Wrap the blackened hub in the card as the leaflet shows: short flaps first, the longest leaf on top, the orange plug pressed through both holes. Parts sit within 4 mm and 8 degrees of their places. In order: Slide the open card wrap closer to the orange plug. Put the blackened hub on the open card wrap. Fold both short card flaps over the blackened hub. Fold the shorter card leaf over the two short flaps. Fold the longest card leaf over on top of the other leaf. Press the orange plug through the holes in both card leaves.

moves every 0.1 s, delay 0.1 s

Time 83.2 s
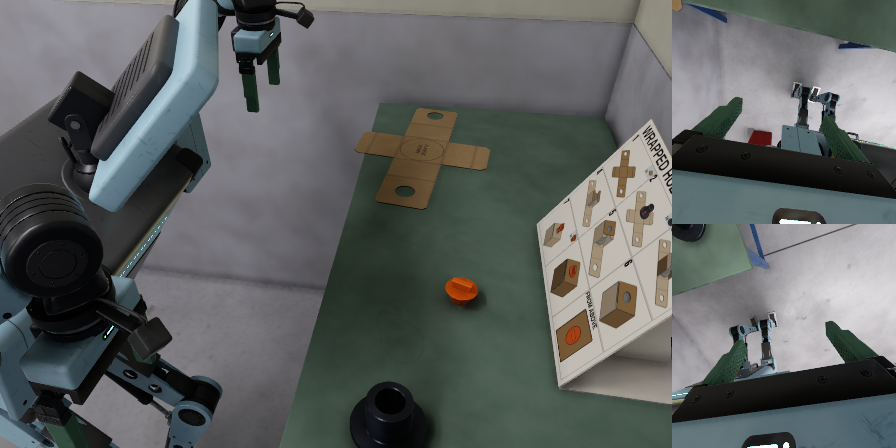C538 R441629336500600500478500403110e378598299 L464619495500600500477500403110e427595555

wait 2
L500500499499499501500
L499501498497498501500
L498502497495498502500
L498502495493497503500e497503503
L498502493492495504500e495503503
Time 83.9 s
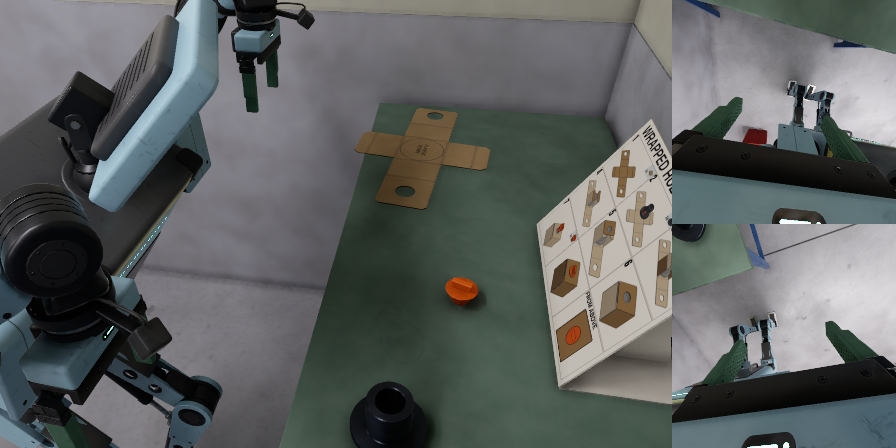C538 R441629336500600500478500403110e378598299 L463620494497600495480494402110e427597556

L497501491490494505500e496505504
L497501490488493506500e497507506
L497500489486491508500e496508507
L497499487484490509500e496510508
L497496486482489510500e496512508
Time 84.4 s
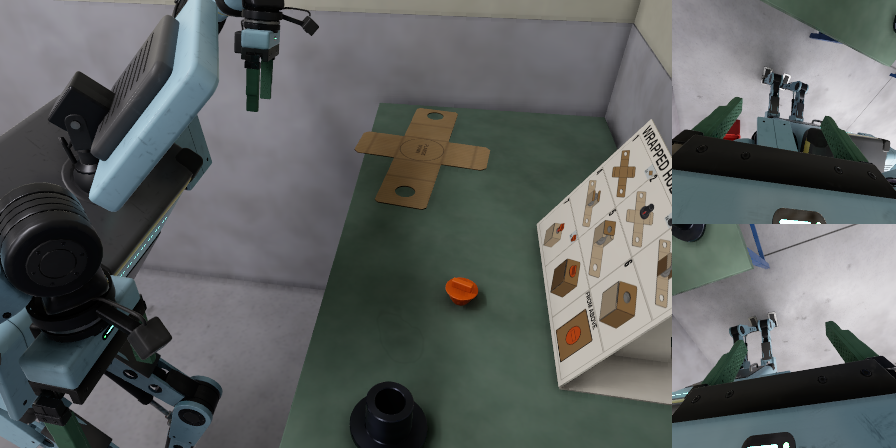C538 R441629336500600500478500403110e378598299 L462620489488595472495471404110e425599558

L498493485481488512500e496513509
L500490484479487514500e496514509
L502486484478486516500e496514509
L504482485477485518500e497517510
L506478487475485520500e498519510
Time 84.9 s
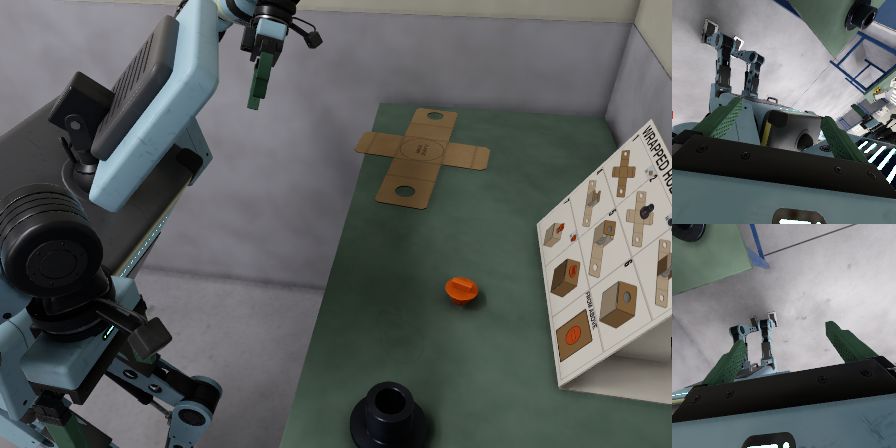C538 R441629336500600500478500403110e378598299 L462615480478573436528442424110e423606563

L510474489474484522500e498521510
L515471493474484525500e499520509
L520469497473485528500e501521508
L526468502472485531500e503522507
L533468507472486534500e503523507
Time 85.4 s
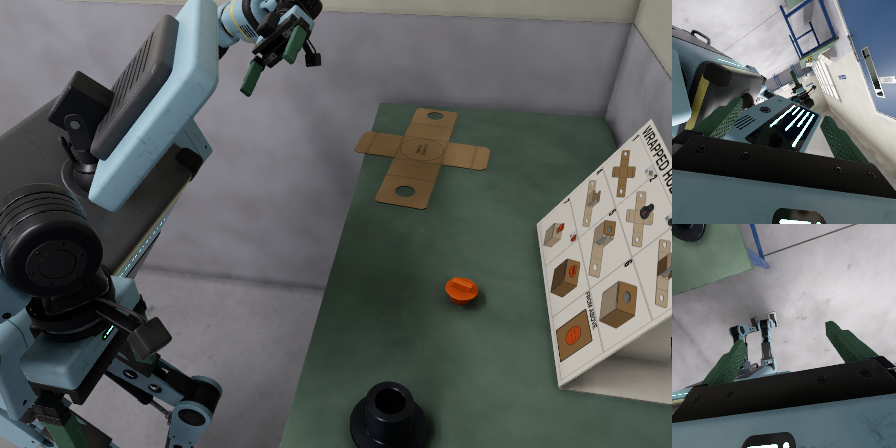C538 R441629336500600500478500403110e378598299 L469600476479522405574440470110e422616568

L538470513472488536500e505523506
L544475518472489538500
L551481522472490541500
L556490525472493543500e509523503
L560501526472495545500e512526502
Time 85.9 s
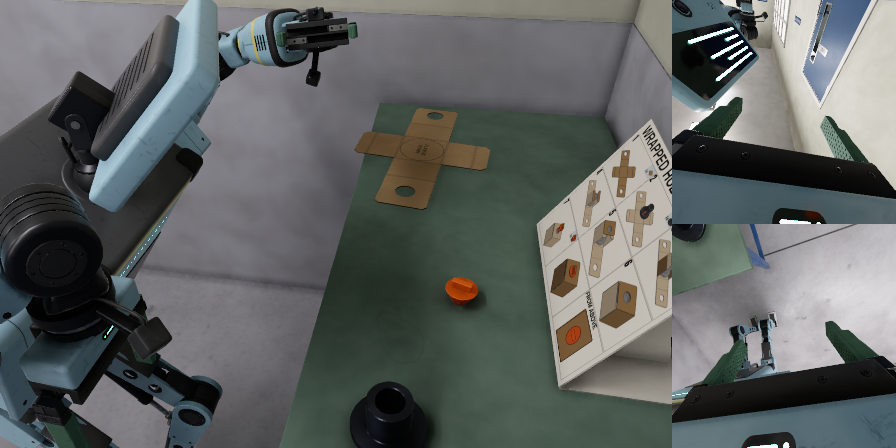C538 R441629336500600500478500403110e378598299 L493586485506465406600501506110e424628571

L564512525473497546500e513525501
L565523523473498547500e513521500
L567536520474499549500e514519498
L566547515475500550500
L564558511477499551500
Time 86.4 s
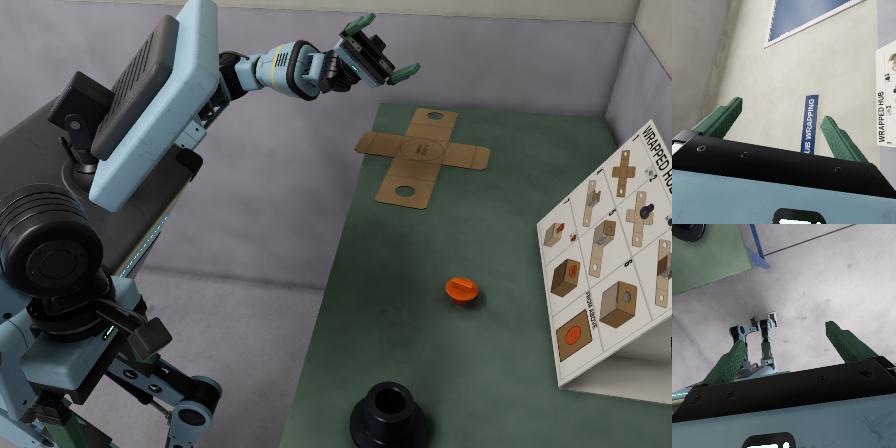C538 R441629336500600500478500403110e378598299 L527598497551449430562578488110e431640571

Re501500500 L558563508481497548500e517513495
L549563507486496544500e516510494
L544564507489495544500e517508495
L534561506492494539500e515505495
L525552508496494534500e513502495
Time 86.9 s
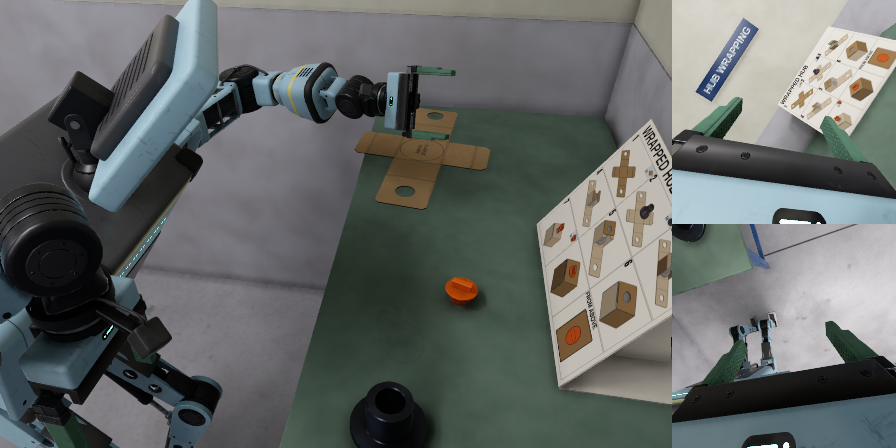C538 R441629336500600500478500403110e378598299 L554630501583489445488592463110e440647568

L519547510498493531500e514500494
L512543510499493530500e513500494
L507540510500493528500e511498495
L502537511501494527500e512498494
L498533510501494526500e512497494
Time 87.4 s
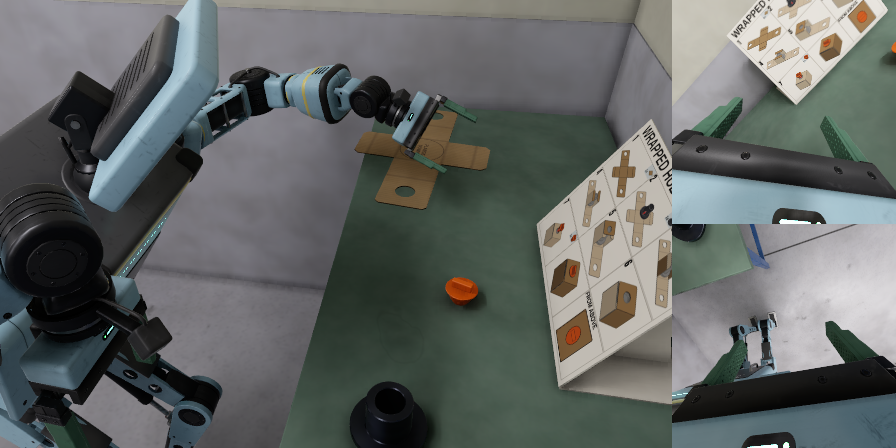C538 R441629336500600500478500403110e378598299 L562655506582534455446572456110e447648565

L494530510502494525500e510495495
L491525510502494524500e511494494
L489521510502494523500e509493495
L487519509503495521500e509492495
L485515509503495520500
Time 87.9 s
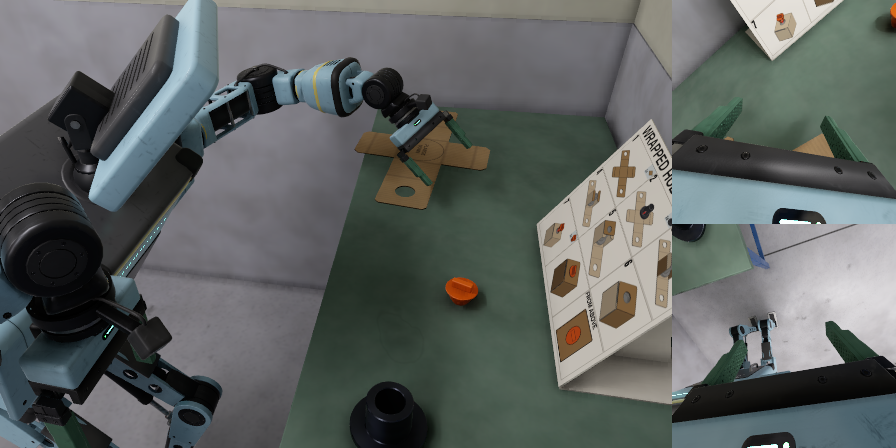C538 R441629336500600500478500403110e378598299 L557669511563569465425544450110e452645562

L483512509503495519500
L483509508503496518500
L483507508503496517500e507492496
L484504507503496515500e505491497
L484502507503497514500e505493497
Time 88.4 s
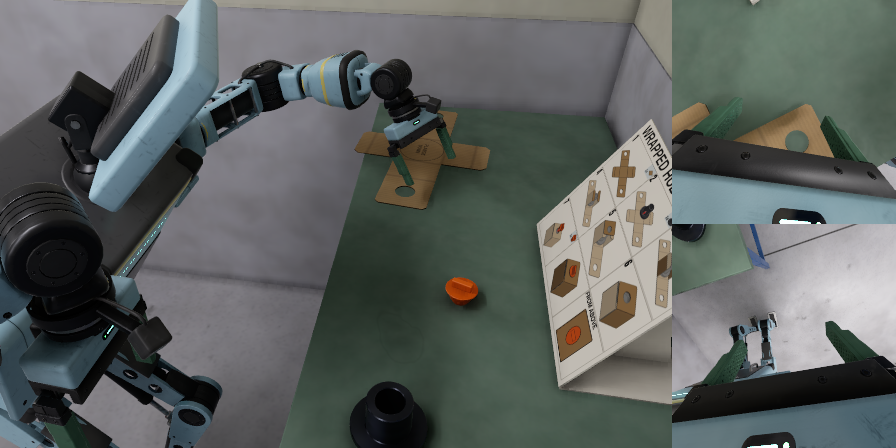C538 R441629336500600500478500403110e378598299 L548674516540588473419520445110e456642560

L485502507503497513500e506495496
Re500499501 L486500506503497511500e504494497
L487499505503497510500e503494497
L489498505502498509500e503496497
L491498504502498507500e501496498
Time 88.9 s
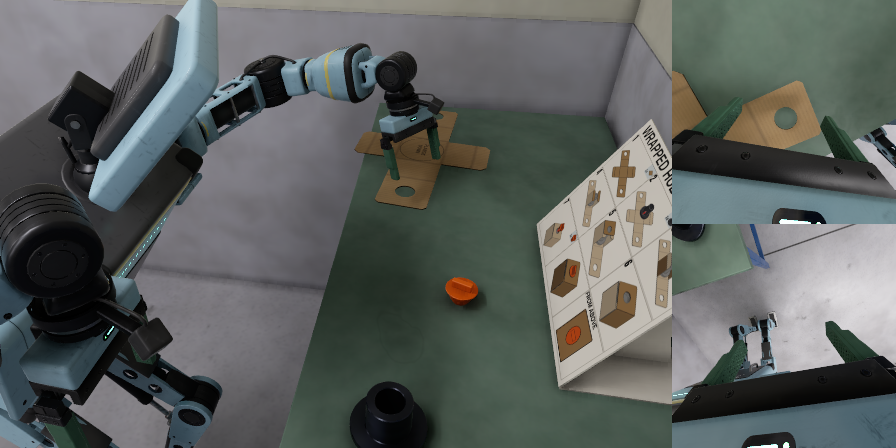C538 R441629336500600500478500403110e378598299 L541674519522595480419506442110e458639558

L492499504502498506500e500497499
L494498503501499504500e501497499
L496499502501500503500
L497499501
L499500500500500501500
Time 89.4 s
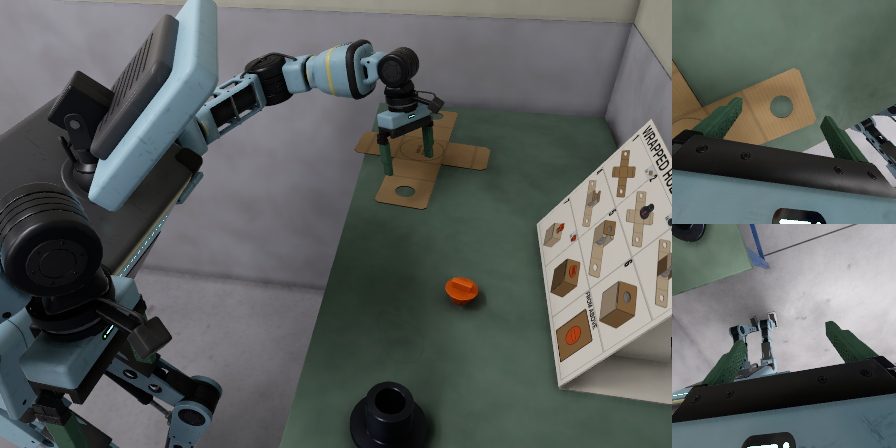C538 R441629336500600500478500403110e378598299 L537674521514597482420500440110e459637557

hold
hold
hold
L500508500500500500460
L501517500500500500460
L501522500500500500460
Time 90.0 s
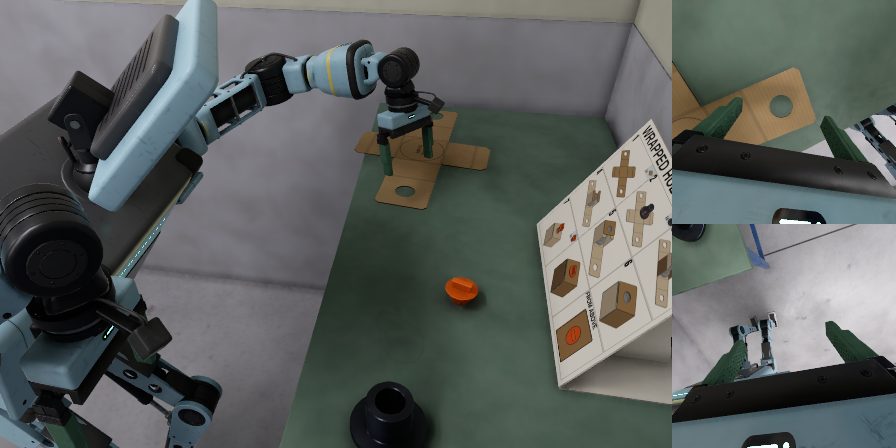C538 R441629336500600500478500403110e378598299 L537675521513597482420500440103e459637557

L501521500500500500460
L500520500500500500460
L500519501500500500460
L500517500500500500460
L499515499500500500469
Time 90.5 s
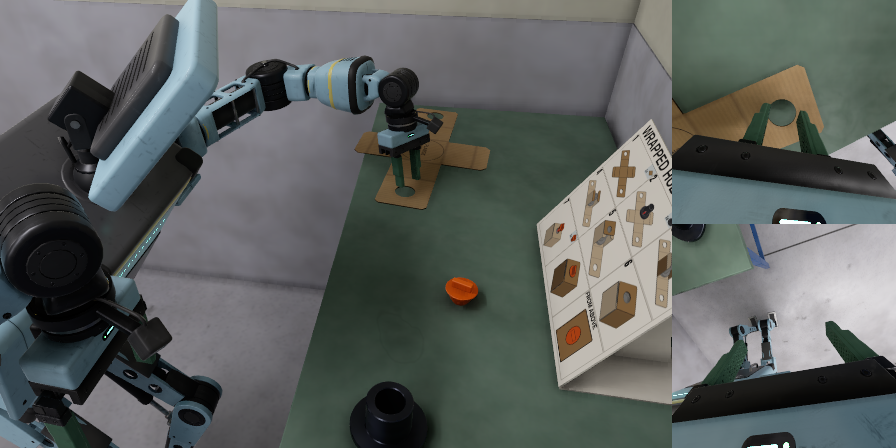C538 R441629336500600500478500403110e378598299 L538686521513598482420500440031e458641558

L499512499
L500510500
L500507500
L500505500
L500503500
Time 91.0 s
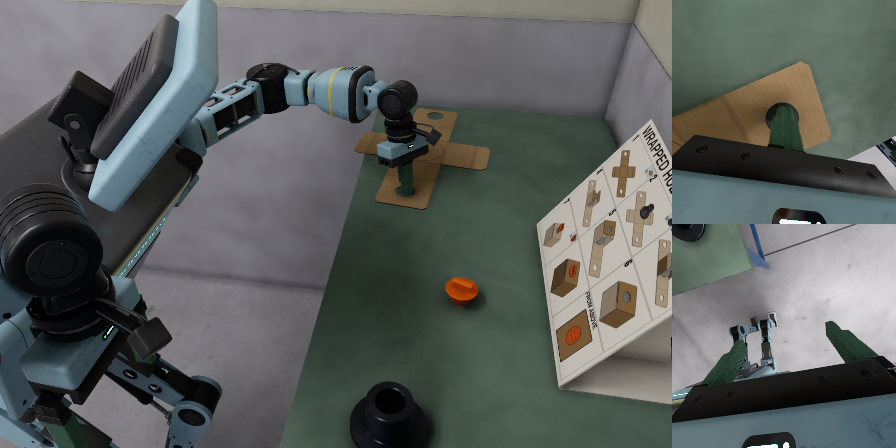C538 R441629336500600500478500403110e378598299 L537692521513598482420500440000e458642558

L500502500500500500536
hold
hold
hold
hold
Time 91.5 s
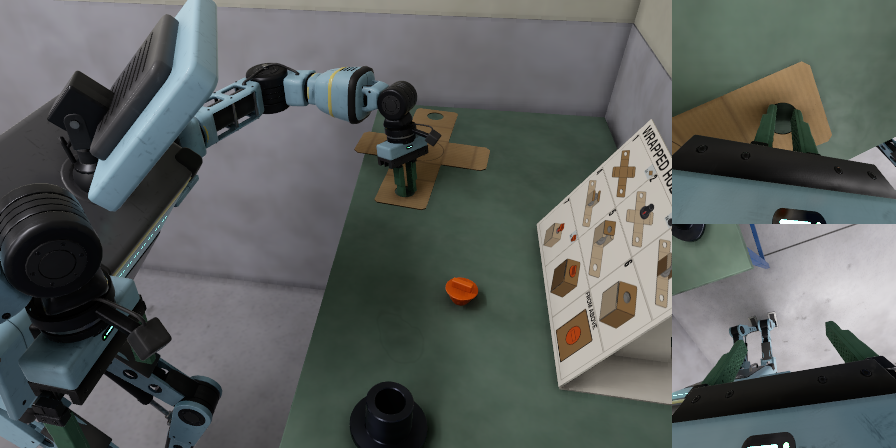C538 R441629336500600500478500403110e378598299 L537692520513597482420500440025e458642558

hold
hold
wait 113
L504503496500498500500
L509503491500496500500
L501503500500500500494
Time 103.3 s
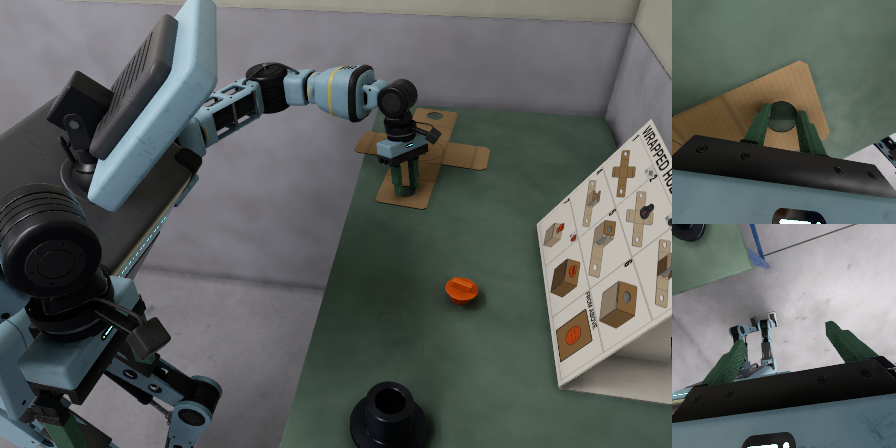C538 R441629336500600500478500403110e378598299 L537692520513597482420499440036e458642558

L500500500500500500500
hold
hold
hold
L500499501505500503482
L500497502510500507500
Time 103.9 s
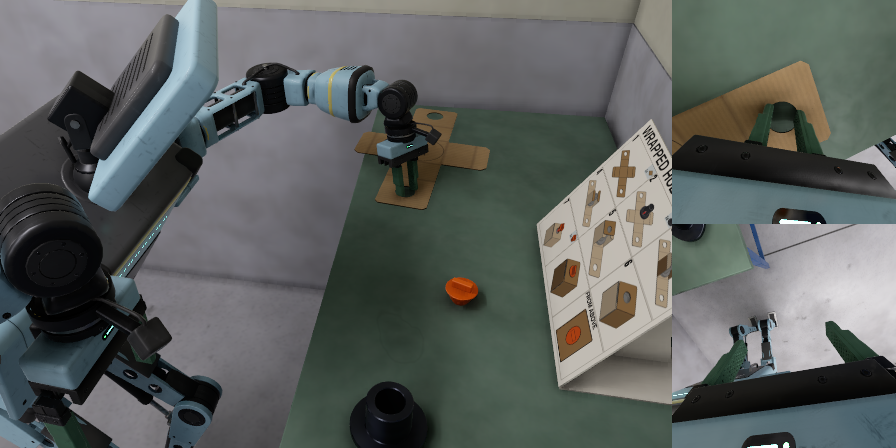C538 R441629336500600500478500403110e378598299 L537692520513597482420499440030e458642558

L500497503512500509500
L498500504512500509500
L497503503508500505500
L499504501503500502500
L500505501
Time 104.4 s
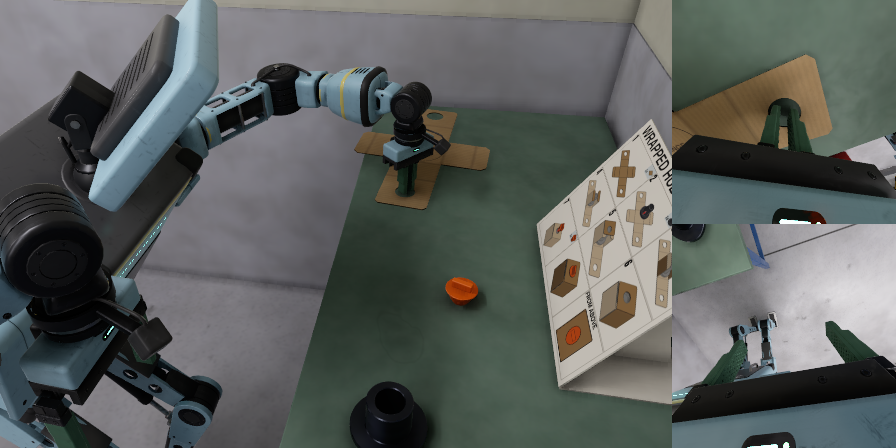C538 R441629336500600500478500403110e378598299 L537691522500600500420500440012e465641552

L501504500
L500503500
L500501500500500500524
hold
hold
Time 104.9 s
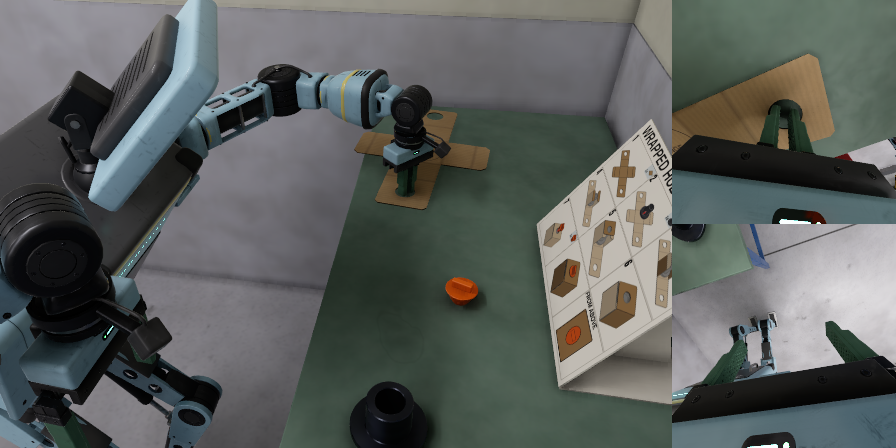C538 R441629336500600500478500403110e378598299 L537693522500600500420500440020e465641552

hold
hold
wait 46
L500499500
L500497500
L500494500
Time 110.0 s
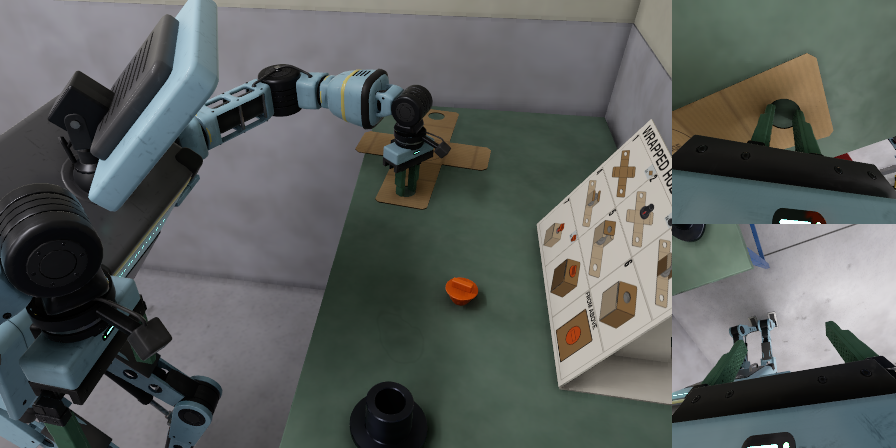C538 R441629336500600500478500403110e378598299 L537693522500600500420500440026e466641552

L500493501
L500495500
hold
hold
hold
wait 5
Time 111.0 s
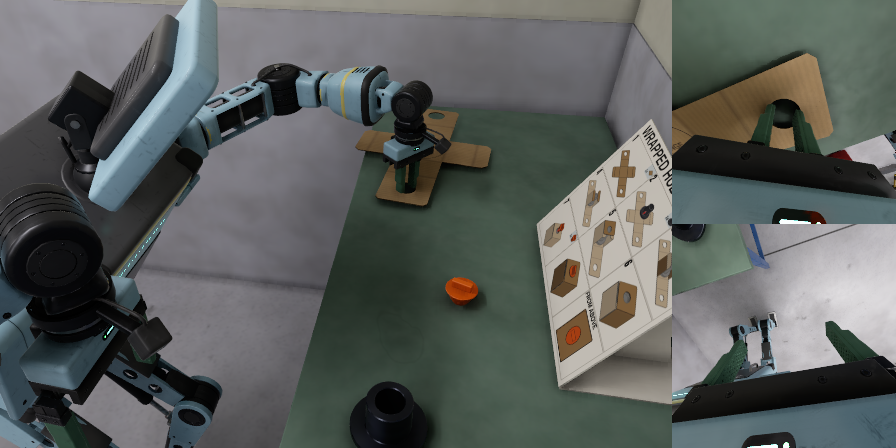C538 R441629336500600500478500403110e378598299 L537691522500600500420500440026e466640552

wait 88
L504500496500498500500
L507500491500496500500
L511500484500495500500
L513499480500493500500
L515498476500491500500
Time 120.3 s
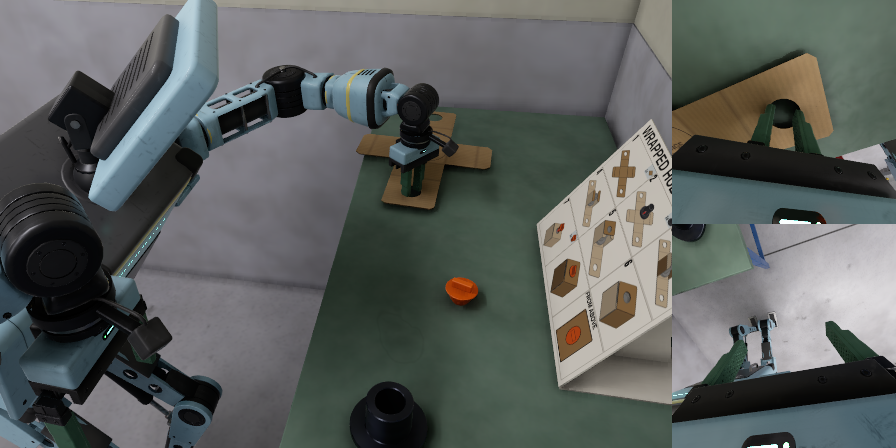C538 R441629336500600500478500403110e378598299 L540690517499600500424500435026e469640549

L515498474500491500500e518495479
L515499473500491499500
L515499473500490499500
L516501474500490500500
L517501474500491500500
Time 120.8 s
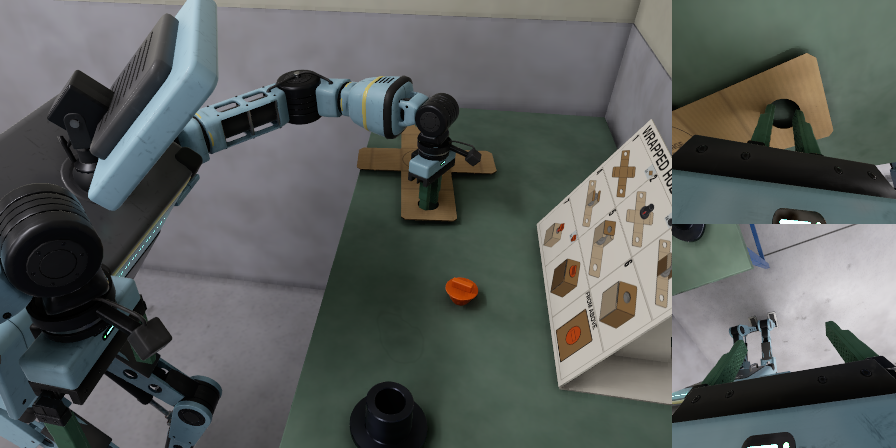C538 R441629336500600500478500403110e378598299 L548690503500600500437500422026e477639538

L517500474500491500500
L517499474500491499500
L516499474500491499500
L516499474500490498500
L516500474499490497500
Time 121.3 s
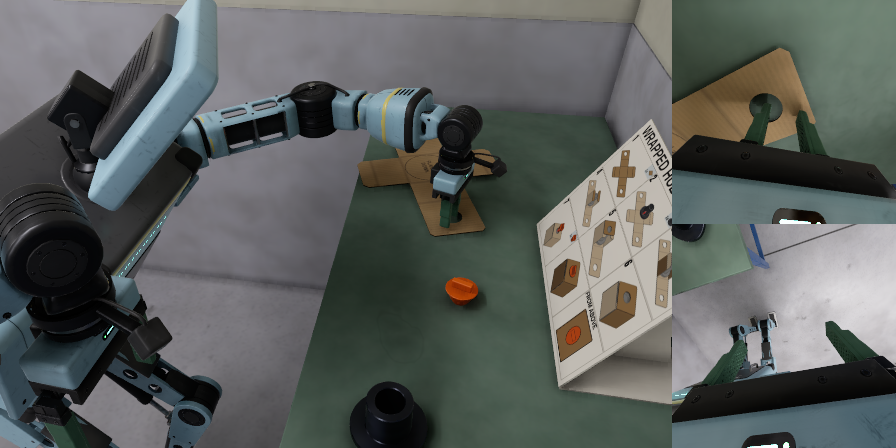C538 R441629336500600500478500403110e378598299 L557690489500600499451499413036e486639523

L516501474499491497500
L516501474499491498500
L516501473499491498500
L515501475499491497500
L513500479499492497500
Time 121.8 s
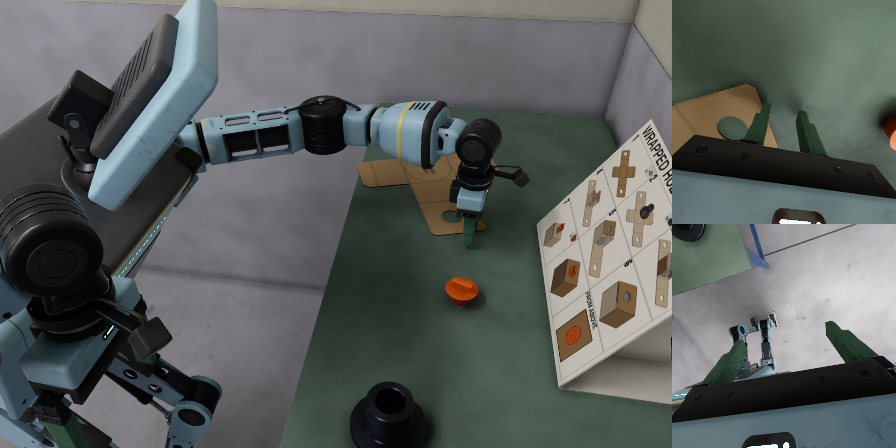C538 R441629336500600500478500403110e378598299 L566690475504600498467500406036e491640506

L511499484500493498500
L509500488500495499500
L505500493500498499500
hold
hold
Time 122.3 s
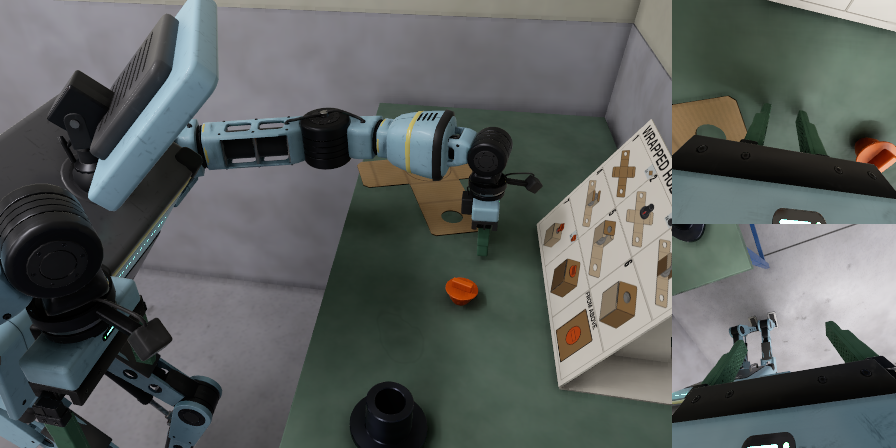C538 R441629336500600500478500403110e378598299 L570690469507600498476500403036e492640493

hold
L495496515500501500485e498494524
L489493530500502501476
L487495540500503501500
L487499539500503501500
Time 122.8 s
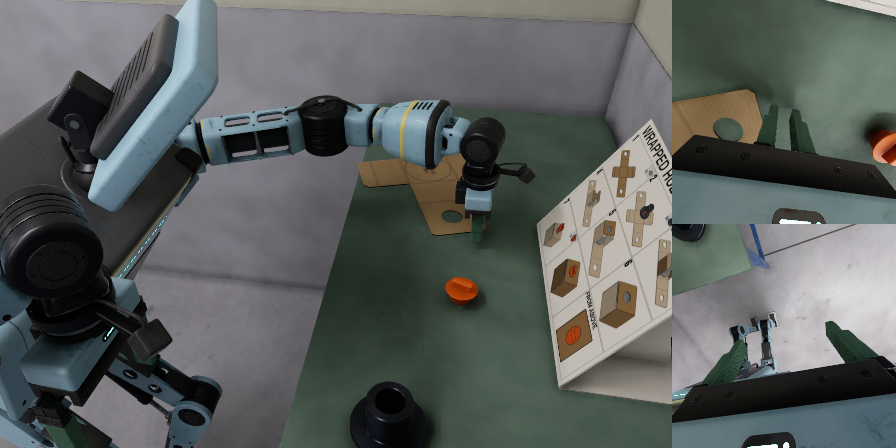C538 R441629336500600500478500403110e378598299 L567688477507600498474500403012e491638503

L487501539500503502500
L486502537500503502500
L489506530501503501500
L492509521501503501500
L496509511
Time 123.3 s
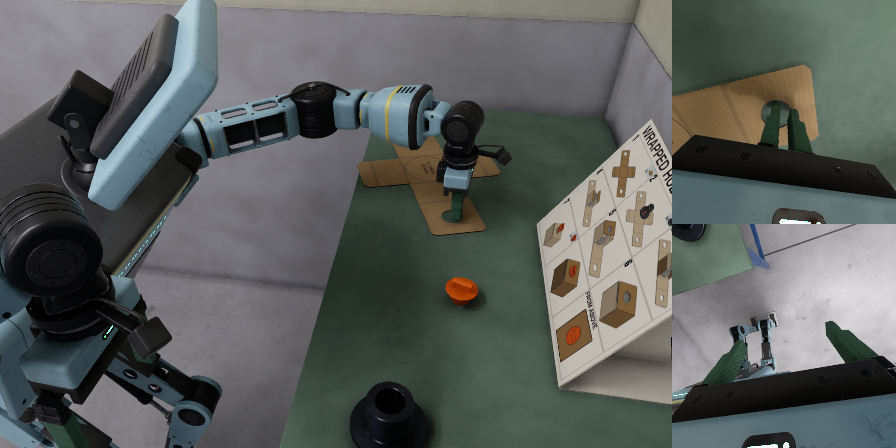C538 R441629336500600500478500403110e378598299 L561690495505600499468500405012e486639522

L499506504
L500505501
L500504500
hold
L500501500500500500524
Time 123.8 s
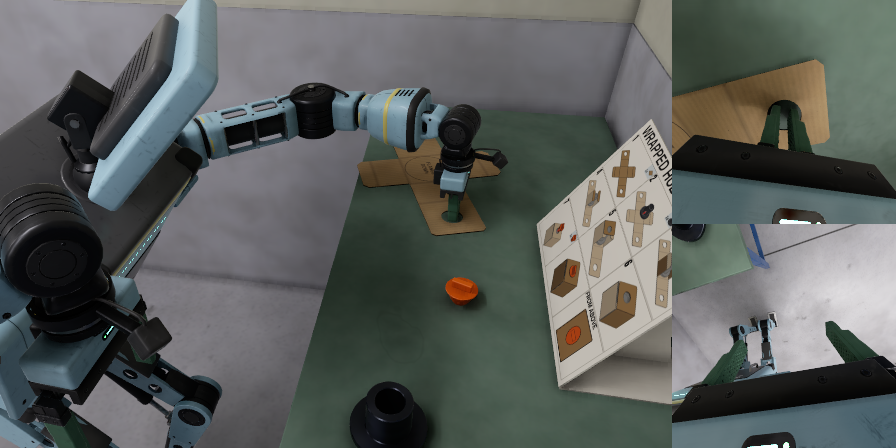C538 R441629336500600500478500403110e378598299 L560693497504600499467500405012e485641525

hold
hold
hold
hold
hold
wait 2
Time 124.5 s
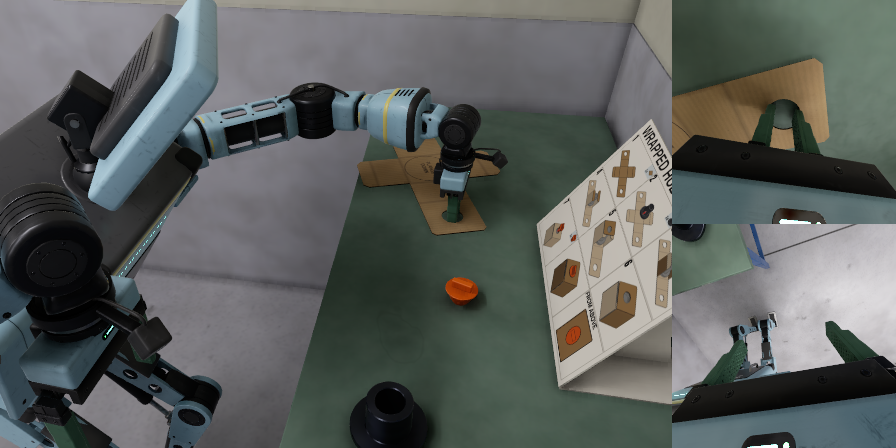C538 R441629336500600500478500403110e378598299 L560693498504600499467500405025e485641525

hold
hold
hold
hold
hold
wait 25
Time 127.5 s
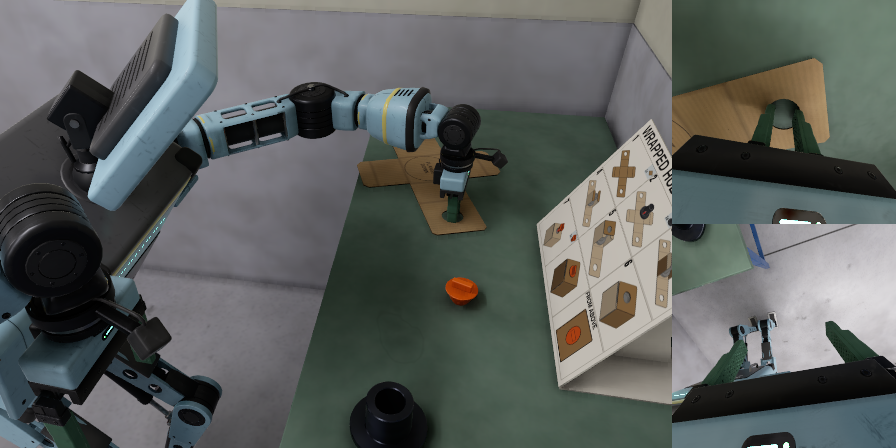C538 R441629336500600500478500403110e378598299 L560692497505600500467501405026e485640525

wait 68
L499500500
L499498499
L500496495499499501500
L503496489499498501500
L507497480499496500500e509495481
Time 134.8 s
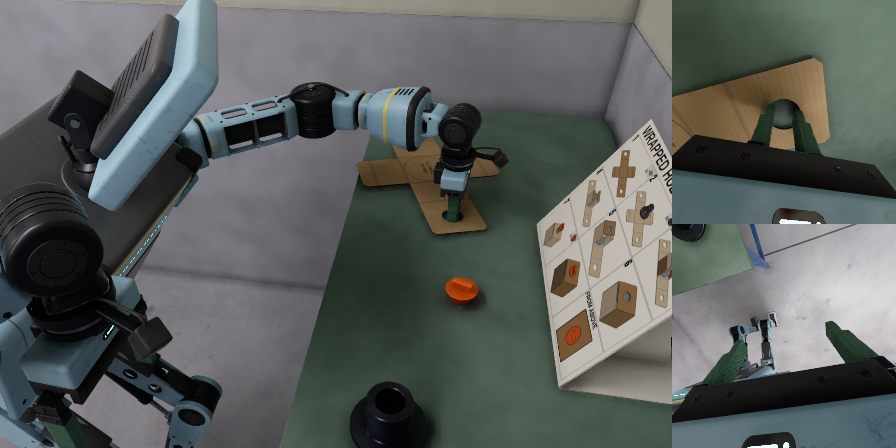C538 R441629336500600500478500403110e378598299 L560691496504600499468500405026e485640524

L510499472500495500500
L511500468500494500500
L511501468500494500500
L510502470500494500500
L509501471500494500500
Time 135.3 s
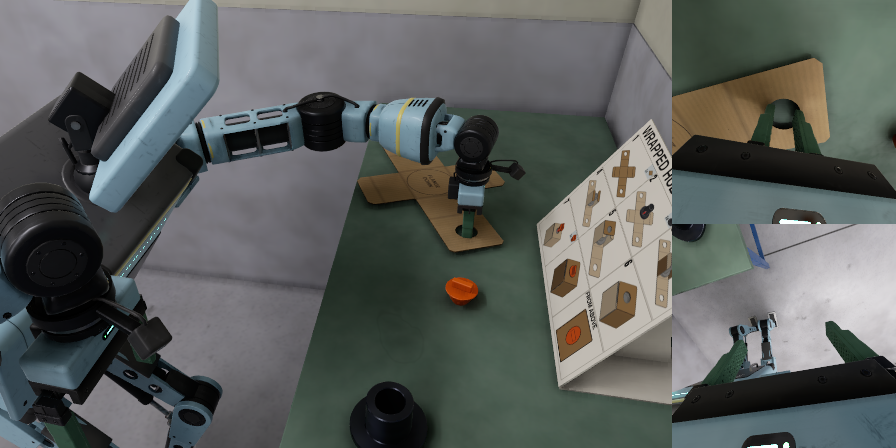C538 R441629336500600500478500403110e378598299 L565691481504600499478500402026e490639510

L508501474500495500500
L508500478500495500500
L507500484
L504500489500498499500
L502502495
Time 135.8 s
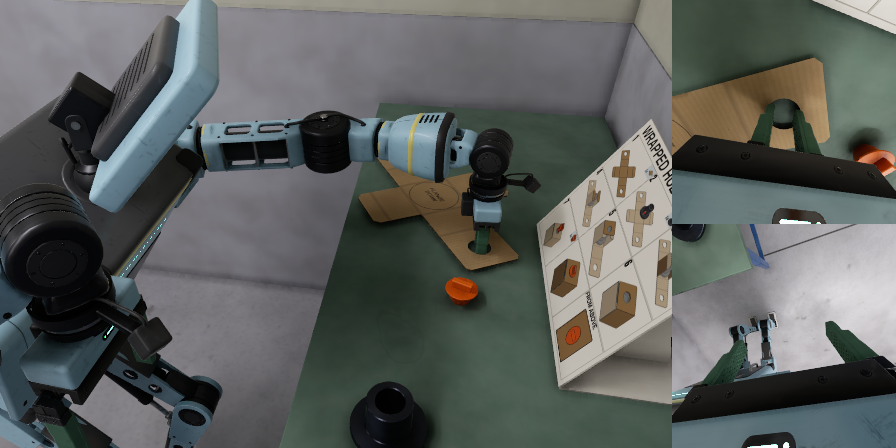C538 R441629336500600500478500403110e378598299 L569692469504600499486499401026e492640490

L501502499
hold
L500501500
L500501500500500500490
L500501500500500501490
L500501500500500501490
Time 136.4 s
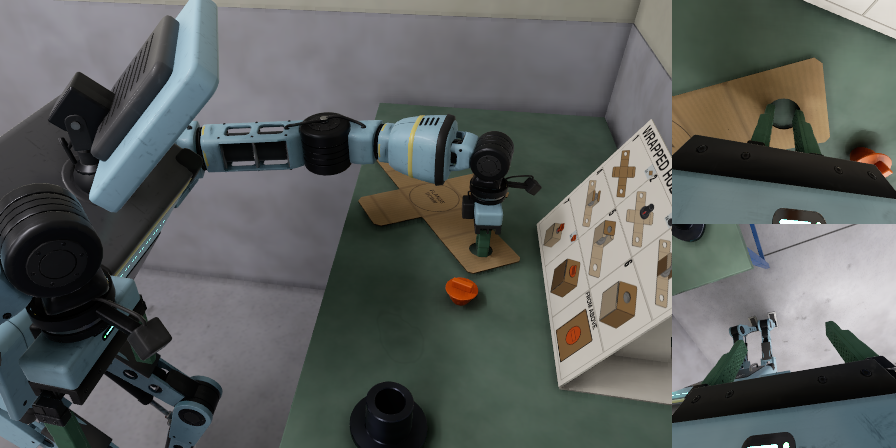C538 R441629336500600500478500403110e378598299 L570692469505600500487500401025e492640489

L500501499500500500496
hold
hold
L500489500499500498500
L500472501499500495500
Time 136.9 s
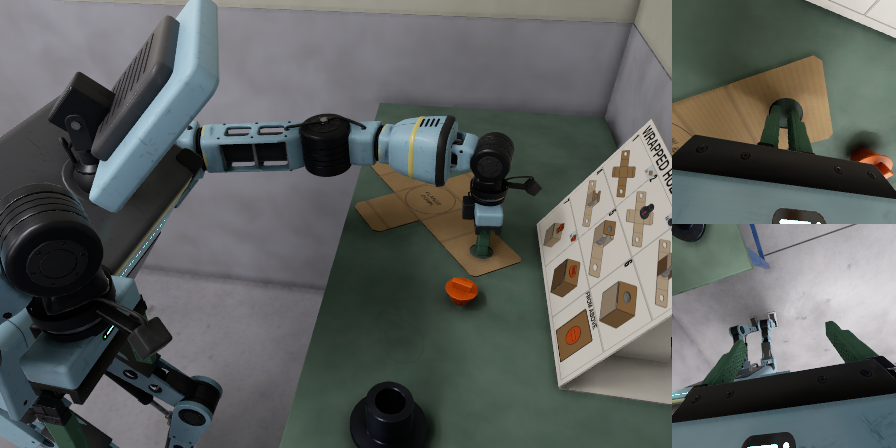C538 R441629336500600500478500403110e378598299 L570692469504600500487500401012e492641488

L499469502499500495500
L498483501
L500497500500500499500
hold
hold
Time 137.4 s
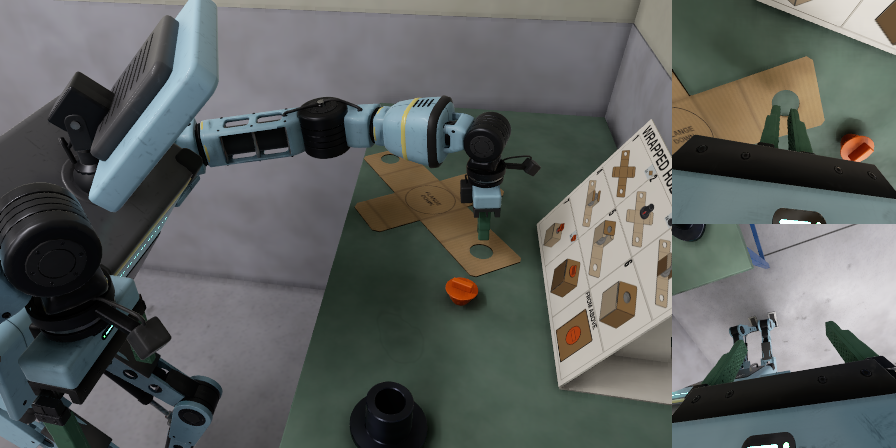C538 R441629336500600500478500403110e378598299 L569683469510599499487500401012e492636497

hold
hold
R500500501501500500500
R500501502504501500500
R500501504506502499500e495503497
R499501506509502499500e493504497
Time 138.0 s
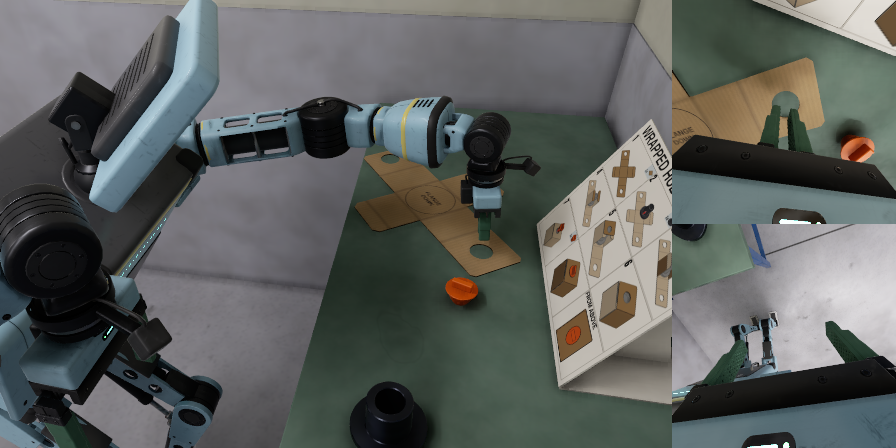C538 R441629337500600503477503403110e378599299 L569683469510599499487500401012e492636497

R499500508511503498500e492506496
R500500510514504498500e491510494
R500498512517505498500e490511494
R500496513520505498500e489514493
R501493514522506498500e489515493
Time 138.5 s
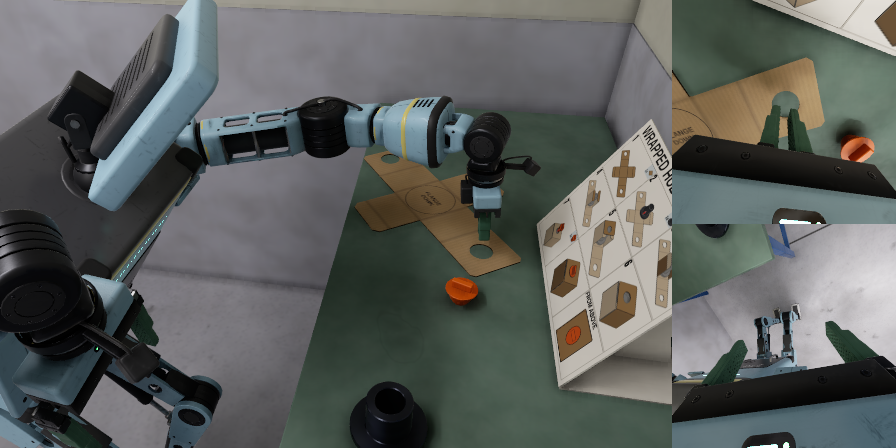C538 R441629341504597525471525408110e373602296 L569683469510599499487500401012e492636497

R503490516525507497500e489518492
R504486516527507497500e489521491
R505481515530507498500e490523491
R507475513532508498500e491525491
R509470510535509499500e492527491
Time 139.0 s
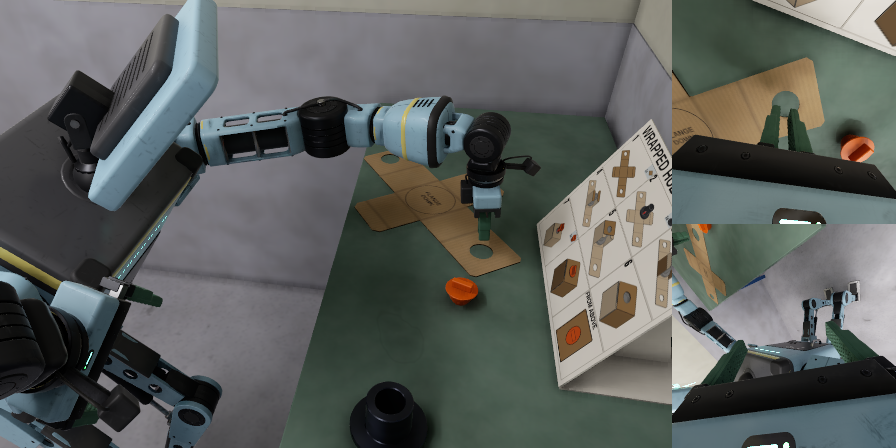C538 R442623350514574566464565434110e367612292 L569683469510599499487500401012e492636497

R510465506537509500500e493530491
R512461500539509502500e496533491
R514458492541509503500e499534492
R517457484543508505500e502534493
R519458477544507508500e507537493
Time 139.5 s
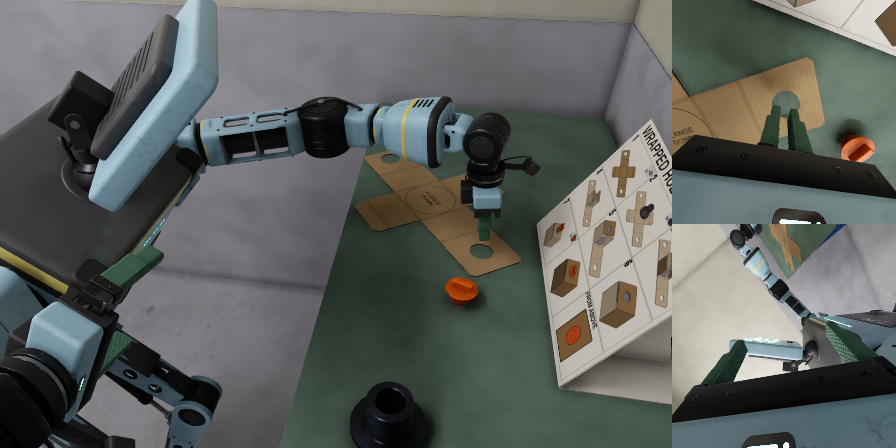C538 R448604351528516595456590498110e365628288 L569683469510599499487500401012e492636497

R524462470545505511500e510538495
R529468464545503513500e516536495 Le501499500
R535478460545501517500e521536497
R541486462544499520500e523534498
R549498465542496524500e528531500 Le500498500
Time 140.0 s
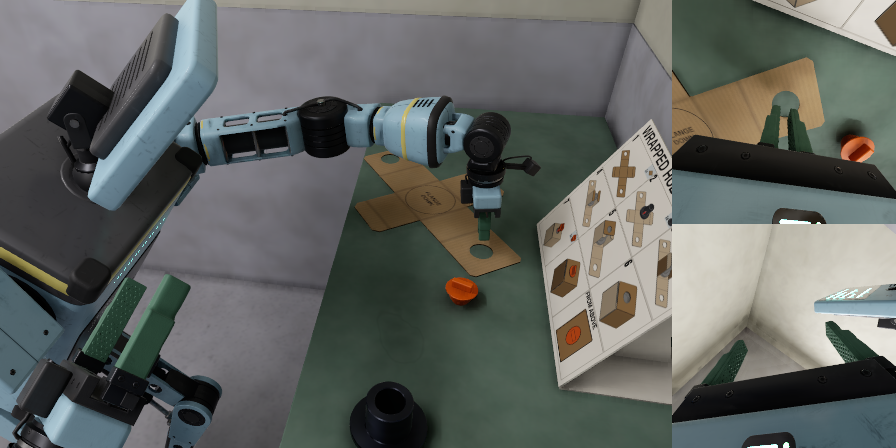C538 R462585334540450577442551564110e371647285 L569683469511599499487500401012e492636497

R554509473540492526500e532528502
R560519485538489529500e535524504
R565531501535486533500e538522506 L499501500
R567539519532482536500e542518508
R565547538527479538500e546512511
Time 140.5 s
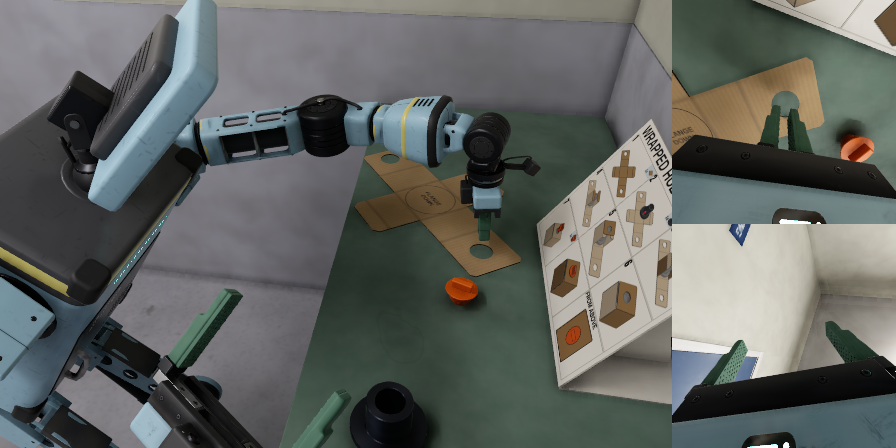C538 R492592323564434540427466559110e389661286 L569683469510599499487500401012e492635497

R561553557522477541500e547507513
R552556568517477543500e547501515
R542557571512478543500e544496516
R533556566507481541500e542490517
R526555555503486540500e537486516
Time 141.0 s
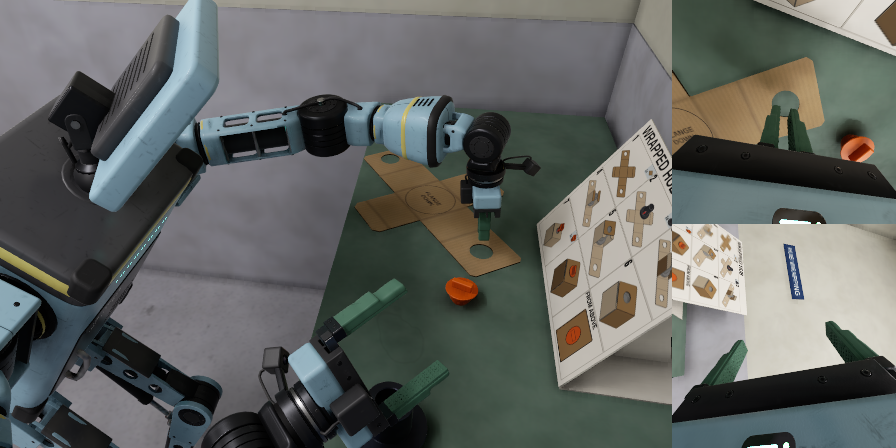C538 R522619353582475552465407510110e413663293 L569683469510599499487500401012e492635497

R520553543499490539500e533483516
R515550533496494537500e530480516
R509547527494497535500e528478517
R504543521493499534500e527476518
R499538516492501533500e524475518
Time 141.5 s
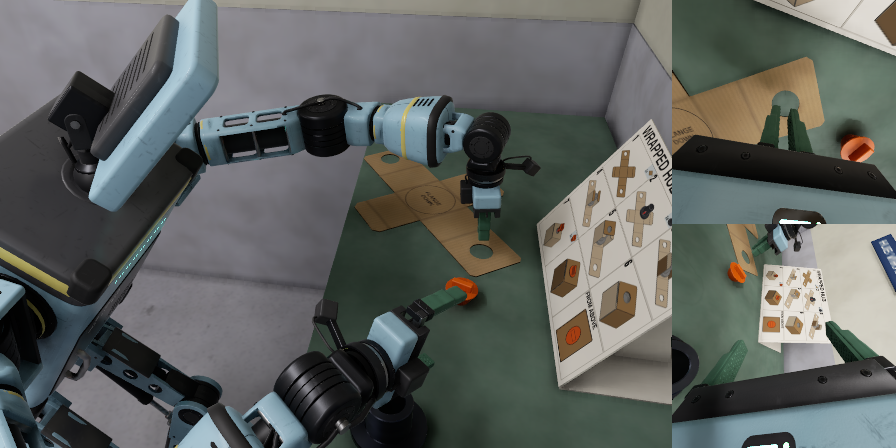C538 R532647376570530565532406510110e431654302 L569683469510599499487500401012e492635497

R495534511490503531500e521475518
R492528506488504528500e518475518
R490523501488506526500e516475518
R489518497487507524500e514477518
R488513494487508522500e514476519
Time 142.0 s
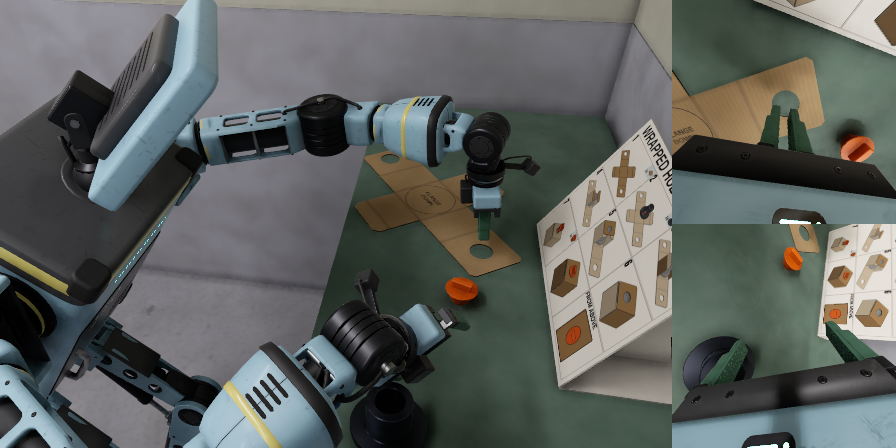C538 R530664381544573552577440520110e442641312 L569683469510599499487500401012e492635497

R486510491487508520500e511477517
R486505489487509518500e507477516
R487500488488509515500e507480515
R488498489488508513500e506481515
R489496489489508511500e505481514
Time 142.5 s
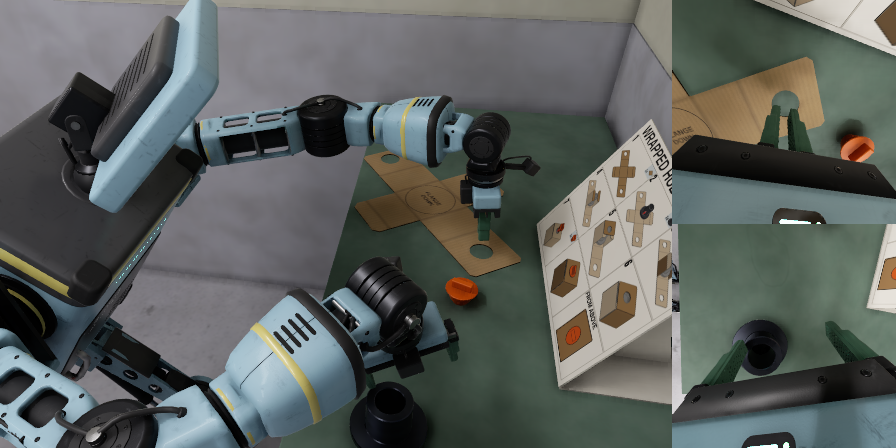C538 R522668376520594527596475515110e447630321 L569683469510599499487500401012e492635497

R490495489489508510500e503483513
R491493490490508509500
R492493491492507507500
R493494492493506506500
R494494494495504505500
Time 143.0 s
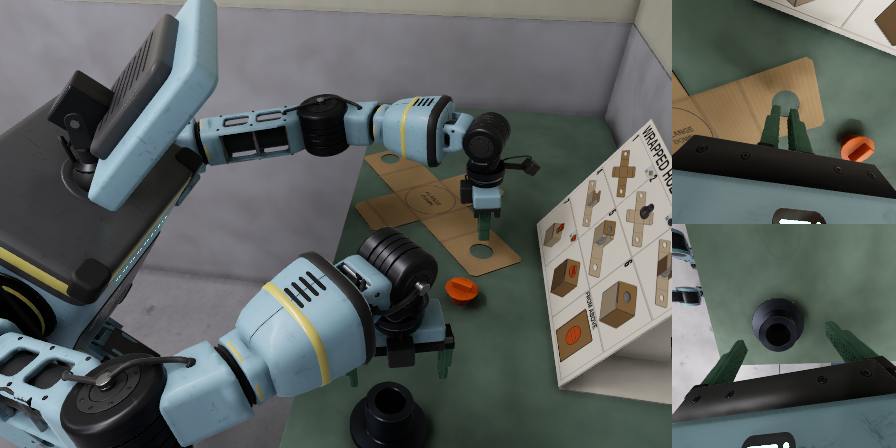C538 R517665371505600507600494504110e449621327 L569683469510599499487500401012e492635497

R495495496496503503500
R497497497497502502500
R499499498
hold
hold
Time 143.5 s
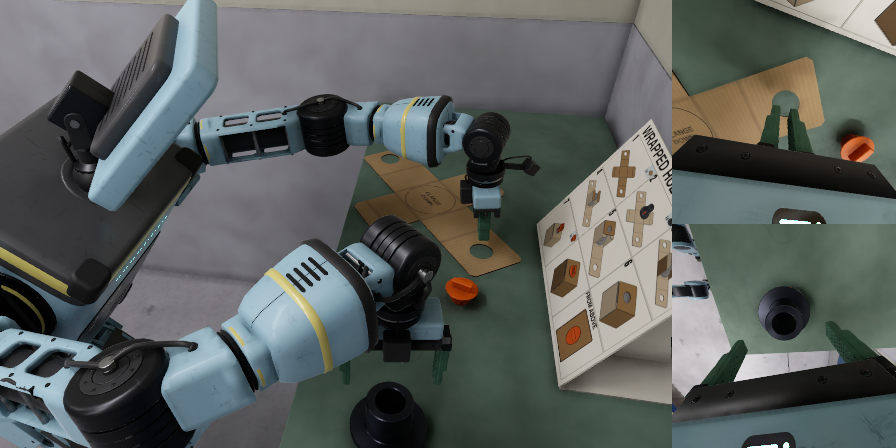C538 R515663369500600500600500499110e450619329 L569683469510599499487500401012e492635497

R500500500
hold
R500503500e499498500 L496496498500506501511
R500512500e500503498 L485486492500519502500
R500520500e501506497 L474478486501531502514
R500522501e502509497 L467478483501535502500
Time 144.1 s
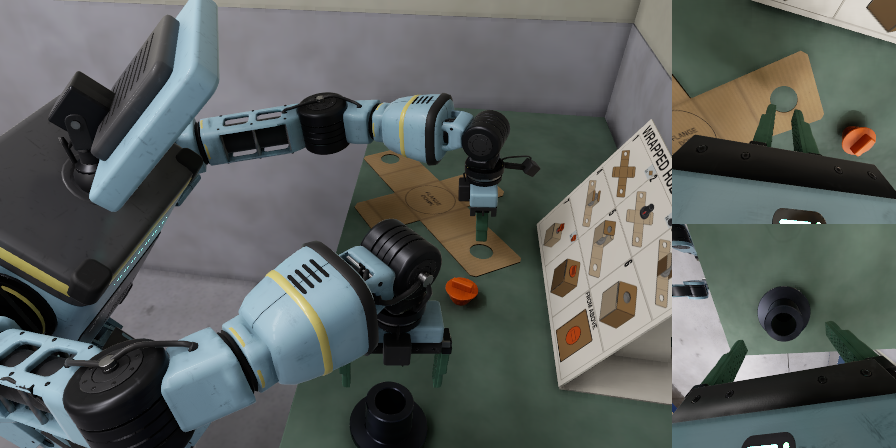C538 R515665368500600500600500499110e450620329 L567680467509600497475500403023e491634500

R500522501500500500495 L464482482501536502511
R500522501 L463487481501536503500
R500523500500500500493 L462490480502536503510
R501523500 L461492479502535502500
R500522500500500500495 L461493479502535502511e498494505
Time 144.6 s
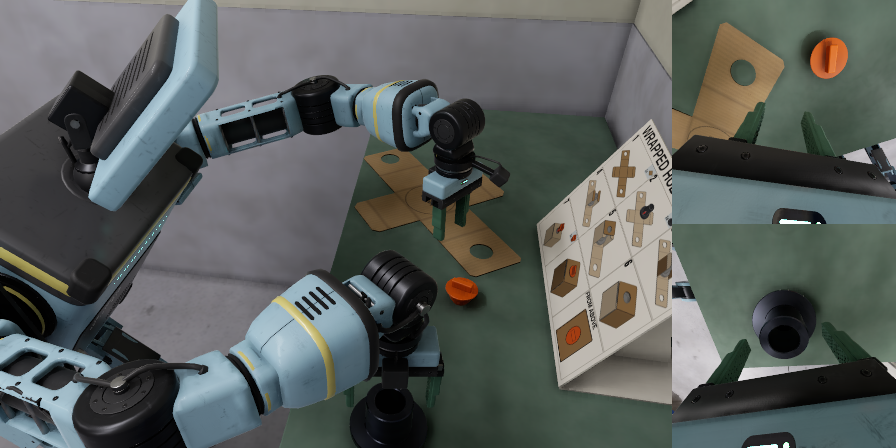C538 R515677369500600500600500499100e450625327 L548671458503600496421500439054e489630510

R499518500 L461495479503536502500e498493502
R499514499500500500496 L464496480503533501510
R499511499 L472497484502526501500
R500507500500500500460 L483498490501517501500
R500503500500500500460 L492500496500508501500
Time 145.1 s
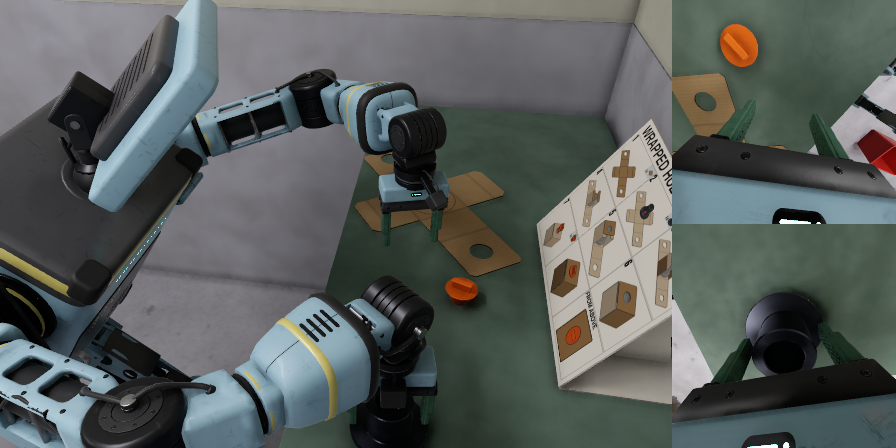C538 R515686369500600500600500499091e451630326 L529668447501600500400501494075e488628512

R500501500500500500460
R499500500500500500490 L500500500500500500500
R500500500500500500490
R500500500500500500490
hold
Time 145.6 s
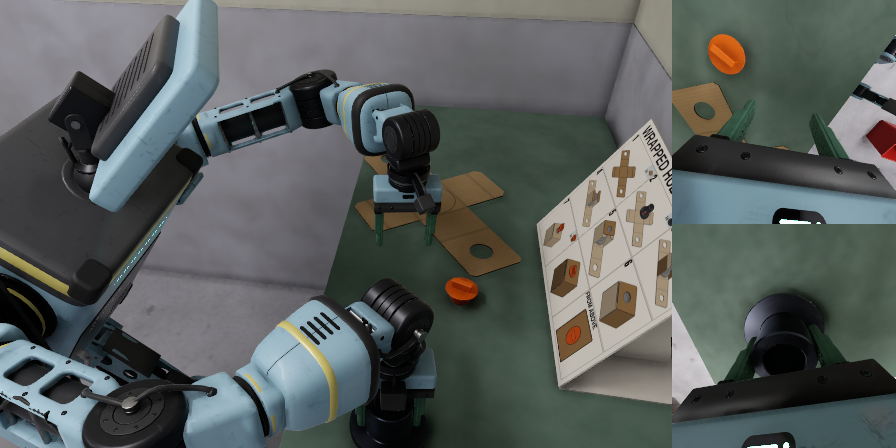C538 R515687369500600500600500499067e451630326 L527668446500600500400500502075e488628511

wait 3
R500491500e499493501
R500479501e498485503
R498459506
R495443515
R488439526
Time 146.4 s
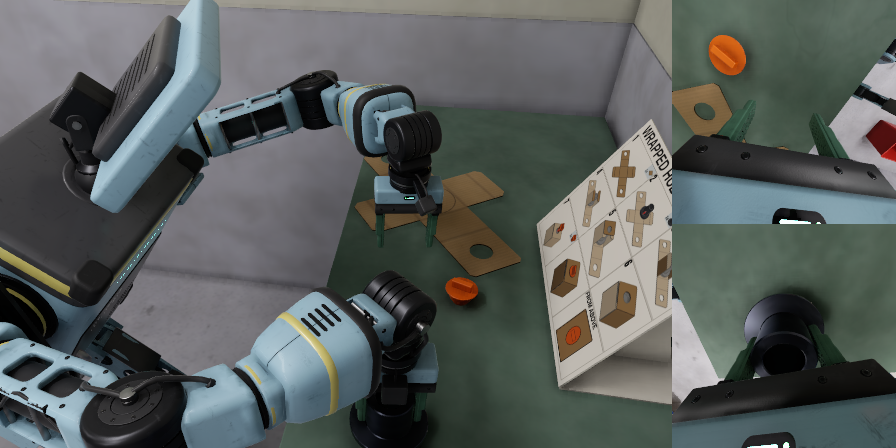C538 R515681369499600500600501499067e451626327 L527669446500600501400500502075e488628511

R482449534
R480461539e500478516
R481471543e502481520
R479476547e503483523
R476481549e503486523
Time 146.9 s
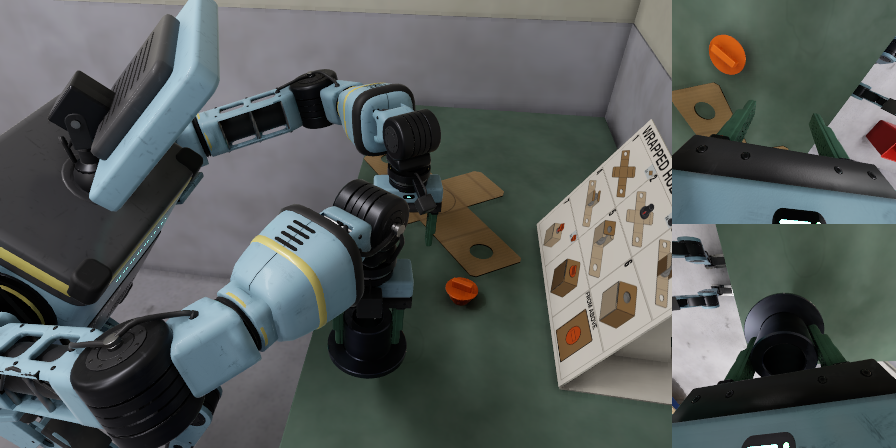C538 R507660387500600500600500499067e451615335 L527668446500600500400500502075e488628511

R474485547e503487523
R475489545e503488524
R475496545e504492525
R477501541e504495524
R485500526e502497515
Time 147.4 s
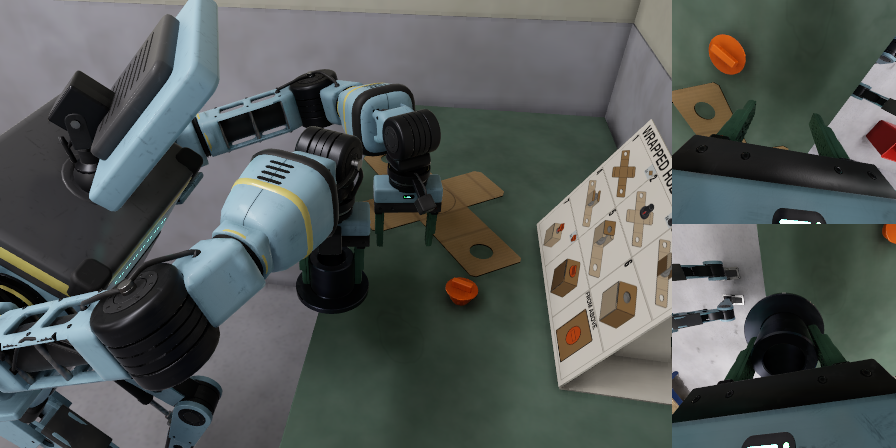C538 R494656412500600500600500499067e453610347 L527668446500600500400500502075e488628511

R495496509e500497506
R500494499500501500500e499498500
Re499498500
hold
hold
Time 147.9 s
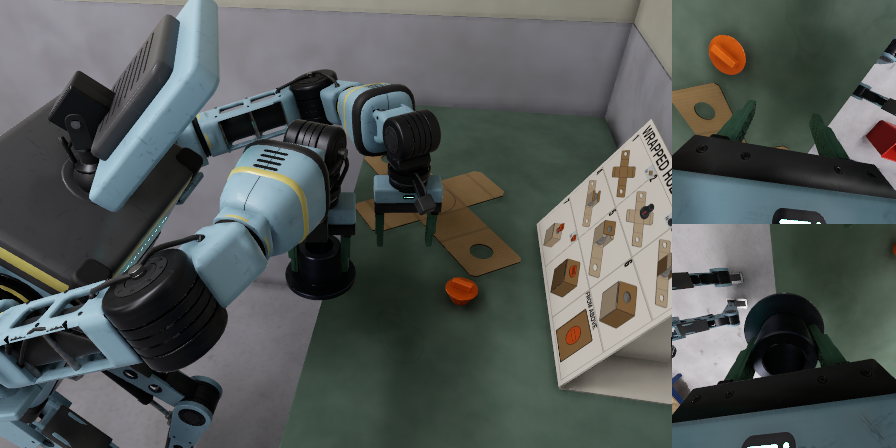C538 R490657418500600500600500498067e454610351 L527668446500600500400500502075e488628511

hold
hold
R499494500
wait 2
B502501502
B507505507
B514511514
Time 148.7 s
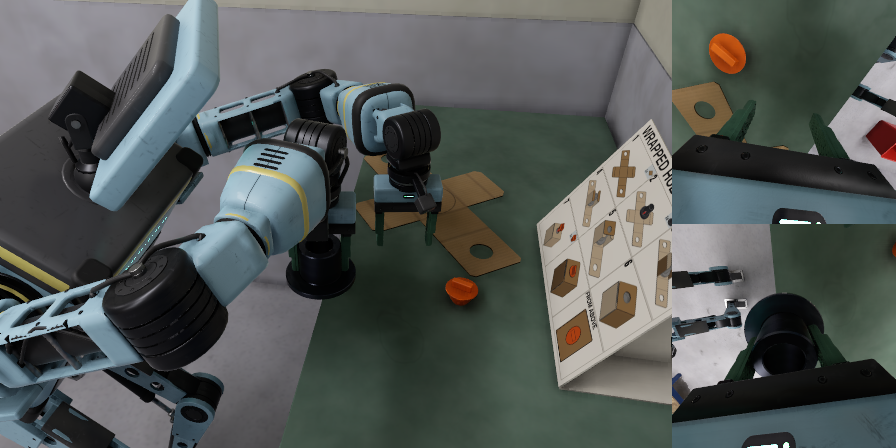C538 R491657419500600500600500499067e454609351 L527668447500600501400500501075e488628512

B521518521
B528523528
B534528534
B538531539
B541535543
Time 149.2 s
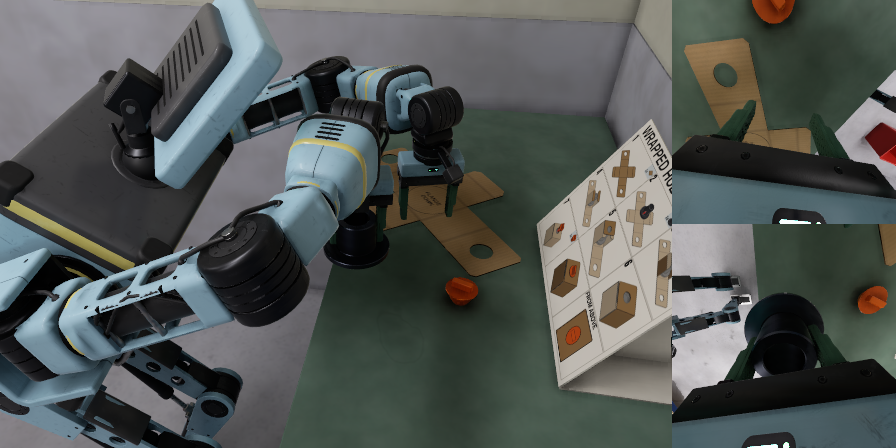C538 R508657439500600500600500508067e475609366 L541668470500600501400500491075e495628528

B544537546
B545538547
B545538547
B544538546
B542535543
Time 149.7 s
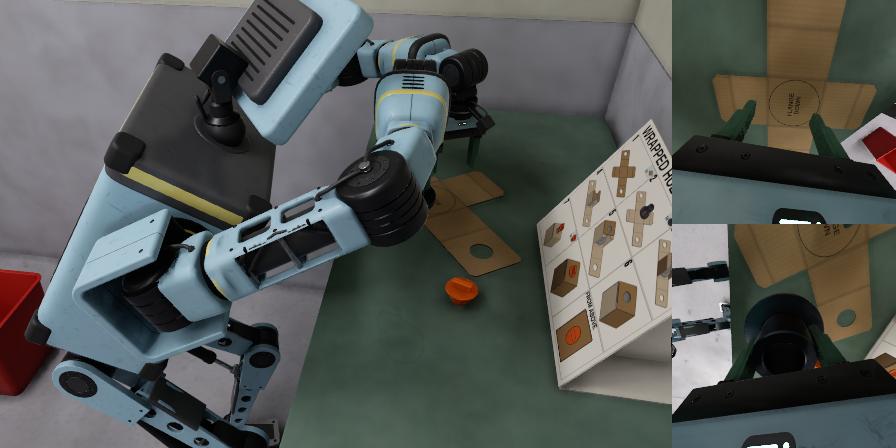C538 R532657477500600500597500525067e512609398 L560668513500600500403500474075e504628562

B538532540
B534528535
B529524530
B523518523
B516513516
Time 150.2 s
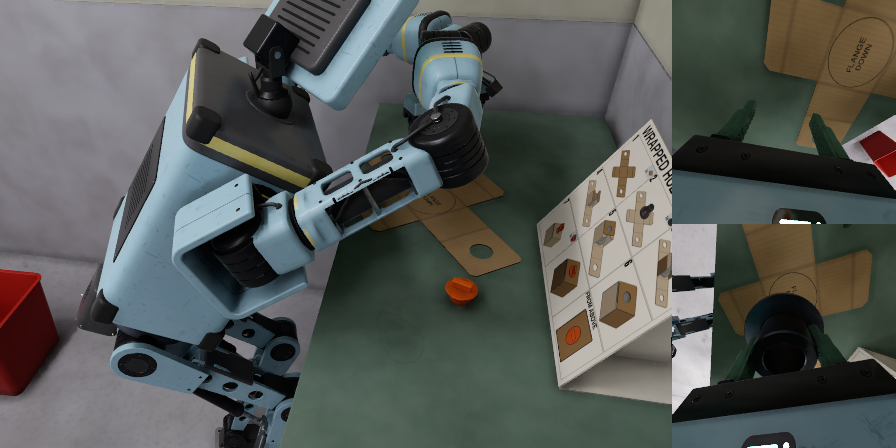C538 R546657510499600500592501538067e538609431 L569669549500600500408500462075e507628592

B508507508
hold
hold
hold
hold
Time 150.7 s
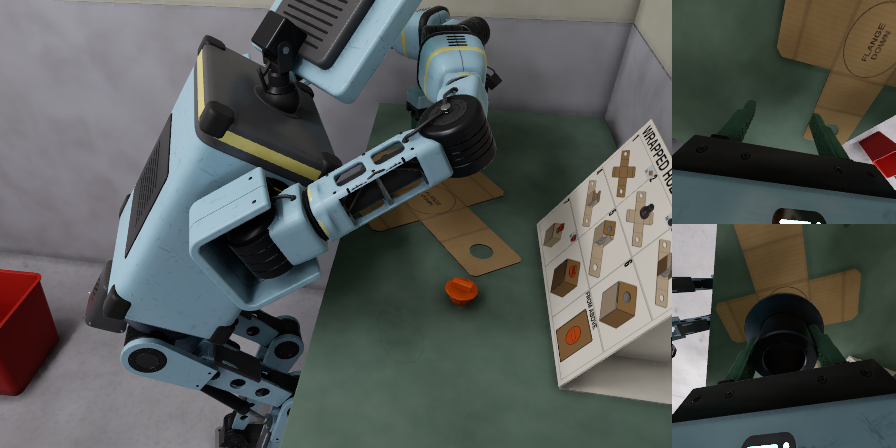C538 R548657514500600500592500540067e543609438 L569668555500600500408500460075e507628598

hold
R499494500
hold
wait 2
R503511497 L501499498
R506527494 L502499496
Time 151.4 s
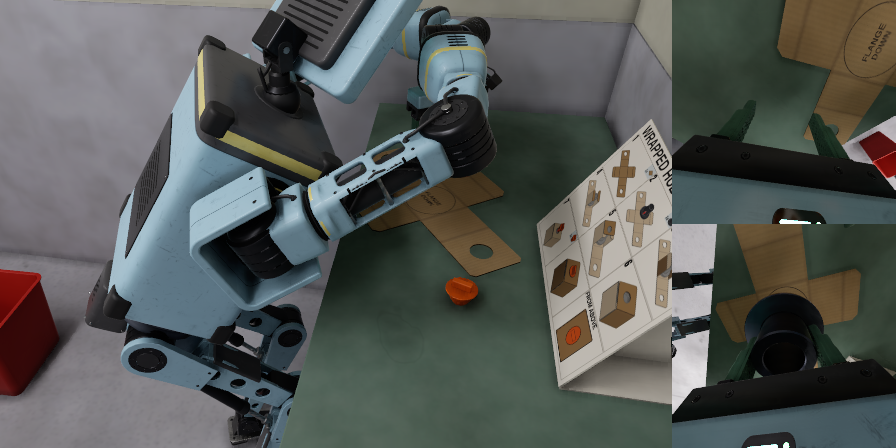C538 R548657515500600500592500540067e543609438 L570668555500600500408500460075e507628598

R506536494e509519495 L503500495500501500500
R504532498e507517498 L503500496
R500525501e504511501 L501500497
R498516502e502507502 L500500497
R498506501e501504501
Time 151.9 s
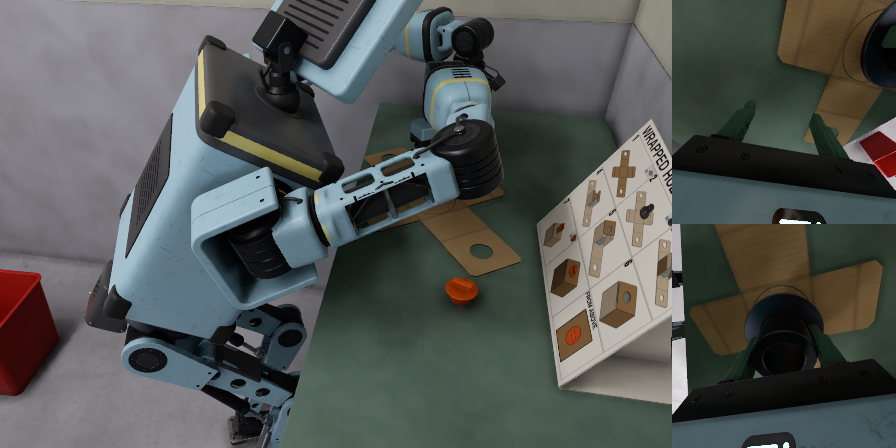C538 R550675513500600500592500540067e547619436 L571668553500600500408500461075e509628596

Re500500501
hold
hold
hold
hold
hold
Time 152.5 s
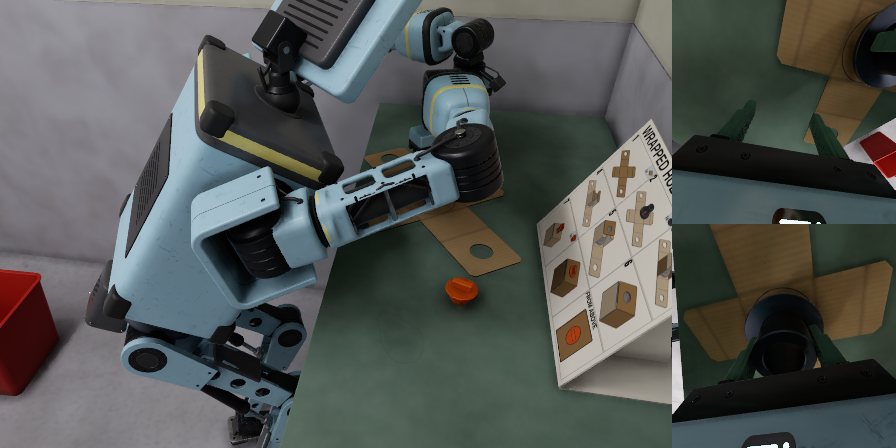C538 R550678513500600500592500540067e548620437 L571669552500600500408500461075e509628596

L499499499
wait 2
L499499500
hold
R499499501
R498509502e500502502
R497514502e501505503
R499512501e502508502
R500511500500501499523e501504500
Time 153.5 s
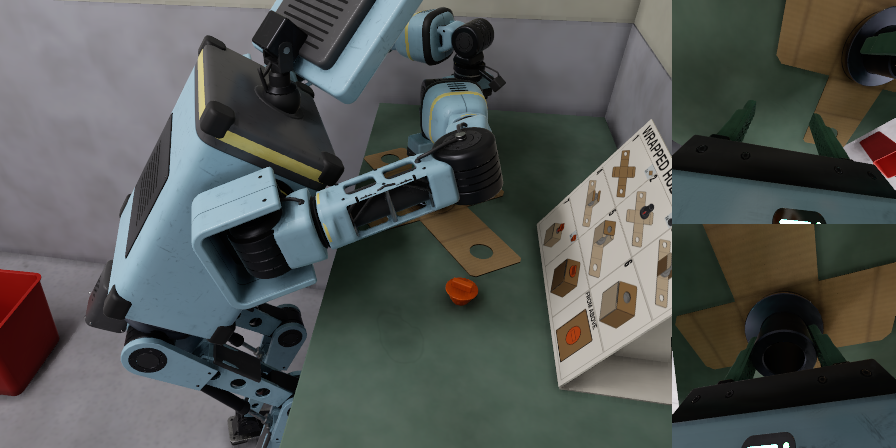C538 R550684514500600500592500540067e548622437 L571668552500600500408500461075e509628596

hold
R499503499
hold
hold
hold
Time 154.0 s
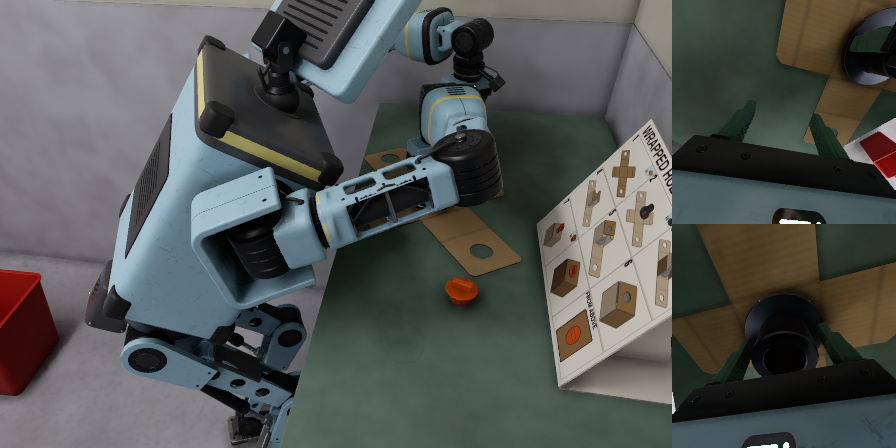C538 R550686514500600500592500539090e548623438 L571668552500600500408500461075e509628596

hold
hold
hold
R501501500
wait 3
R500481500 L504501490
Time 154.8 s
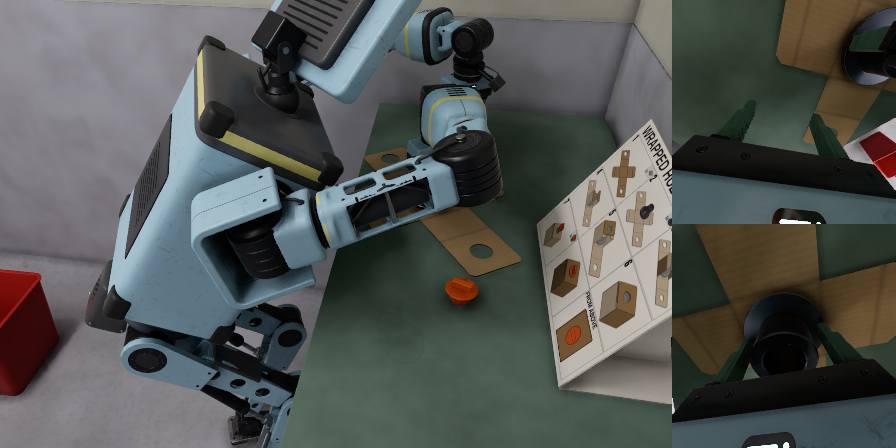C538 R550687514500600500592500539090e548623438 L571668552500600500408500461075e509628596

R499462500 L509502480499501501500
R495454498501500500500e493476496 L511502475499501502500
R489459493501500499500e493476491 L511502475
R478470484e494478483 L510504476500500501500
R469484476500500498497 L510506477499500501500
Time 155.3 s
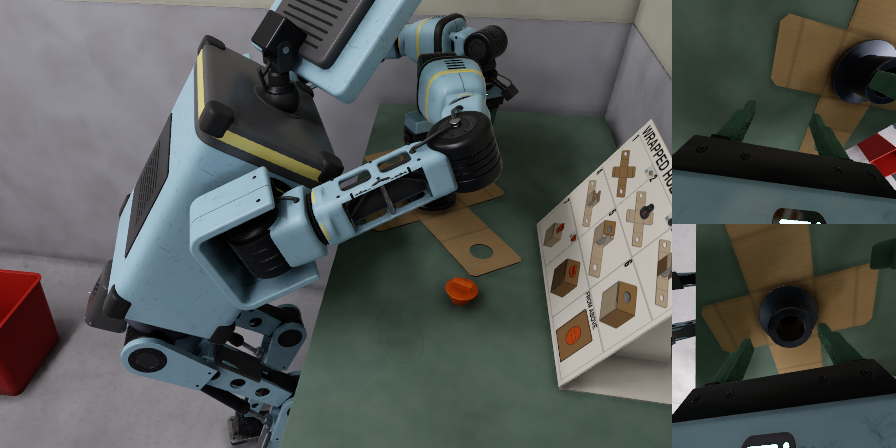C538 R546668512501600501592498539090e546615435 L576669542498600499408498462075e514628588

R466498472 L509509477499500501500
R467507472501500499497 L508512478499500501500
R468515474501500499500 L508515481499500502500
R469522475501500499496e499499485 L508518485
R474530479500500499500 L506521489500500501500
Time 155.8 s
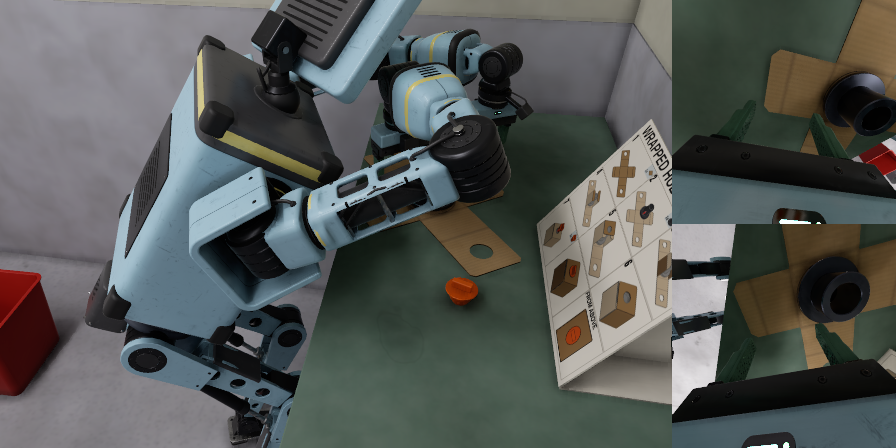C538 R529670498505600502592495539080e545610423 L580676530494600498408494462075e520631577

R482535484500500499496 L503522492499500501500
R490533489501500499500 L501519496e502506498
R496525494501500499500 L501514499499500501500
R498513497 L500507499
hold
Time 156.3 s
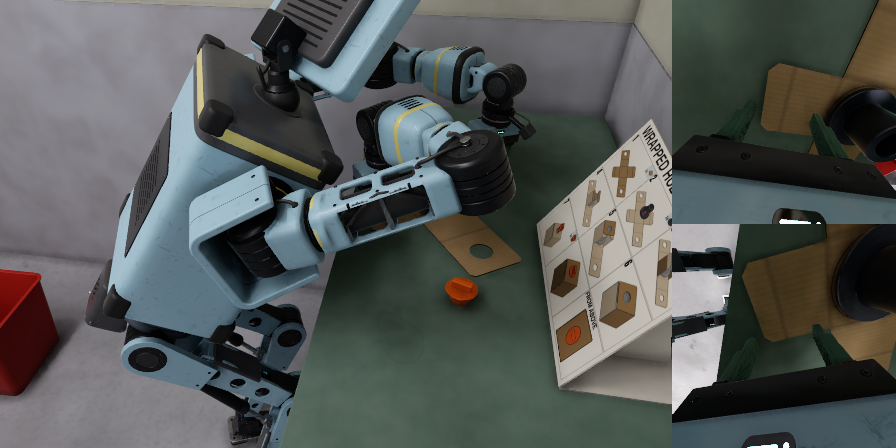C538 R522685491507600503592492539076e547614420 L582685528493600497408492462075e522635574

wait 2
R500500500
hold
L501500501
hold
L500500500
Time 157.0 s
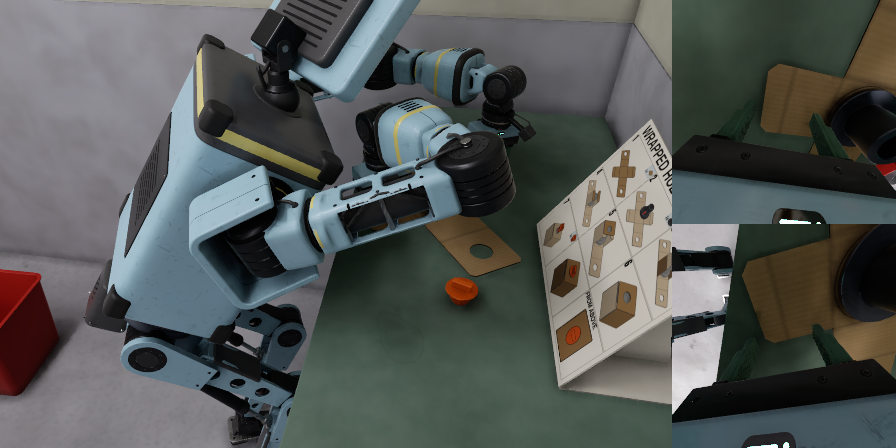C538 R522686491507600503592492539076e547615420 L582685528493600496408492462075e522636573

hold
hold
R500510501 L499512498
R500518502 L498522497
R501517502 L499519498
R501510501 L500509499
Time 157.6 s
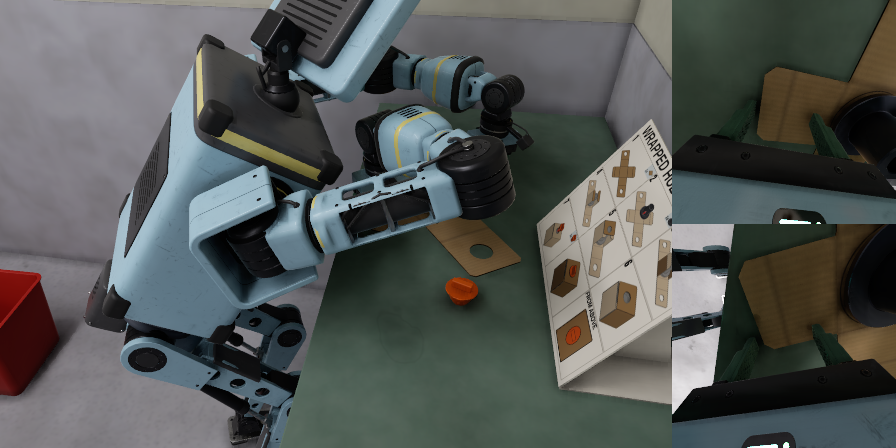C538 R522691492507600503592492539076e548617421 L581691527492600497408492462075e522638574

L499503499
R501503500500500499500 L498502499
R505503501 L495502497500500501500
R508503503 L491502496
R509503503 L492503496
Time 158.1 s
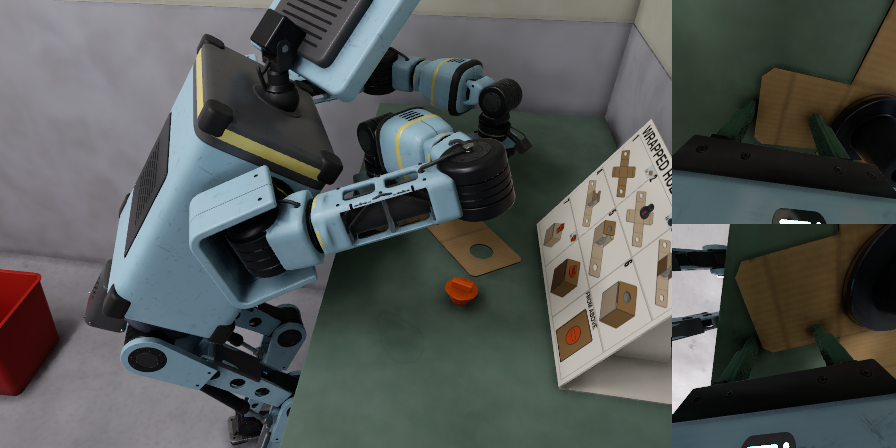C538 R522692492506600503592493539077e548618422 L580692526493600497408493461076e522639574

R508504503
R506504502
L497503499
hold
hold
R507494502 L497494499
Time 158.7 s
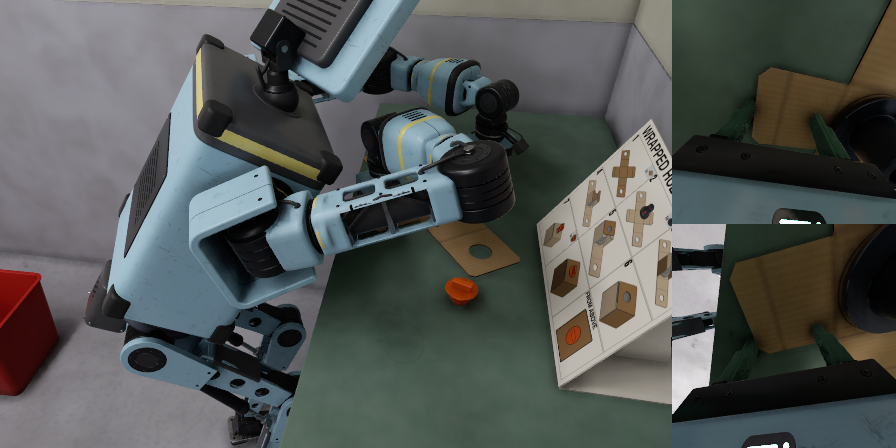C538 R523692492505600502592495540077e549619422 L579692526494600497408494461077e522639575

R507484503502501496500 L497484498499500503500
R508479504503501494500e493483498 L496478498498500504500
R508479504503500493500 L494479497498500505500e501488495
R509480505503500493500 L493481496498501506500
R510482505503501494500 L493482496498501506500
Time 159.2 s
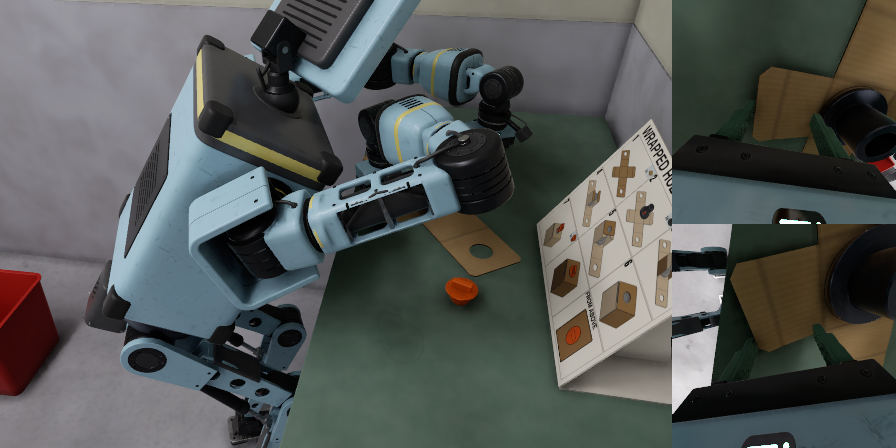C538 R524684493510599504591489540077e547614421 L578683526490599496409489461076e522636574

R509489505 L494490497
R507496504502501497500
L498500498499500502500
hold
hold
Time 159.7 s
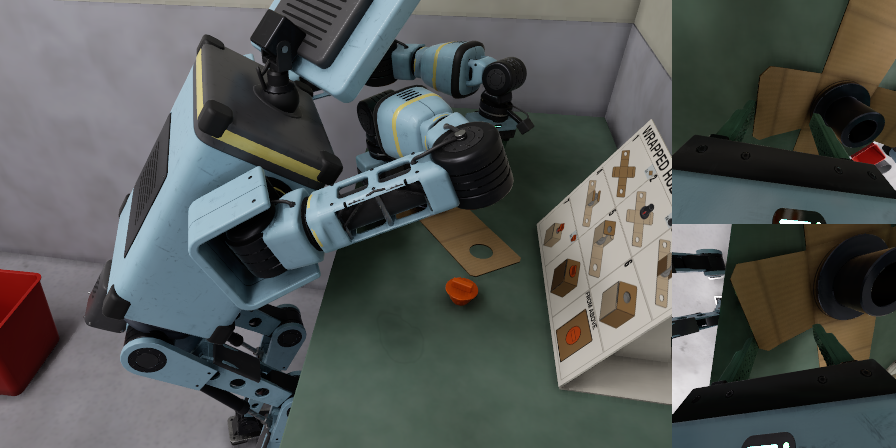C538 R525680493513599505591486539077e545611420 L577679525486599495409486461076e522633573

R497504500501501499500 L507504503500501500500
R490510497501501500500 L515509507500501499500
R488518495500500501500 L515517507500500498500
R492523496 L508523504
R498524498499500501500 L502525501501500498500
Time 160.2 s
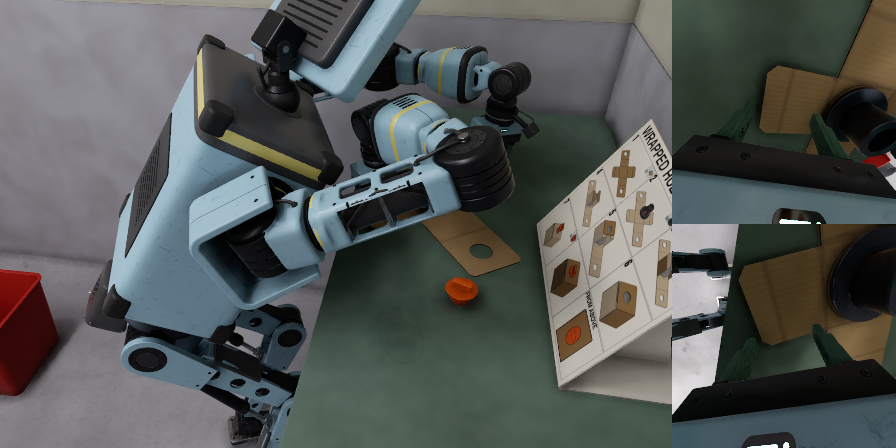C538 R522685492511599505591487539076e546613421 L582685527488599495409487461075e523636571

R503520500499500502500 L499521500
R506511502 L494514498
R508502503e500499498 L491505497
R509495503501500497500 L491496496499500502500e499494503
R509487503502500495500 L494488497498500505500e500493498
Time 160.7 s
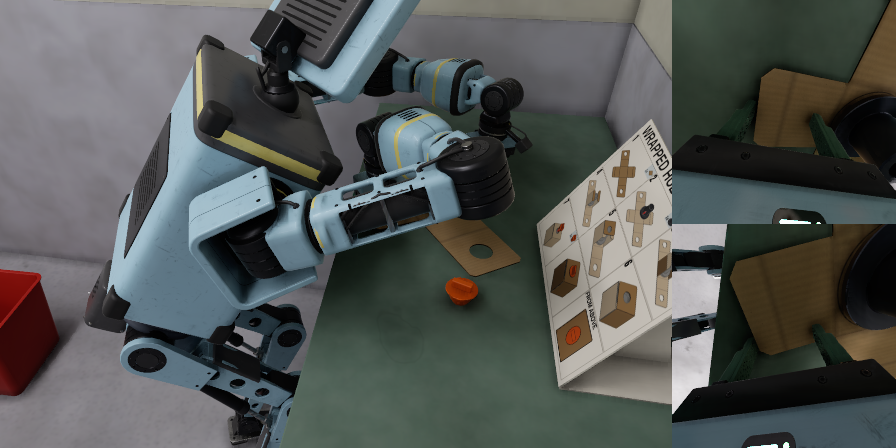C538 R523691492509600504591490539076e548618422 L579692526490599496408490461076e523640574

R507478502504501492500 L495479497497500507500e502492493
R508473503505501491500 L493475496496500508500e502491492
R512470505508501492500 L490470496493501507500
R516469506511500495500 L486468495489501504500
R522470509512500499500 L480470493488501500500
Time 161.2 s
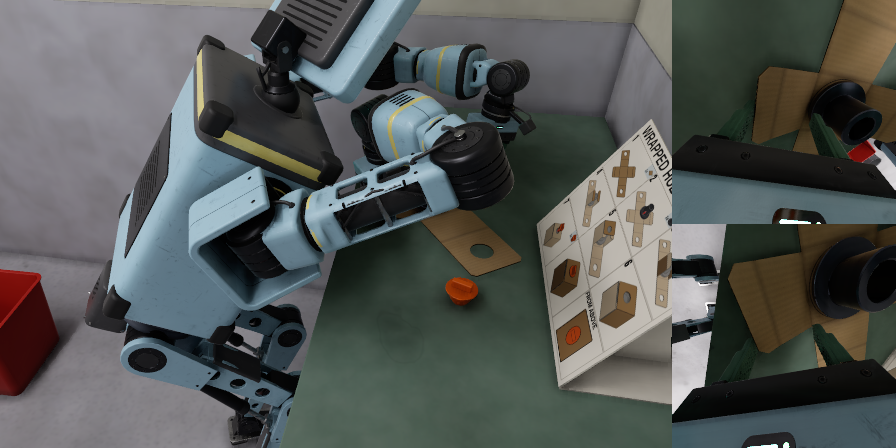C538 R527679493519597513590477537077e545610418 L576679525480597488410477463076e523635572

R528472512511501502500 L475473491489500498500
R531476513510501503500 L471477489490500497500
R532480513510500503500e501509484 L468481488490500497500e485498528
R532487512510500503500e502511487 L468487488490500496500
R529493511510500503500e503514490 L471492489491500496500
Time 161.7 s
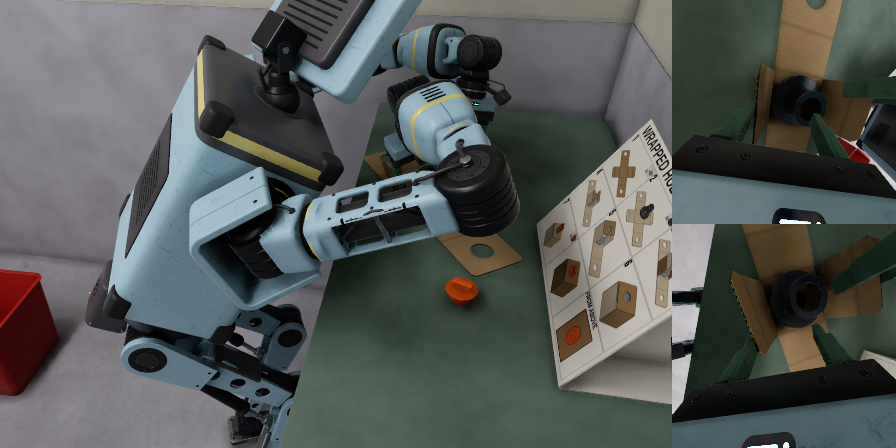C538 R541666499515594531591475532076e545613407 L561667519485594469409475468076e516634587

R518497507506500502500 L482496493494500498500
R507499503
L499500500
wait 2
R500500500
hold
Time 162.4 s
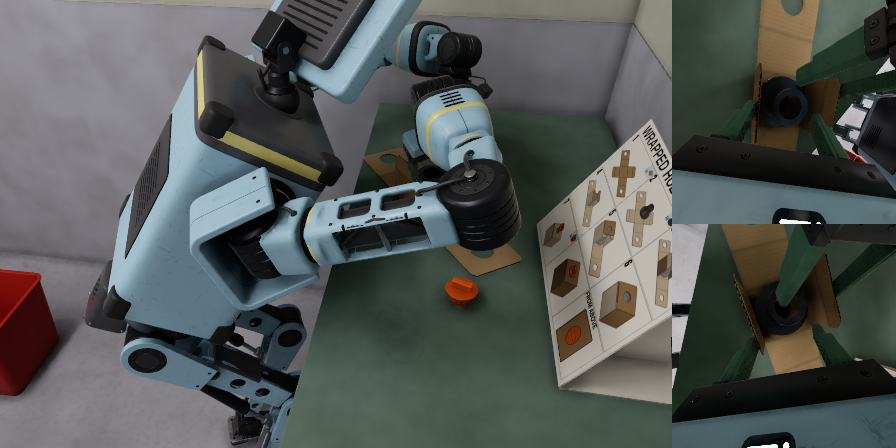C538 R548665502512592538592475531076e546617405 L555665517488592462408476470076e512635593

L500501500
hold
L500501500
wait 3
R508501504 L492501496
R516502507500499500500 L485503492500499500500
R517505508500498502500 L484505492501499499500
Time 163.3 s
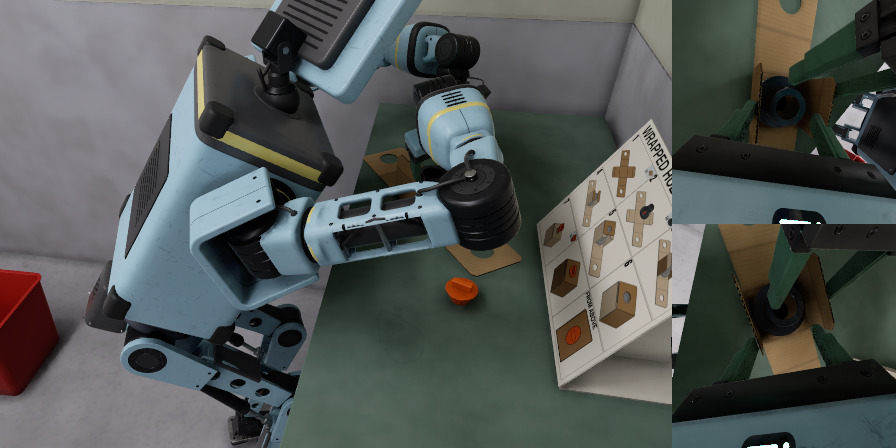C538 R550665503512592538592475531076e546617405 L553666516488592463408476469076e512635594

R513508507499498504491 L488508494501499497491
R509511505497498506500 L491511495502498495500
R505512504496497507491 L494513497503497493492
R501511502497497508500 L499512499504497492500
R499510500497497508500 L502510500504497493500
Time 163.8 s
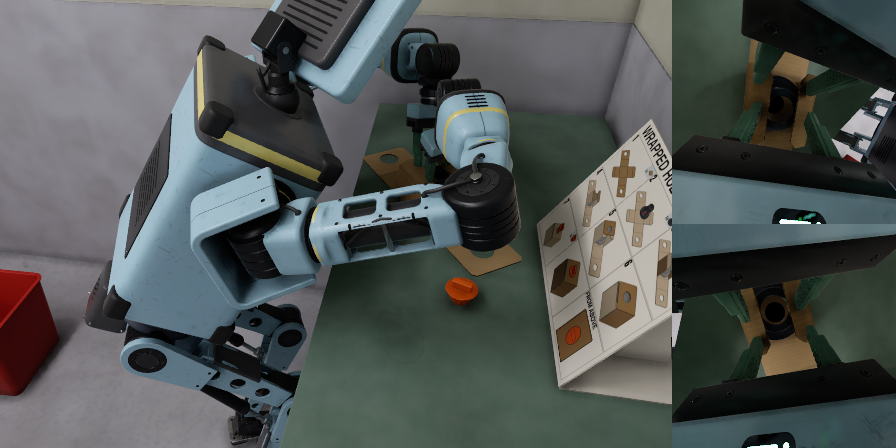C538 R554669505500594533592487536060e548622410 L549670514500594466407487464061e510636597

R499508498497498506500 L503507500503498495500
R499507496497498505500e501502503 L503505501501499498500
R500507495498498504500e500501499 L502502501
R501508495498499503500e501503499 L500499501500499500500e500496502
R502507496 L498492505501499500500e497491502
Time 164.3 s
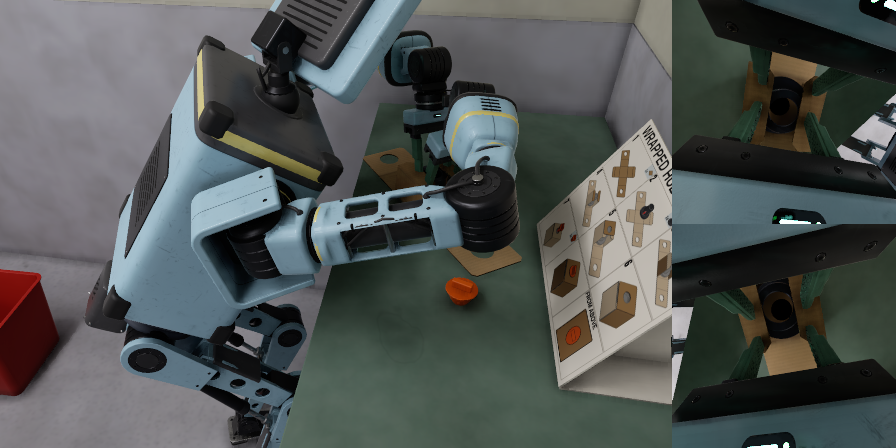C538 R554672504489595530592498540059e549624412 L550672514507595469408495462060e509635597

L495483512501499499500
R501506497 L489484526503500500500
L483489540505500501500
L481493546506500502500
L481496545506500502500e471498526
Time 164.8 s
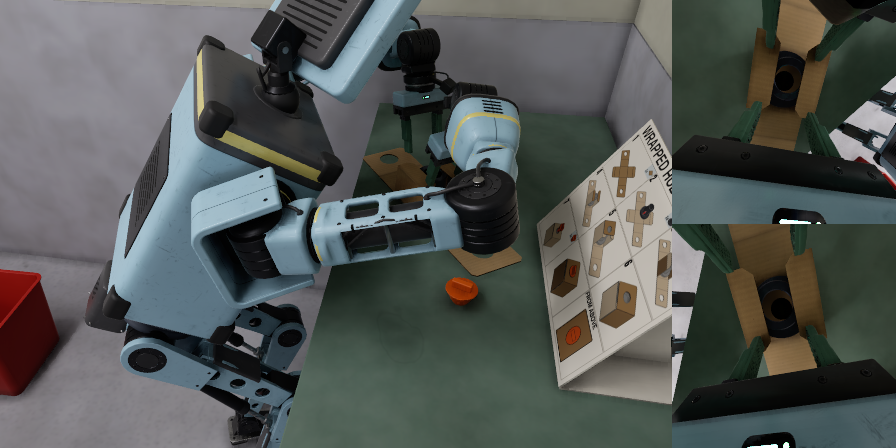C538 R554672504488595529592499540059e549625412 L544665527508596475408497461060e503632604

L481501544506500502500e470499524
L481505544506500502500e469502523
L482508544506500503500e470506521
L483510544506500503500e470508519
L484516543506500502500e467509519
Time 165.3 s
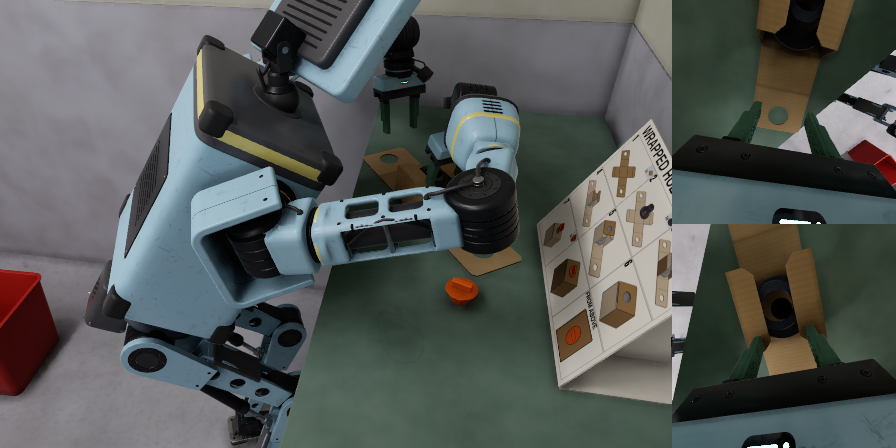C538 R554672504489595529592499540059e549625412 L534667551504599485408498460060e487633617

L484523541506500502500e468509516
L486530535506500502500e473512513
L488536527506500502500
L491533516507500502500
L495524507506500502500
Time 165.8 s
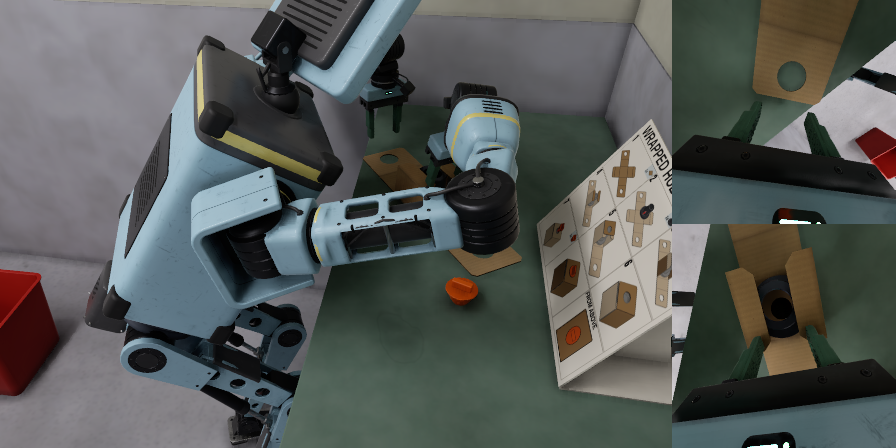C538 R554672504489595529592499540059e549625412 L526682570501600495408499460060e471639625

L499513502504500501500
hold
hold
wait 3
L501500499
hold
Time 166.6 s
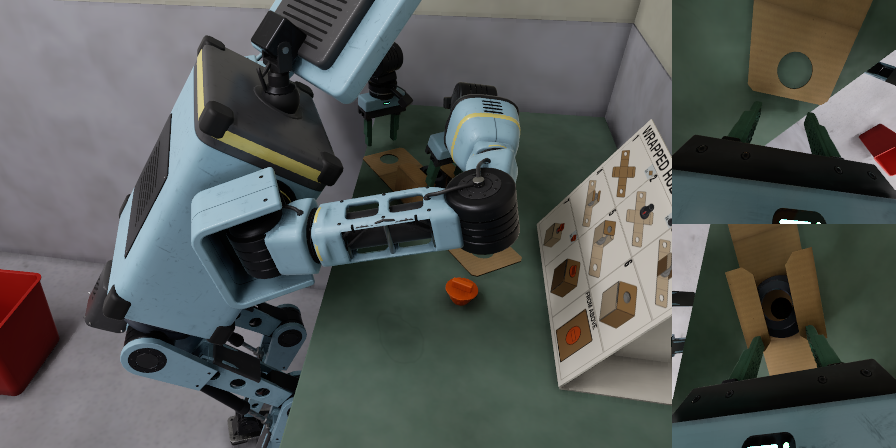C538 R554672504489595529592499540059e549625412 L525687571500600500408500460060e471641625

hold
hold
R501503498499500501505 L499510499
L498520499
R500504498 L499518499
R500505498 L501509498
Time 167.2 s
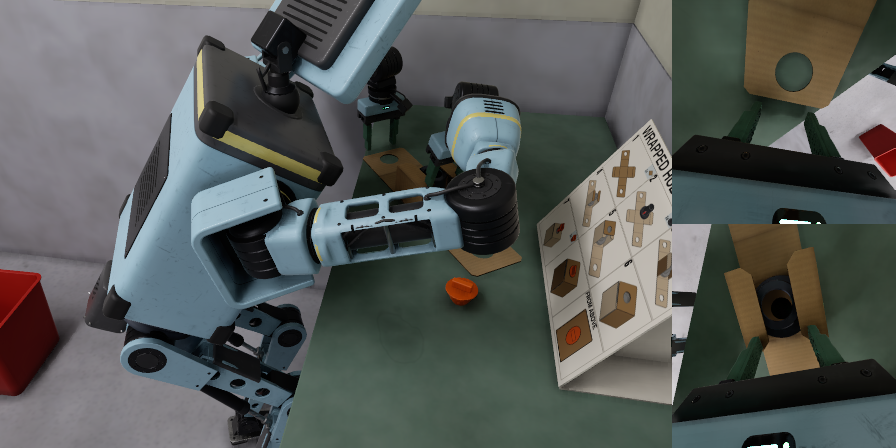C538 R554672504488595529592500540064e549625412 L525691571500600500408500460060e471643625

L502503495
L502500494
L502495495
R500505498 L501490498
L500493501499500500500
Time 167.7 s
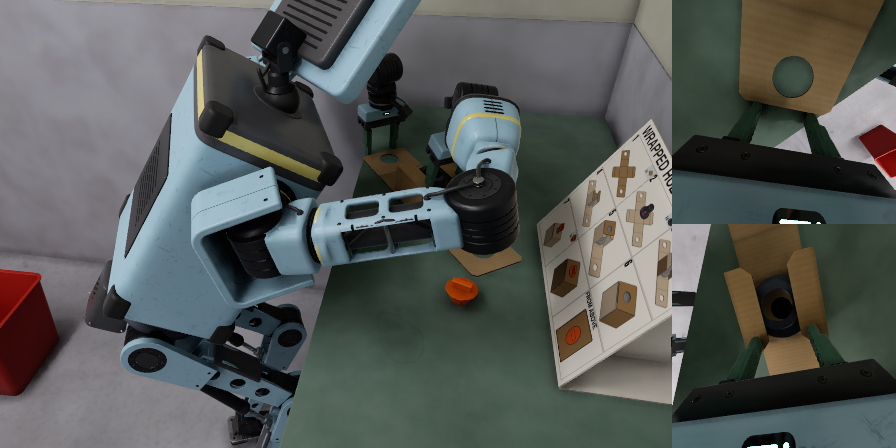C538 R554672504488595529592500540064e549625412 L525692570500600501408500460060e472643625

L498502504
L498507503
L500507500
L502504497
L502500495499500500500
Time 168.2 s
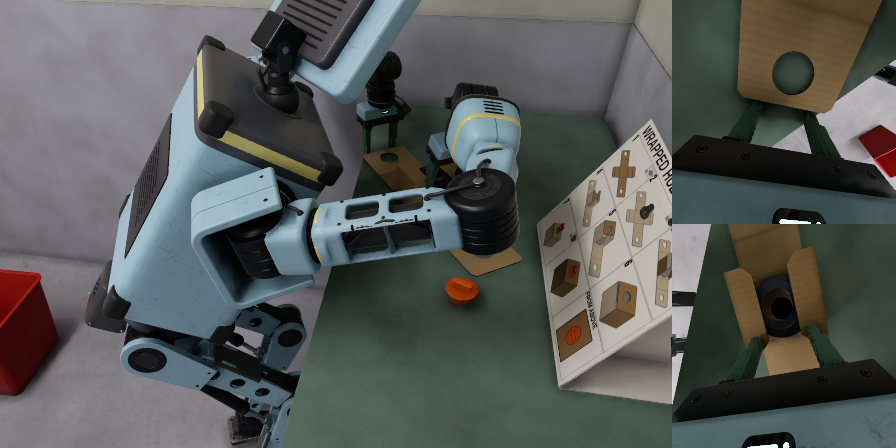C538 R554672504488595529592500540064e549625412 L524693570500600500408500460060e470644625

L503496495493500497500
L503493496486500493500
L502488496482500492500
L501485495481500492500
L501484494481500491500
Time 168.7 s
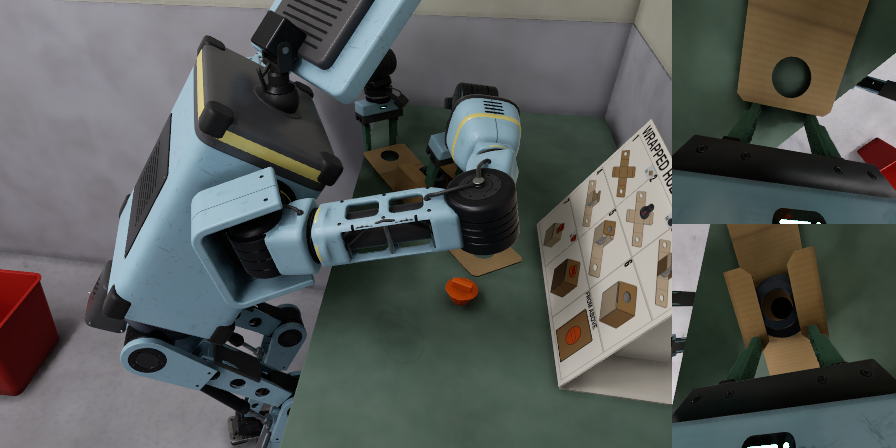C538 R554672504488595529592500540064e549625412 L525690569507598483409499460060e463645628

L502483493482500491500
L503482492482500492500
L505481490482500492500
L507478488482500492500
L508476486482500492500
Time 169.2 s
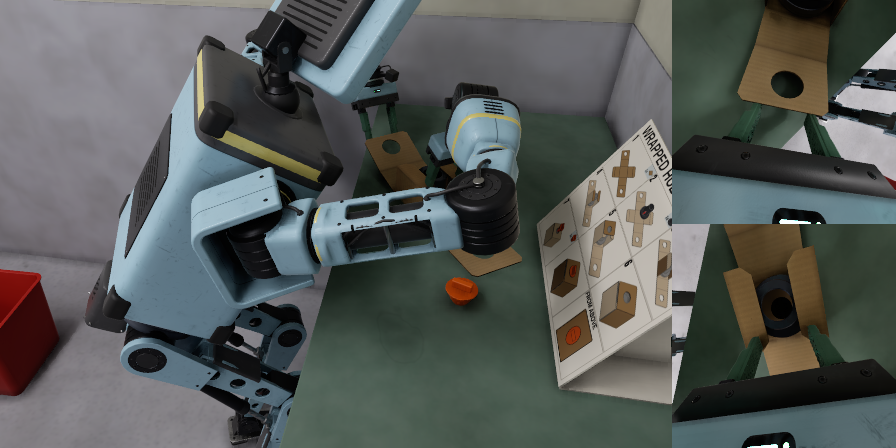C538 R554672504488595529592500540064e549625412 L526681565521585452408500460060e448645630

L509477483482500492500
L510480481482500492500
L509494480485500493500
L508508481489500495500
L509515479494500498500e510501501
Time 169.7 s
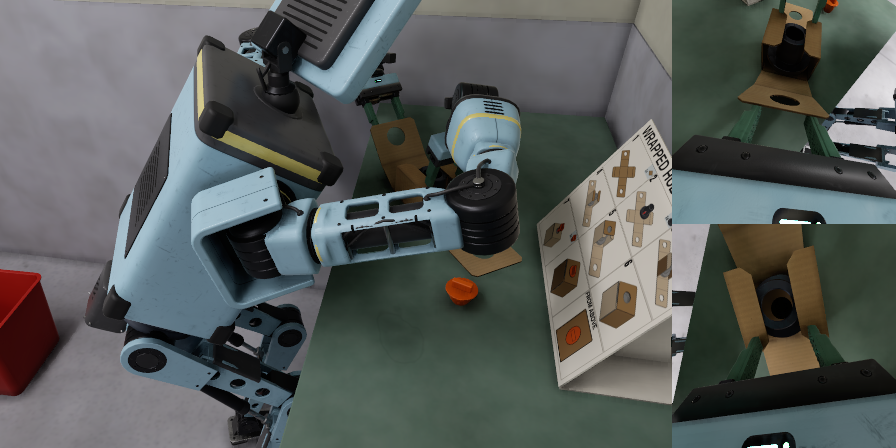C538 R554672504488595529592500540064e549625412 L530670557531562428408500460060e444646630

L510511480e515501500
L511494477500500499500e522499499
L511480471
L515474464
L518478459
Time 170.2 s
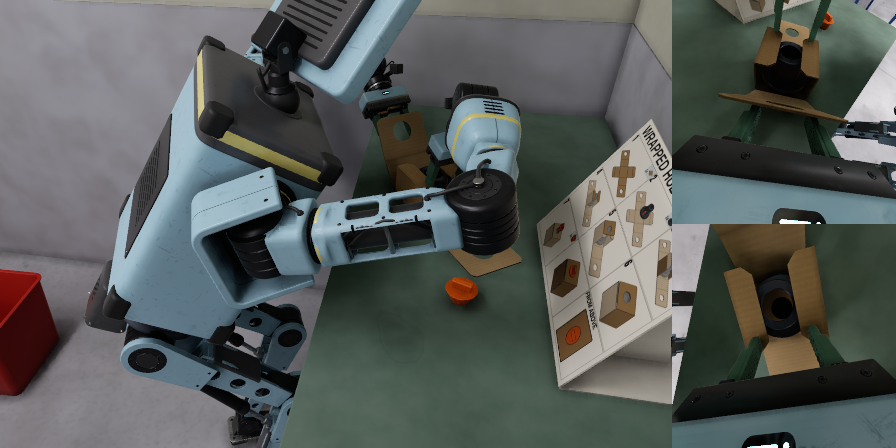C538 R554672504488595529592500540064e549625412 L536670544533558425408500460060e454646629

L520488455
L520497454e549495484
L515504465e536495486
L511506478
L508506486
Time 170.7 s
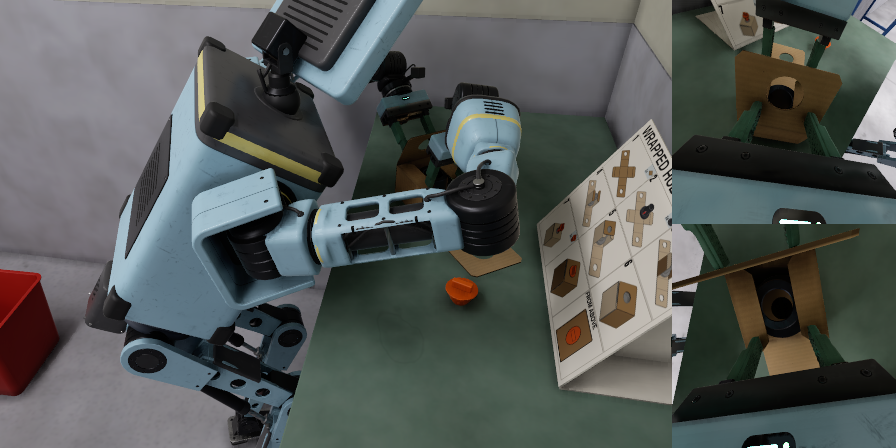C538 R554672504488595529592500540064e549626412 L545665522532558425408500460060e478643622

R500504499500499500500 L506508490499500500500
L504506494
L502504497
hold
L501501499
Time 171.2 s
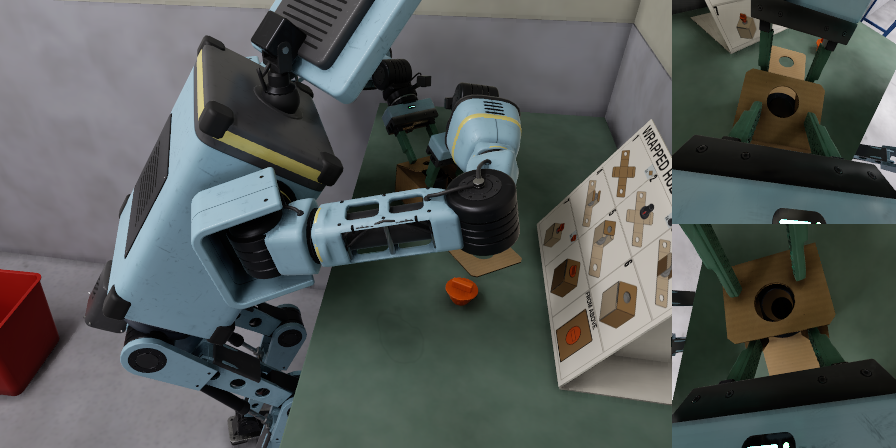C538 R554672504488595529592500540064e549625412 L547668518532558425408500460060e482644620

hold
hold
hold
R500503499 L501504500
R500502499 L501508500
R501498498 L501511500
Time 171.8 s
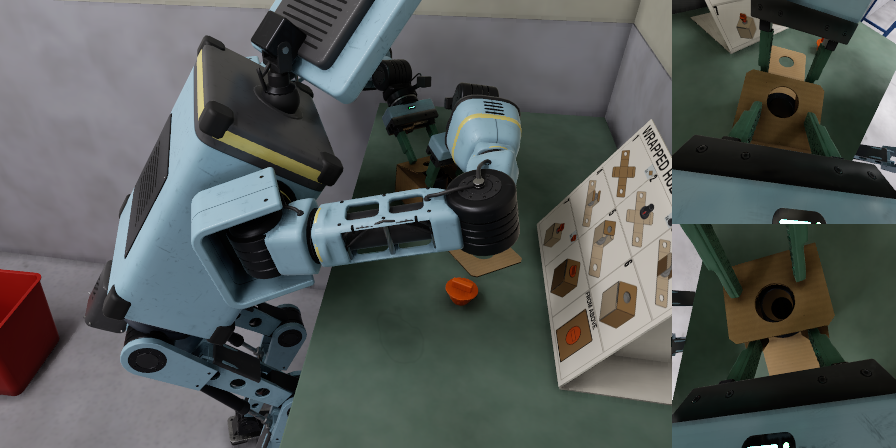C538 R554672504488595529592500540064e549625412 L547668517533557425408500460060e483644620

R503494493499500500505 L501511501
R510490476497500499500 L500511500
R517487459495500497500e493492473 L500508500
R521491451494500497500e491492469
R522496452493500497500e491496471
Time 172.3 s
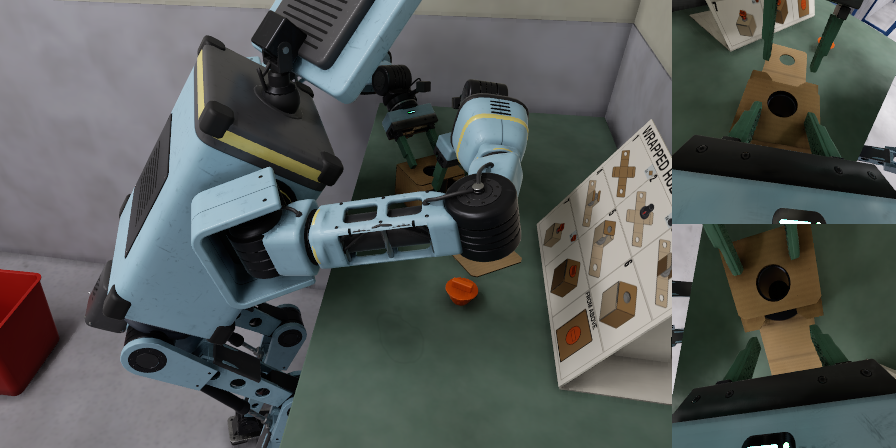C538 R558669494490596525592499540069e548624405 L547670517533556424408500460060e482645620

R522503453493500498500e492502473
R522508452493500497500e491502473
R522513452493500497500
R521517454493500497504
R519525457493500497500
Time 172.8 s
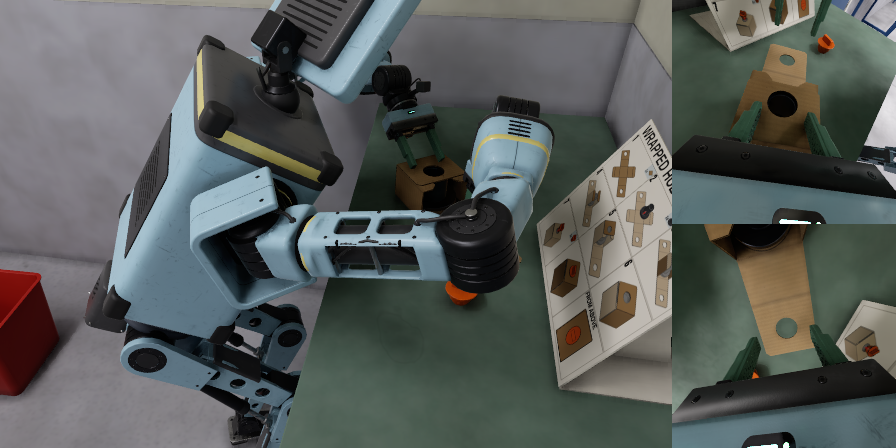C538 R569670468495599514592499540069e543624390 L547670517533556424408500460060e482645620

R516530462493500497500
R511531475493500497500e497508491
R507526488494500498500
R503515497496500498500
R501506499498500499503
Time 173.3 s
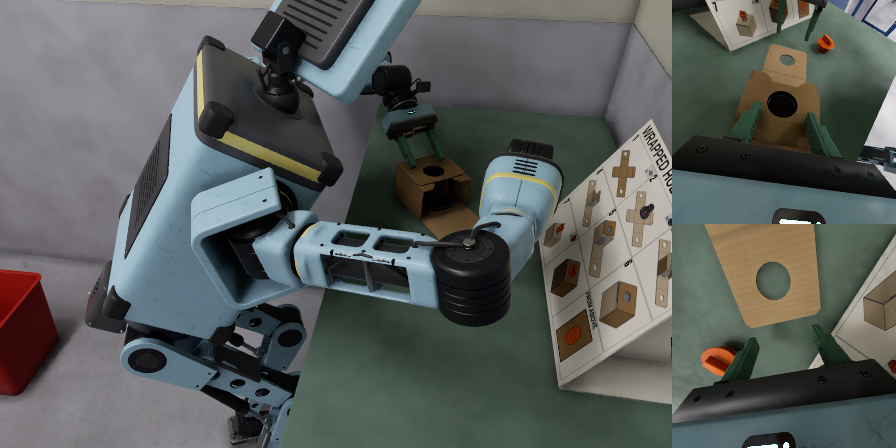C538 R577685451500600502592500540073e541630383 L547670517533556424408500460060e482646620

hold
R501500500500500500496
R501500501
hold
hold
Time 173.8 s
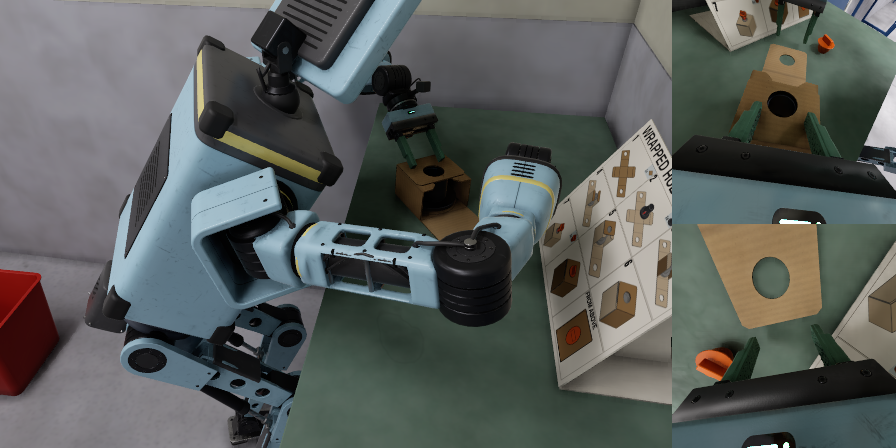C538 R577686451501600500592499540072e541630383 L547670517533556424408500460060e482646620

hold
R501510499
R501519498
R501517499500500501500
R500509501
R499504504
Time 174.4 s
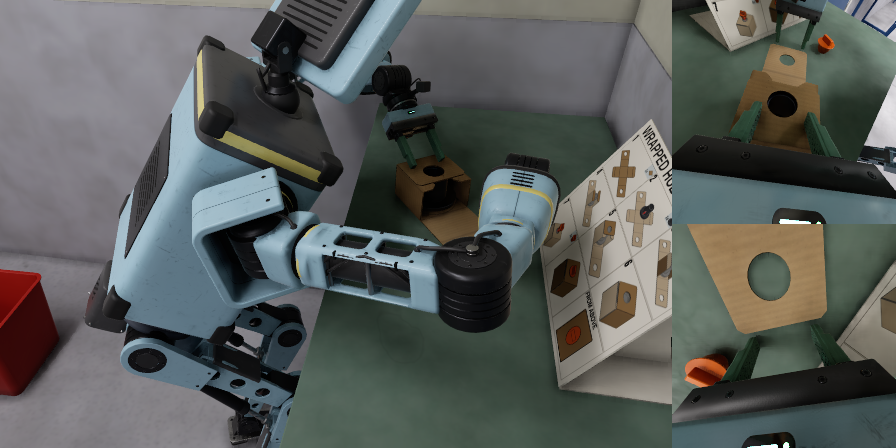C538 R577691451500600500592500540072e541633383 L547670517533556424408500460060e482646620

R498501505
R499495504
R500490501
R501494498
R502502495
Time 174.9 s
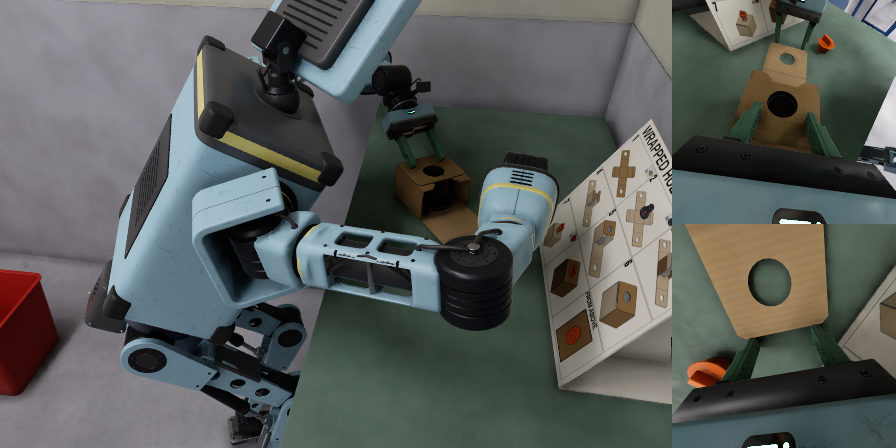C538 R576690452500600500592500540072e542632384 L547670517533556424408500460060e482646620

R502508495
R501508499
R499505504
R498501506501500500500e500497501
R498496505508500503500e497499495
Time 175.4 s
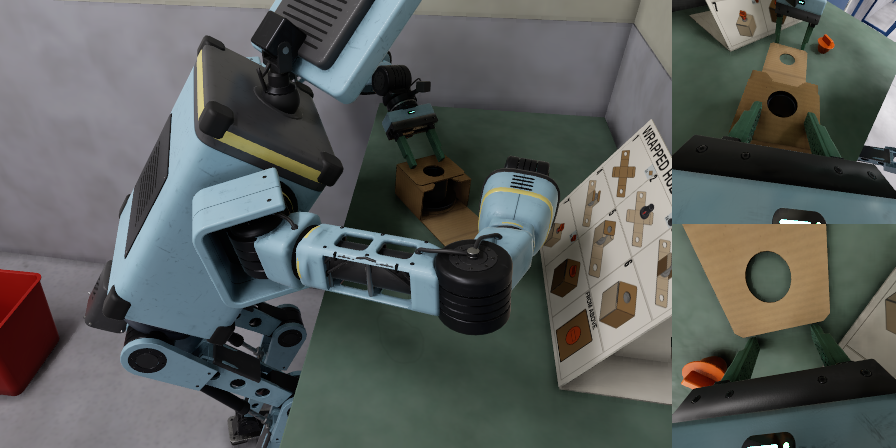C538 R577692451500600500592500540072e541634383 L547670517533556424408500460060e482646620

R499490503514500506500
R499485504518500508500
R498482505518500508500
R498481506518500508500
R497480508518500508500
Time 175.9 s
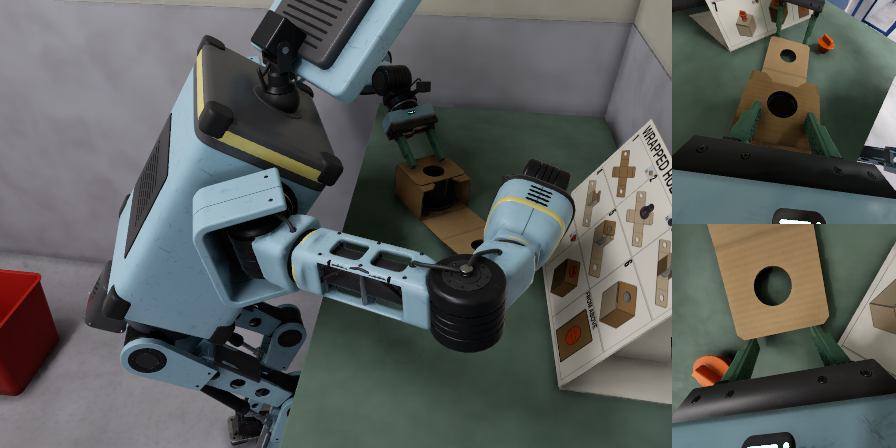C538 R576687453490597524592500540072e538635376 L547670517533556424408500460060e482645620

R497480510519500508500
R497479511519500508500
R495476513518500508500e496504494
R494473516518500508500
R492472519518500508500
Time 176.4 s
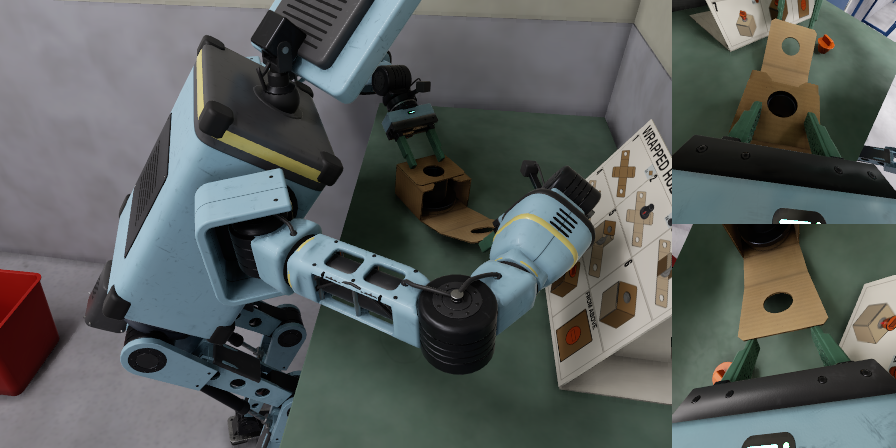C538 R574675458477581554592500540072e535639372 L547670517533556424408500460060e482645621

R491476521518500508500
R489493524515500507500
R489512526511500505500
R488523527506500503500e504512505
R488519526e505506507
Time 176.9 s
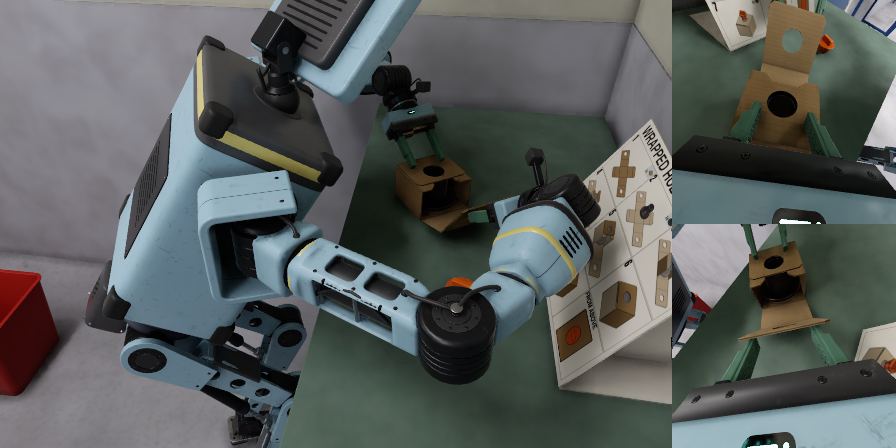C538 R569668469468559574592500540072e535645372 L547670517533556424408500460060e482646620

R487500527e507499510
R487483530e509491513
R484476536e513486520
R481480542e514487523
R479489547e515490528
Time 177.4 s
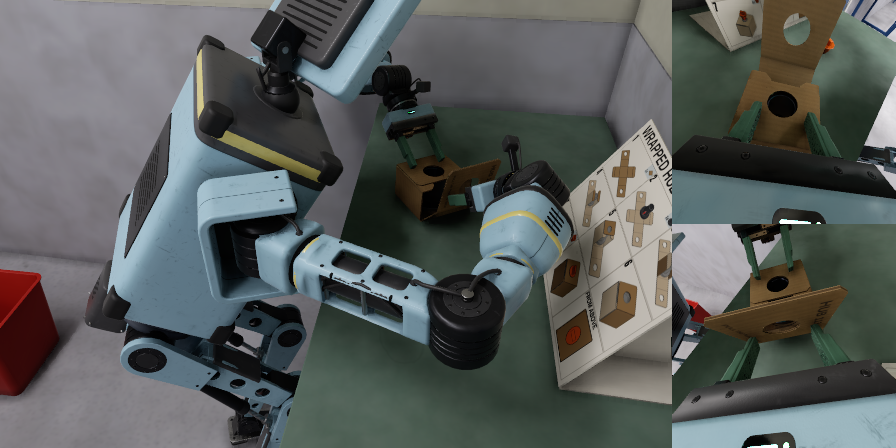C538 R562667485468557575592500540072e540643378 L547670517533556424408500460060e482645620

R480499547e515492531
R484505537
R490508523
R496506513
R498503509
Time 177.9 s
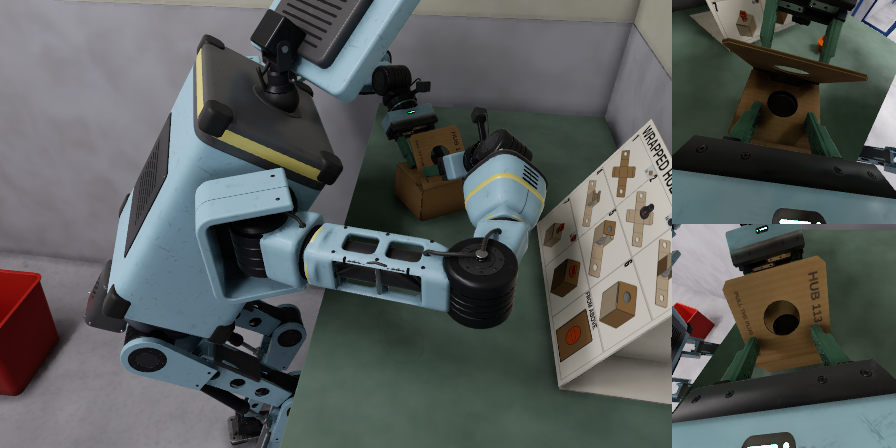C538 R553665505468558575592500540072e546640391 L547670517533556424408500460060e482645620

L500506501
hold
hold
L500500501
L499494504
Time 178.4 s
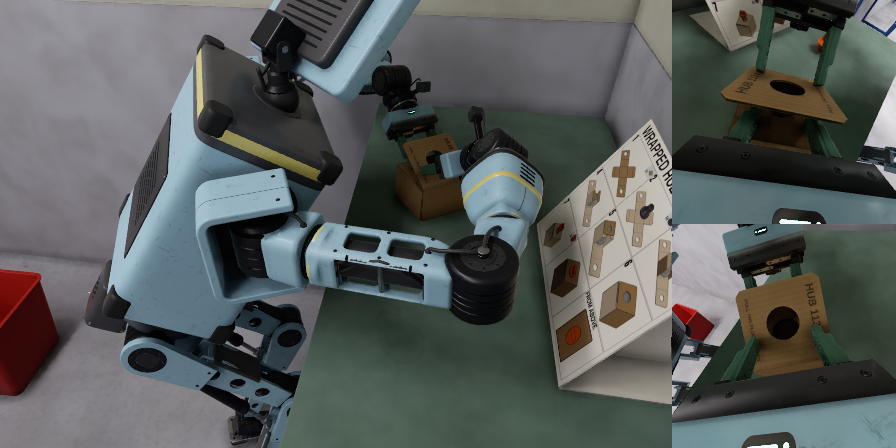C538 R552666507468557575592500540072e547640393 L547670517533556424408500460060e482645620

L496493514
L491496524
L488497529
R500502501 L488496527500500500507
R500504503 L492496517501500501500
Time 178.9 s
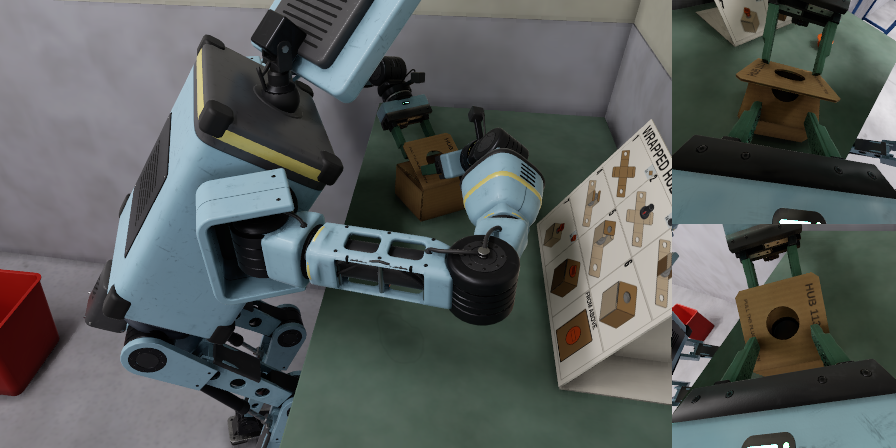C538 R552666507468557575592500540072e547640393 L544668526533557425408500460060e474645624

R500506504 L497494507502500501512
R500508503 L500493502503500501500
R500509502 L502494498503500502503e507491498
R500510501 L507500484504500502500
R501509500 L512508472505501502500
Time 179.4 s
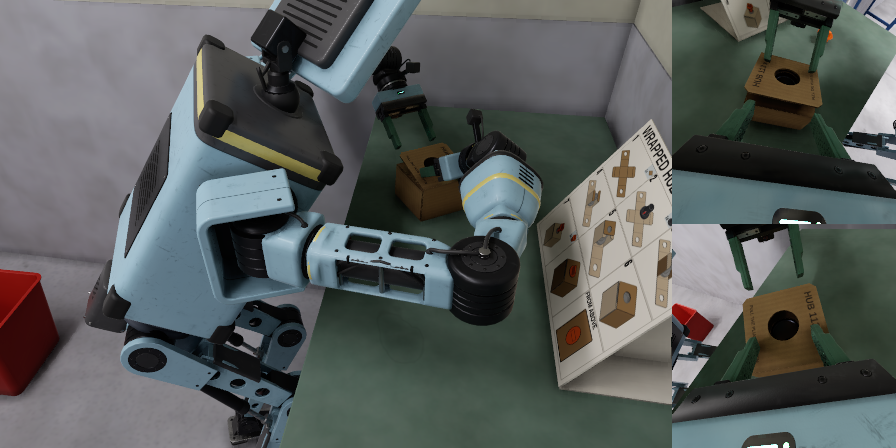C538 R552668508468557575592500540072e547642394 L542665530532561427408500460078e471643625

R501506499 L510515477
R501503499 L505516491
R500497500 L501511499
R501490496499500500496e499492498
R506482479498499498500e494487486
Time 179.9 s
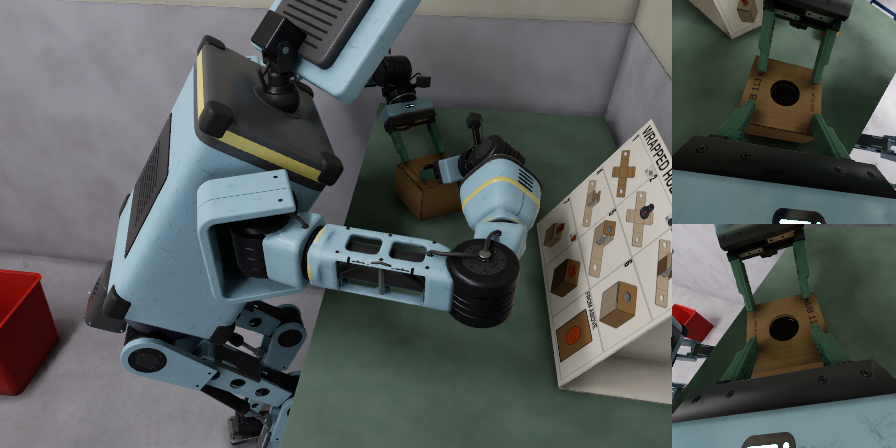C538 R552669509467557575592500540072e547643394 L546670522530564429408500461078e481643621

R509480460495498496492e488485474
R508484449489497494500e486480473
R505492446484496491496e485476477
R502497446481495489500
R501498445481494489496 L500504501
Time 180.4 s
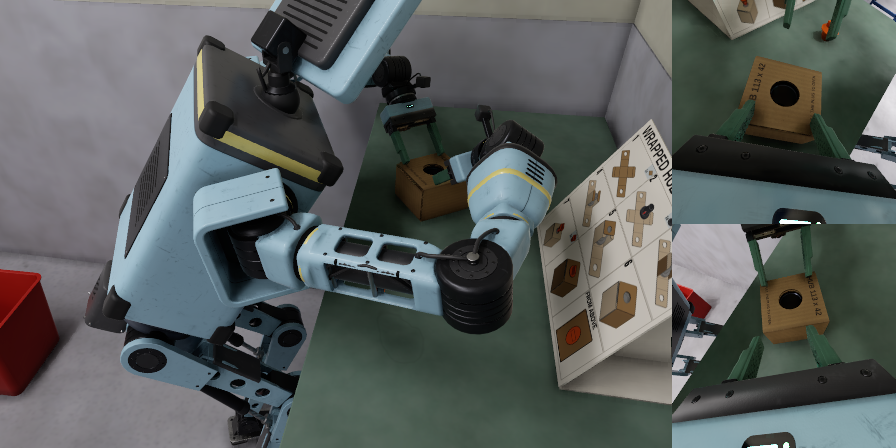C538 R555661489471570565590498543060e541633383 L546670522530564429408500461078e481643621

R501499442480494489500e484484481
R501499440480494489496e481483479
R499501440480495489500
R498505441480495489496
R498512442480494489500
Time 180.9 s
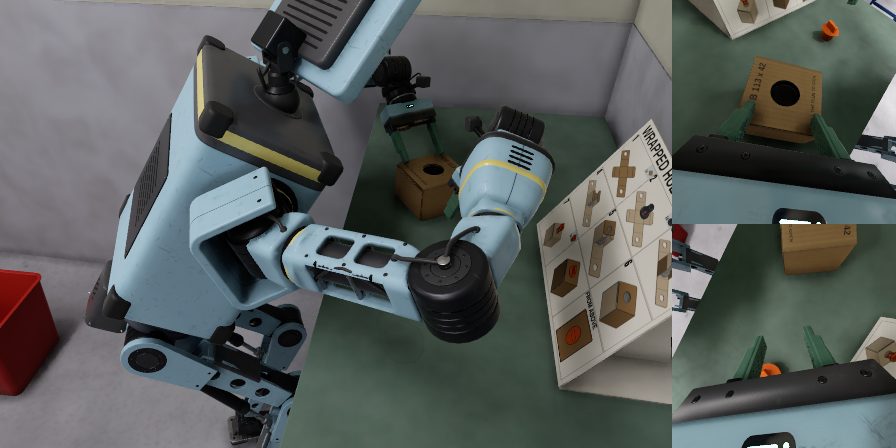C538 R555660458483592534585496553052e532625371 L546670522530564429408500461078e481643621

R498518447481494489496
R498521461483495490500e488501488
R499521476486496492500
R500513489492498496500
R500506496
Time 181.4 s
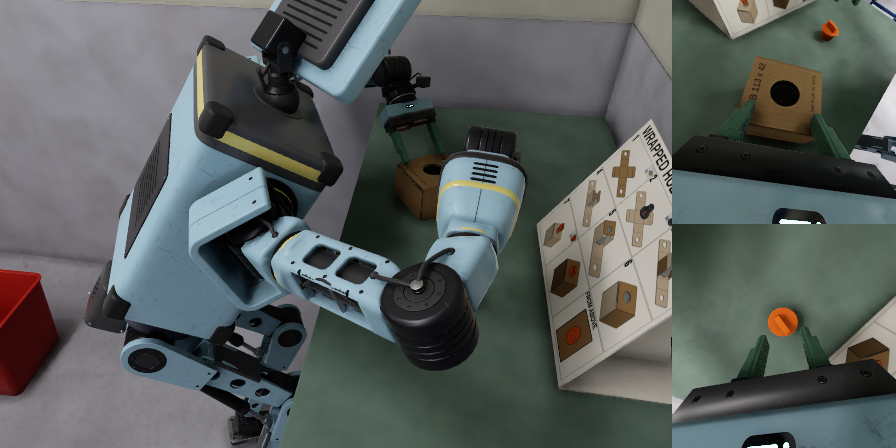C538 R553669435499600503579499561044e524626363 L546670522530564429408500461078e481643621

hold
hold
R500505501500490500500
R501511502500480500500
R501513501500475500500
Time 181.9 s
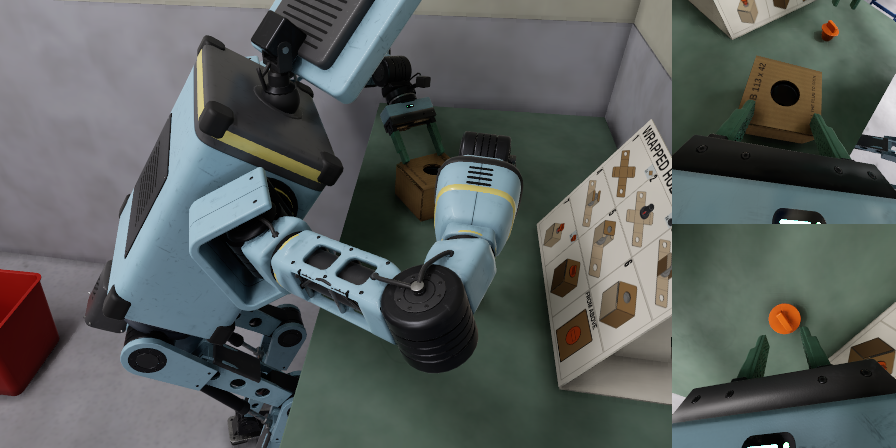C538 R553671434500600500575500566044e525627363 L546670522530564429408500461078e481643621

R501515501500477500487
R501525501500486500500
R501534502500495500460e502509500
R501525501500499500468
R501509501
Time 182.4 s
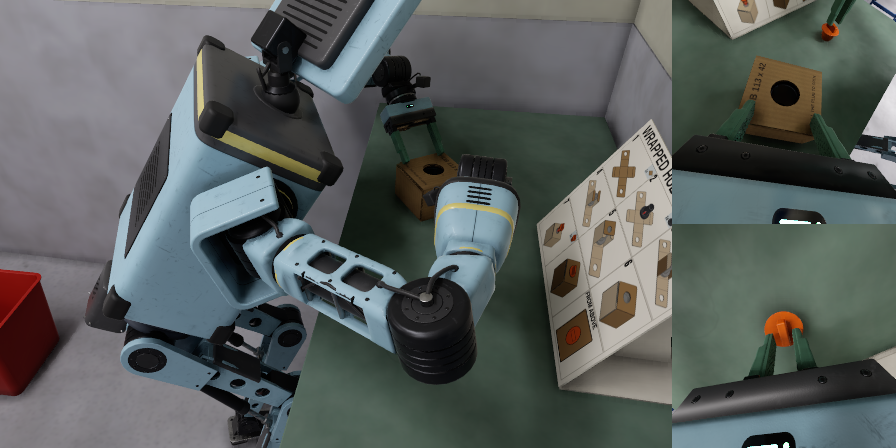C538 R553683435499600500551500586017e526632363 L546670522530564429408500461078e481643621

hold
hold
hold
R502481508500502500500
R502461517500504500500
R502453530500508499500
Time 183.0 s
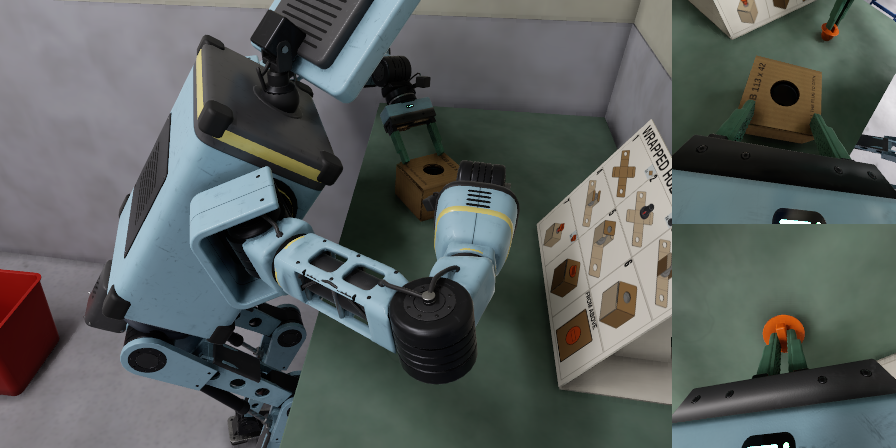C538 R554682436500600500552500585011e527631364 L546670522530564429408500461078e481643621

R501459540500512500500e520471535
R503468547500513500500e521470542
R504477550500514500500
R502484554500514500500
R501488556500514500500
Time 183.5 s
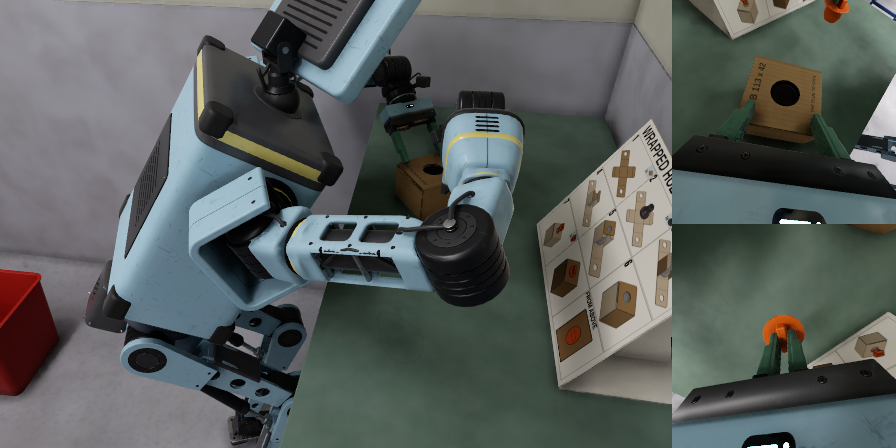C538 R555662457500600500568500573011e537617383 L546670522530564429408500461078e481643621

R500491557501513500500e513484552
R499493556501513500500e508484552
R496496556500514500500e506488553
R494499556500514500500e503491554
R493502557501512499500e500494554
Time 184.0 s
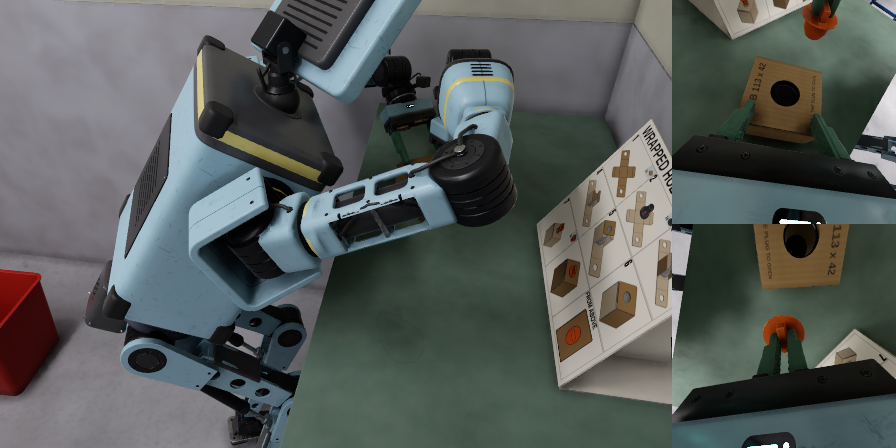C538 R554657487500600499585501553011e544609412 L546670522530564429408500461078e481643621

R492504556501510499500e497497552
R491505545501506500500
R492505530
R496503514
R499502504
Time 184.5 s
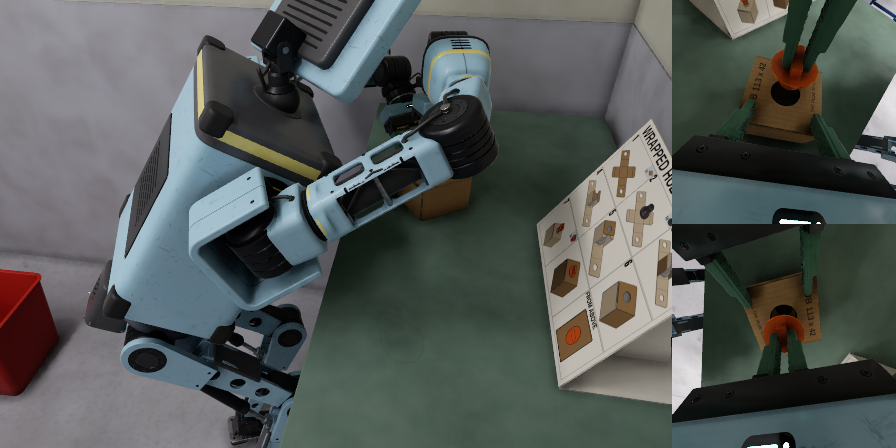C538 R550659512500600500592500540011e543608436 L546670522530564429408500461078e481643621

hold
hold
R501504500
R502508500
R502513499
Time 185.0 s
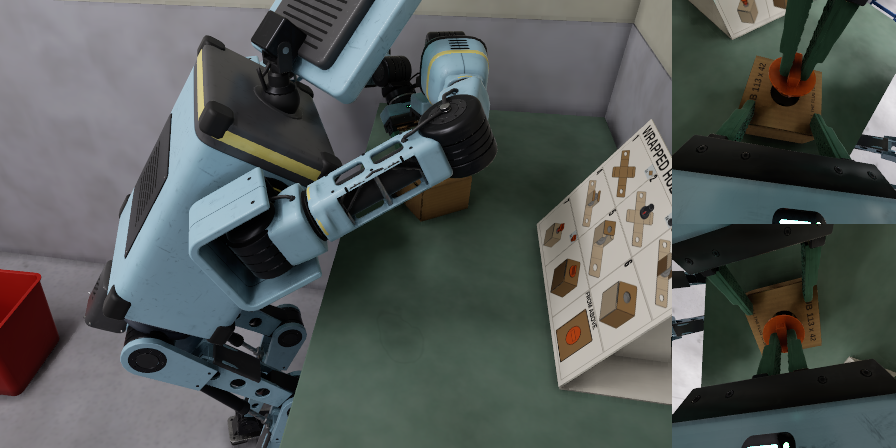C538 R550660513500600500592500540011e543609437 L546670522530564429408500461078e481643621

R501516499
R500518500
R500518500e502504501
R501516500
R501512500
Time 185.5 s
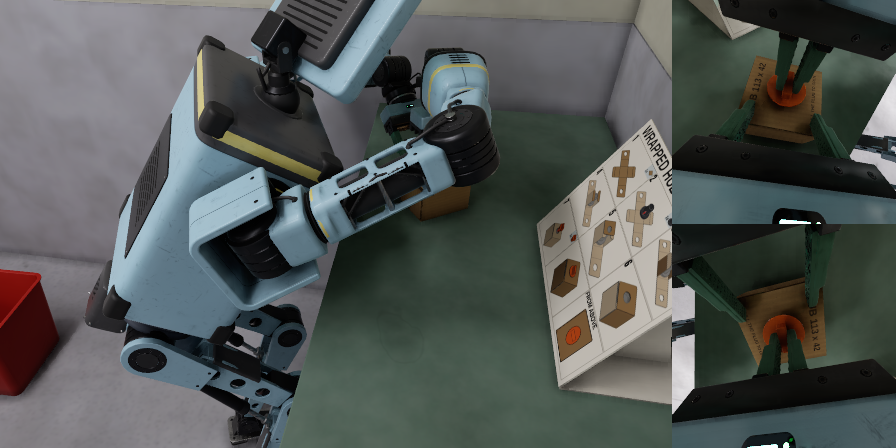C538 R550669513500600500592500540011e545613436 L546670522530564429408500461078e481643621

R501509499
hold
hold
R501504499
R500499499
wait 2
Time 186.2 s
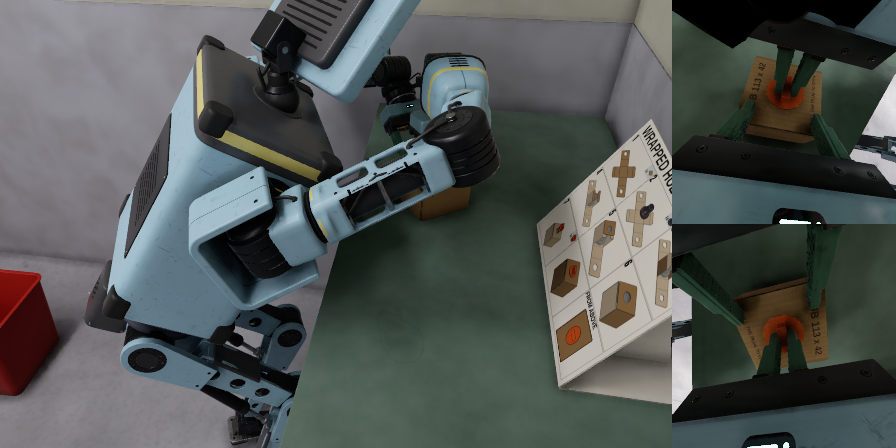C538 R550670513500600501592500540011e545613436 L546670522530564429408500461078e481643621

hold
R501499500499500500529 L499500500
R501497499 L498494501
R502482496 L495478508
R504465492e499494497 L491463518e484485507
R506458485e493481486 L487458527e475484509
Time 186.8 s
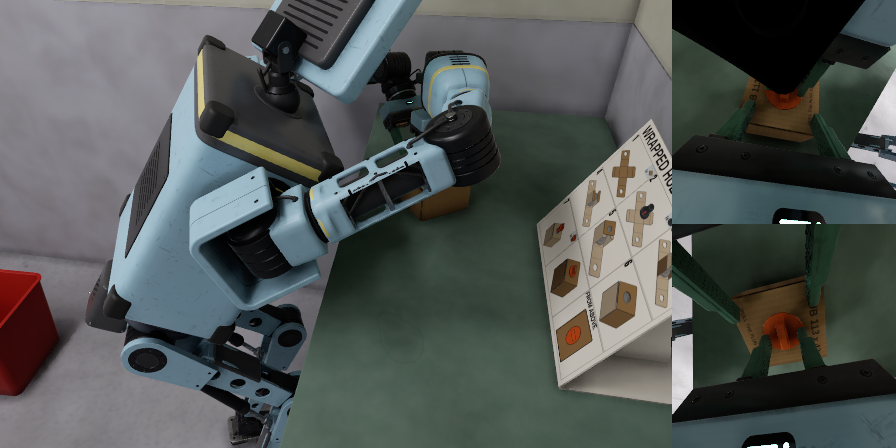C538 R551667513500600500592500540040e545612436 L545666523530564429408499461078e480642622

R509463478e492479480 L485463531
R512467472e494484475 L487472528
R513473470e497492474 L490482521
R512480473500500500500e498494478 L495491511
R508488480 L498497504
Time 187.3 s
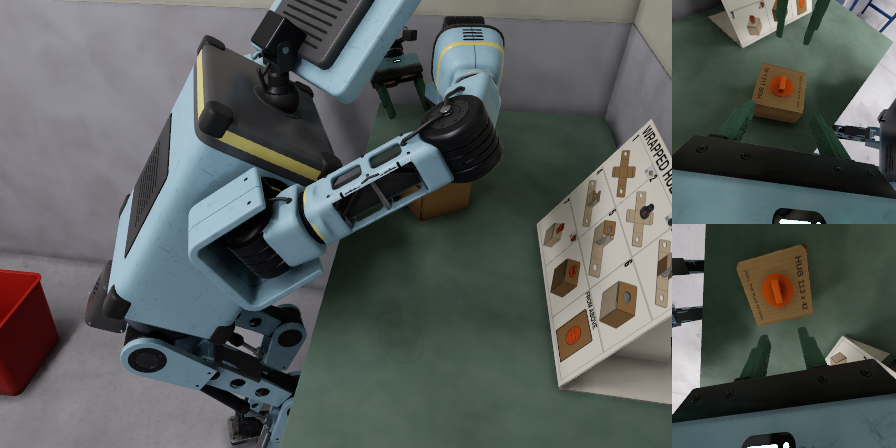C538 R556648501500600500592500540040e542604426 L538649537530564430408500460078e467637626

R504494489
R502499497
hold
hold
hold
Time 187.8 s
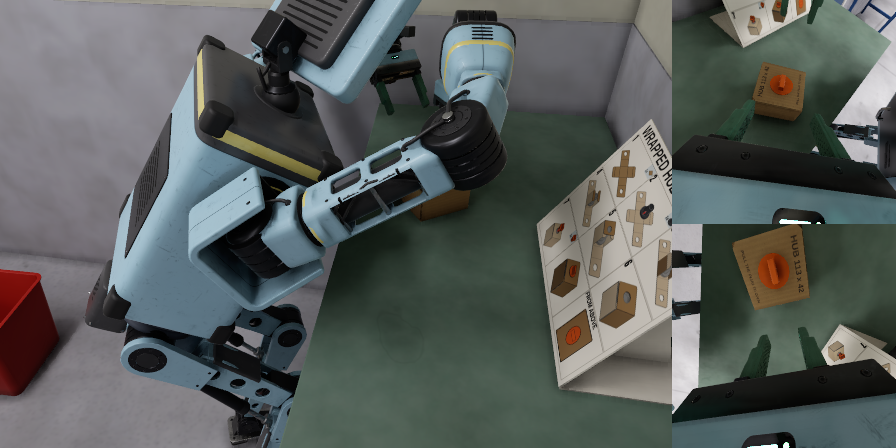C538 R558645495500600500592500540040e542604421 L538648538530564429408500461078e466637626

hold
hold
hold
hold
hold
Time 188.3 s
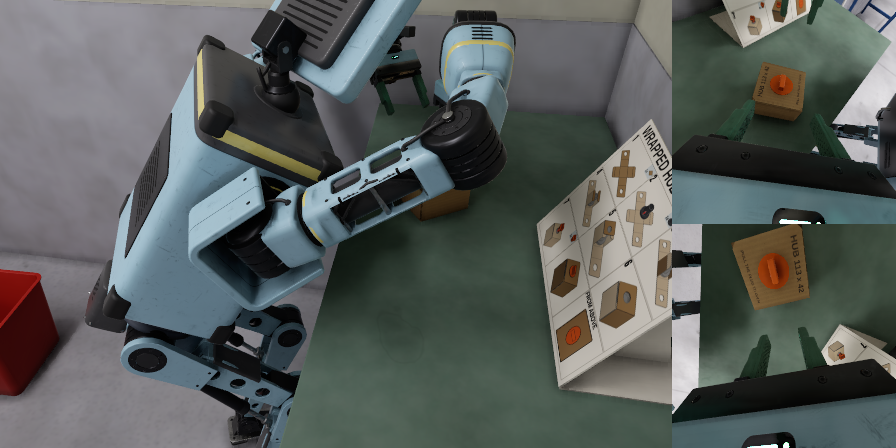C538 R558645495500600500592500540040e542604421 L538648538530564429408500461078e466637626

hold
hold
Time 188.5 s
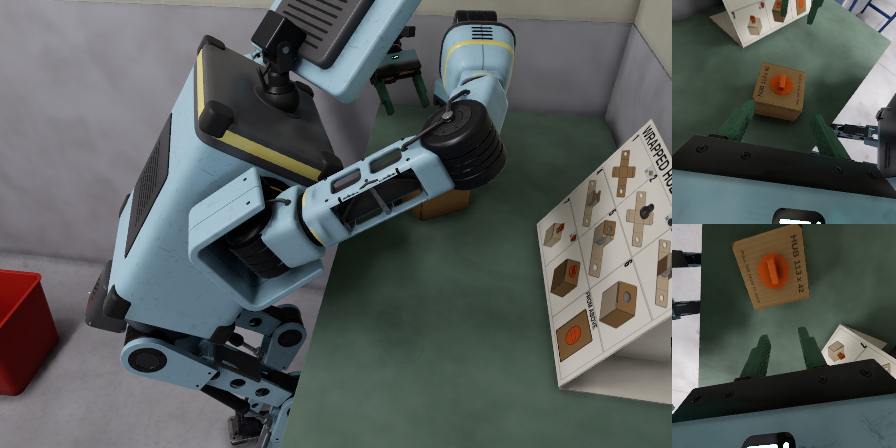C538 R558645495500600500592500540040e542604421 L538648538530564429408500461078e466637626

hold
hold
hold
hold
hold
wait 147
done
